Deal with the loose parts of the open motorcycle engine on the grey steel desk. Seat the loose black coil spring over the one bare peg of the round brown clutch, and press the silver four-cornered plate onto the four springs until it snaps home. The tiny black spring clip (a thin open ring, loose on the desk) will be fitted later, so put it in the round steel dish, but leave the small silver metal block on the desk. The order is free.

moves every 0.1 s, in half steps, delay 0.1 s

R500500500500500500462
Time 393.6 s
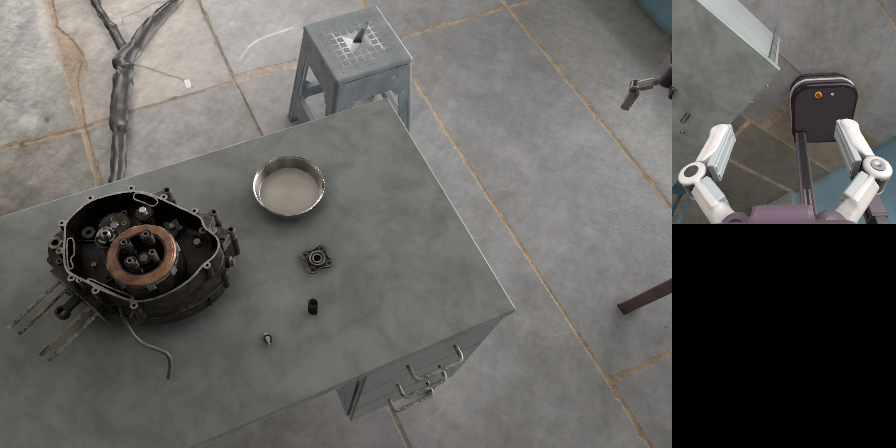C561 R619651379499600499593500463070e619602354

R491500496500498500500
R475500491500496500500
R446500482500492500500
R416500470500486500500
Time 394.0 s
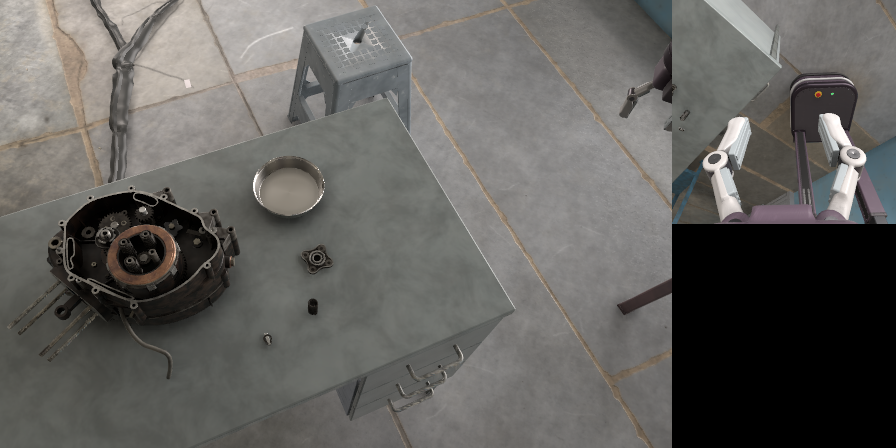C561 R613651377499600499594500466037e614602352

R403500462500484500500
R402500459500484500500
R401500463500484500500
R395500464500482502500
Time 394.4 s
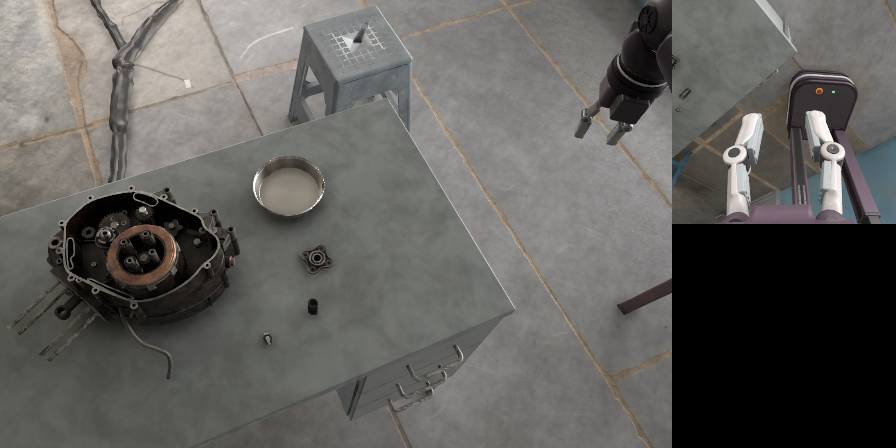C561 R591651368500600499597500478032e596602343

R404500468500484502500
R442500481
R483500495
hold
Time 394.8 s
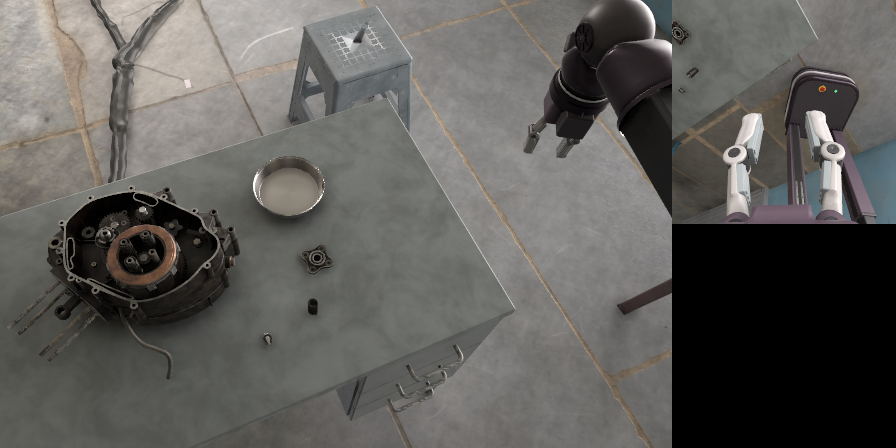C561 R578651363500600499599500485032e585602339

hold
R500500500500498500500
hold
hold
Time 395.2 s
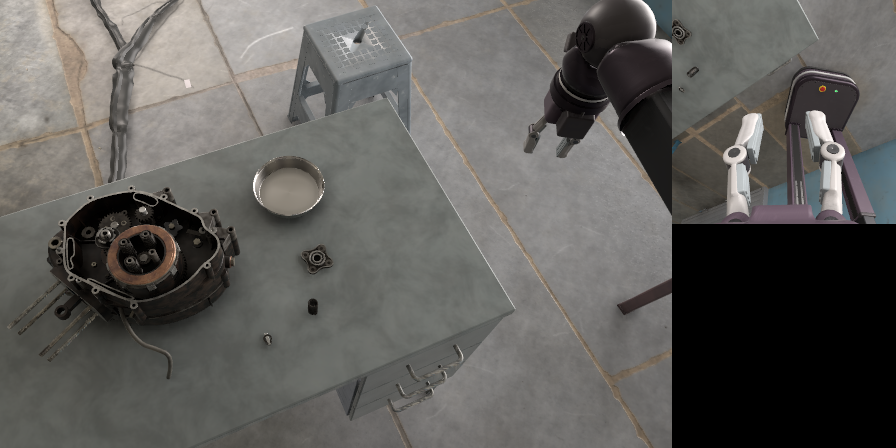C561 R578651364500600499599500485032e585602339

R500500500
R494500501
R484500499500498500500
R472500499500496500500
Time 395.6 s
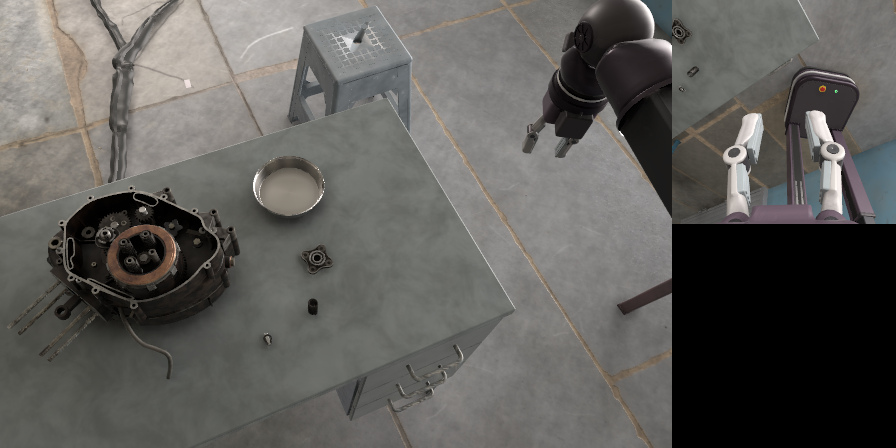C561 R577651363500600499599500486032e583602339

R462500499500494500500
R450500497500492500500
R440500495500490500500
R432500494500488500500
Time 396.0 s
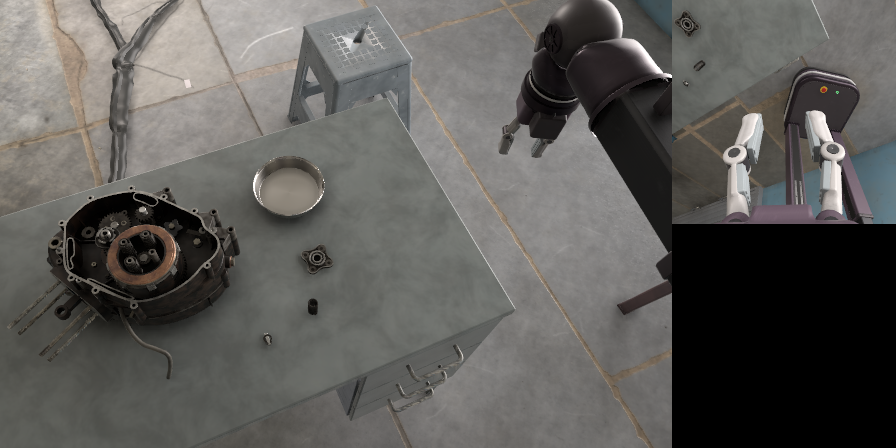C561 R566651363500600499600500492032e574602339

R423500490500488500500
R415500486500486500500
R410500483500486502500
R404500480500484502500
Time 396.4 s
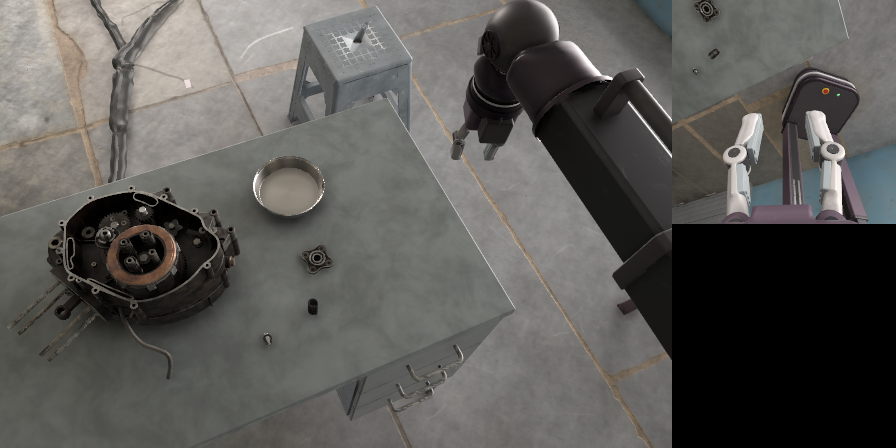C561 R548651360500600499600500502032e559602337

R401500476500484500500
R398500471500484500500
R396500467500484502500
R399500465500482502500
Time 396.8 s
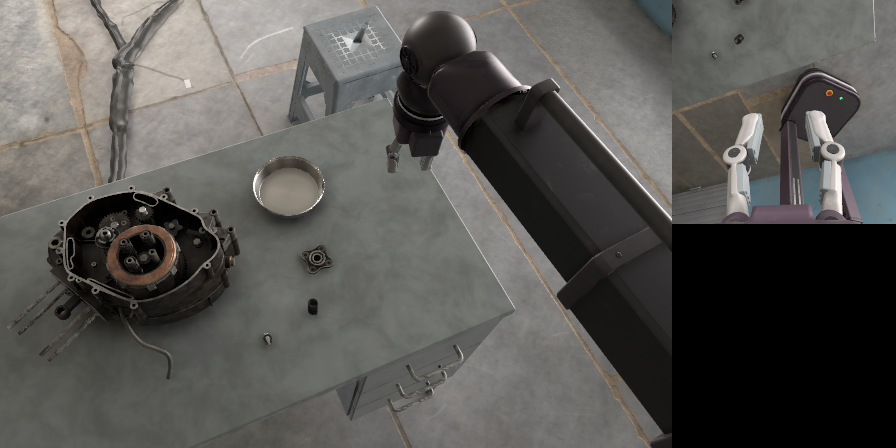C561 R526651353500600499599500514032e539602332

R399500461500482500500
R404500458500484500500
R408500457500486502500
R414500458500486502500
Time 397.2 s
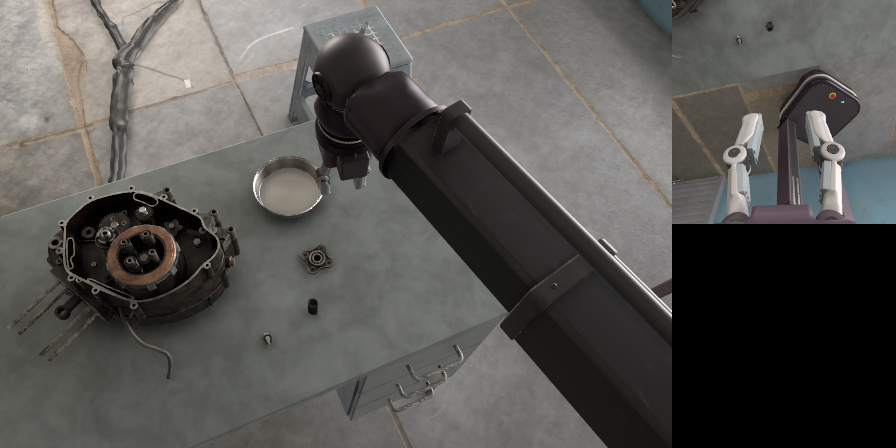C561 R505651344500600499597500526032e521602324

R422500459498486500500
R428500460498488500500
R436500462500490502500
R447500466500490502500
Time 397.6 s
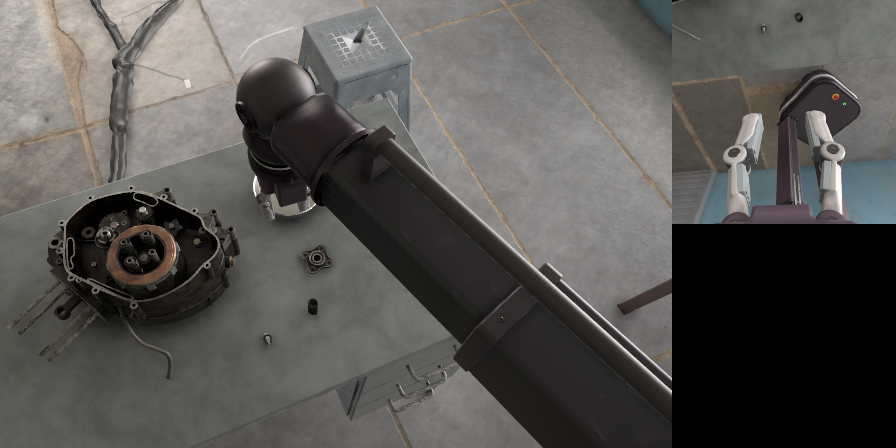C561 R489651335501600499594500535032e507602317

R456500472500492500500
R466500477500494500500
R477500483500496502500
R488500490
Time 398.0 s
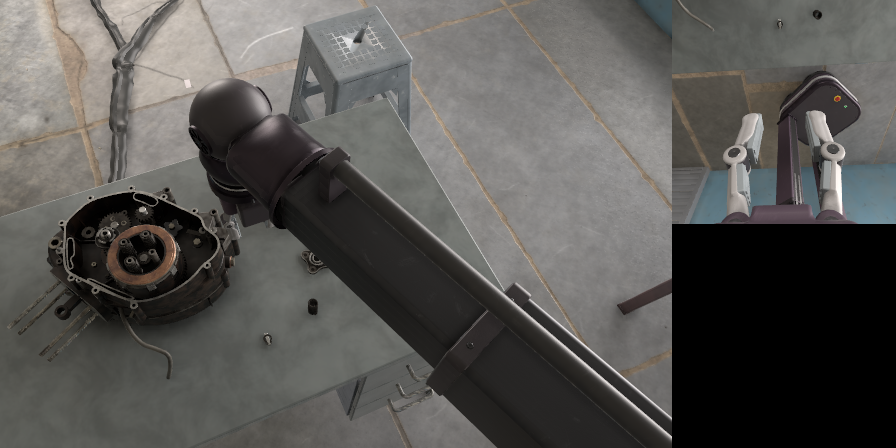C561 R481651330500600499592500539032e500602312

R494500497500498500500
hold
hold
R502500500
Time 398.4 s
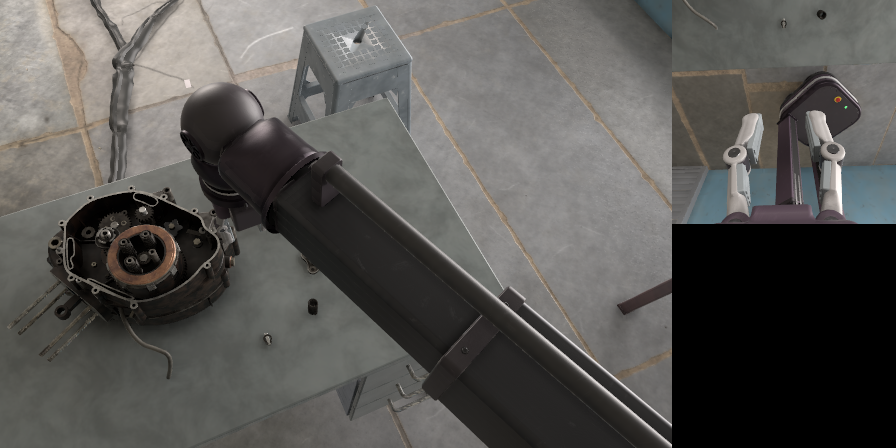C561 R481651329501600499591500540032e499602312

hold
hold
hold
R500506500
R500512500e500512500
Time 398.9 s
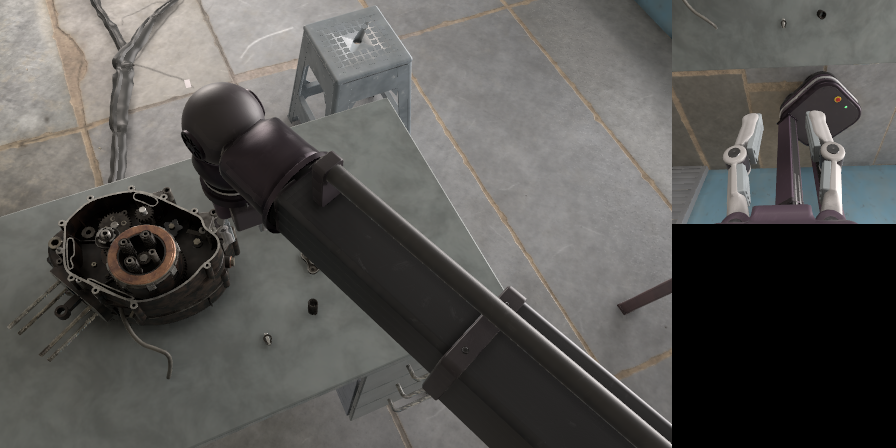C561 R481652329500600499592500540032e499602312

R500520500e500520500
R500526500e500526500
R500532500e500532500
R500538500e500538500
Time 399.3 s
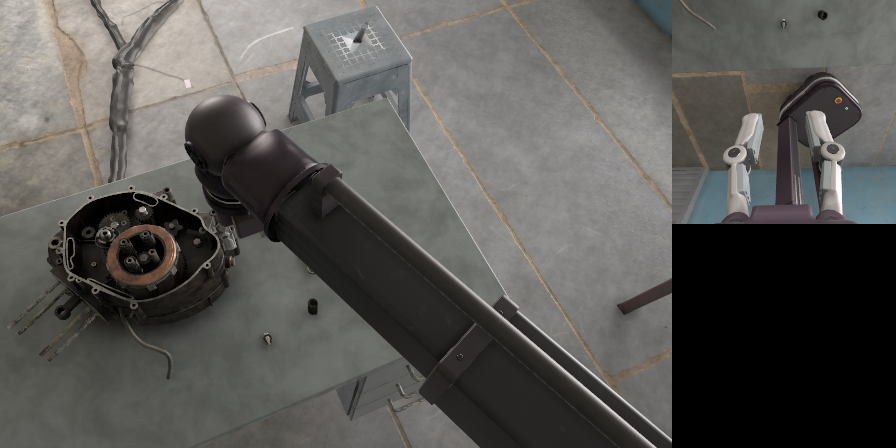C561 R481657329500600499592500540032e499608312

R500544500e500542500
R500548500e500544500
R500554500e500544502
R500558500e500544502
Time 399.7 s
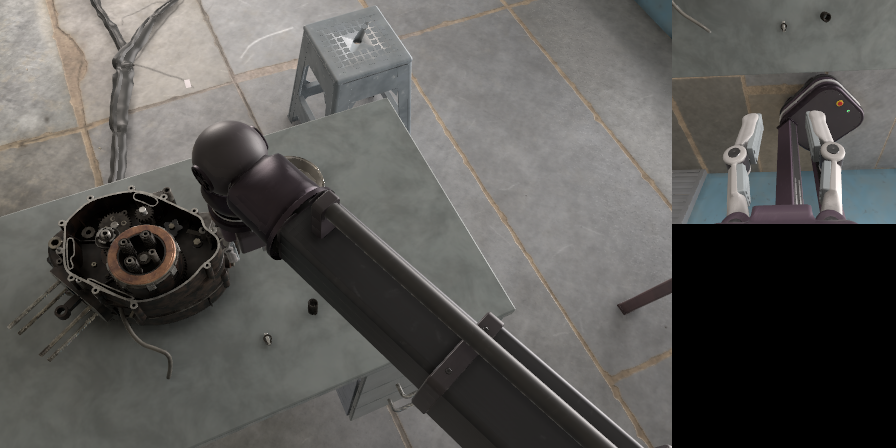C561 R481667329500600499592500540032e499617312

R500558500e500544502
R500556502e500544502
R500558502e500544502
R502556500e502544500
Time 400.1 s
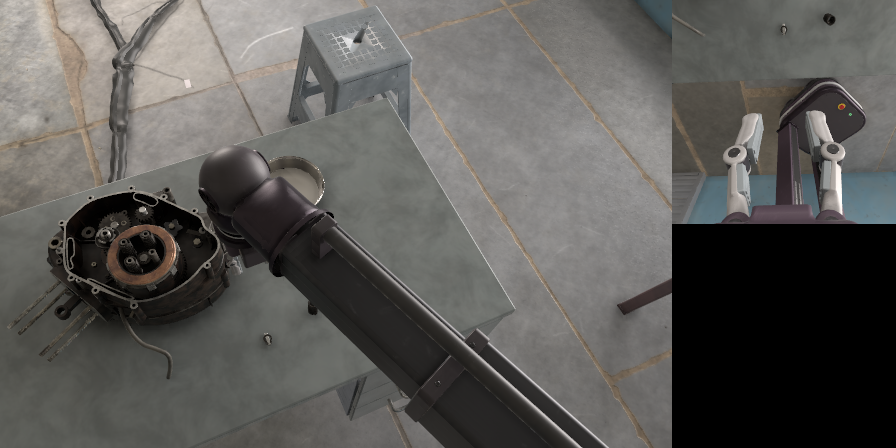C561 R481677329500600499592500540032e499628312

R502558500e502544500
R500558500e500544500
R500558500e500544500
R500558500e500544500
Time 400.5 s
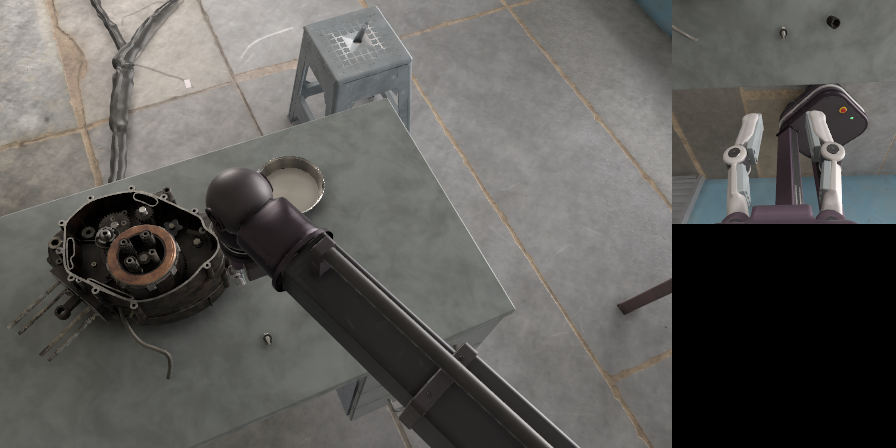C561 R481687329500600499592500540032e499637312

R500556500e500544500
R500556500e500544500
R500558500e500544500
R500558500e500544500
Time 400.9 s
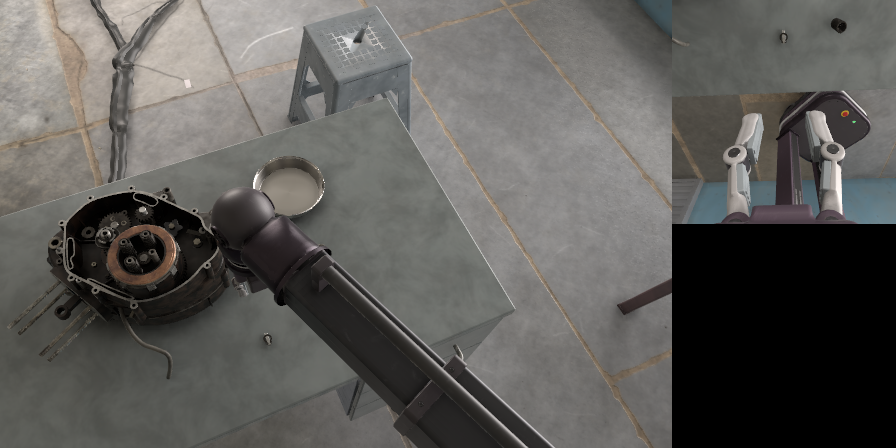C561 R481697329500600499592500540032e499648312

R500558500e500544500
R500556500e500544500
R500556500e500544500
R500556500e500544500
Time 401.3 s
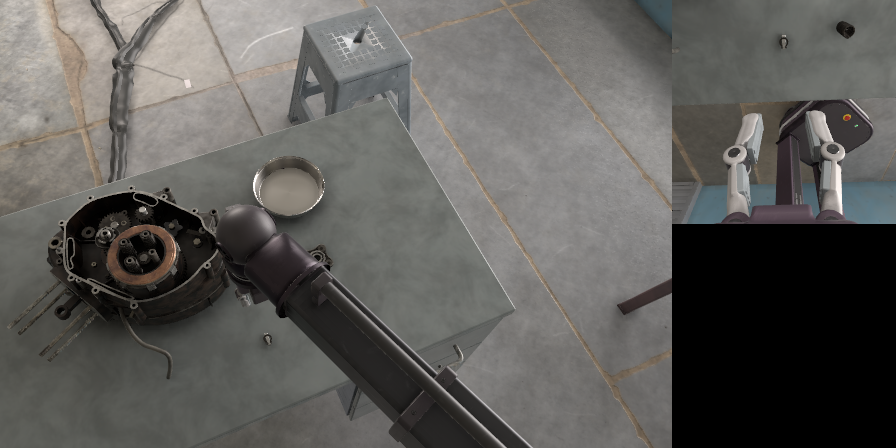C561 R481707329500600499592500540032e499658312

R500556500e500544500
R500558500e500544500
R500556500e500544500
R502556500e500544502
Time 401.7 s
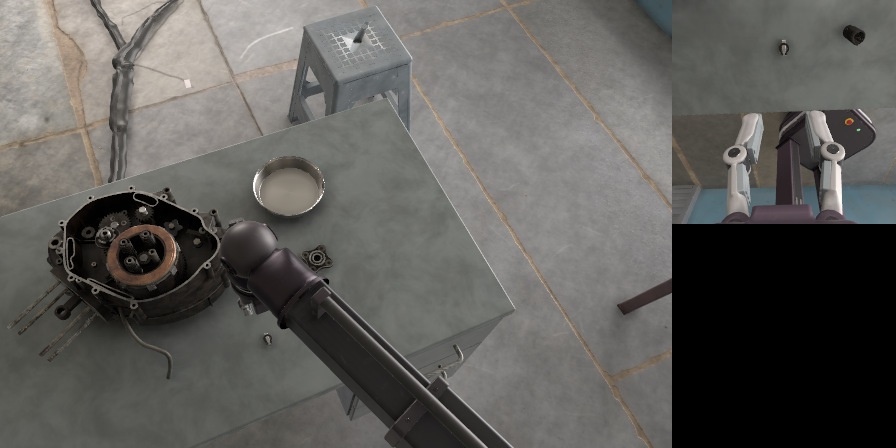C561 R481717329500600499592500540032e499667312

R502558500e502544502
R500556502e500544502
R500556502e500544502
R500556500e500544500
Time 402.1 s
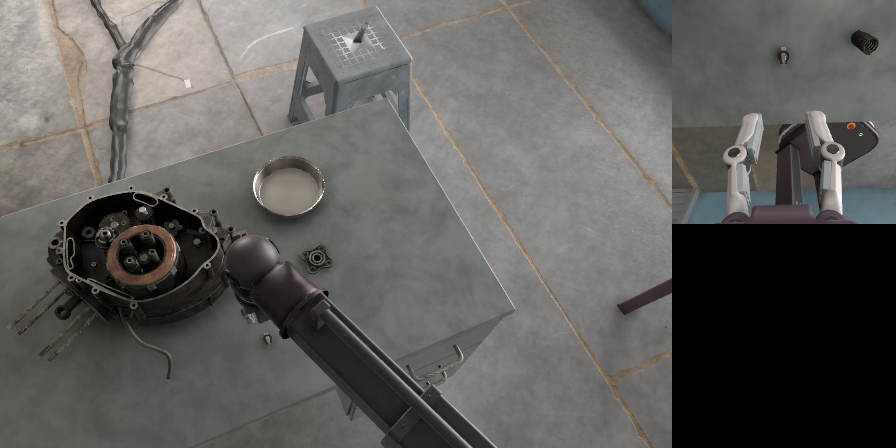C561 R481727329500600499592500540032e499678312

R500558500e500544500
R500558500e500544500
R500558500e500544500
R500556500e500544500
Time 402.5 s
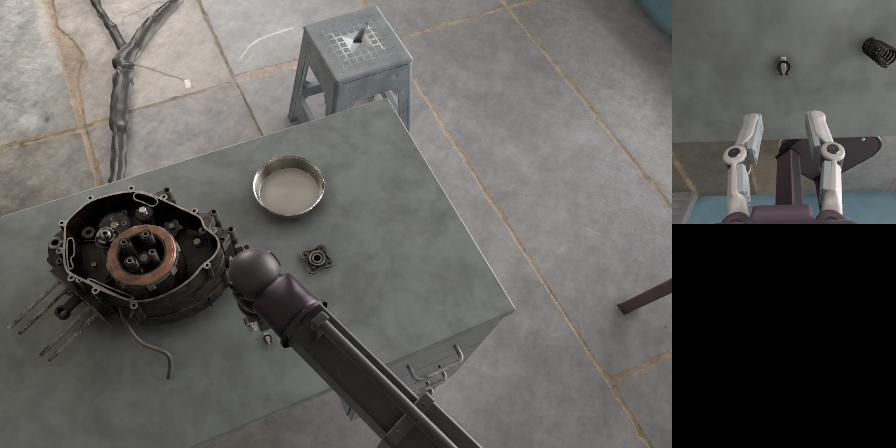C561 R481737329500600499592500540032e499687312

R500556500e500544500
R500552500e500544500
R500546500e500544500
R500536500e500538500
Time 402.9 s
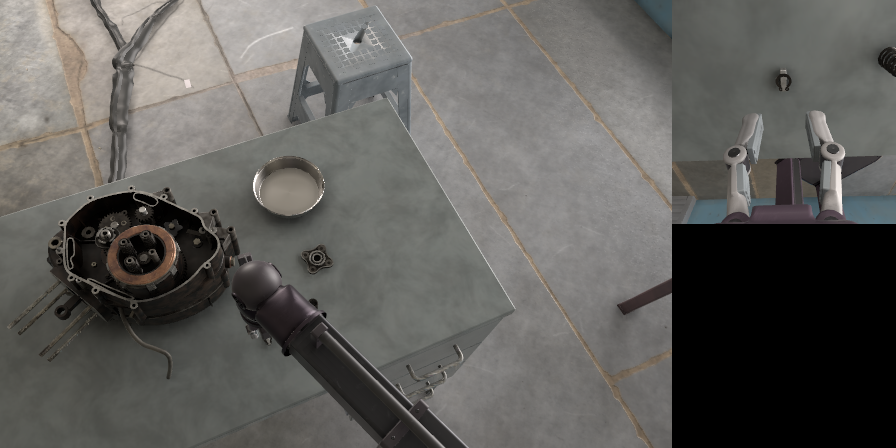C561 R481747329500600499592500540032e499698312

R500526500e500526500
R500516500e500516500
R500510500e500510500
hold
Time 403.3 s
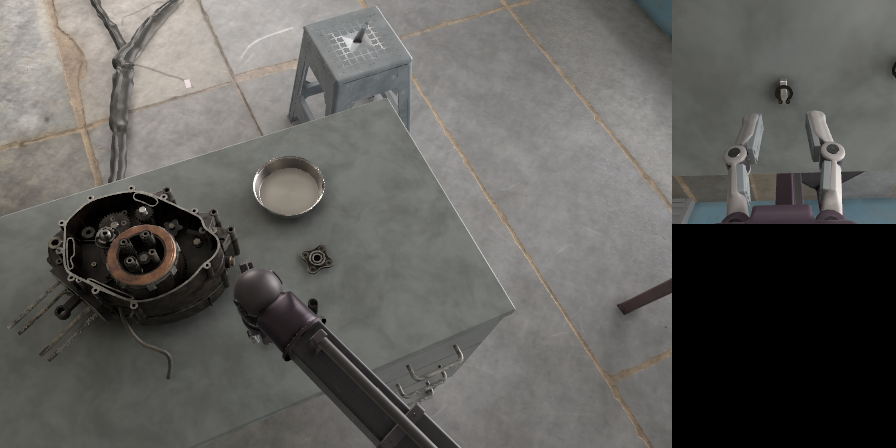C561 R481751329500600499592500540032e499702312

hold
hold
R500506500
R502520500e502520500
R500534500e502534500
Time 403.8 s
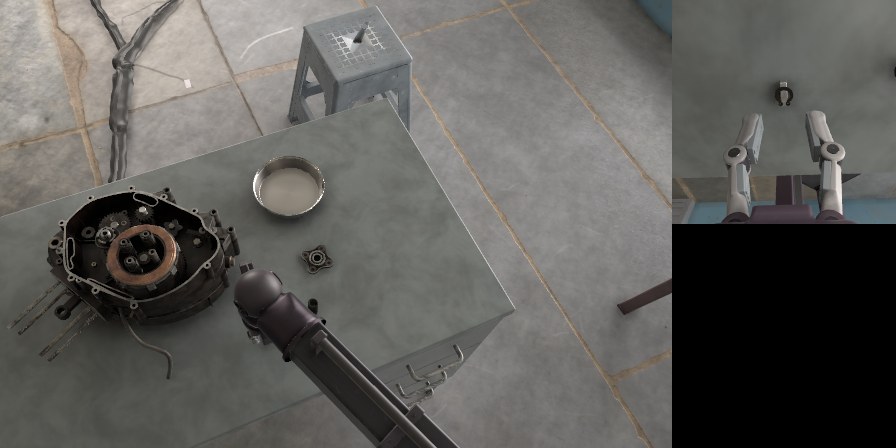C561 R481753329500600499592500540032e499704312

R500540500e500540500
R500534500e500534500
R500518500e500518500
hold
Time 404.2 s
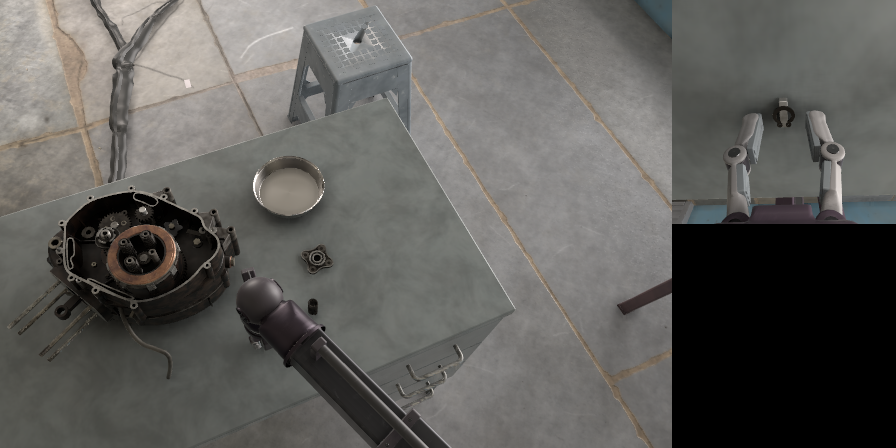C561 R481760329500600499592500540032e499710312

hold
hold
hold
R500500502
R497500504
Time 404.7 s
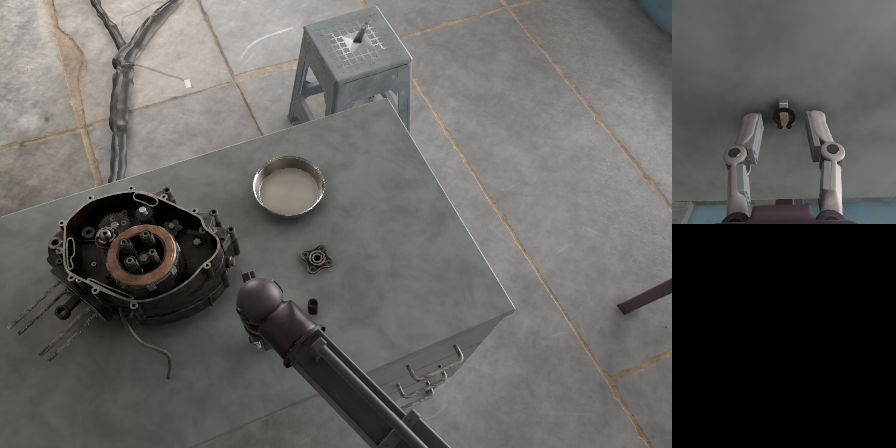C561 R481760329500600499592500540032e499710312

R497500506
hold
R500500502
R500500502500500500479
hold
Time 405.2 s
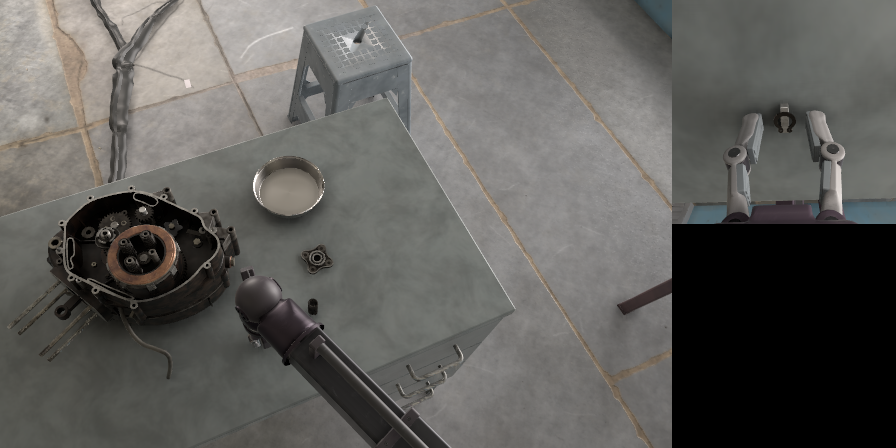C561 R480760330500600499592500540032e499710313

hold
hold
hold
hold
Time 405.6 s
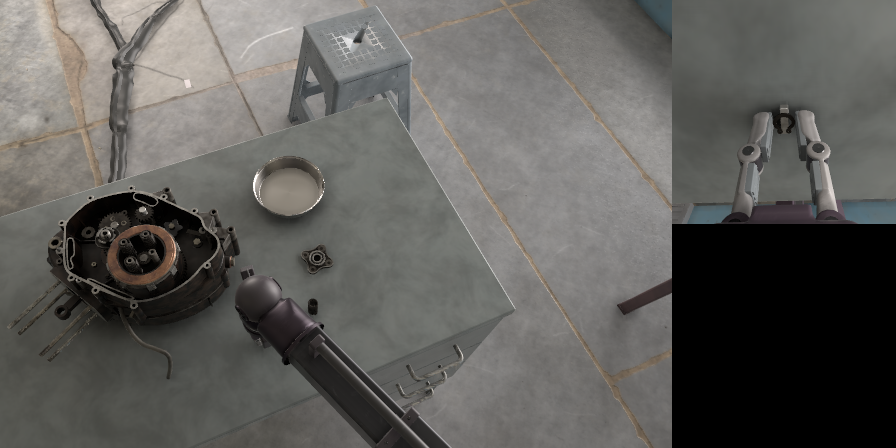C561 R480760330500600499592500540016e499710313

R500500500500500500493
hold
hold
R500496500
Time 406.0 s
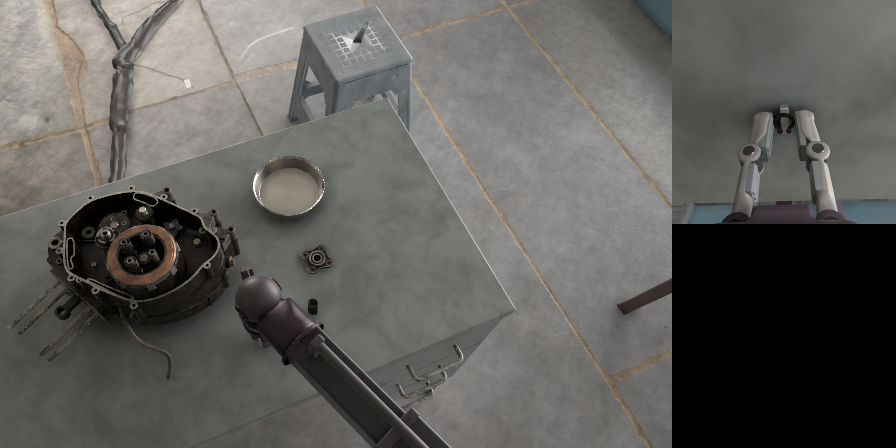C561 R480760330501600499592500540016e499710313

R500482500e502482500
R502464500e502466500
R502452500e502456500
R500446500e500454500
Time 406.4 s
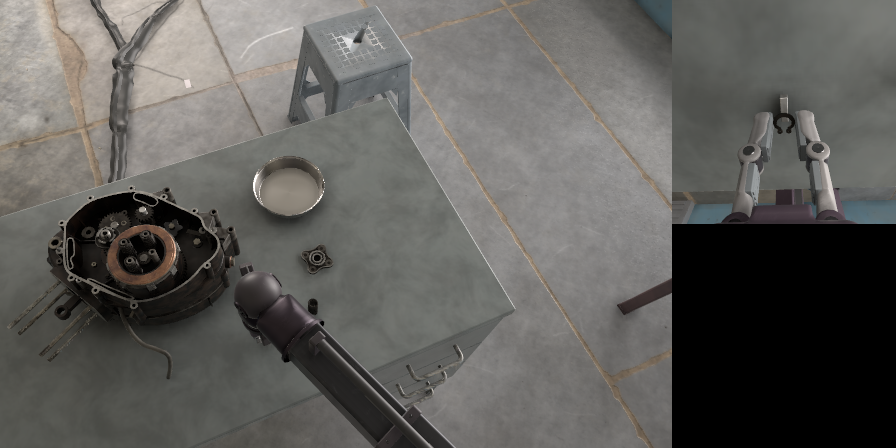C561 R480753330500600499592500540016e499704313

R500448500e500456500
R500456500e500456500
R500472500e500472500
hold
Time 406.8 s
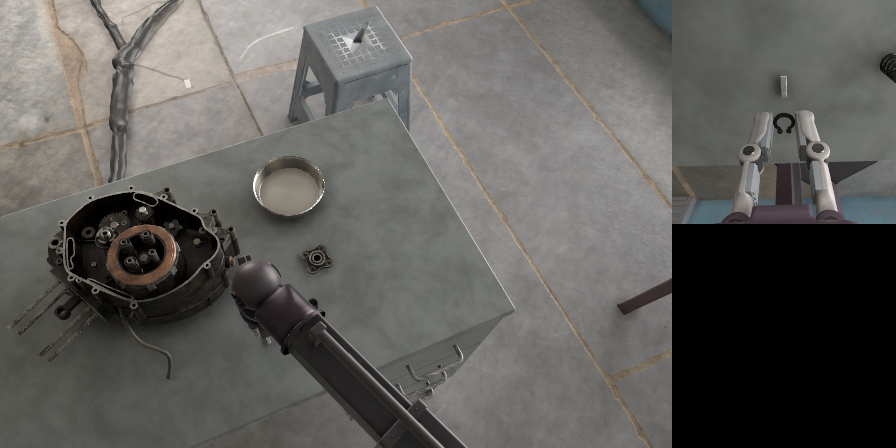C561 R480744330500600499592500540016e499695313

hold
hold
hold
R503500515
R506500534500498500500
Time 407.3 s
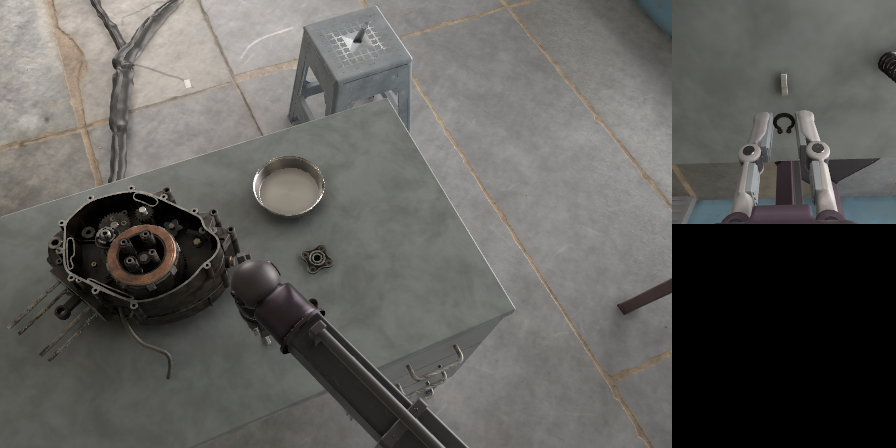C561 R480745330500600499592500540016e499695314

R511500559500494500500
R516500580500490500500
R517500595500490500500
R515500596500490500500
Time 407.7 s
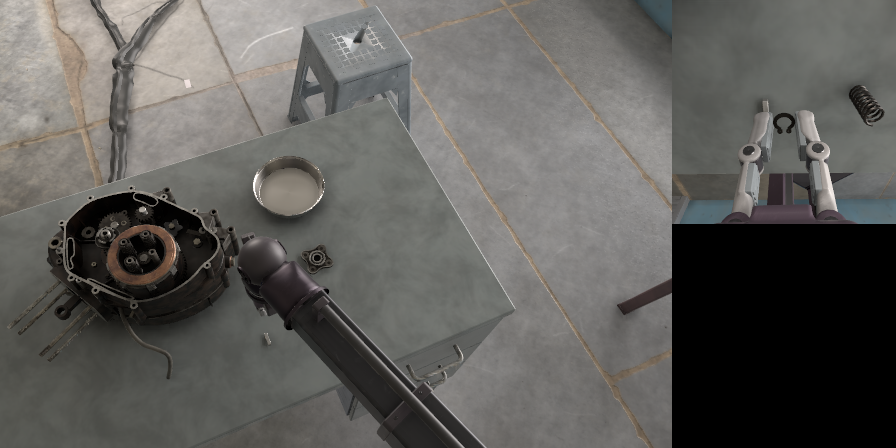C561 R483745344500600499589500545016e501695329

R514500598500490500500
R518500601500490500500
R518500601502490500500
R516500599502492500500
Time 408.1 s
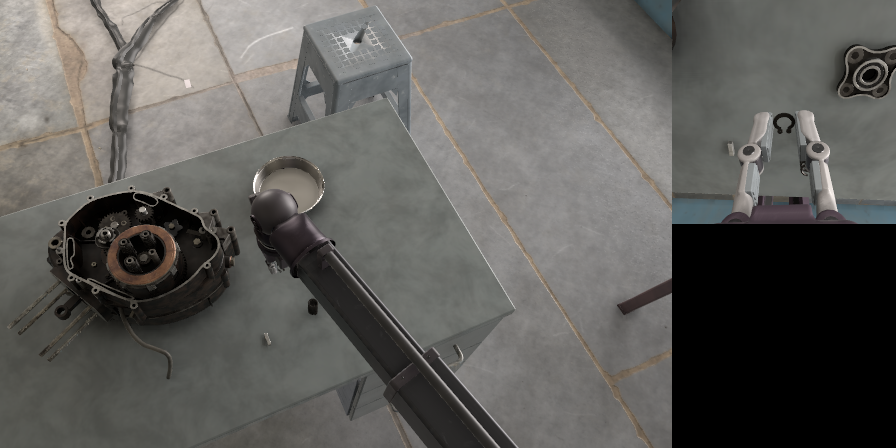C561 R486745366500600498586501551016e503695349

R511500596500492500500
R505500596500490500500
R500500598500490500500
R498500597502490500500
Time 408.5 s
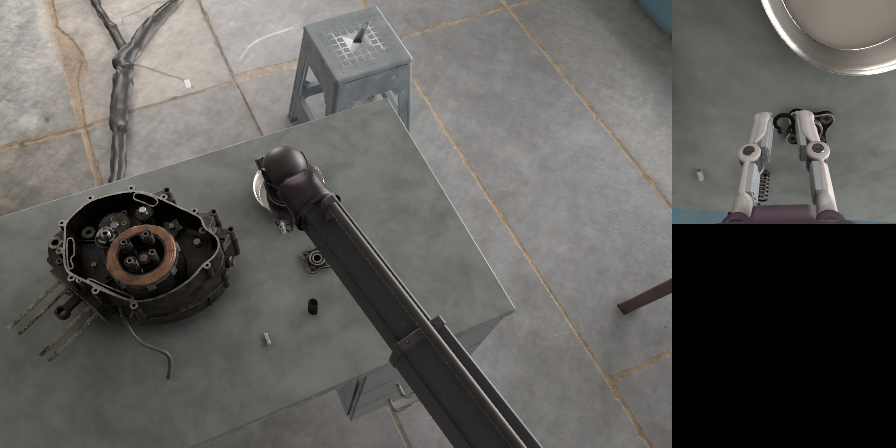C561 R488745387500600498582501557016e503695370

R498500585502492500500
R500500555
R500500520500498498500
hold
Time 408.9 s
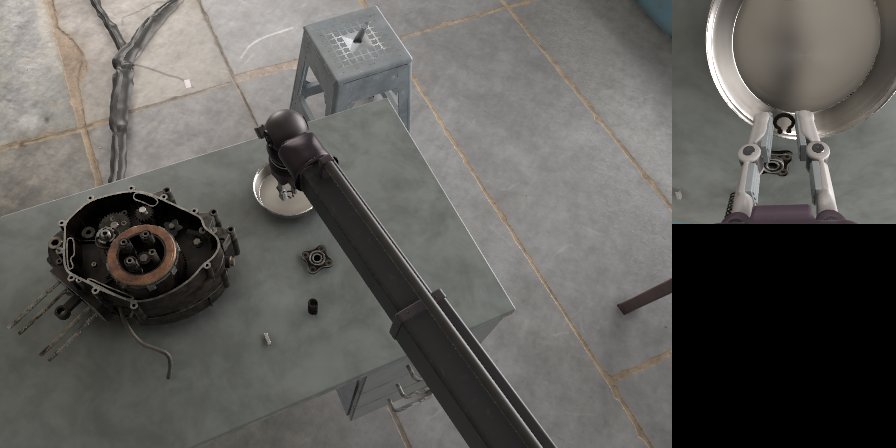C561 R488745402500600499579500561016e502695382

hold
hold
R500500500
R500500510
R499500526500498502500
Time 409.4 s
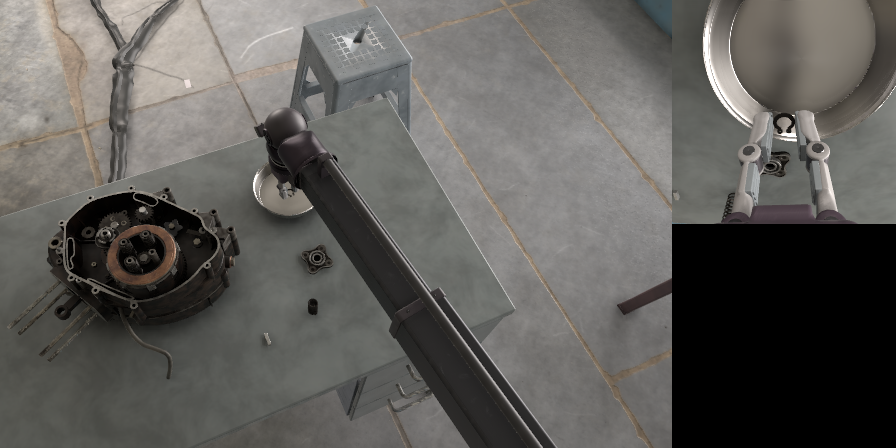C561 R488745402501600499579500561016e501695382

R498500530500496502500
R499500518
hold
hold
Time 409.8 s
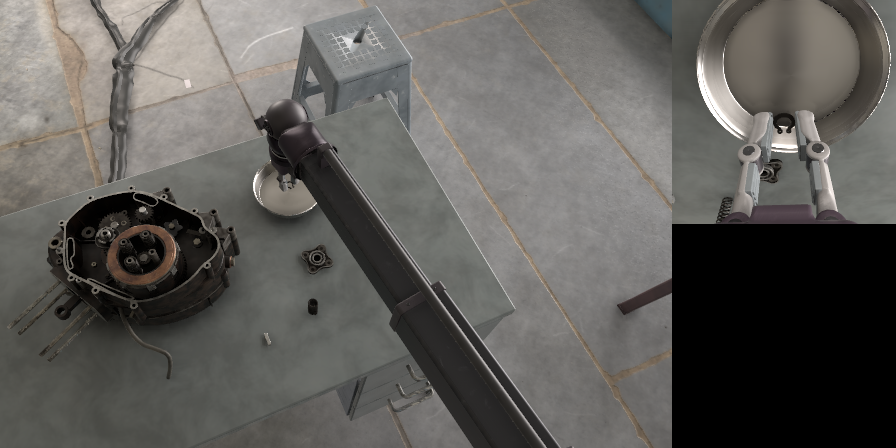C561 R487745407500600499578501563016e501695386

hold
R500508500e500508500
R500524500e500526500
R500542500e500538500
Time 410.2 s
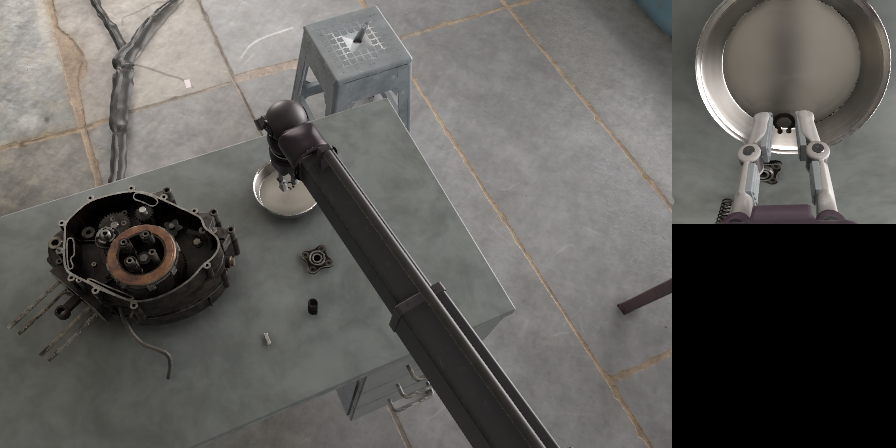C561 R487747407500600499578500563016e501698386

R500550500e500546500
R500546500e500546500
R500534500e500534500
hold
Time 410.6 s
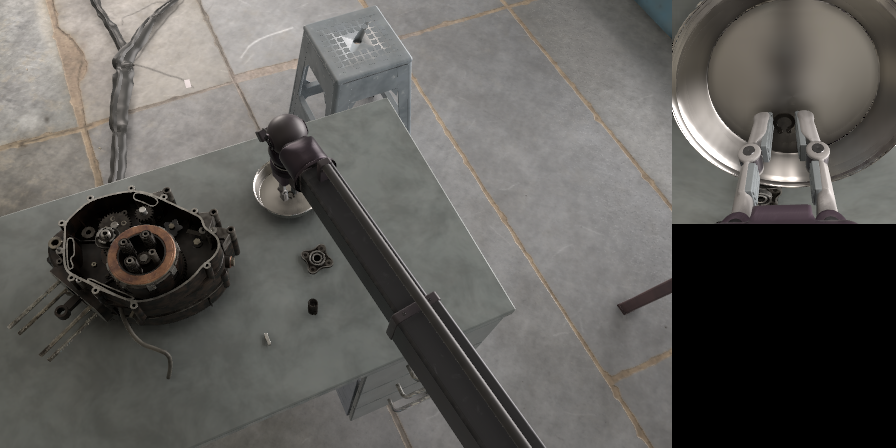C561 R487756407500600499578500563016e501707386

hold
R502498500
hold
hold
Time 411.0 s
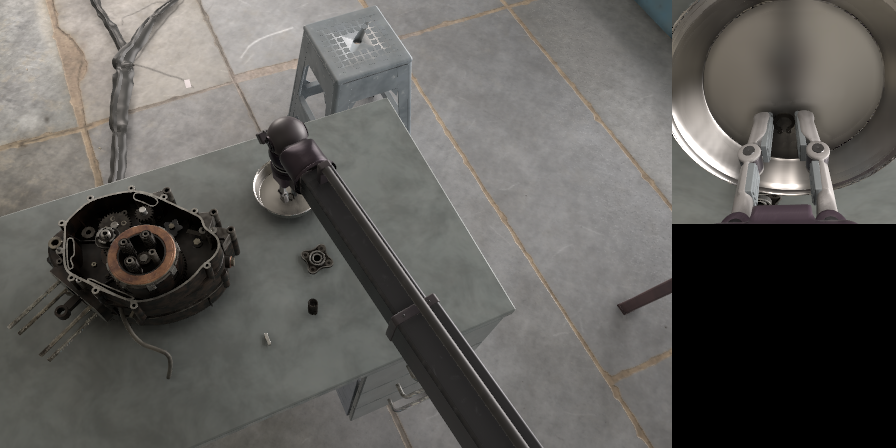C561 R488756407500600499578500563016e501707386

R500500500500500500522
hold
hold
hold
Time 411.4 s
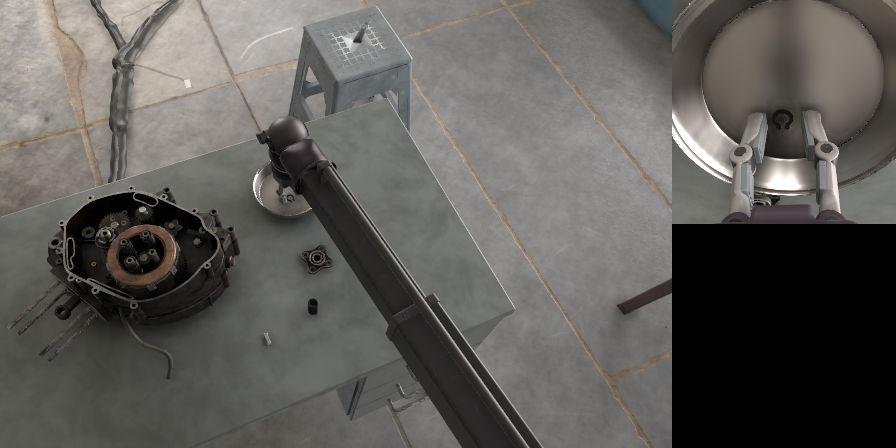C561 R488756407500600499578500563037e501707386

hold
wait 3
R500494500
R500482500e498482500
R500466500e498468500
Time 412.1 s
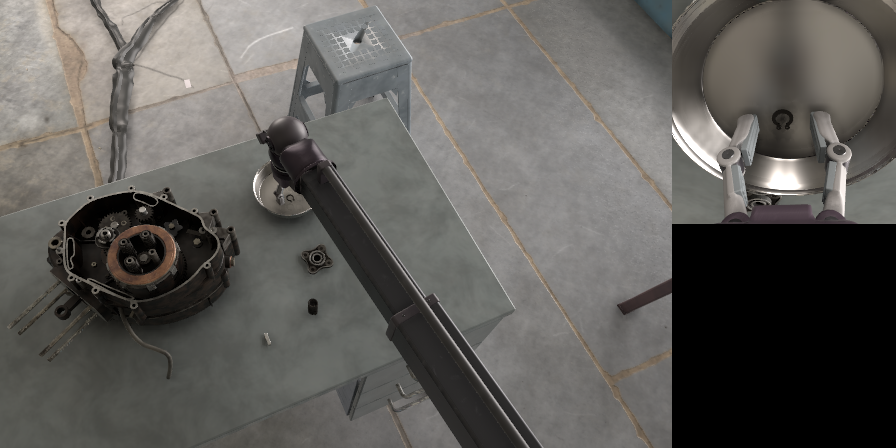C561 R487756407500600499578500563038e501706386

R500454500e498458500
R500452500e498454500
R500458500e498460500
R500476500e500476500
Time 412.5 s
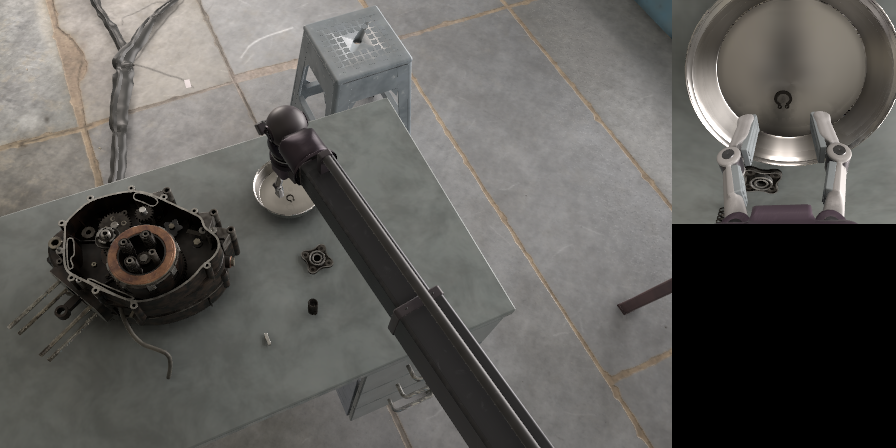C561 R487746407500600499578500563038e501696386

hold
hold
hold
R501498492
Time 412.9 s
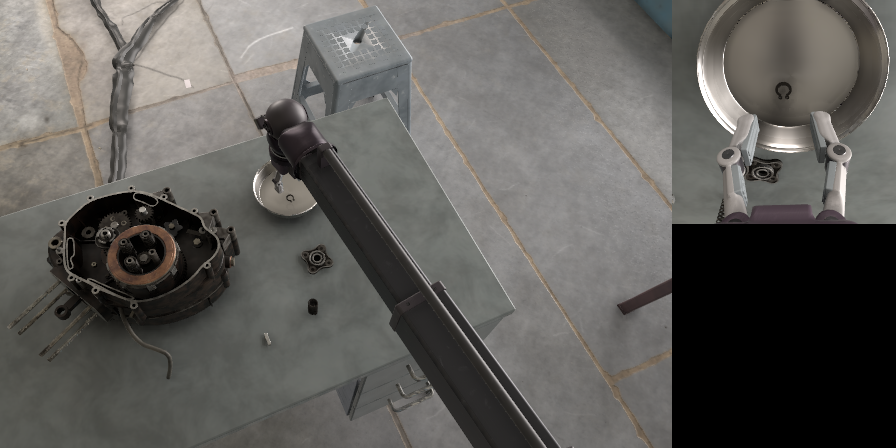C561 R487745407500600499578500563038e501695386

R505498474500498500500
R508500449500494500500
R511500421500490500500
R515500399500488500500
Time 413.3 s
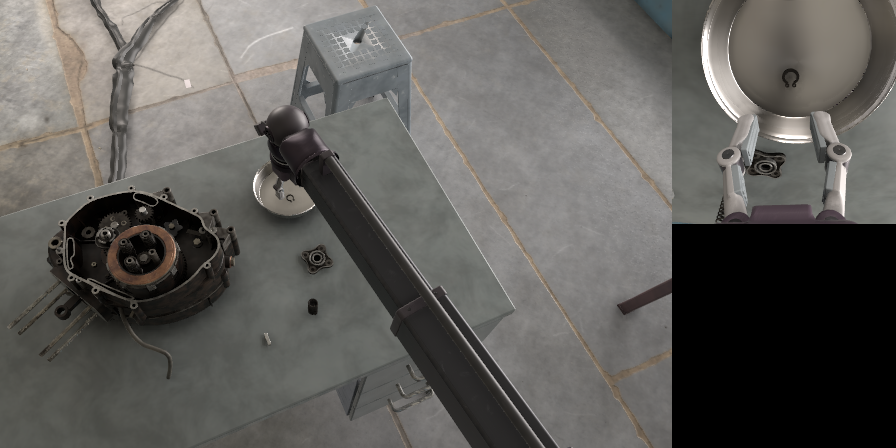C561 R489745399500600499576500565038e503695376

R519498386500486500500
R525498376500484500500
R528500373500484500500
R529500375500486500500
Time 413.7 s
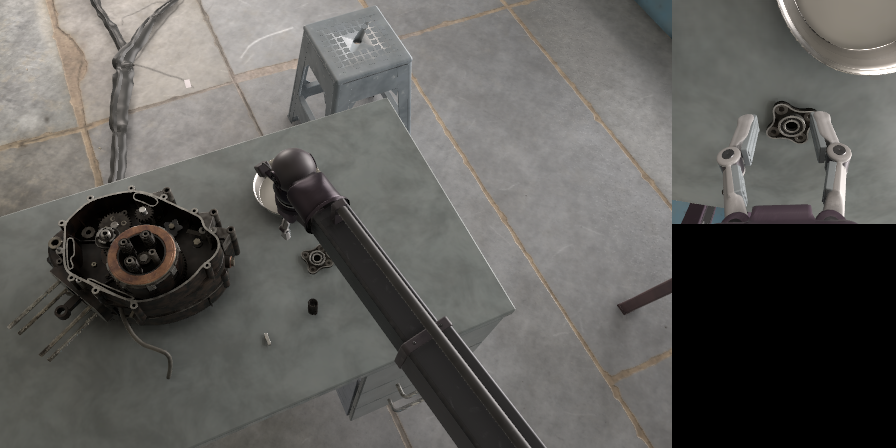C561 R494744374500600499568500573038e509695350

R531500386498486500500
R529500400498488500500
R523500421500490500500
R516500444500492500500
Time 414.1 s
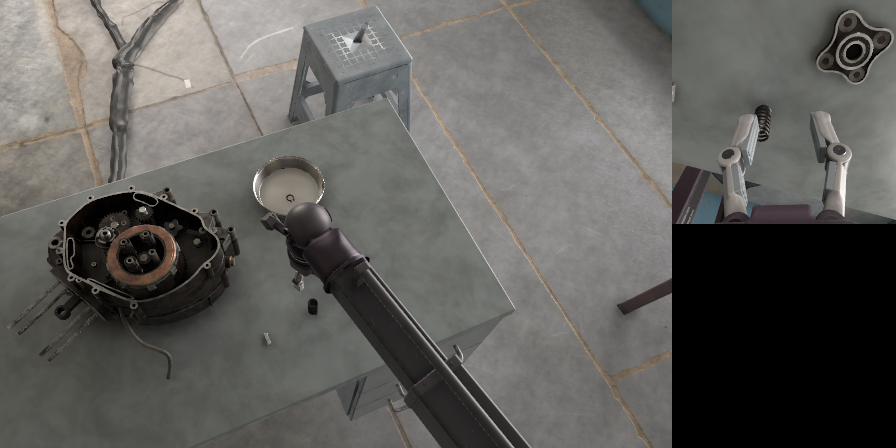C561 R500744350500600499561500579038e517695329

R509500471
R504500491
hold
R500500500
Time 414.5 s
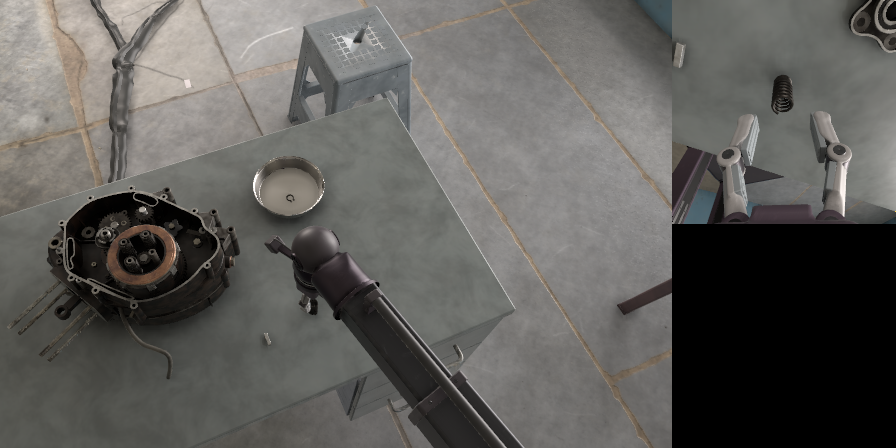C561 R502744344500600499559500581038e518695325

hold
R500502500
R500512500e498512502
R500526500e498526502
R500538500e498538502
R500536500e498536502
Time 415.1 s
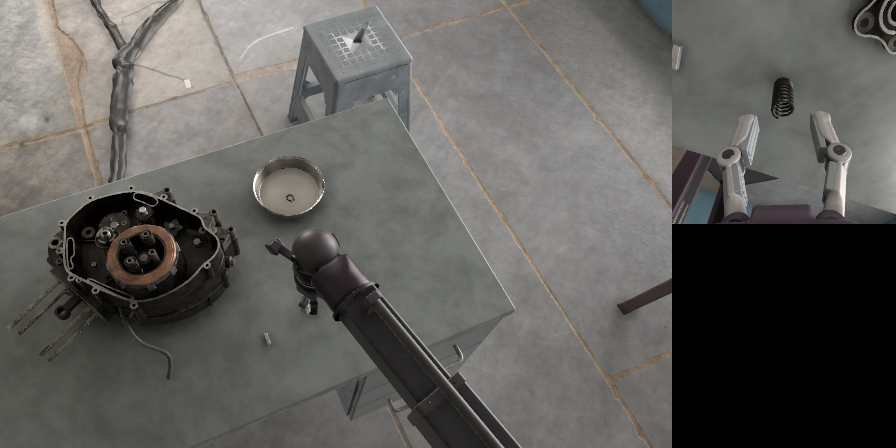C561 R502748344501600499559500581038e518700325

R500524500e498524502
hold
hold
hold
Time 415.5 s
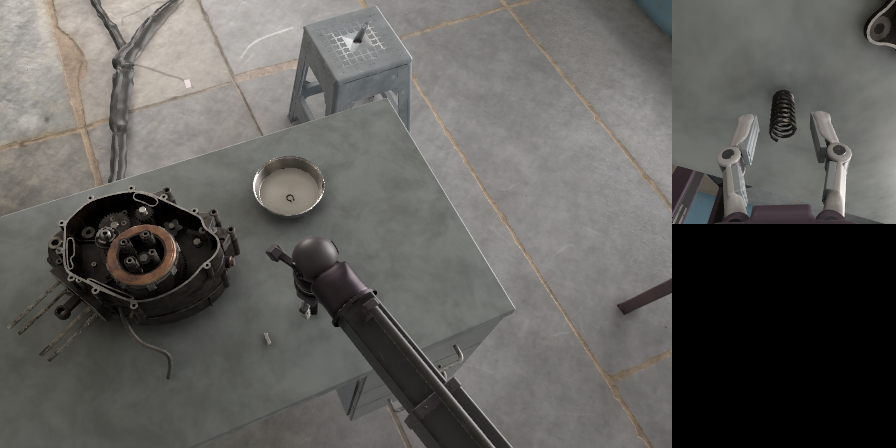C561 R502753344501600499559500581038e518703325

hold
hold
R498500502500500500474
hold
R500500500
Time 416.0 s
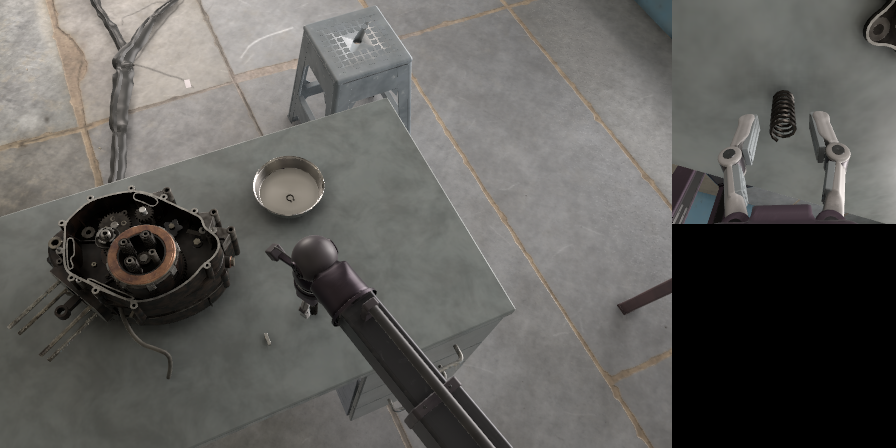C561 R502752344501600499559500581029e518703325

hold
hold
hold
R500500500500500500492
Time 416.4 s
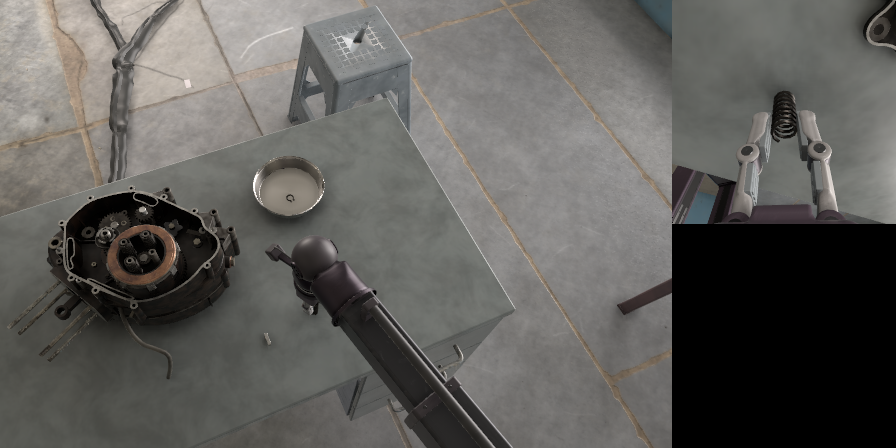C561 R502752344501600499559500581018e518703325

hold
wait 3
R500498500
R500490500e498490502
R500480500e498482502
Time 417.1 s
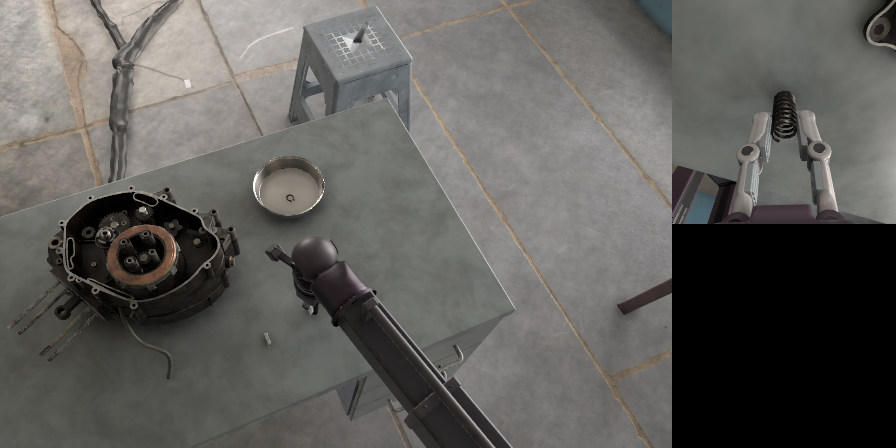C561 R502752344501600499559500581017e518702325

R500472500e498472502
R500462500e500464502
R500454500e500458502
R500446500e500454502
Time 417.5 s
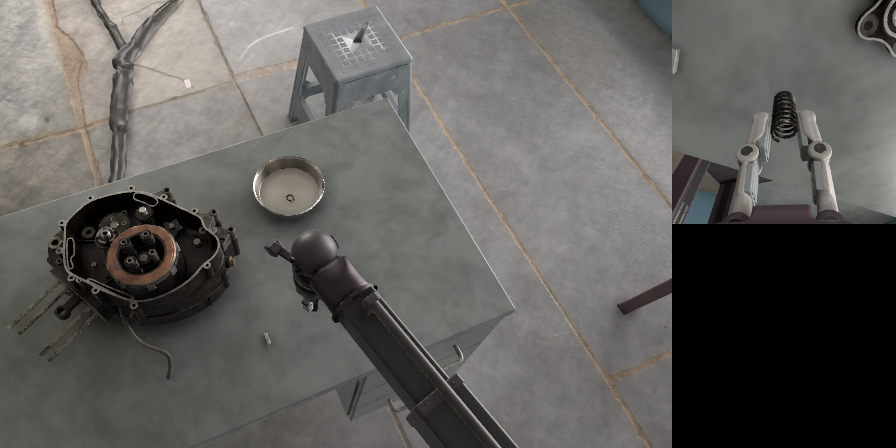C561 R502745344501600499559500581018e518695325

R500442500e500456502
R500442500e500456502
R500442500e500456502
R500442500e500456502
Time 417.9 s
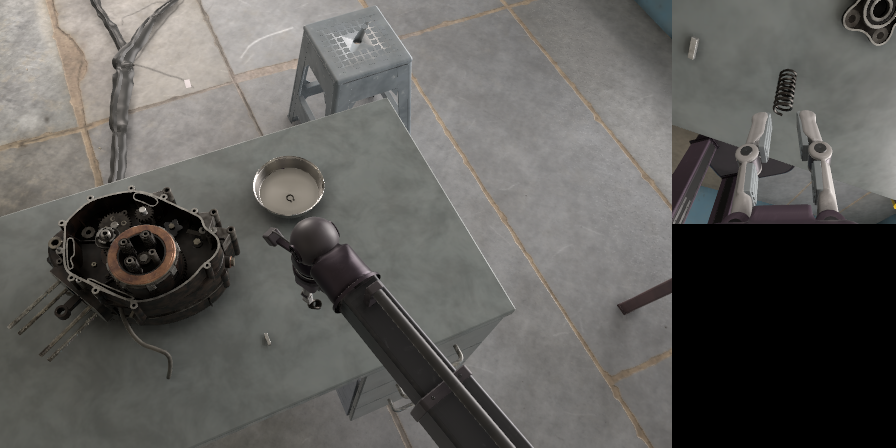C561 R502735344501600499559500581019e518685325

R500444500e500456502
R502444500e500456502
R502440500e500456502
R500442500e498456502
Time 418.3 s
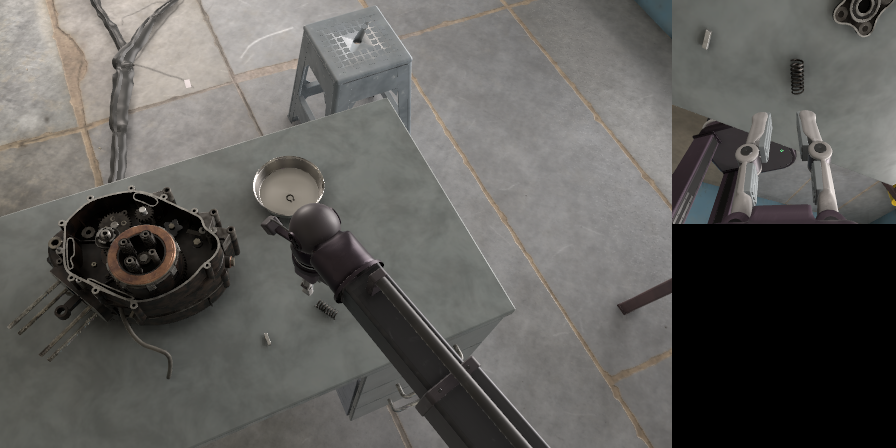C561 R502725344501600499559500581018e518675325

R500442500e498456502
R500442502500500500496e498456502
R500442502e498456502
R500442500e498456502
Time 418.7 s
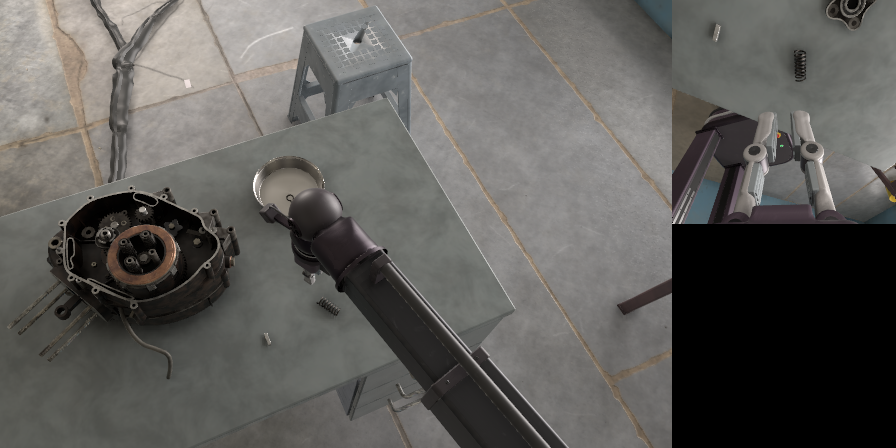C561 R502715344501600499559500581011e518665325

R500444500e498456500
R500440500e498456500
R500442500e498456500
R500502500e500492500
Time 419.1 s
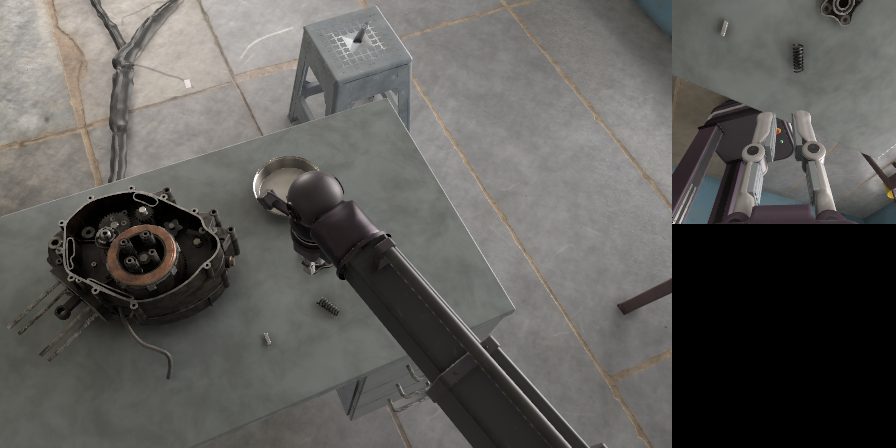C561 R502705344501600499559500581011e518655325

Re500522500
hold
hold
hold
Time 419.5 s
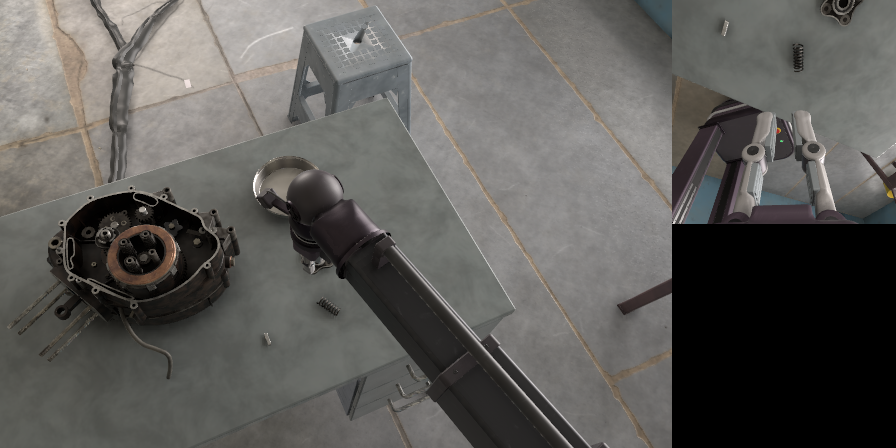C561 R501707344501600499559500581011e518658325

R500498500500500500529
hold
hold
hold
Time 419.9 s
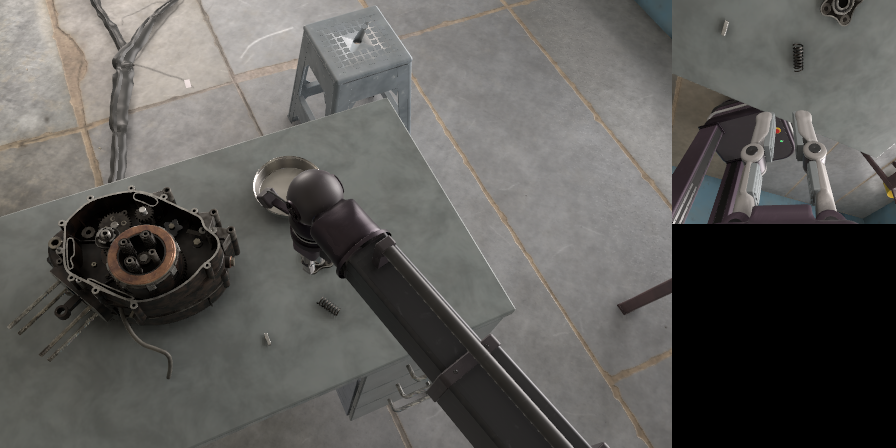C561 R502707344501600499559500581021e518657325

hold
hold
hold
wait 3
R500500500500504500500
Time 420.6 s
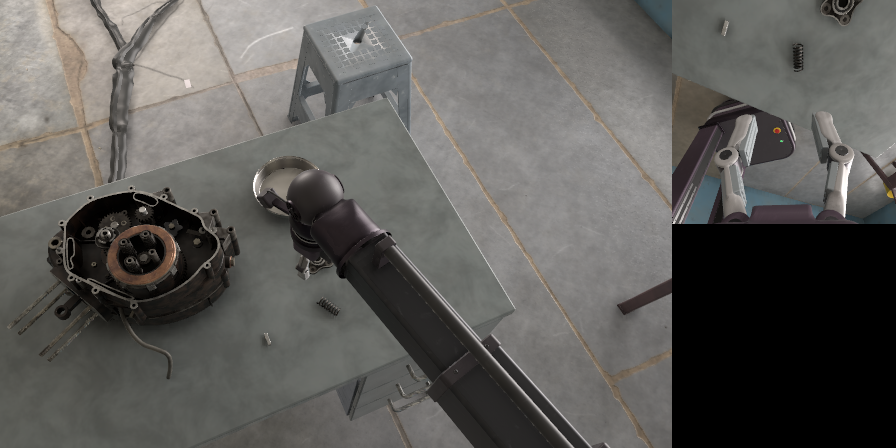C561 R502707344501600499559500581040e518657325

R500500500502508502500
R502500500501510504500
R502500500501514504500
R502500500501518504500
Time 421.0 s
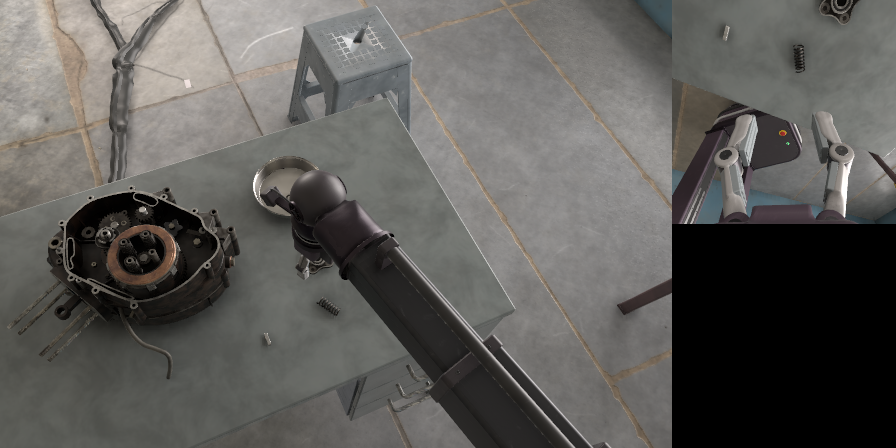C561 R502707344498600500565501576040e519657325

R502500500501522504500
R502498500501524506500
R502498498501528508500
R504498499501530508500
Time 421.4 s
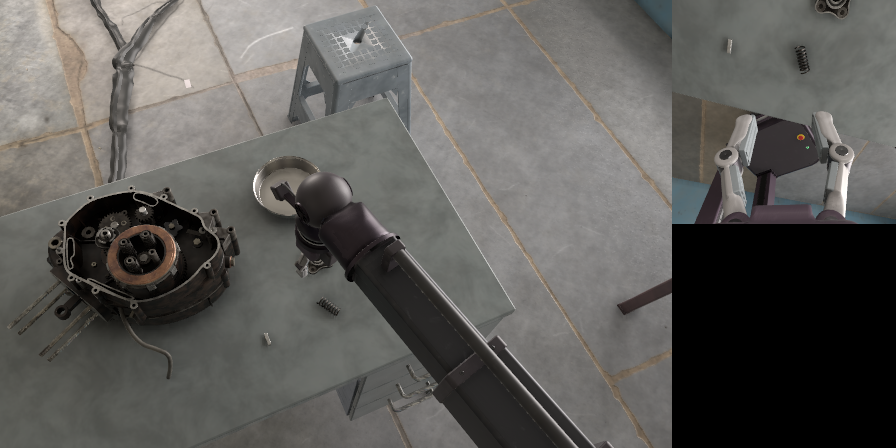C561 R502706344494600502578504563040e521657324

R504500501502532511500
R504498501500536510500
R504498499500540512500
R502496498500542512500
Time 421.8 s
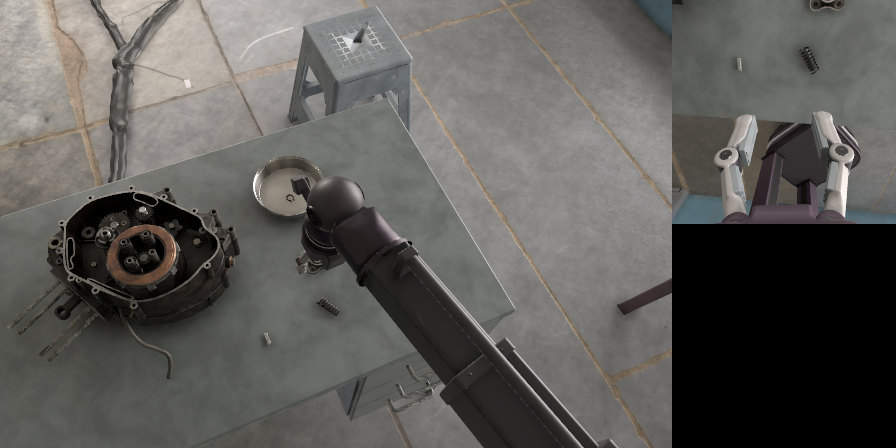C561 R503706344487599504591510540040e525657322

R502496498497544514500
R504496501497544514500
R504496501497546516500
R504494499495548517500
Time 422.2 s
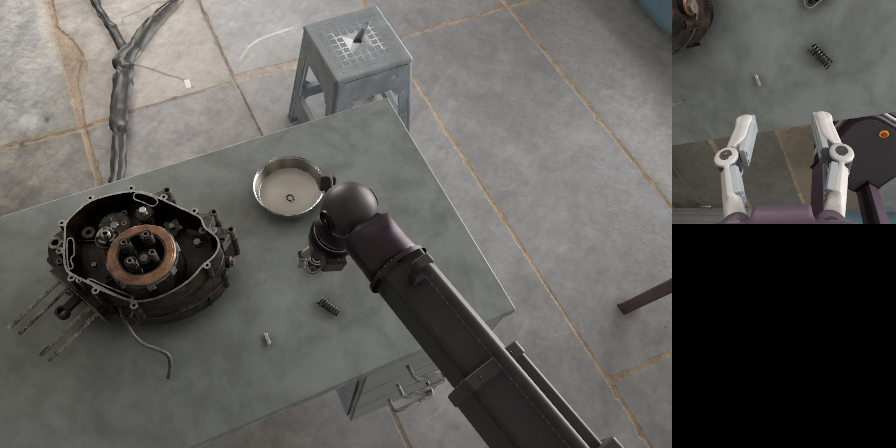C561 R503705345479597508598521507040e529657320

R506494499494550519500
R506494499492552519500
R506492499492552519500
R506492501490552521500
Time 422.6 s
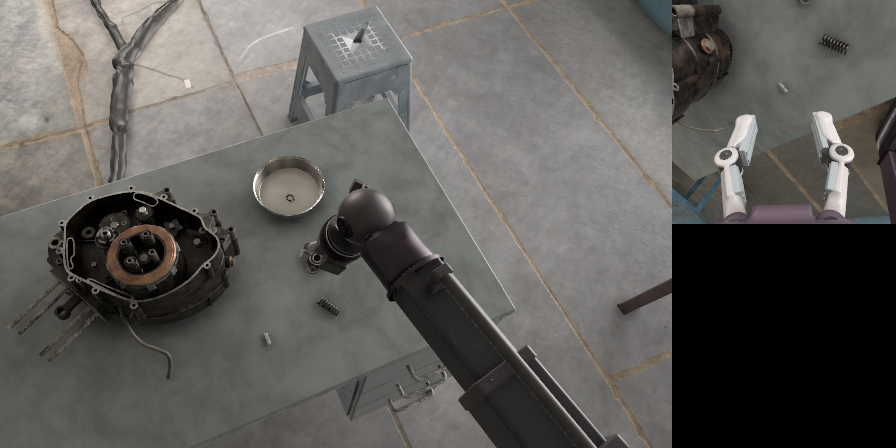C561 R504704345469594513589533469040e534658317

R506490499490552521500
R506490499488550522500
R506490499488550522500
R506488499486550522500
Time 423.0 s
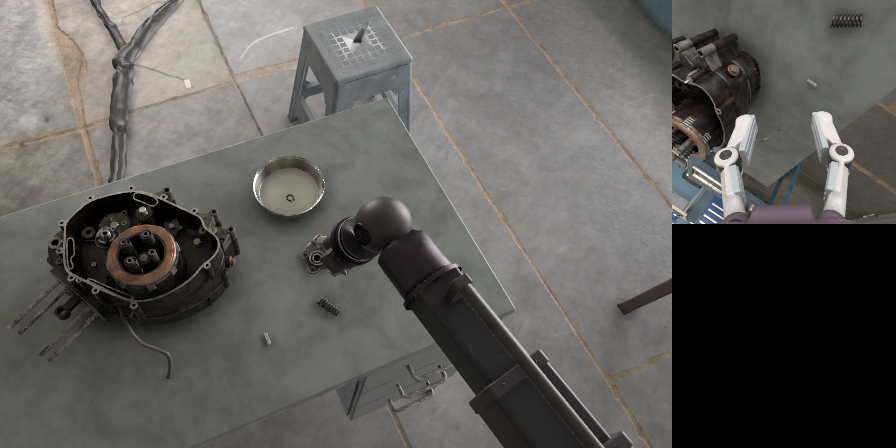C561 R506702345461590519564542436040e539657314

R506488499485550524500
R508488501485548524500
R508490499485546524500
R508488499483546523500
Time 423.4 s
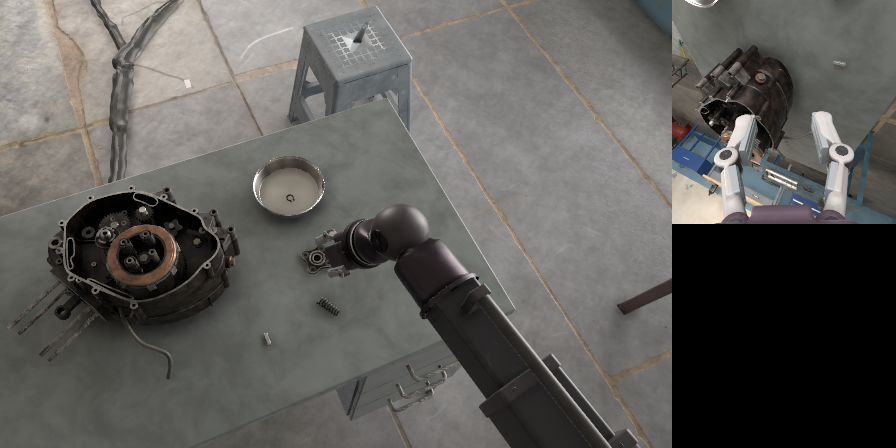C561 R508699345453585524529541413040e544657311

R508488499483544523500
R508488501485540524500
R508488499486538522500
R508488499484538521500
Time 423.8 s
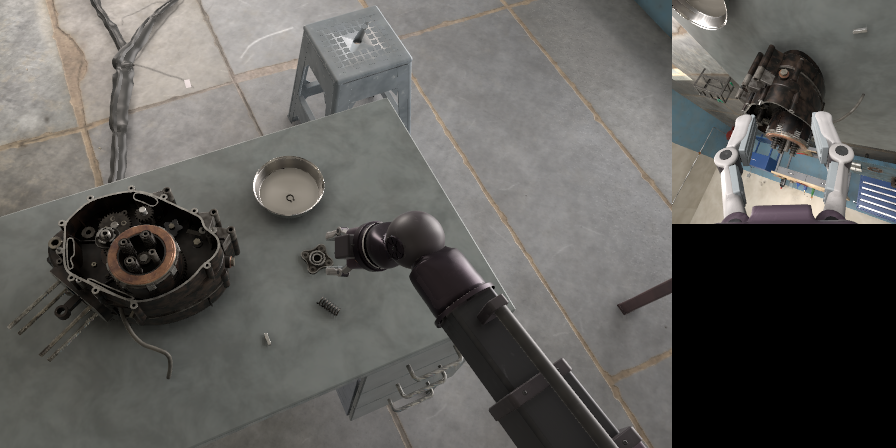C561 R510697345447580530494532405040e548657308

R508490499484534521500
R508490501486532520500
R508490501487530518500
R506490499488526518500
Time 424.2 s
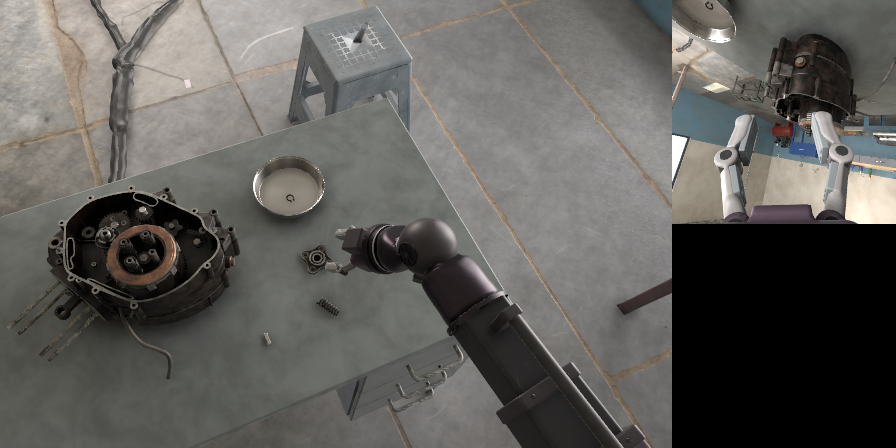C561 R511695345444575535467518407040e551657306

R506490499489522516500
R506492499489520514500
R504494501490518512500
R504494501492516511500
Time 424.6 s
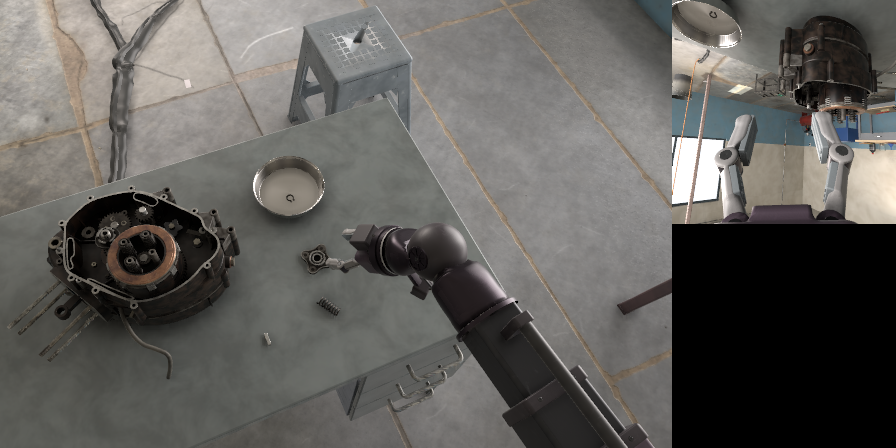C561 R513693345441572538451506413040e554657305

R504494501494512509500
R502496498495510507500
hold
R500498500500504502500
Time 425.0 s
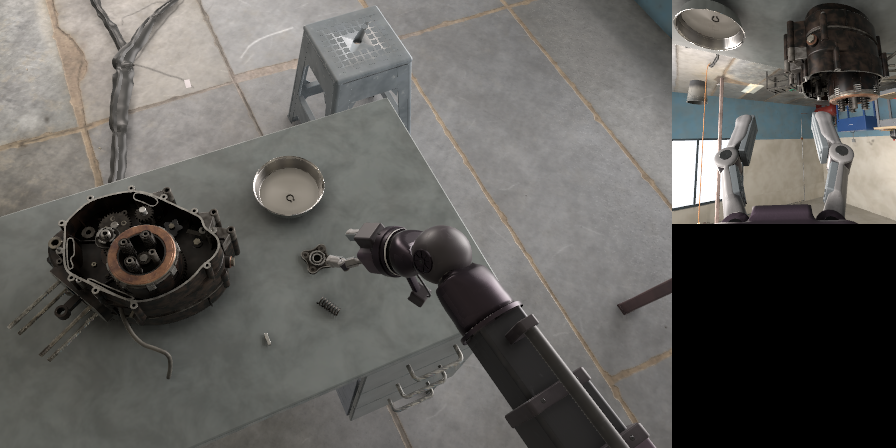C561 R513692345441570539445500417040e555657304

R502498500500502502500
hold
R500500500
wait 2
R500506500
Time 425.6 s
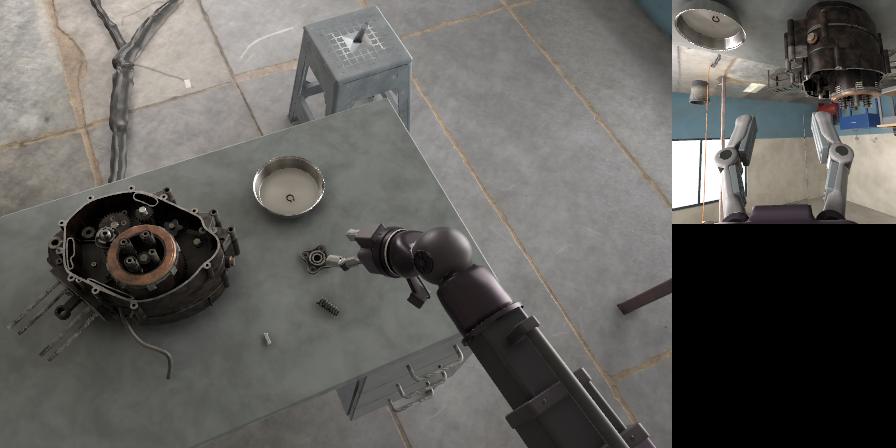C561 R513692345440570540444499417040e555657304

R500514500e500514502
R500524502e500524502
R500534502e500532502
R500542500e500540500
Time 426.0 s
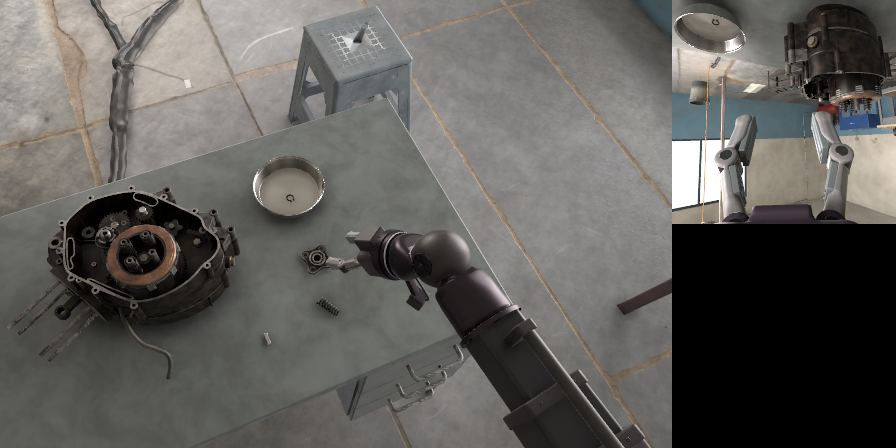C561 R513696345440570540444499417040e555662304

R500550500e498544502
R500556500e495544503
R500556500e497544504
R500554500e498544502
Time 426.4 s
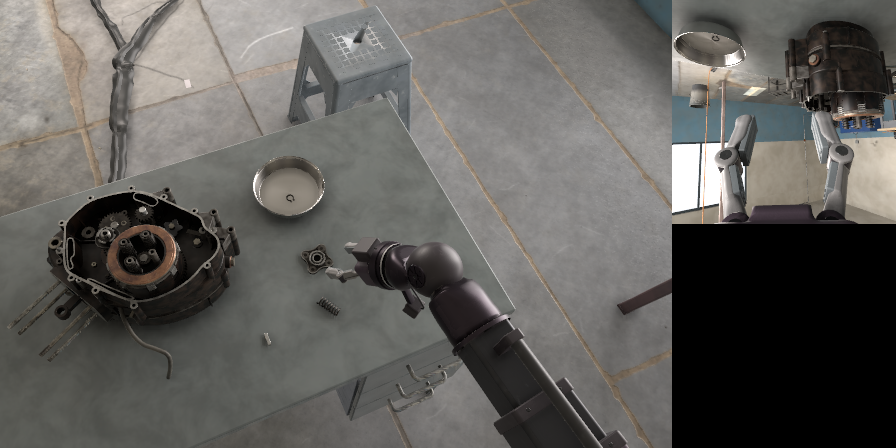C561 R513706345441571539444499417040e554672304

R502552500e500544500
R502554500e500544502
R500554500e498544502
R500552500e498544500
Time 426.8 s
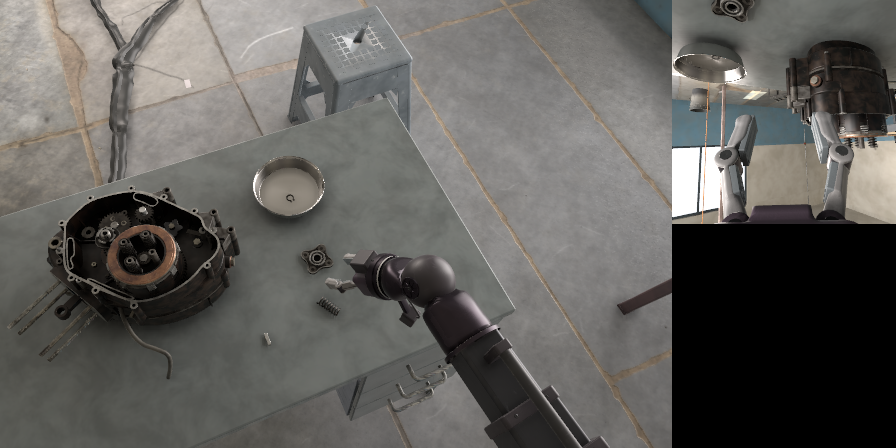C561 R514716345442571539444499417040e554682304

R500552500e500544500
R500552500e500544500
R500552500e500544500
R500554500e498544502
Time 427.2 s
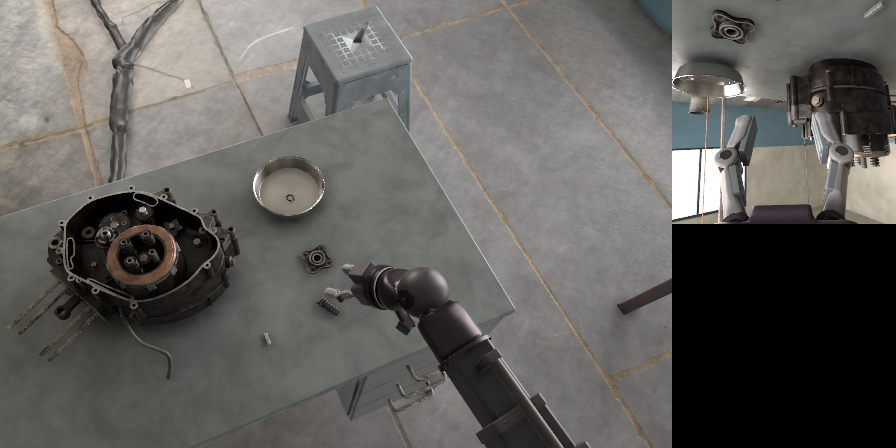C561 R513726345442571539444499417040e554692304

R500552500e500544500
R500552500e500544500
R500552500e500544500
R500554500e500544502
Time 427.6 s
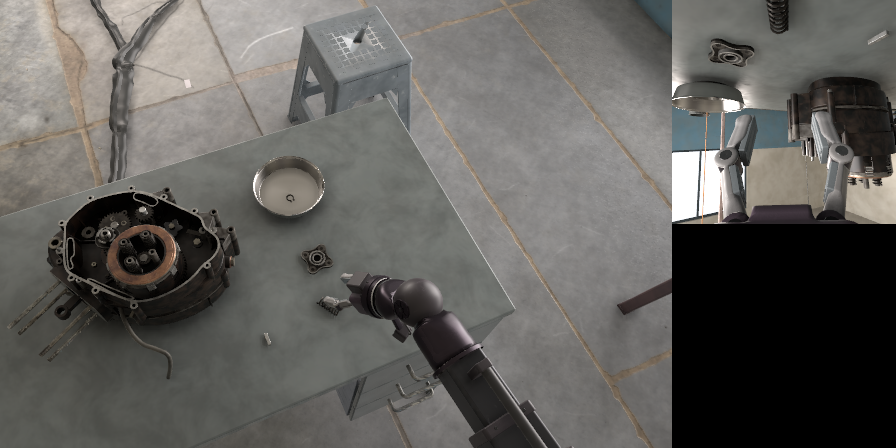C561 R513736345442571539444499417040e554702304

R500552500e500544502
R500552500e500544500
R502550500e500544500
R500544500e502544498
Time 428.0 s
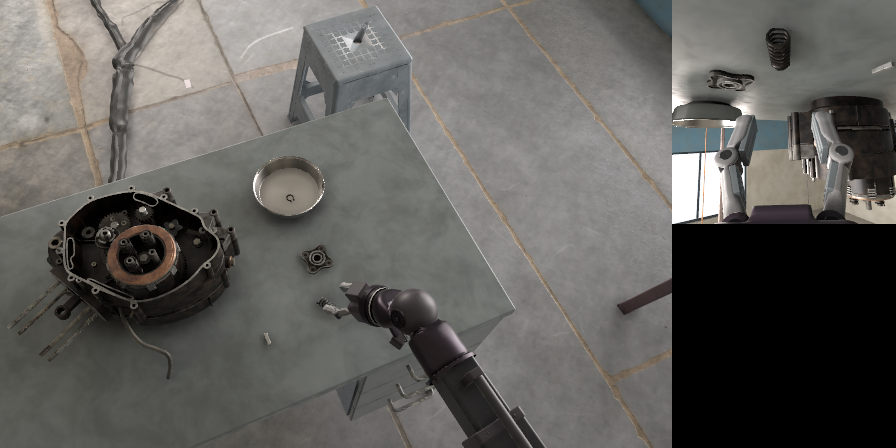C561 R513746345442571539444499417040e554712304

R500532500e502536498
R500520500e502522498
hold
hold
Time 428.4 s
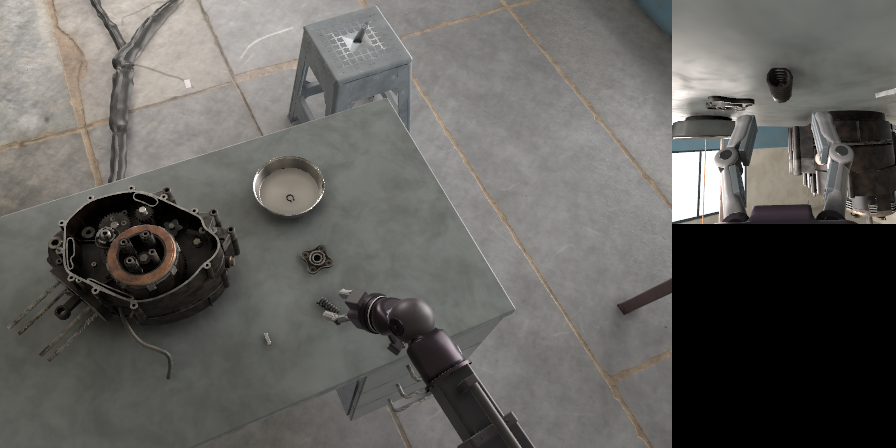C561 R513752345440570540444499417040e555718304

hold
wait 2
R500510500e500510500
R500526500e500524500
R500536500e500536500
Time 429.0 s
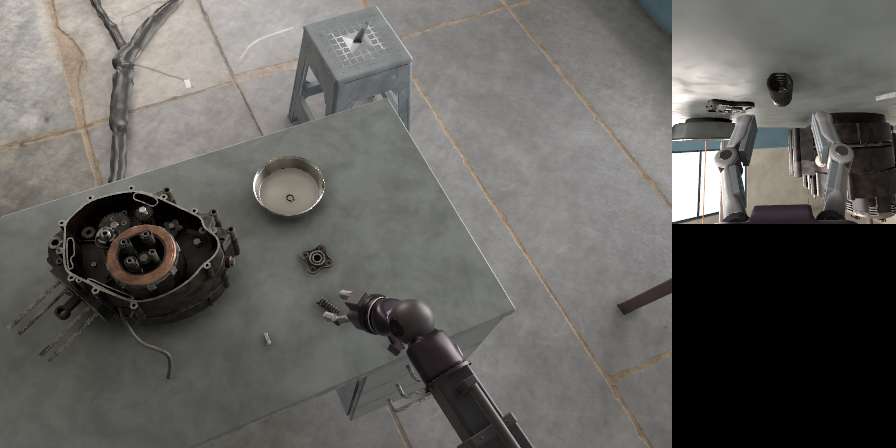C561 R513755345440570540444499417040e555720304

R500532500e500532500
R500518500e500518500
hold
hold
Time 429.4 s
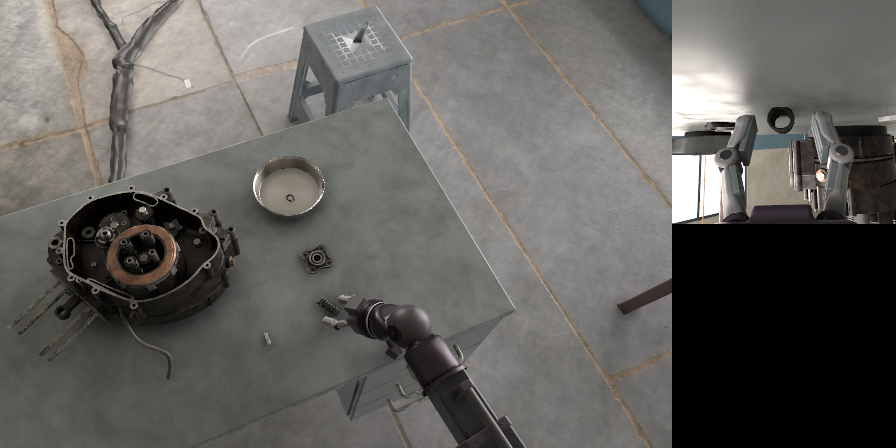C561 R513759345440570540444499417040e555725304

R500500502500504500500
R500500502500506500470
R500500502500504500500
R500500500500502500500
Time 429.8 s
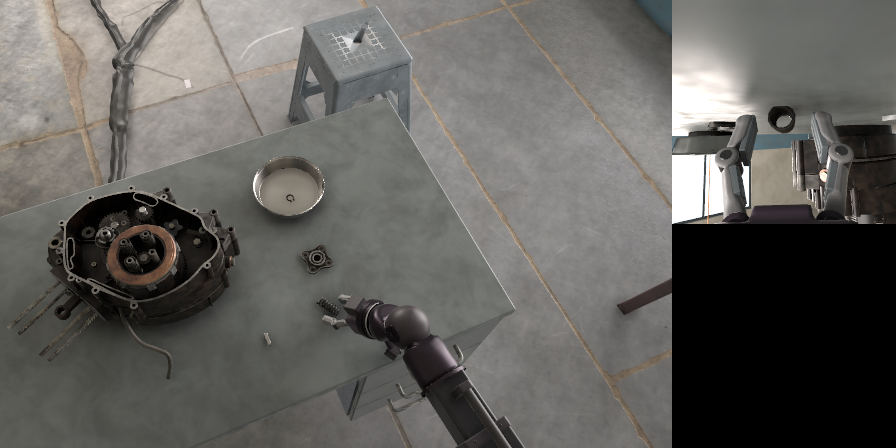C561 R513759345442570541441499419033e554724303

hold
R500500500
hold
hold
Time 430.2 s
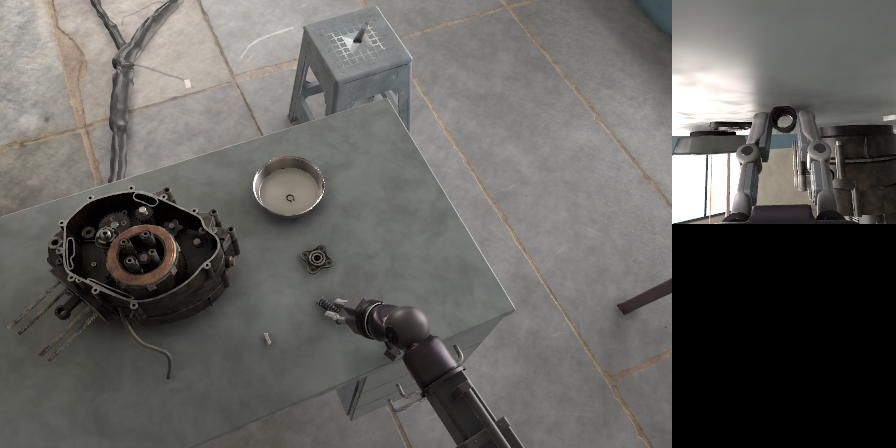C561 R513759345442570542441499419018e554724303

hold
R500496500
R500482500e500482500
R500466500e500466500
R500458500e500458500
R500464500e500464500
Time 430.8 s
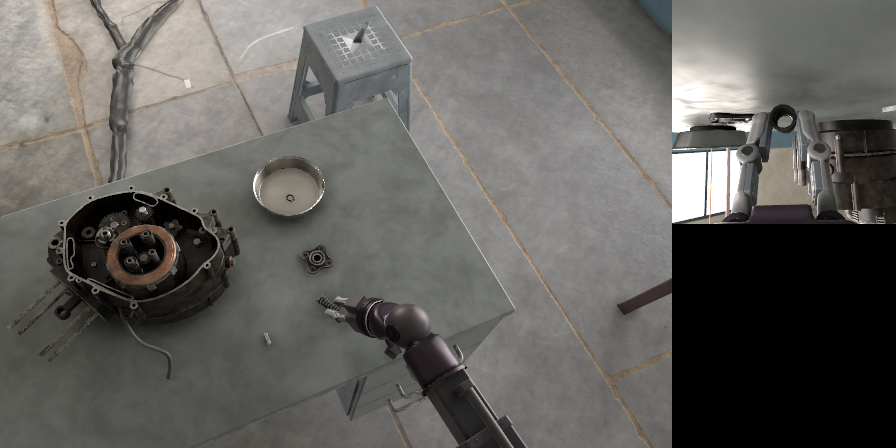C561 R513754345442570542441499419018e554718303

R500478500e500478500
hold
hold
R500500500502498498500
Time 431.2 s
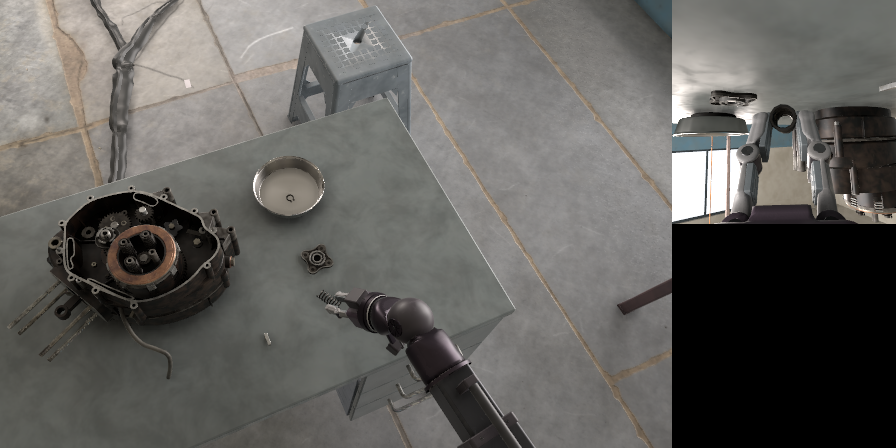C561 R513750345442570542441499419018e554716303

R500500502509490494500
R500500502517478487500
R500500500533458476500
R502498500547442466500
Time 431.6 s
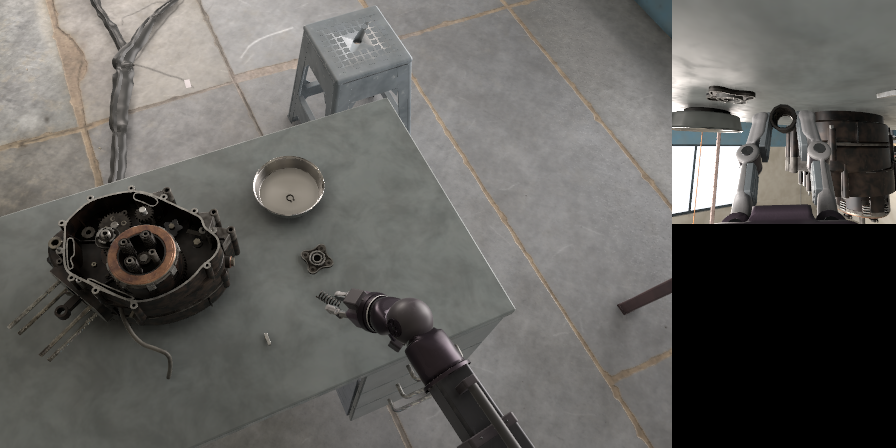C561 R513750346442570541452511413018e554716303

R502498500554434461500
R502500500556430460500
R500500500554430459500
R498500500554432459500
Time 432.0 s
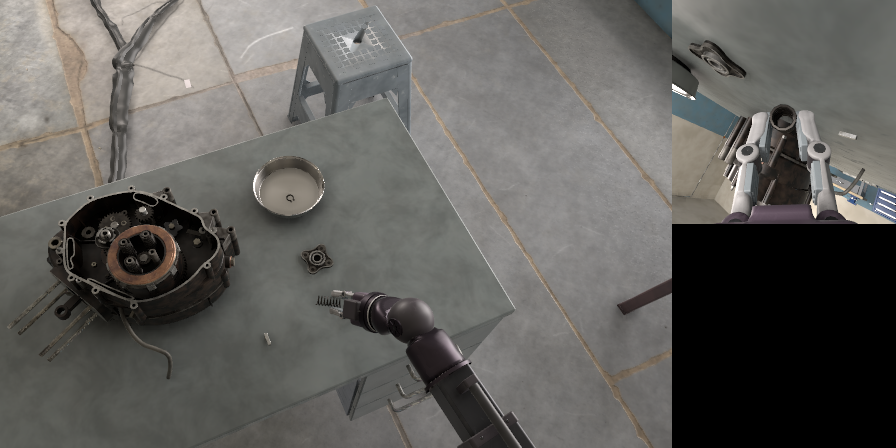C561 R513750346441570541506554416018e554716303

R498500500556432460500
R500500500556430460500
R502500500554430459500
R502500500554432461500
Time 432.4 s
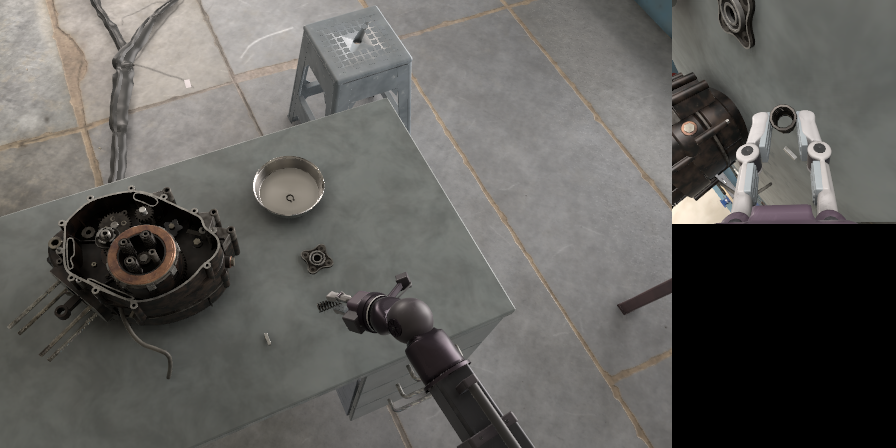C561 R512750345441571540558571460018e554716303

R500500500556432460500
R500500500556430460500
R500500500554432459500
R500500500556432460500
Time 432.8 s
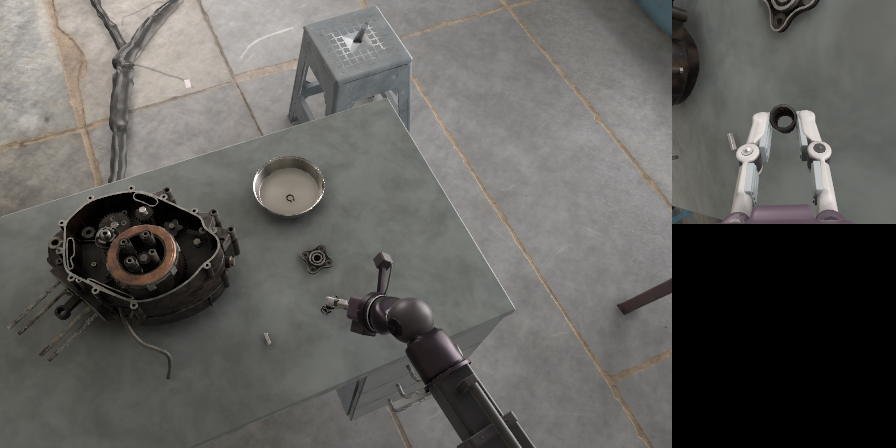C561 R512750344442571539581553525018e554716303

R500500500554434461500
R500500500547442466500
R500500500538452472500
R500500500526468482500
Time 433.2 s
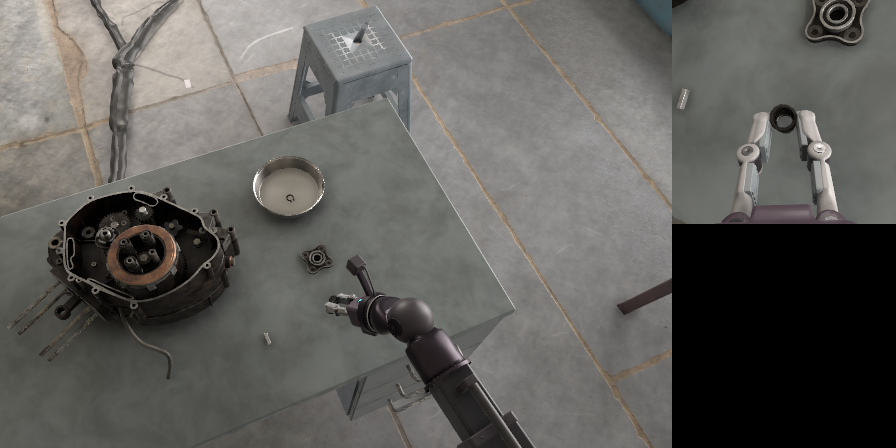C561 R512751344443572540568513573018e554716303

R500500500514482490500
R500500500507492495500
hold
hold
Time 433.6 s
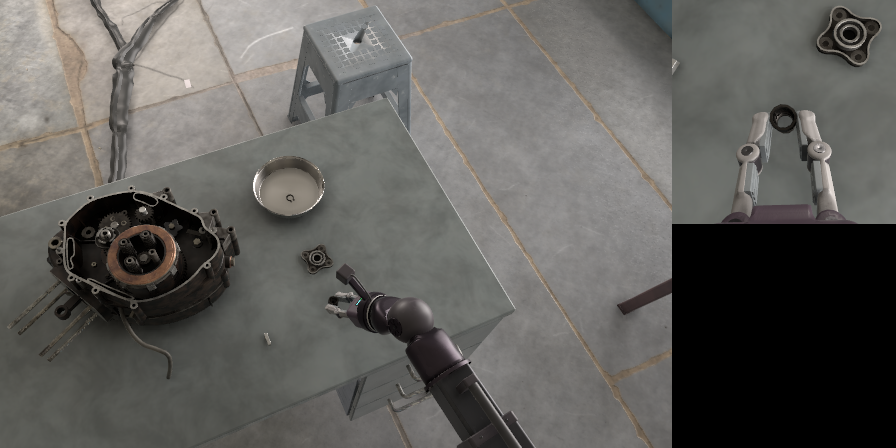C561 R512751344443572540558501581018e554716303

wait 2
R500504500
R500512500e500512500
R500516500e500516500
hold
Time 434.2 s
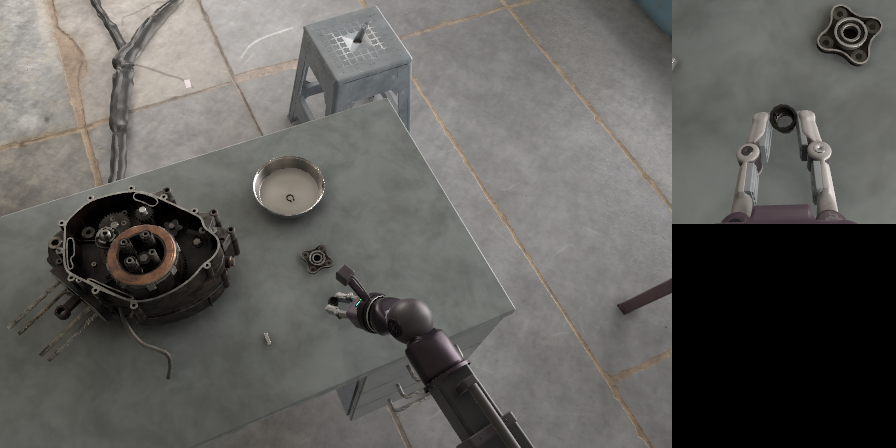C561 R512752344443572540559501581018e554718303

hold
hold
hold
R500502502500500500521
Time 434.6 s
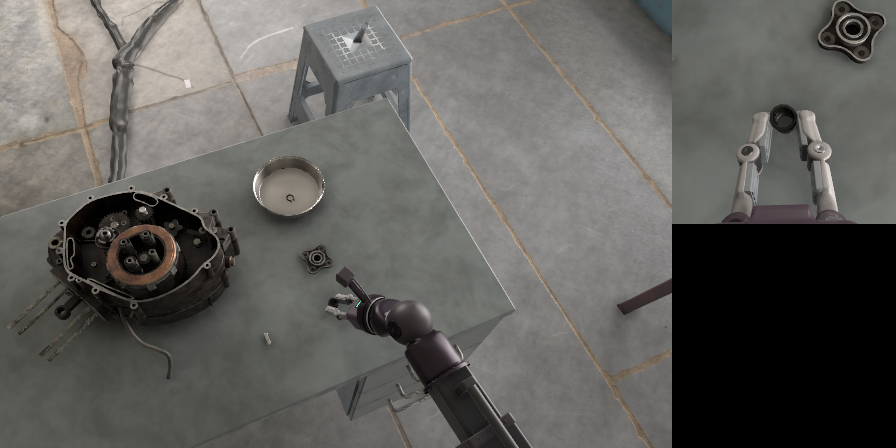C561 R512753344443572540559501581018e554718303

hold
R500500500
hold
hold
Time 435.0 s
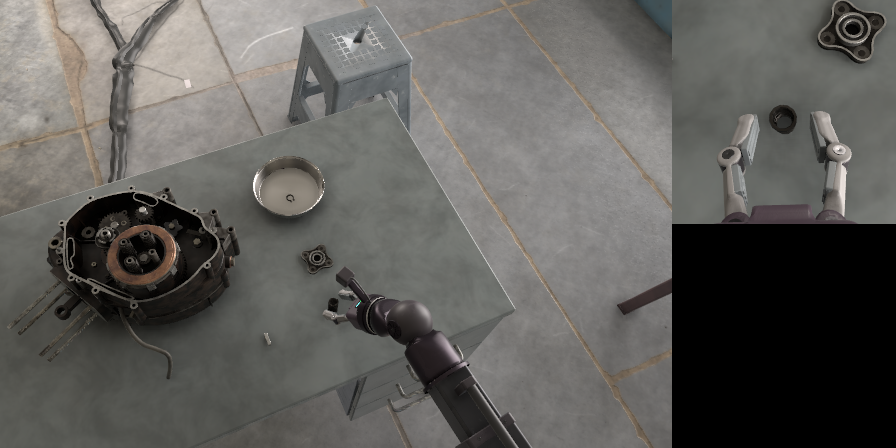C561 R512753344443571540559501581039e554718303

hold
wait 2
R500496500
R500484500e500482502
R500468500e500468502
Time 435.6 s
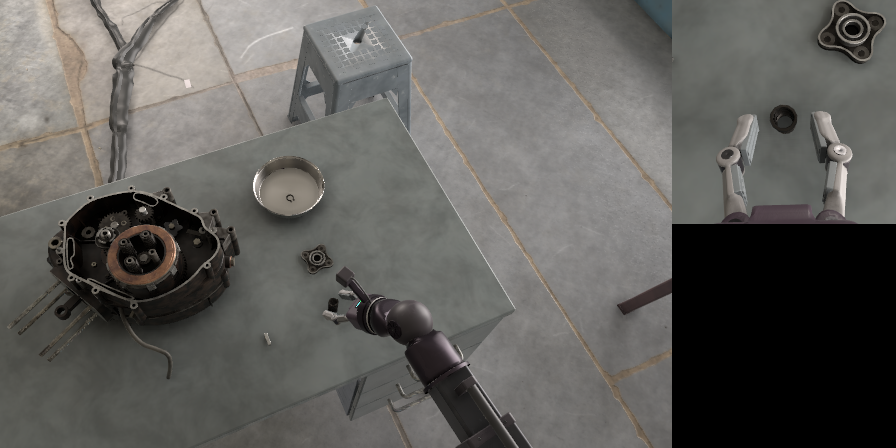C561 R512752344443572540559501581039e554717303

R500452500e502458500
R500442500e504456499
R500444500e502456498
R500446502e502456500
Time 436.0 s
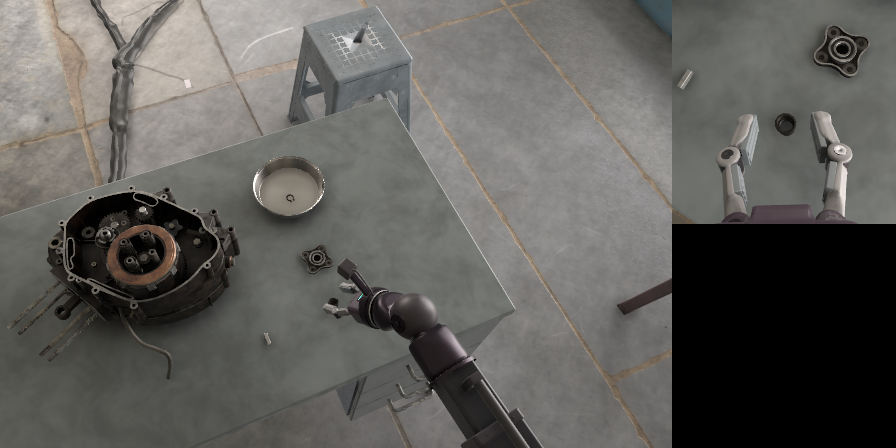C561 R512742344442570541559501581039e555707303

R500448502e500456502
R500450500e500456500
R500456500e498456502
R500468500e497464504
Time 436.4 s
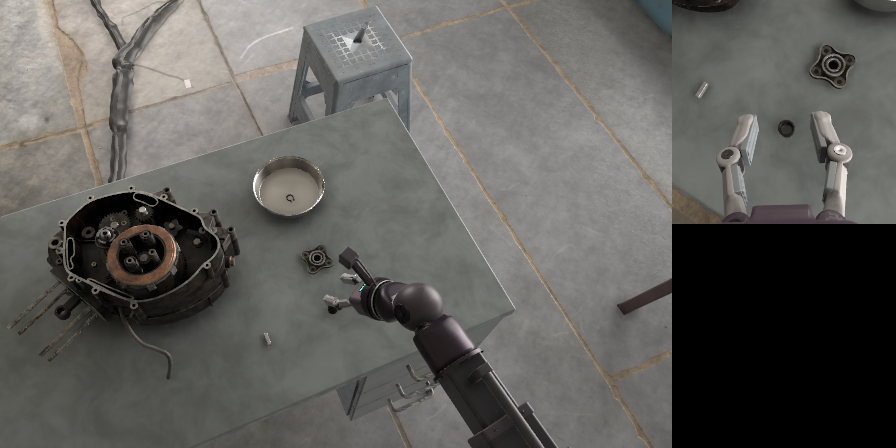C561 R512732344442571541559501581039e554697303

hold
hold
hold
hold
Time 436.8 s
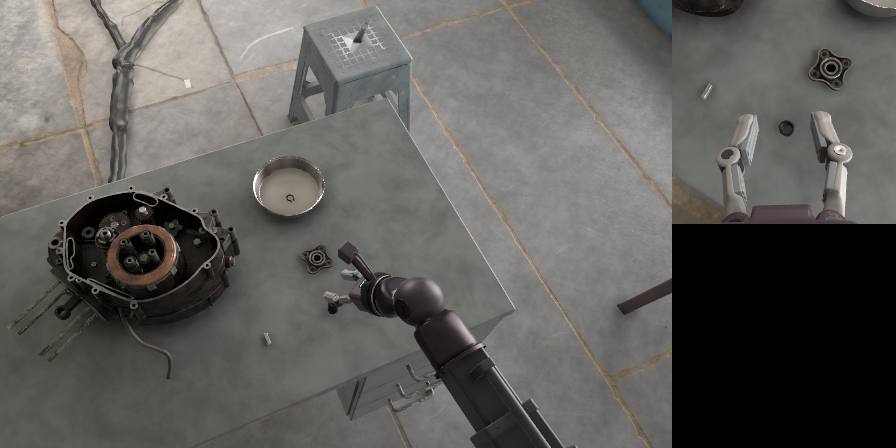C561 R512730344443572540559501581039e554695303

hold
R500502500498500498500
R498506500495498495500
R494514501492496490500
R491524502487496483500
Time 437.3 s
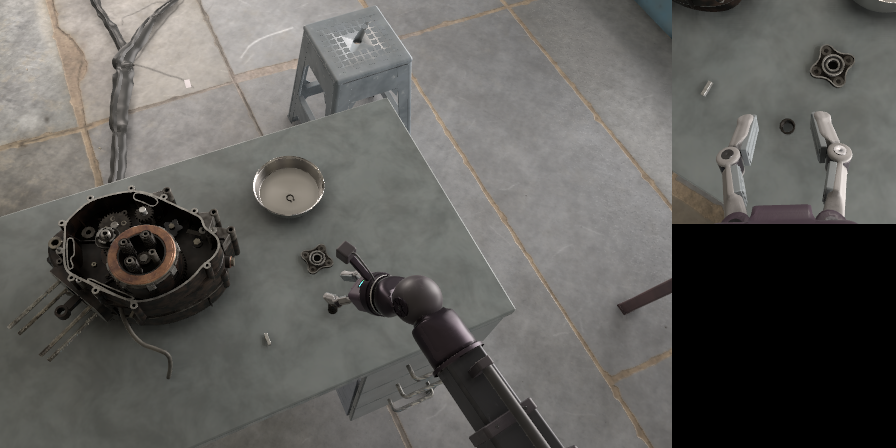C561 R512732344445575537557502582039e552695305

R489532502482496476500
R492536501477496471500
R494536501475496469500
R498534502474498465500
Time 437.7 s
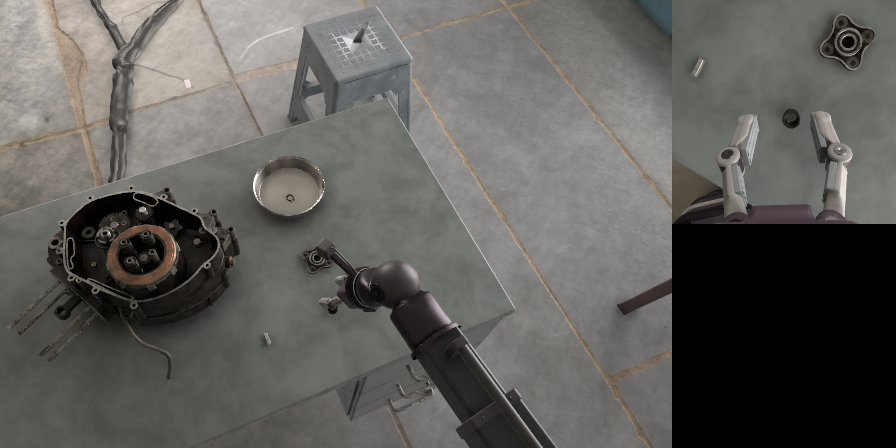C561 R510739344461589523555503583039e544695312

R500530502474500463500
R504522503476502463500
R506514503478502465500
R504508503481504470500
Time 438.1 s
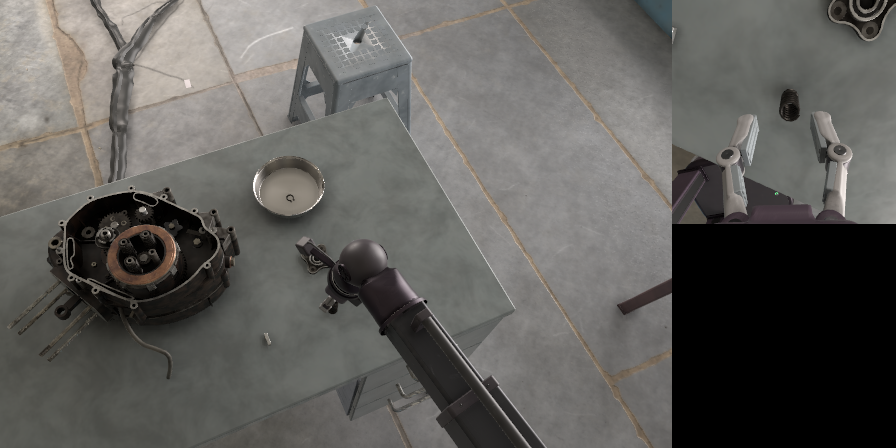C561 R511744344487599506557502582039e532695321

R504504503486504475500
R504502501491502482500
R502500500496502491500
R500500500499500496500
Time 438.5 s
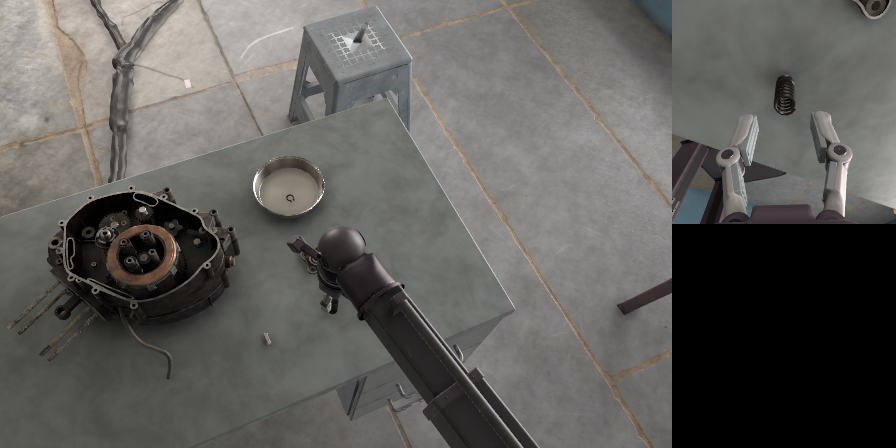C561 R511745345500600499559500581039e527695325

hold
hold
hold
R500506500e502506500
R500520500e502520500
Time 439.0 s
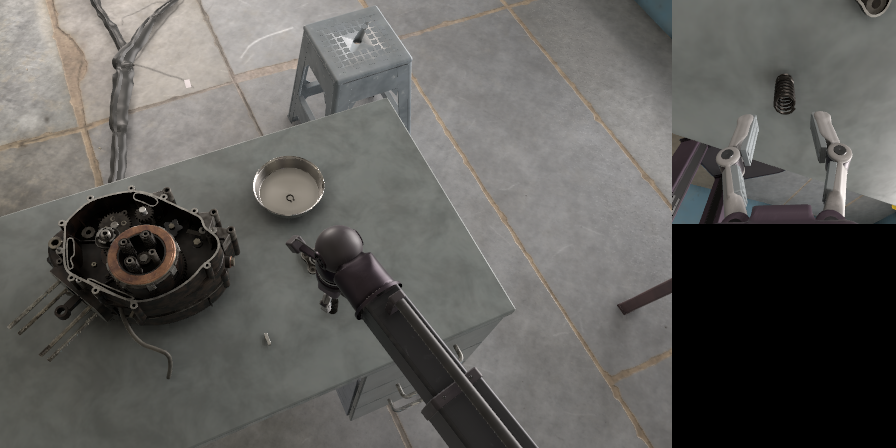C561 R511745345501600499559500581039e526696325

R500534500e502534500
R500540500e502540500
R500530500e502532500
R500514500e502514500
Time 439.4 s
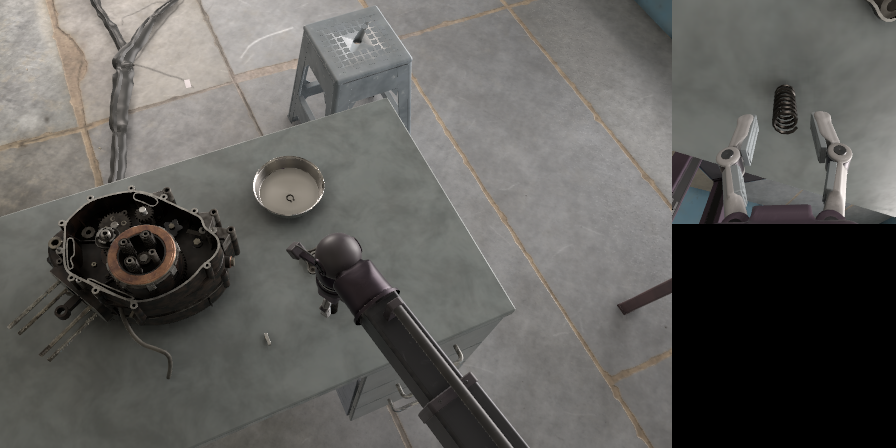C561 R511752345501600499559500581039e526703325

hold
hold
R500498502
R500500502500500500473
hold
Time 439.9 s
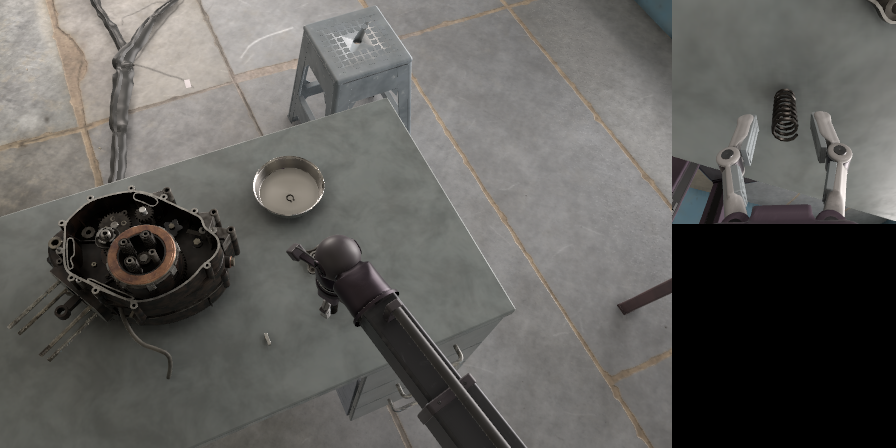C561 R511752345501600499559500581038e526703325

hold
hold
hold
hold
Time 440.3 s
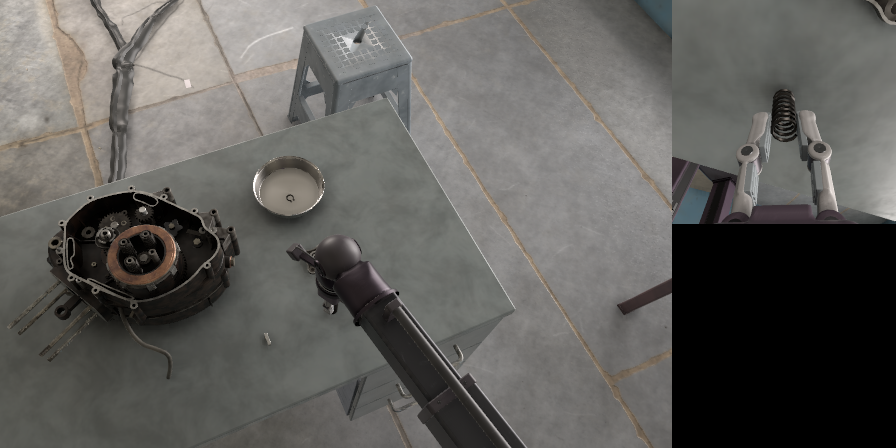C561 R511752345501600499559500581018e526703325

hold
R500500500500500500492
hold
hold
hold
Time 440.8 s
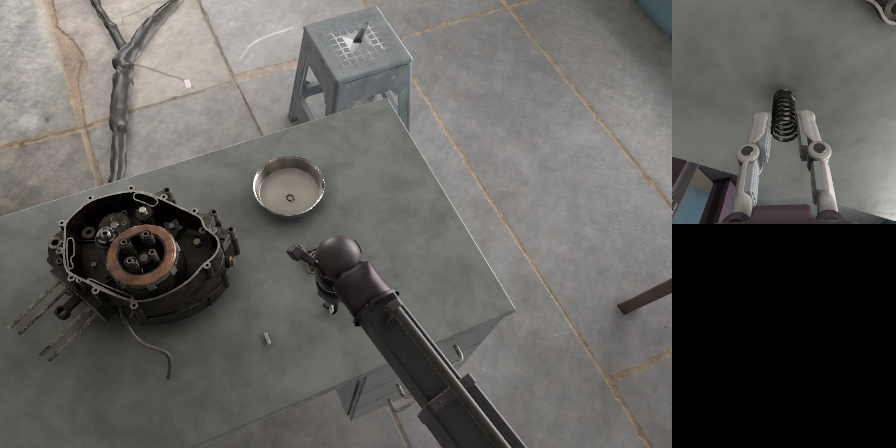C561 R511752345501600499559500581018e526703325

hold
R500498500
R500490500e502490500
R502480500e502482500
R502472500e502472500
R500462502e500464500
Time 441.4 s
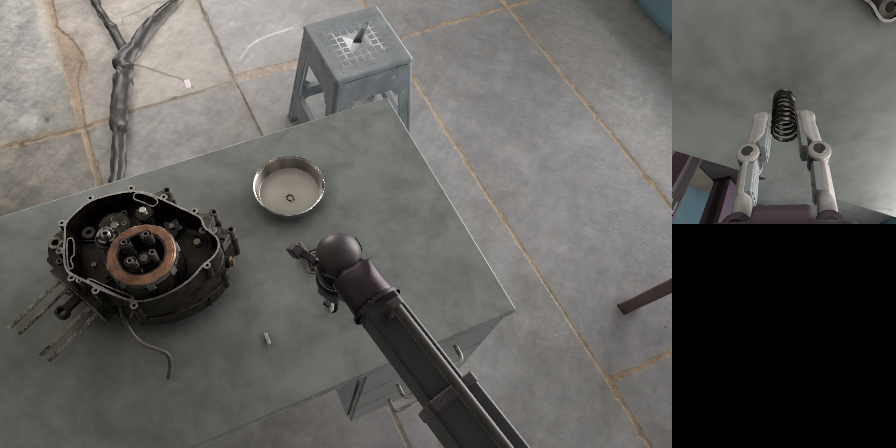C561 R511749345501600499559500581018e526700325

R500454502e500458500
R500446500e500454500
R500442500e500456498
R500442500e500456500
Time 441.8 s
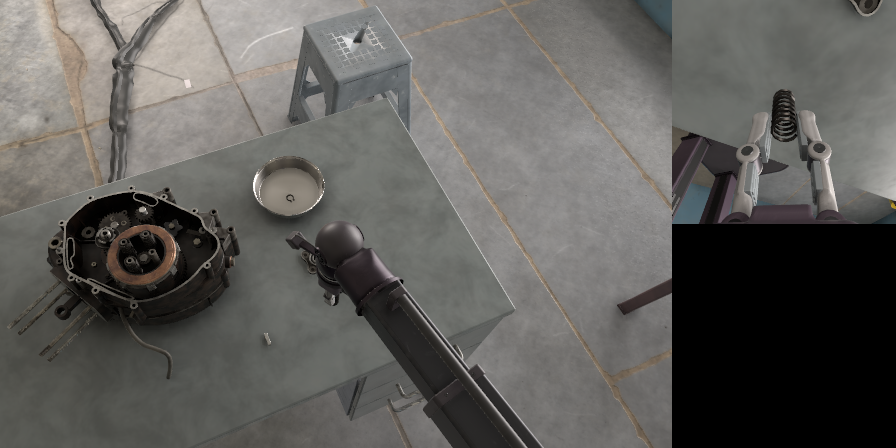C561 R511739345501600499559500581018e526690325

R500442500e500456500
R500442500e500456498
R500442500e500456500
R500444500e500456500
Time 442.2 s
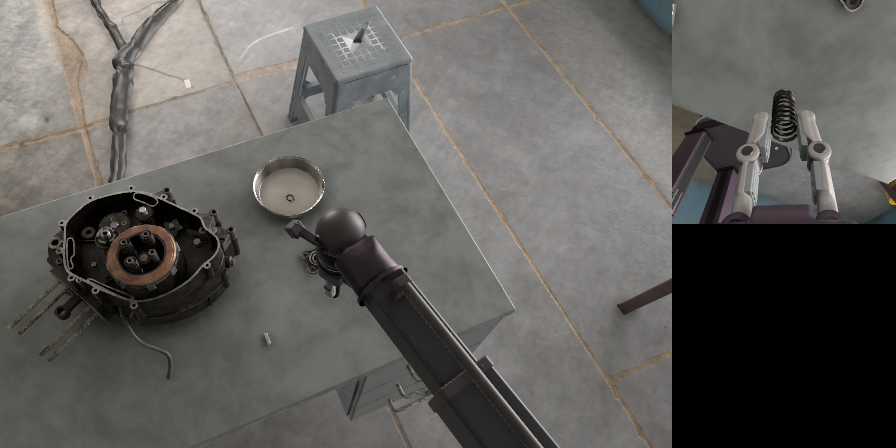C561 R511729345501600499559500581018e526680325

R500440500e502456500
R500440500e500456500
R500442500e502456500
R500442500e502456500
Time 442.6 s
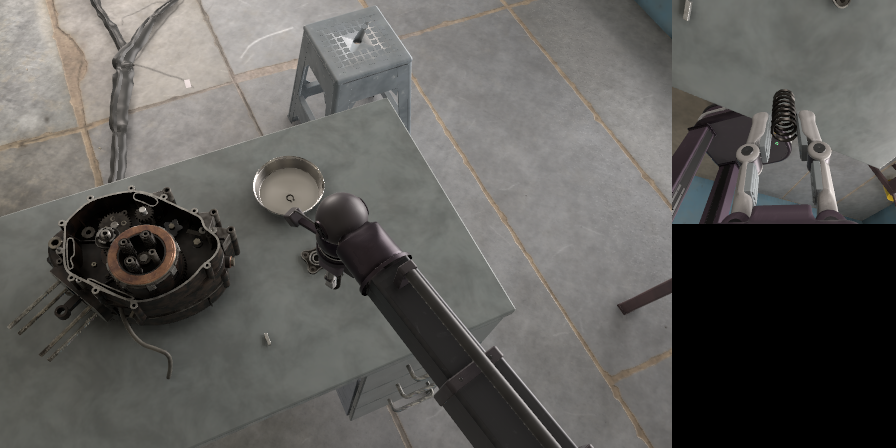C561 R511719345501600499559500581018e526670325

R500444500e502456500
R500442500e502456500
R500440500e502456500
R500442500e502456500
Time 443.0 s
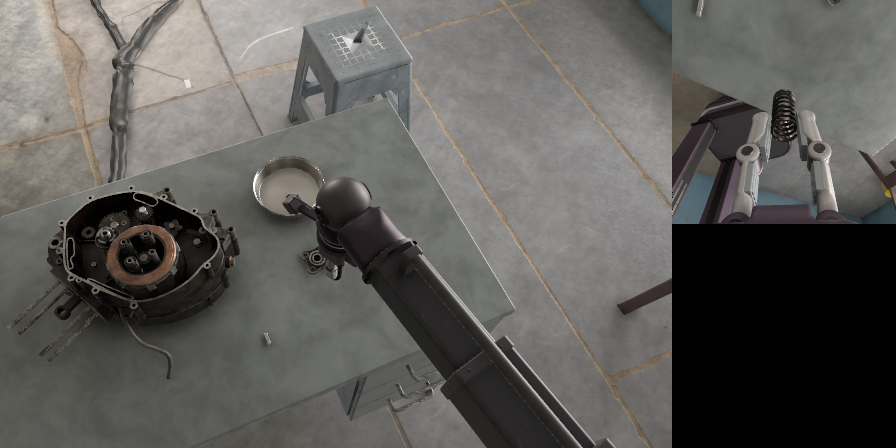C561 R511709345501600499559500581018e526660325

R500442500e502456500
R500444500e502456500
R500444500e502456500
R502446500e502456500
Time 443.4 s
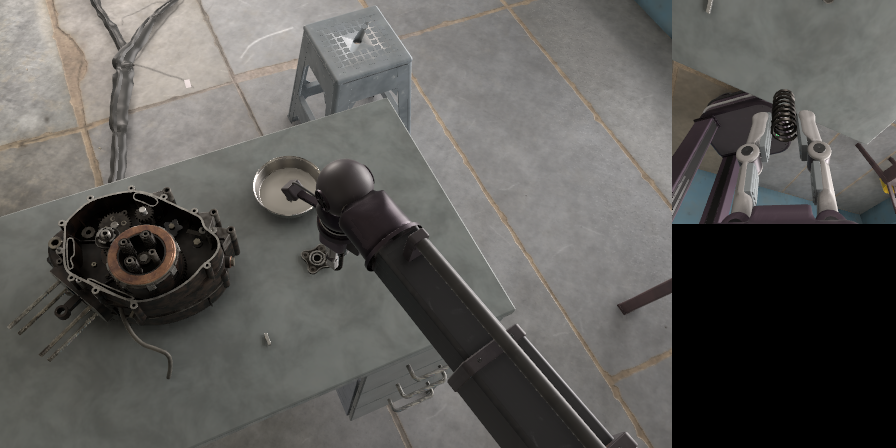C561 R511699345501600499559500581018e526650325

R502450500e502456500
R500460500e500460500
R500474500e500474500
R500488500e500488500
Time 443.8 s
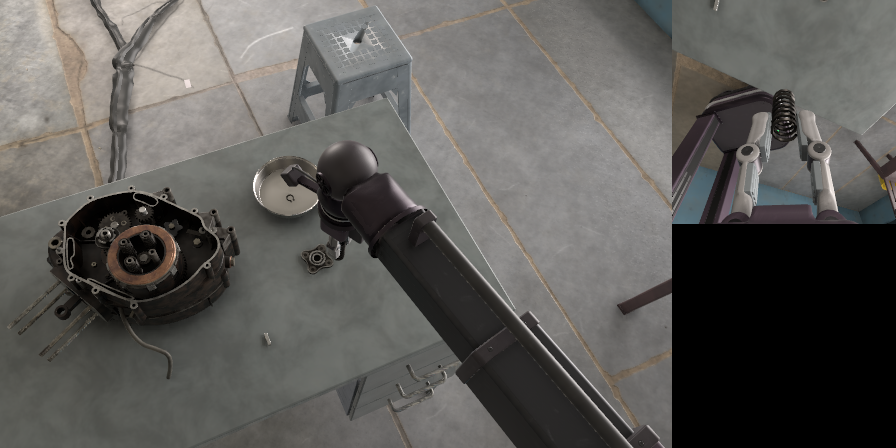C561 R511691345501600499559500581018e526641325

hold
hold
hold
R491500502
R470500507500496500500
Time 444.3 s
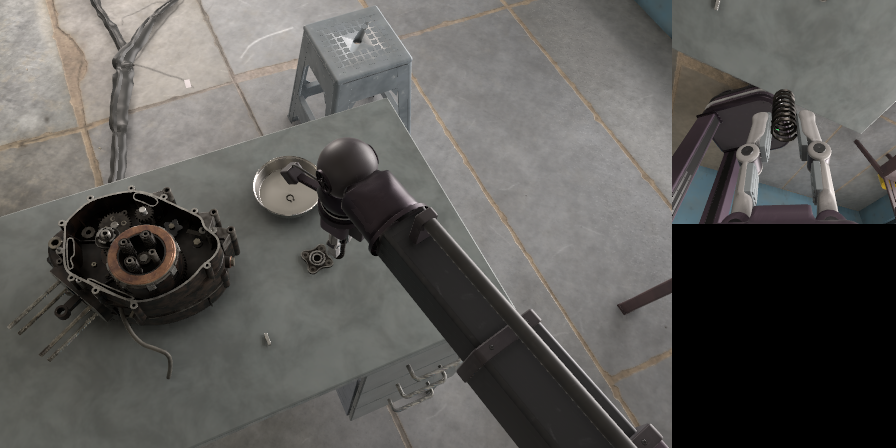C561 R511690345501600499559500581018e526641325

R441500513500492500500
R411500518500490500500
R385500519500486500500
R365500516500484502500
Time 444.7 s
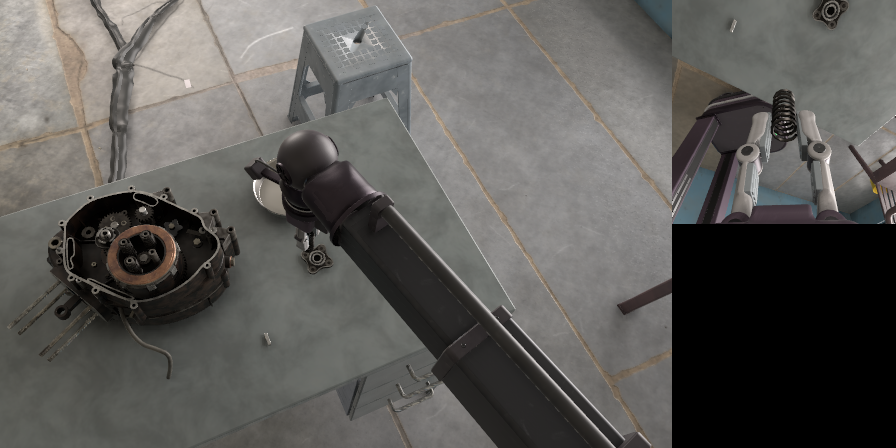C561 R493690348502600499552500585018e509641330

R351500511500482502500
R344500506500482500500
R345500500500484500500
R357500494500484502500
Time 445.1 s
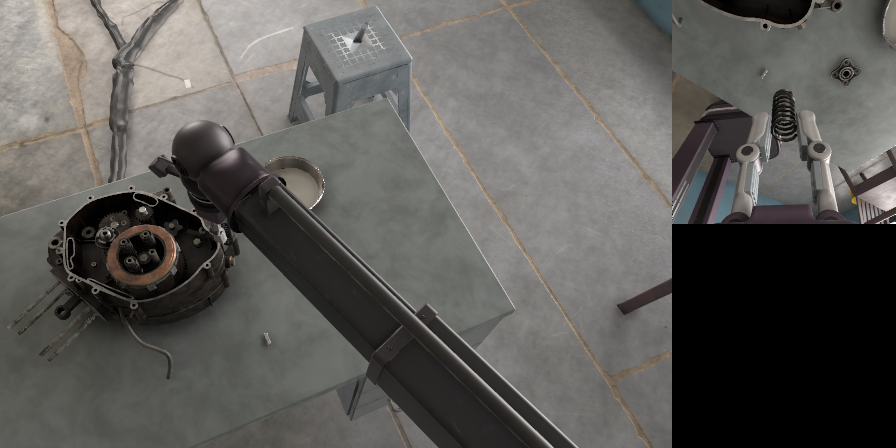C561 R460690349502600499541500591018e478641333

R377500492500486502500
R406498491500488502500
R440500493
R471500495
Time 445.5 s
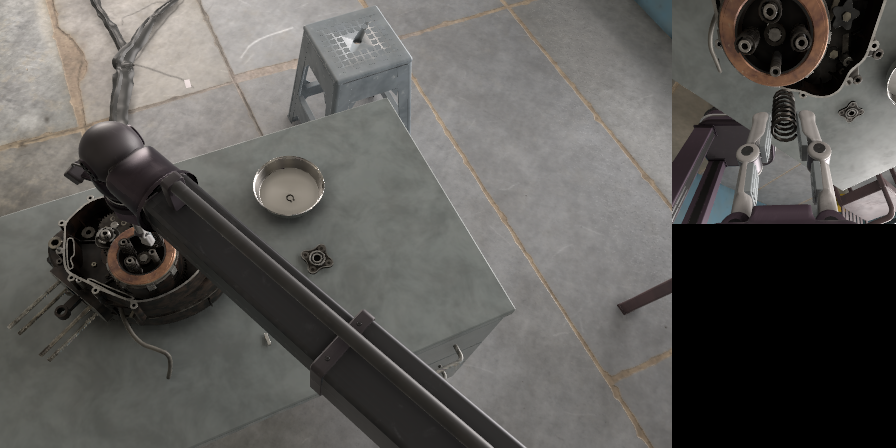C561 R438690347501600499533500594018e458641332

R492500499500498500500
hold
R502498500500500500500
hold
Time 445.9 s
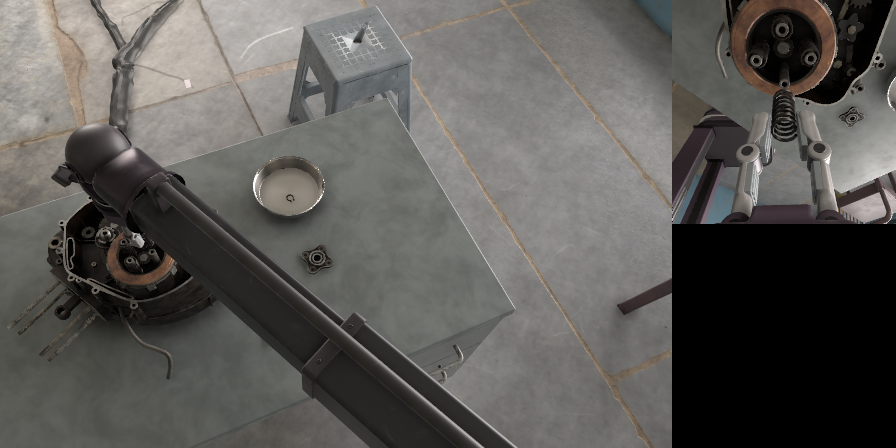C561 R437690347501600499532500595018e457641332

R502504500
R502518500e500518500
R500534500e500534500
R500548502e500542500
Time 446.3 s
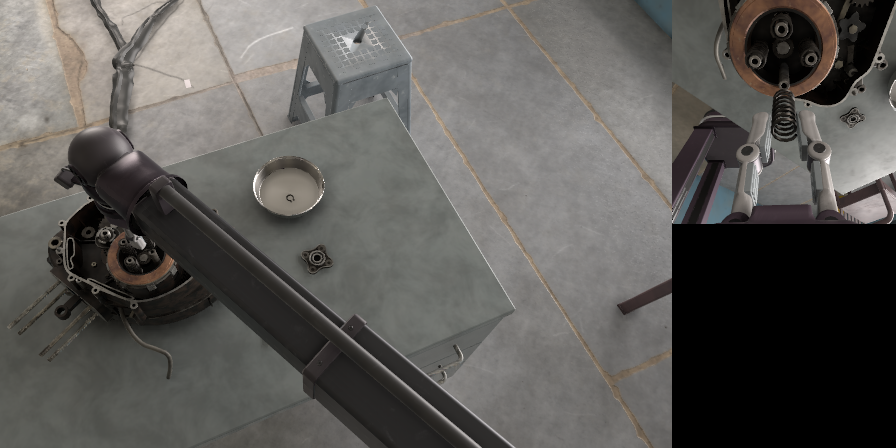C561 R438694347501600499532500595018e457645332

R500556502e500544500
R500558500e500544498
R500556500e500544498
R500546500e500544498
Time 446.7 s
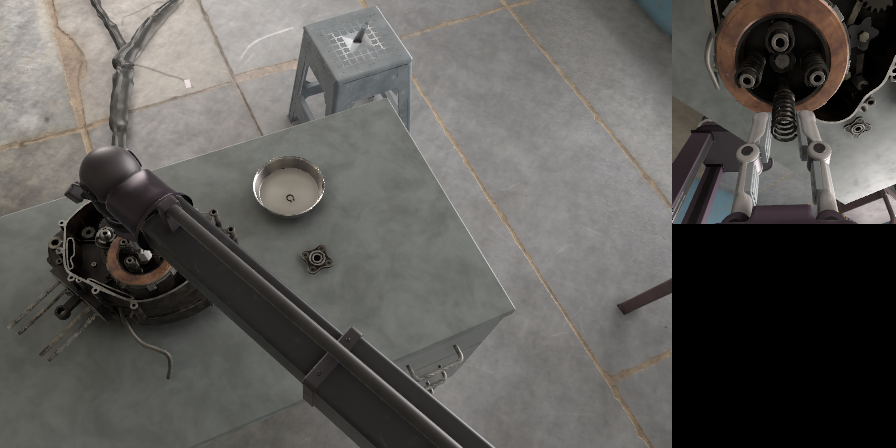C561 R437704347501600499532500595018e457655332

R500530500e500530498
hold
hold
hold
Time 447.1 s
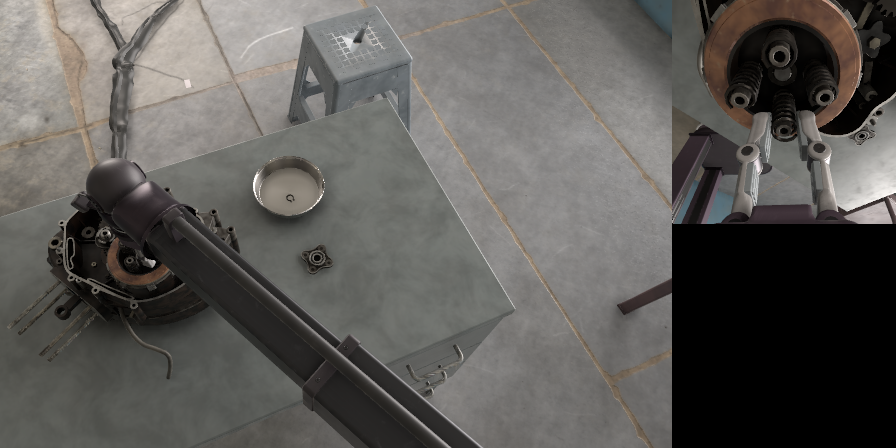C561 R437708347501600499532500595018e457659332

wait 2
R502502500
R502506500
R500508500
hold
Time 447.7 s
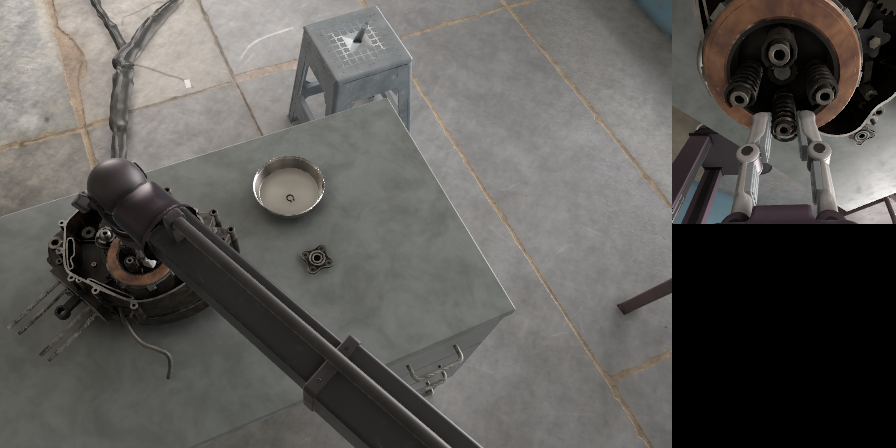C561 R437709347501600499532500595018e457660332

hold
hold
R500500502
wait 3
R500500500500500500540
R500500500500500500540
R500500502500500500540
R500500502500500500540
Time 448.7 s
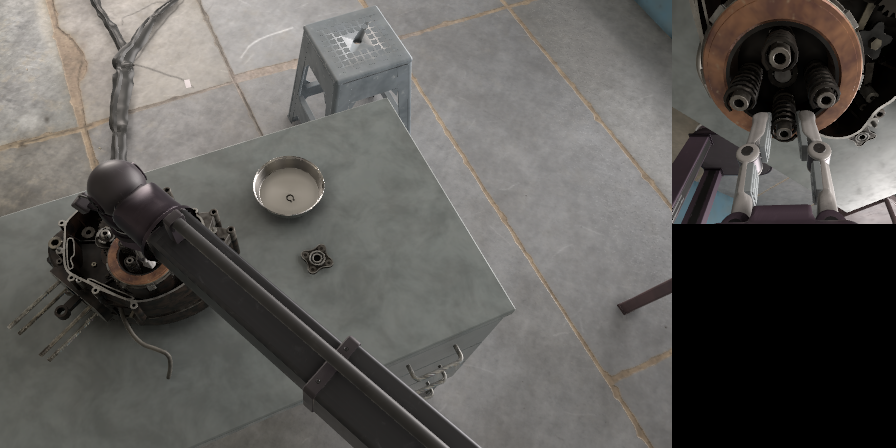C561 R437709347501600499532500595018e457660332

R500500502500500500540
R500500502500500500540
R500500500500500500540
R500498498500500500534
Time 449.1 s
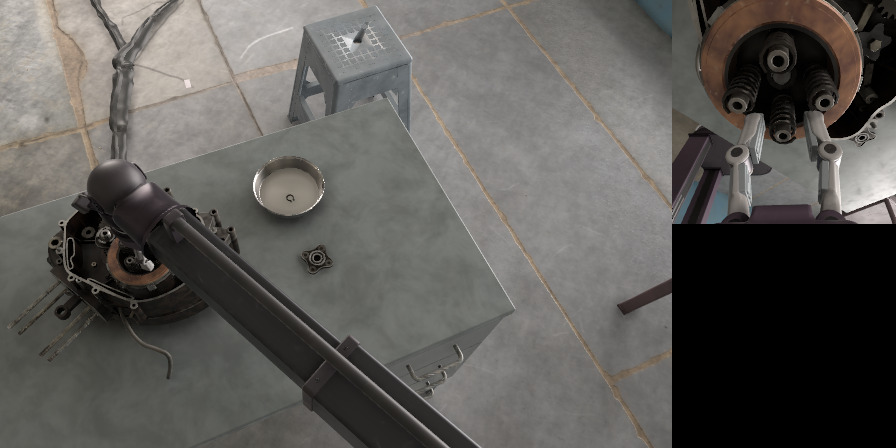C561 R437709347501600499532500595041e457660332

hold
hold
hold
hold
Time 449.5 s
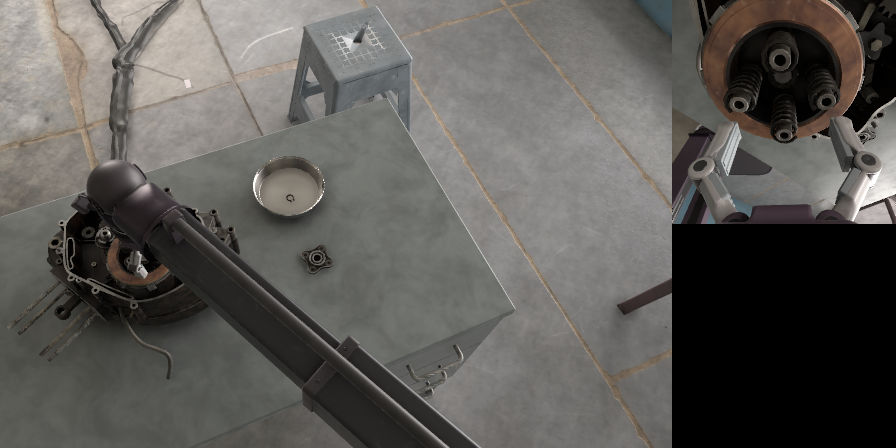C561 R437709347501600499532500595063e456660332

hold
R500488502e500488500
R500472500e500472500
R502460500e500462500
R502462500e502464500
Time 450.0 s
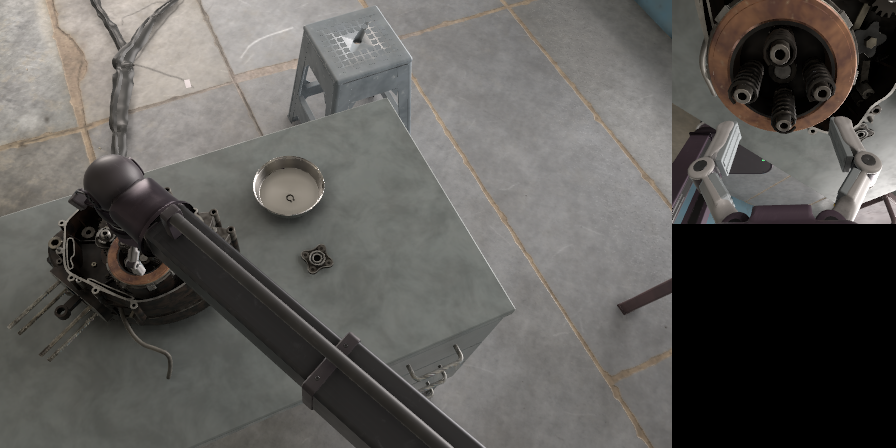C561 R437704347501600499532500595063e457655332

R500476500e500476500
hold
hold
hold
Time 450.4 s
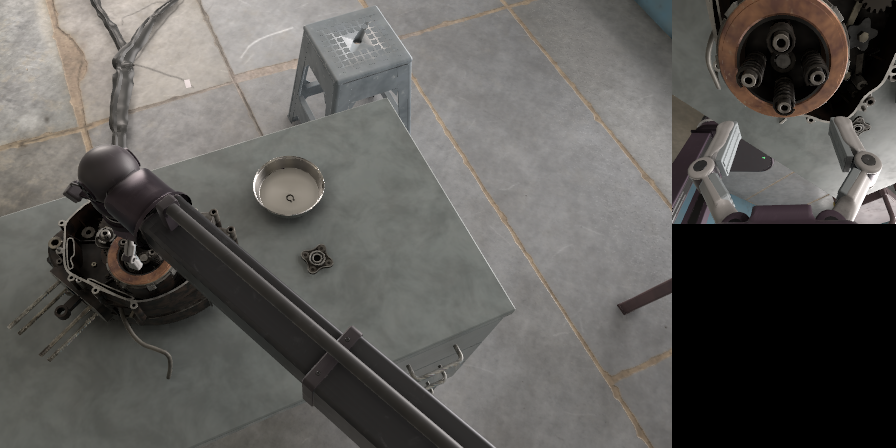C561 R437701347501600499532500595063e457652332

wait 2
R507500505500502500500
R522500512500508500500
R544500524500516500500
R565500534500522500500
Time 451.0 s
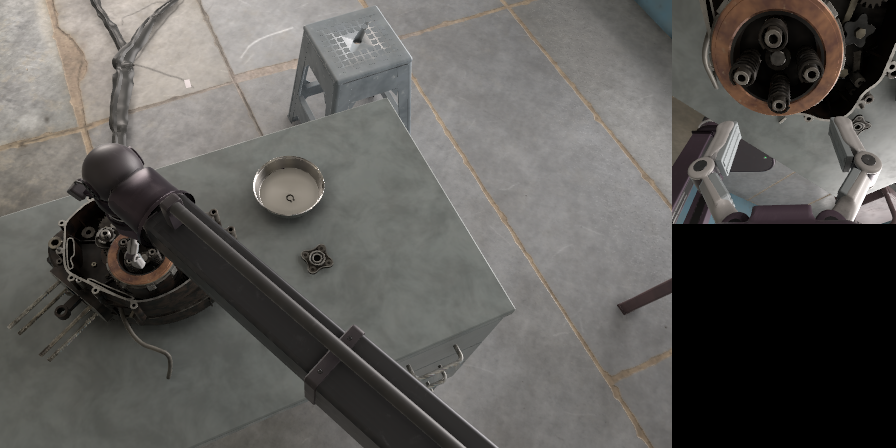C561 R440701349501600499536500593063e461652334

R584500542500528500500
R601500547500534500500
R613500549500540500500
R621500549500542500500
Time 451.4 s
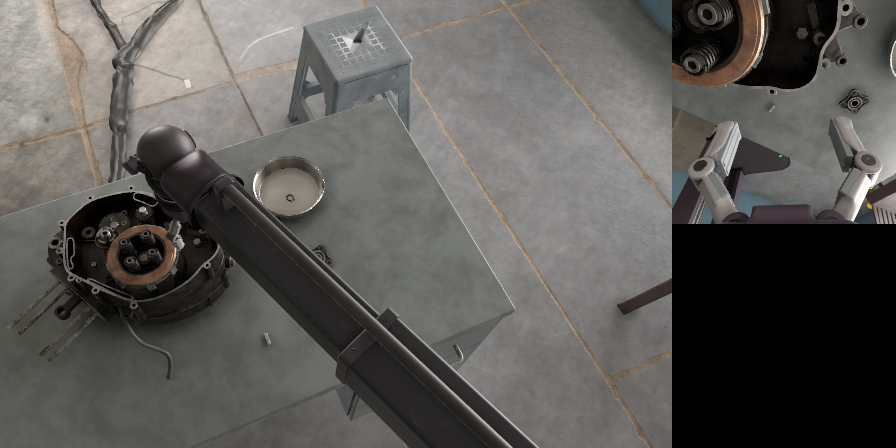C561 R459701358501600499556501583063e480652343

R624500545500542500500
R621500539500540498500
R614500531500538498500
R599500524500534498500
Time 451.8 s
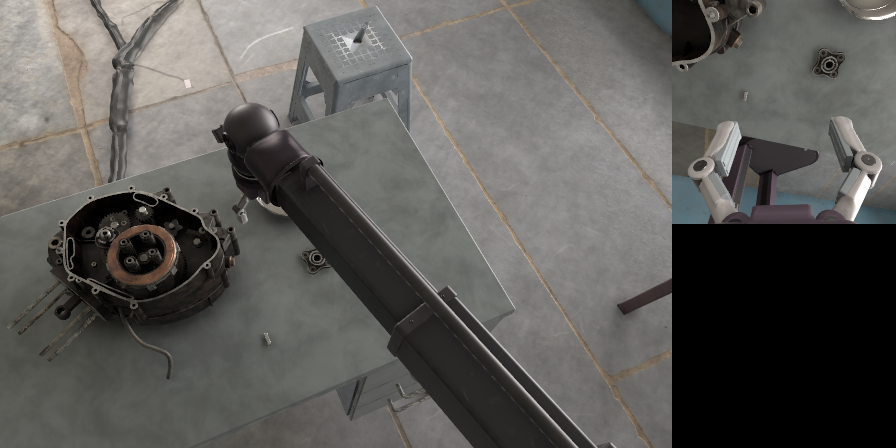C561 R485701368501600499579500561063e504652350

R582500519500528500500
R563500514500520500500
R539500509500514498500
R517500505
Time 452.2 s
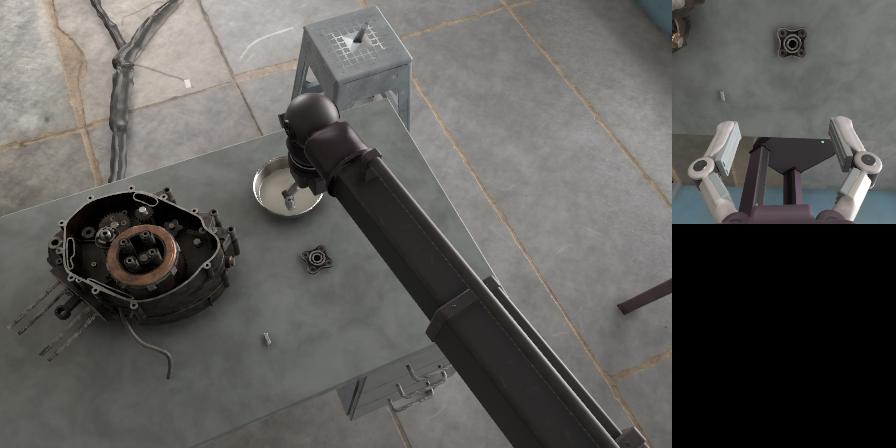C561 R502701372500600498589501545063e517652352

hold
hold
hold
R500502500
R500510500e502510498
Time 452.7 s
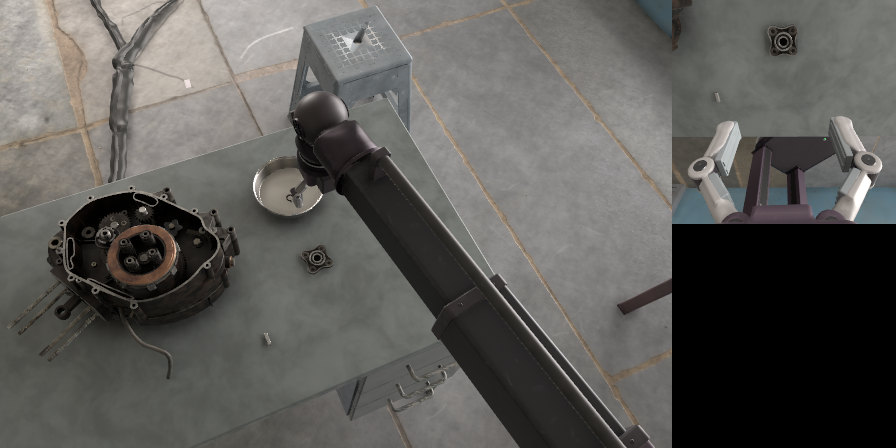C561 R503701372501600498590500544063e517652352

R500522500e502522498
R500532500e502532498
R500542500e502538498
R500550500e502544498
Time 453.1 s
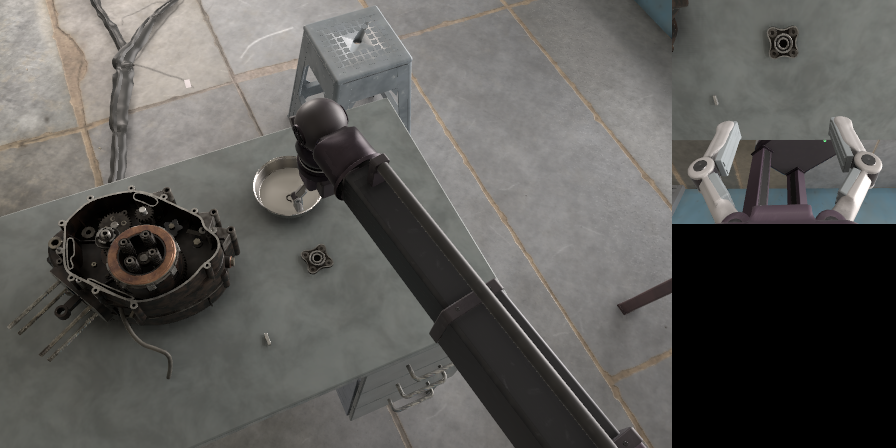C561 R503707372501600498590500544063e517659352

R500558500e502544498
R500558500e502544498
R500558500e502544498
R500556500e502544498
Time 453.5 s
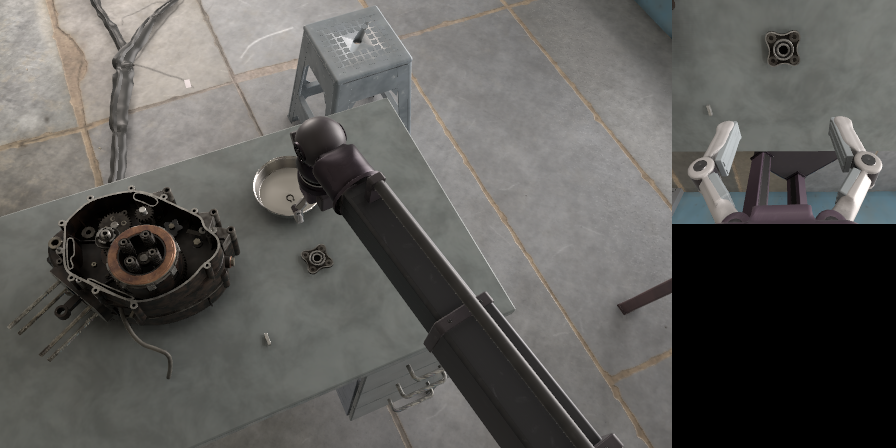C561 R503717372501600498590500544063e517669352

R500556500e502544498
R500556500e502544498
R500558500e502544498
R500558500e502544498
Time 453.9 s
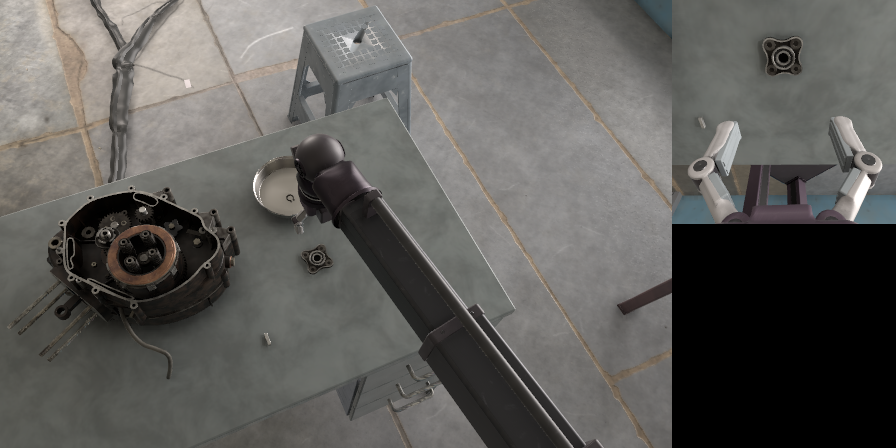C561 R503727372501600498590500544063e517679352

R500556500e502544498
R500558500e502544498
R500556500e502544498
R500556500e502544498
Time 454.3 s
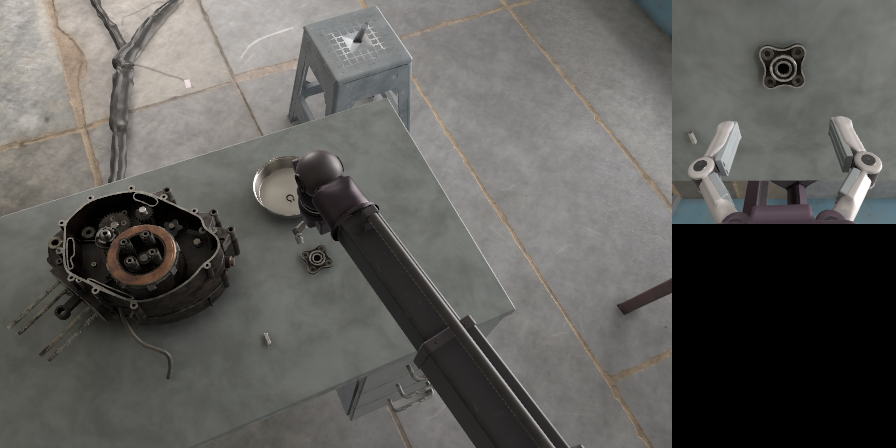C561 R503737372501600498590500544063e517689352

R500556500e502544498
R500556500e502544498
R500558500e502544498
R500554500e502544498
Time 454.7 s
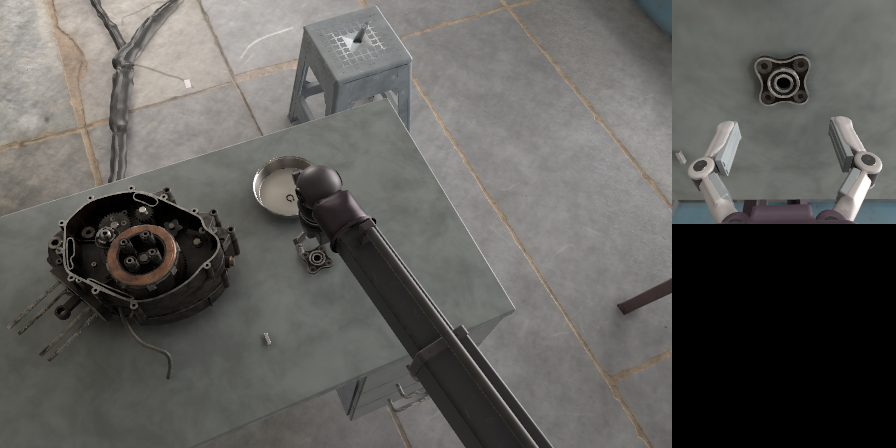C561 R503747372501600498590500544063e517699352

R500548500e502544498
R500536500e502536498
R500520500e502520498
hold
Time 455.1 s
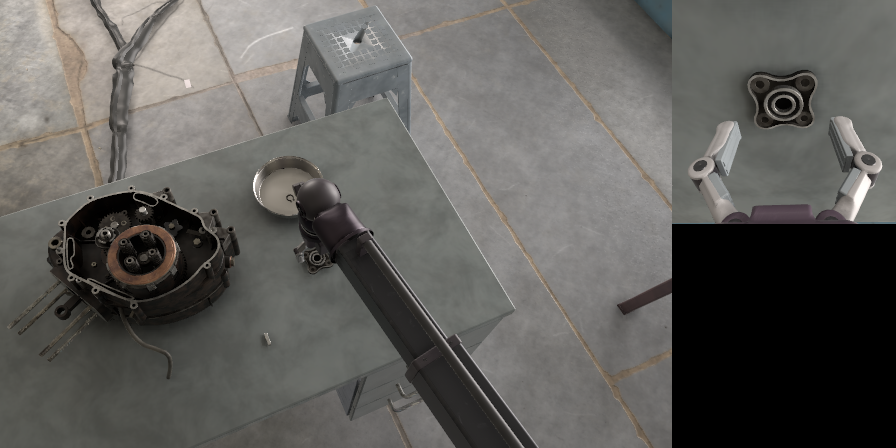C561 R503755372501600498590500544063e517706352

hold
hold
R500506500e502506498
R500520500e502520498
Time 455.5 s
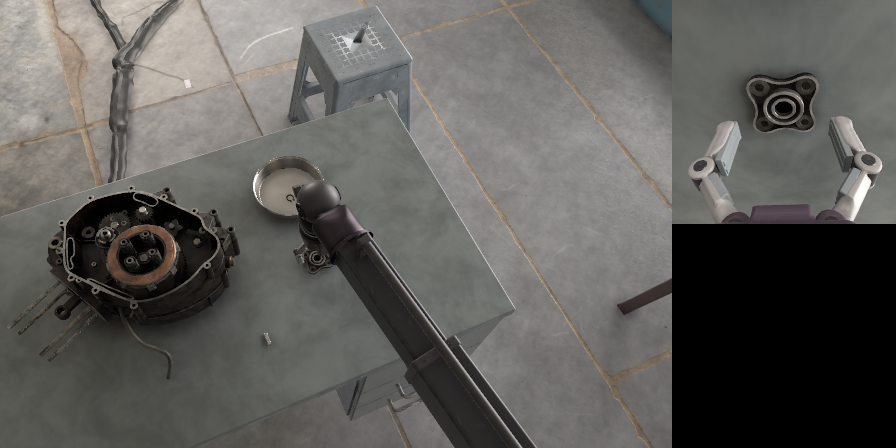C561 R503756372501600498590500544063e517707352

R500530500e502530498
R500526500e502526498
R500512500e502514498
hold
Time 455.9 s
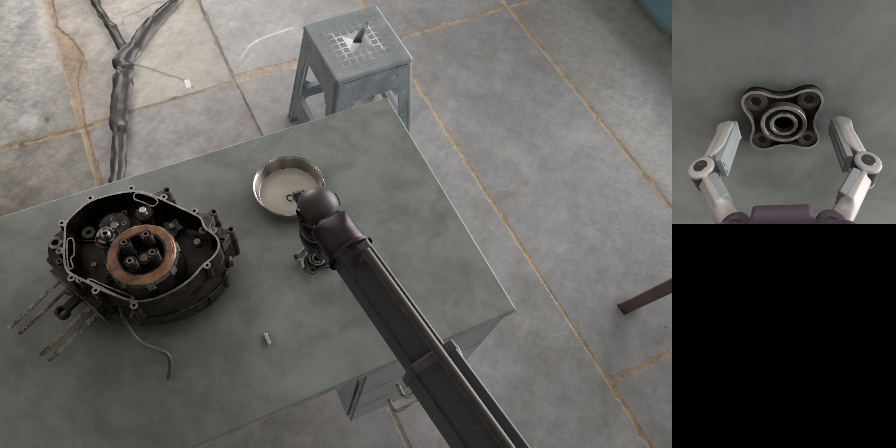C561 R503761372501600498590500544063e517711352

hold
R500500500500500500472
hold
hold
hold
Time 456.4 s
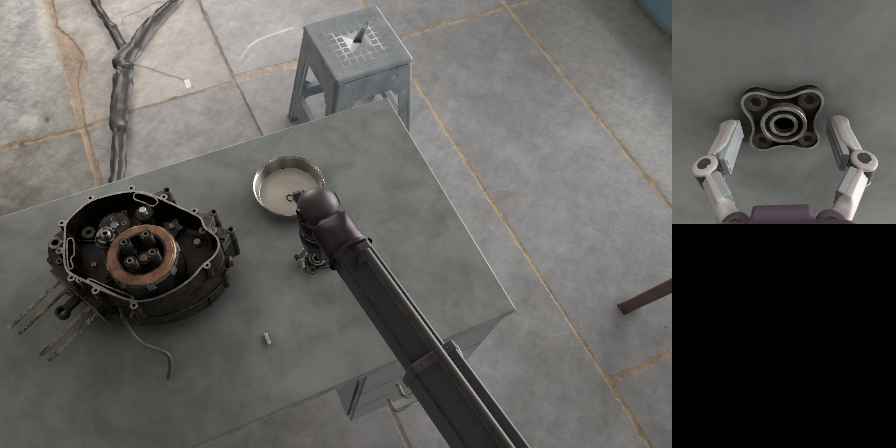C561 R503761372501600498590500544051e517711352

hold
hold
hold
hold
R500498500
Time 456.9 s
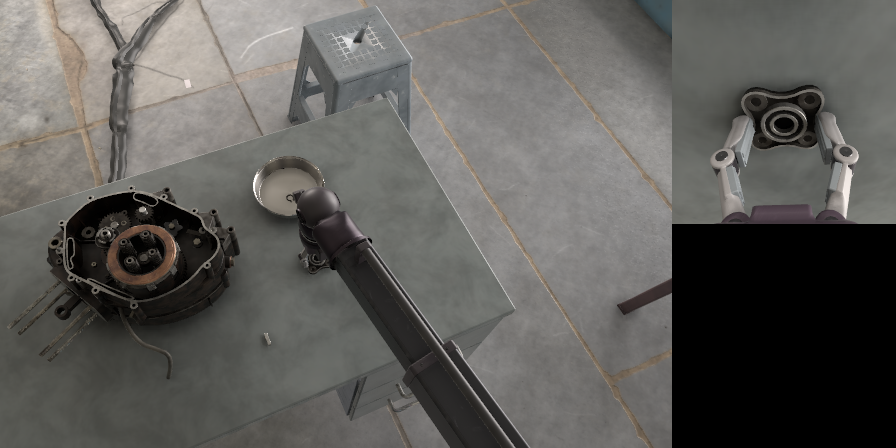C561 R503761372501600498590500544044e517711352

R500492500e502492498
R500482500e502482498
R500472500e502472498
R500462500e502464498
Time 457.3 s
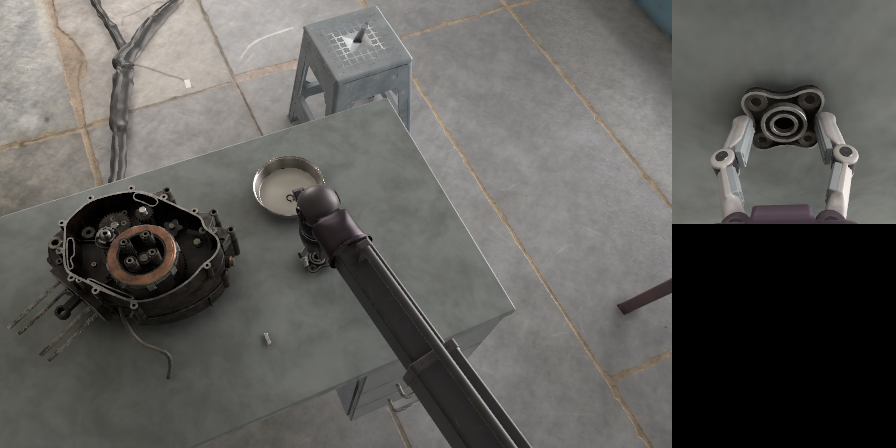C561 R503757372501600498590500544044e517708352

R500454500e502458498
R502446500e502454498
R502442500e502456498
R500442500e502456498
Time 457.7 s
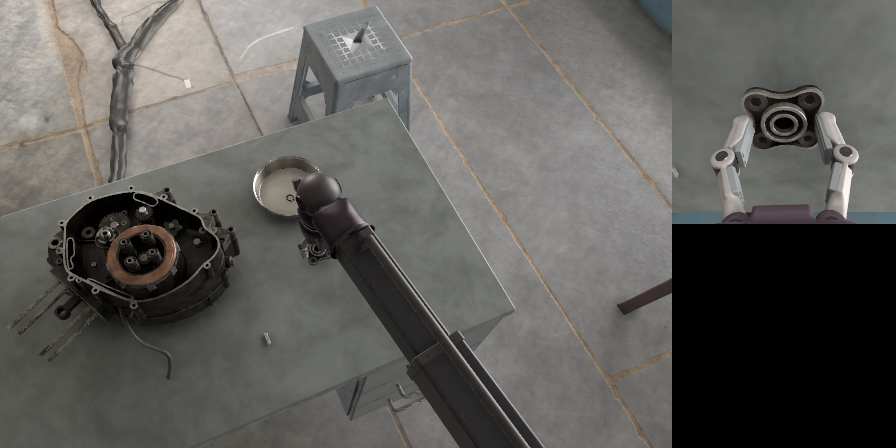C561 R503747372501600498590500544044e517698352

R500440500e500456498
R500442500e500456498
R500442500e502456498
R500442500e502456498
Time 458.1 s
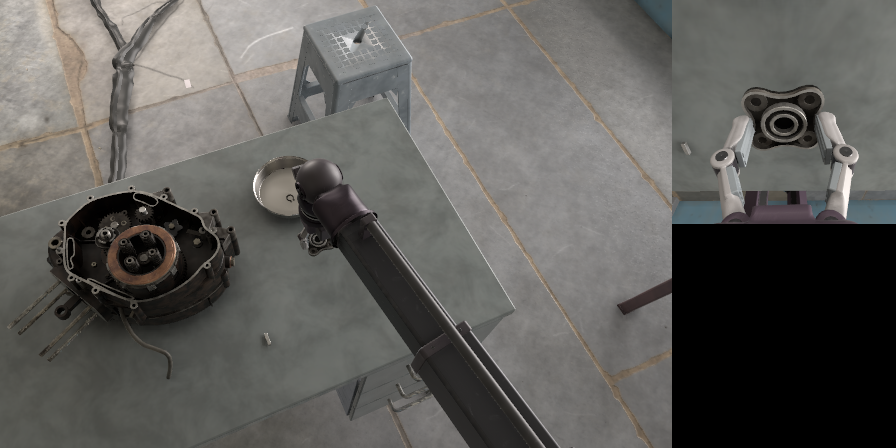C561 R503737372501600498590500544044e517688352

R500442500e502456498
R500442500e502456498
R500440500e502456498
R500440500e502456498
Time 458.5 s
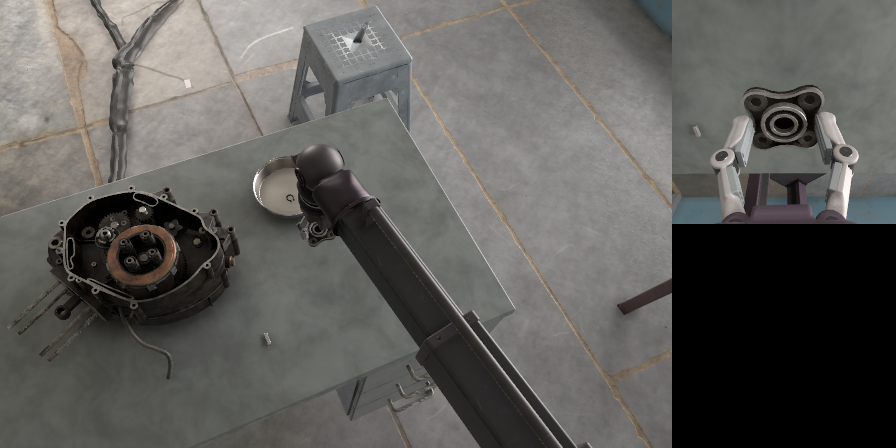C561 R503727372501600498590500544044e517678352

R500442500e502456498
R500442500e502456498
R500442500e502456498
R500442500e502456498
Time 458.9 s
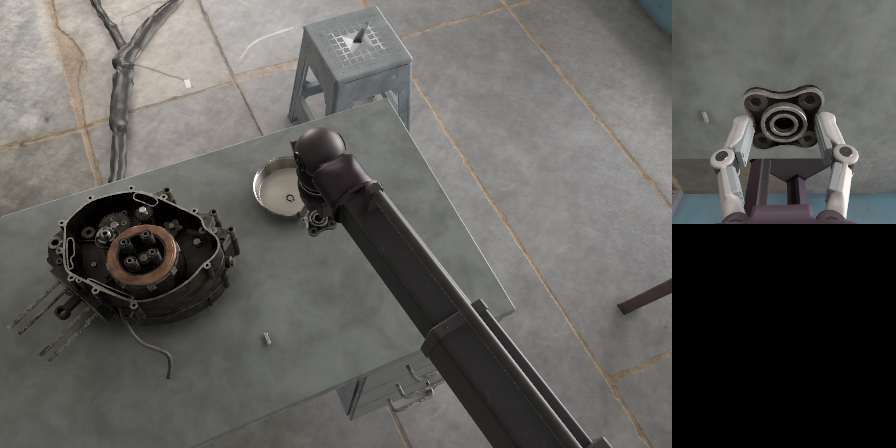C561 R503717372501600498590500544044e517668352

R500444500e502456498
R500442500e502456498
R500442500e502456498
R500442500e502456498
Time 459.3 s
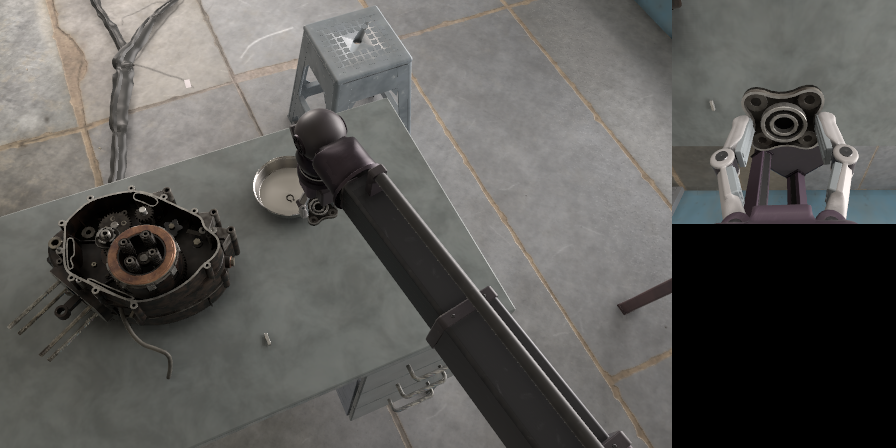C561 R503707372501600498590500544044e517658352

R500446500e502456498
R500456500e502456498
R500468500e502468498
R500484500e502484498
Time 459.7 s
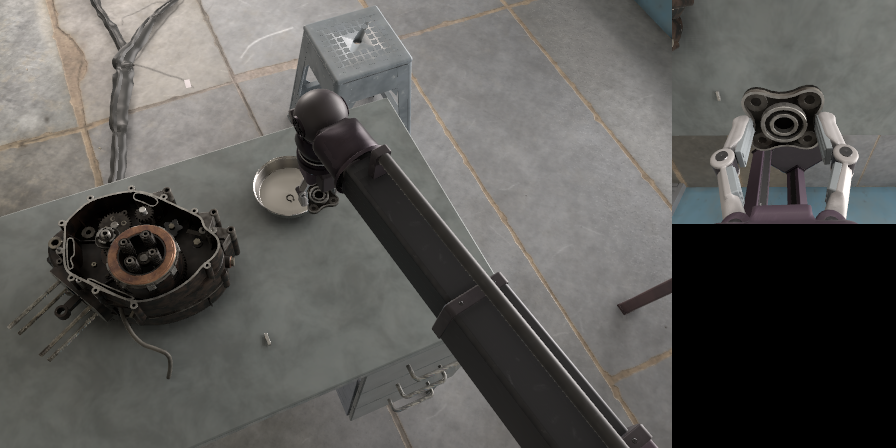C561 R503698372501600498590500544044e517649352

hold
hold
hold
R498498500
R484498497
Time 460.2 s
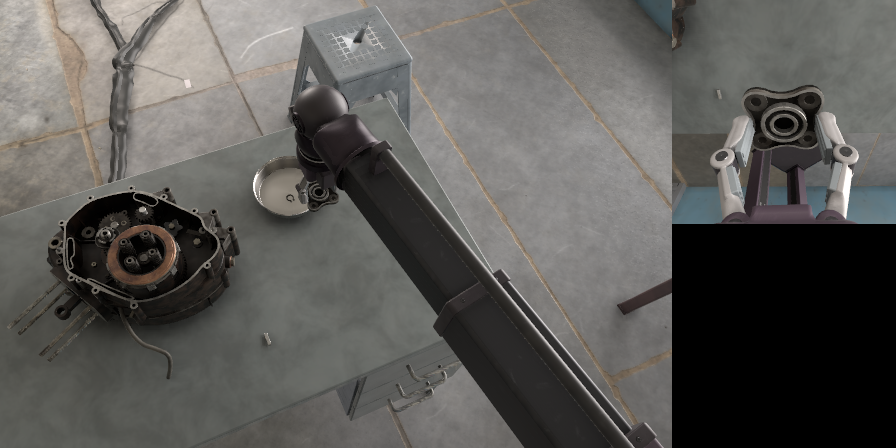C561 R503698372501600498590500544044e517649352

R462500495
R438500493
R419500487
R400500481
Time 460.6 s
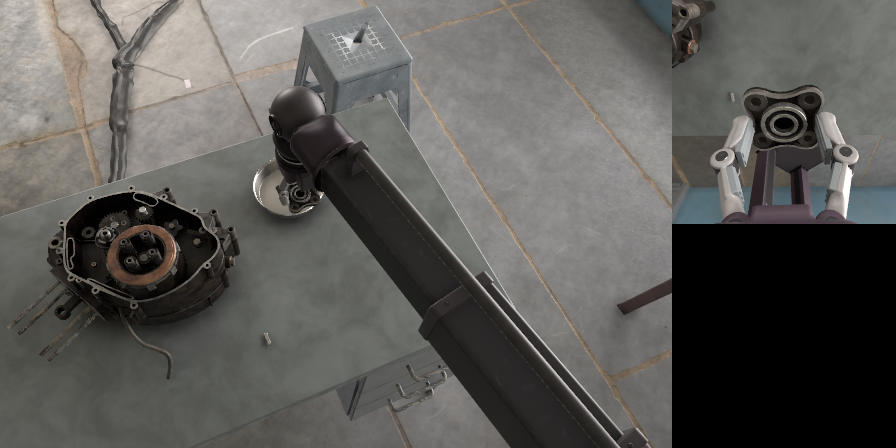C561 R490698370501600498590500544044e505649351

R387500475
R376500469
R371500462
R372498458502502502500
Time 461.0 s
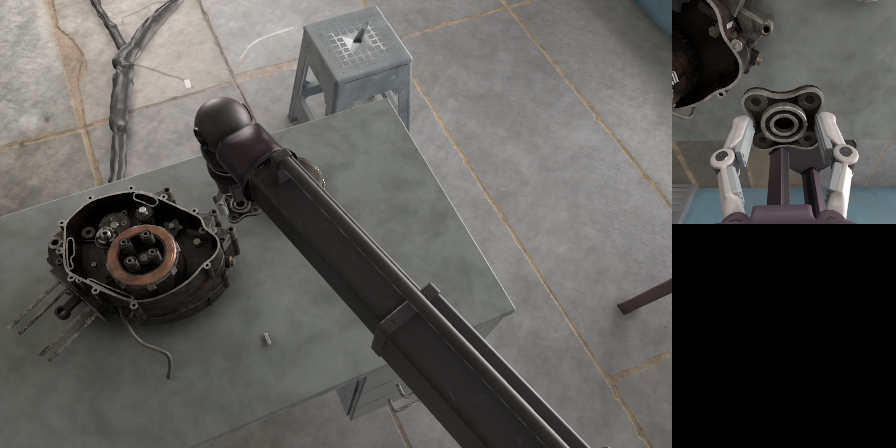C561 R464698364501600499590499544044e481649346

R376498455
R386500455
R402500457
R419500463
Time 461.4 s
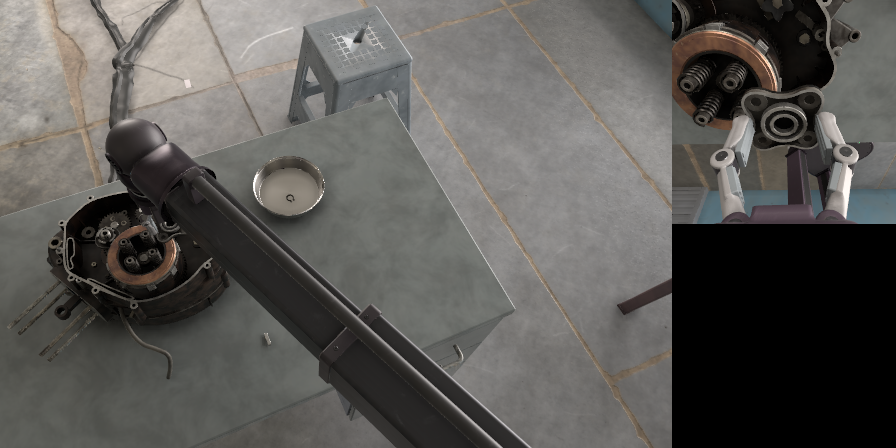C561 R439698354501600499590500543044e459649337

R442498471
R467498482
R487500494
hold
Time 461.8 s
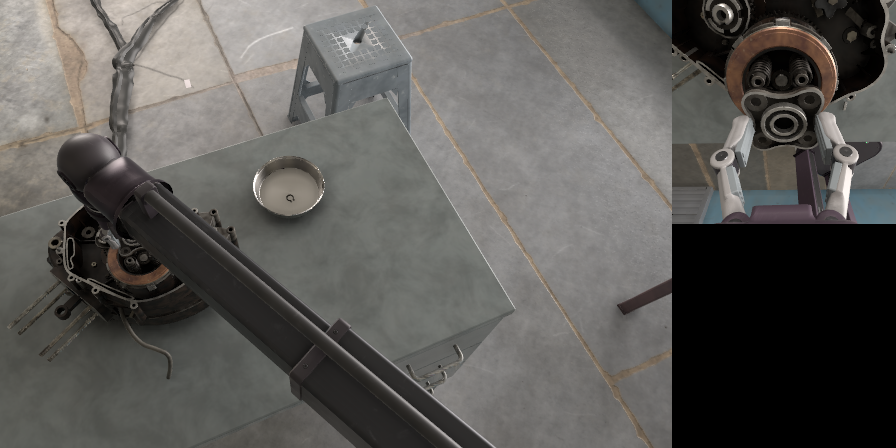C561 R431698349500600499590500543044e451649334

hold
hold
R502502500
R502512500e500514502
R500526500e500526502
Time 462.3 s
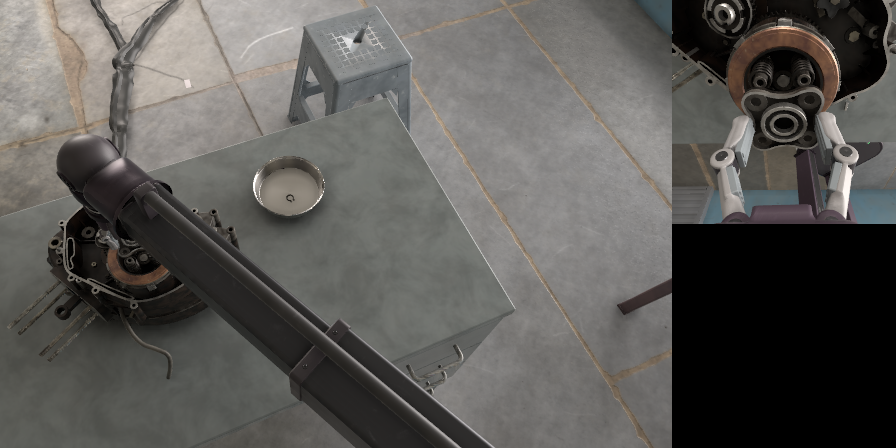C561 R431699349500600499590500543044e451650334

R500532500e498532502
R500524500e498524502
R500508500
hold
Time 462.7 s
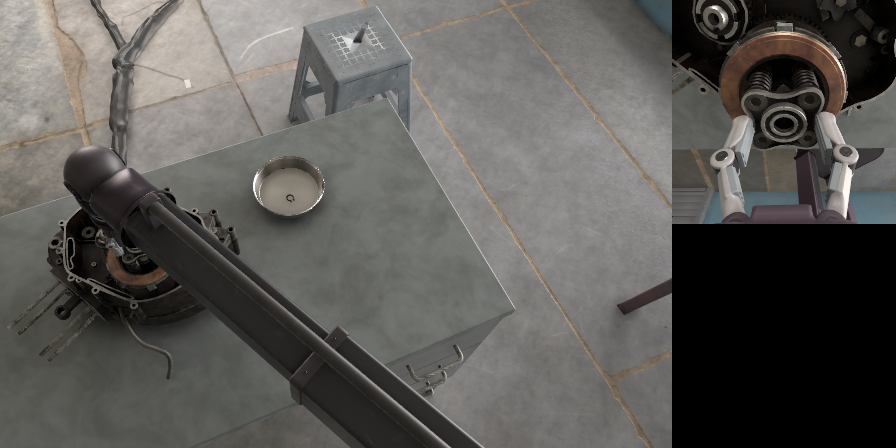C561 R431704349500600499590500543044e451655334

hold
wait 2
R500502500
R500506500
R500508500
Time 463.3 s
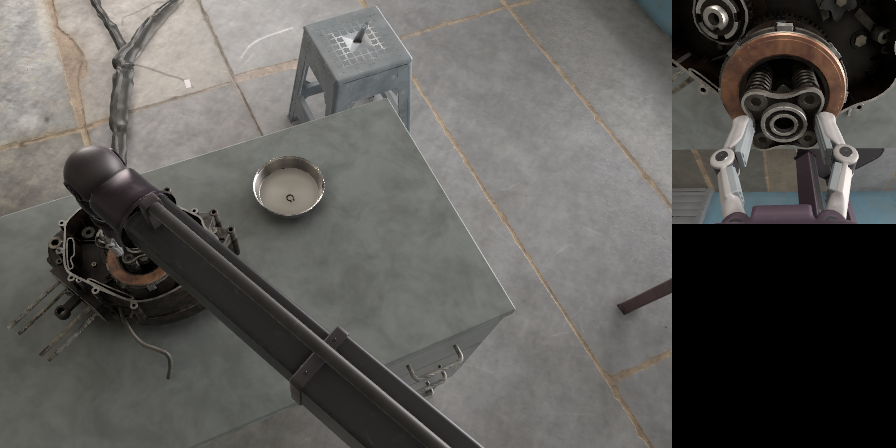C561 R431704349500600499590500543044e451655334

hold
hold
hold
R500502502
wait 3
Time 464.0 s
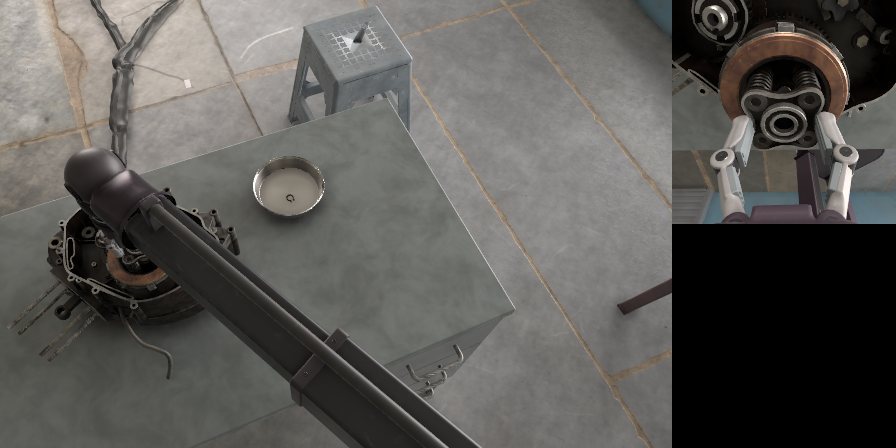C561 R431705349500600499590500543044e451656334

R500502502500500500522
hold
hold
hold
hold
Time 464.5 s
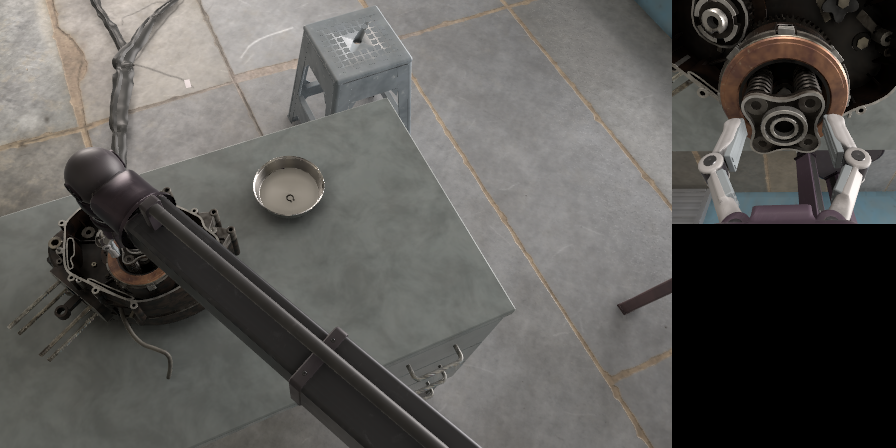C561 R431705349500600499590500543065e451656334

hold
hold
hold
R500496500
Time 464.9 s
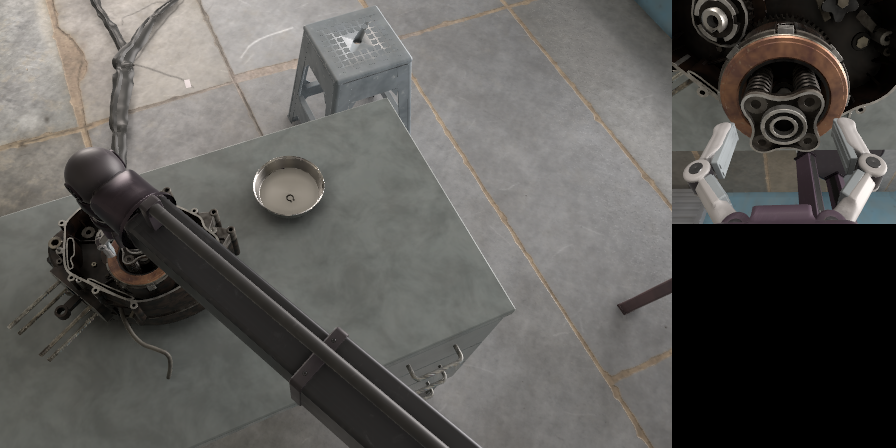C561 R431705349500600499590500543066e451656334

R500486500e500486500
R500468500e500470500
R500452500e500458500
R500446500e500454500
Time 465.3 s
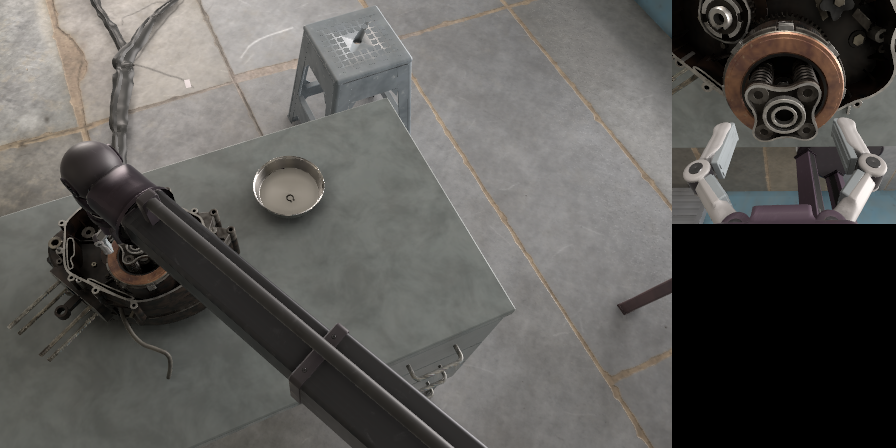C561 R430699349500600499590500543066e451650334

R500448500e500456500
R500456500e500456500
R500472500e500472500
hold
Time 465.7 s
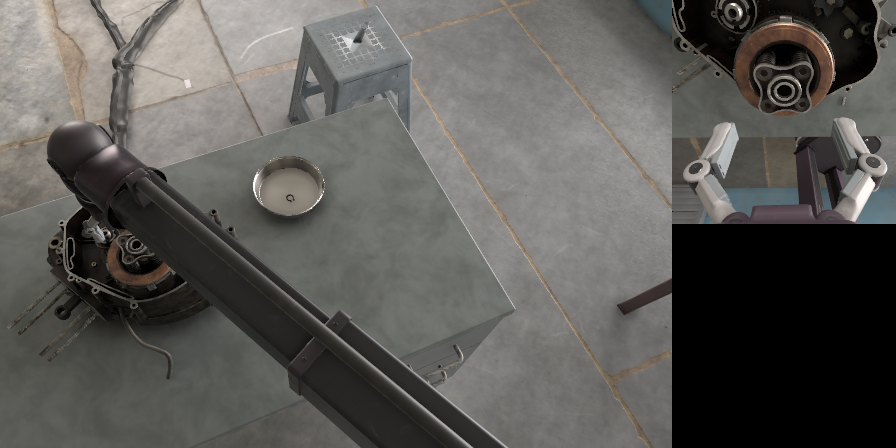C561 R430690349500600499590500543066e451641334

hold
hold
hold
hold
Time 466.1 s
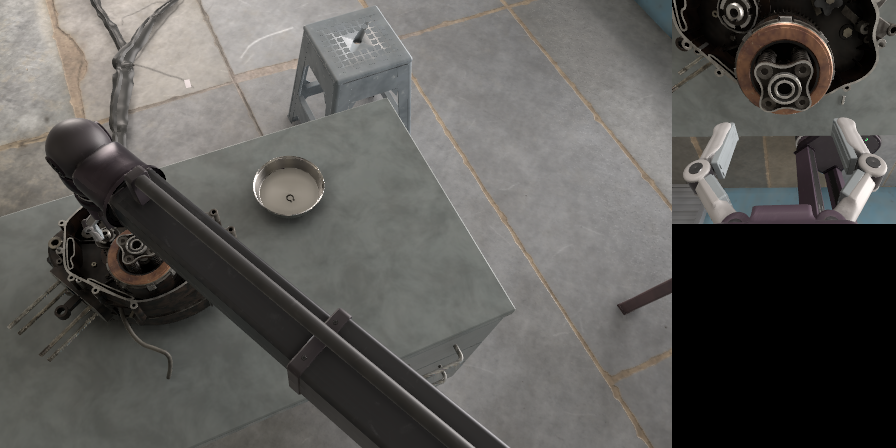C561 R430691349500600499590500543066e451641334

hold
hold
hold
hold
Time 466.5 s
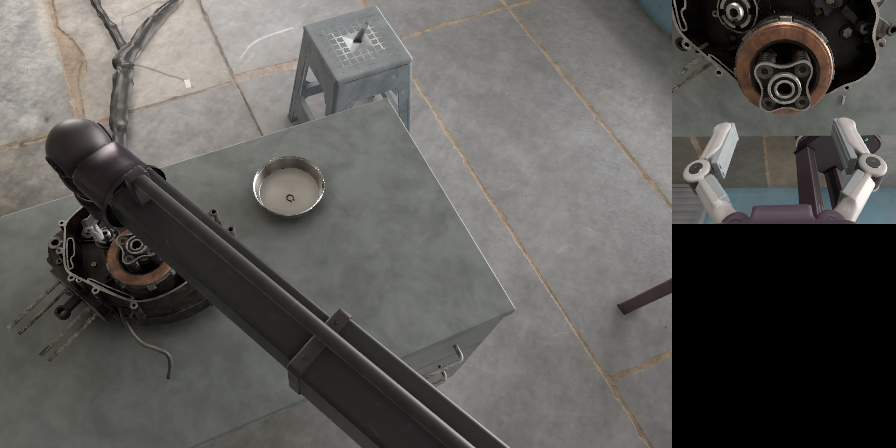C561 R430691349500600499590500543066e451641334

hold
hold
hold
hold
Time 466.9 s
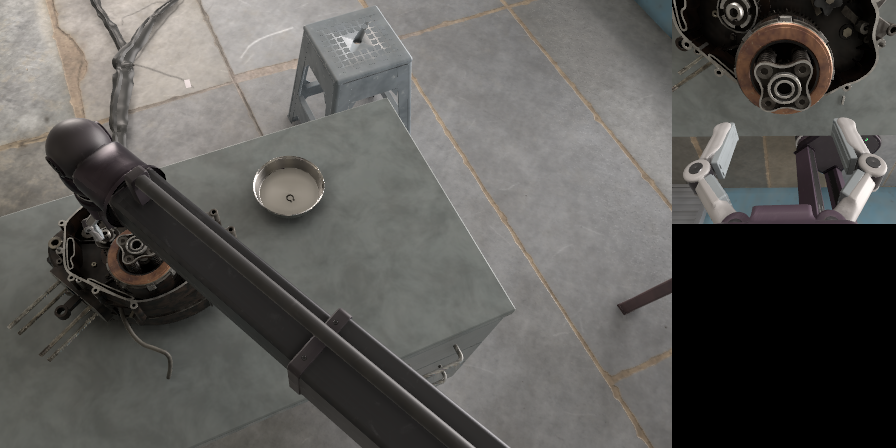C561 R430691349500600499590500543066e451641334

done
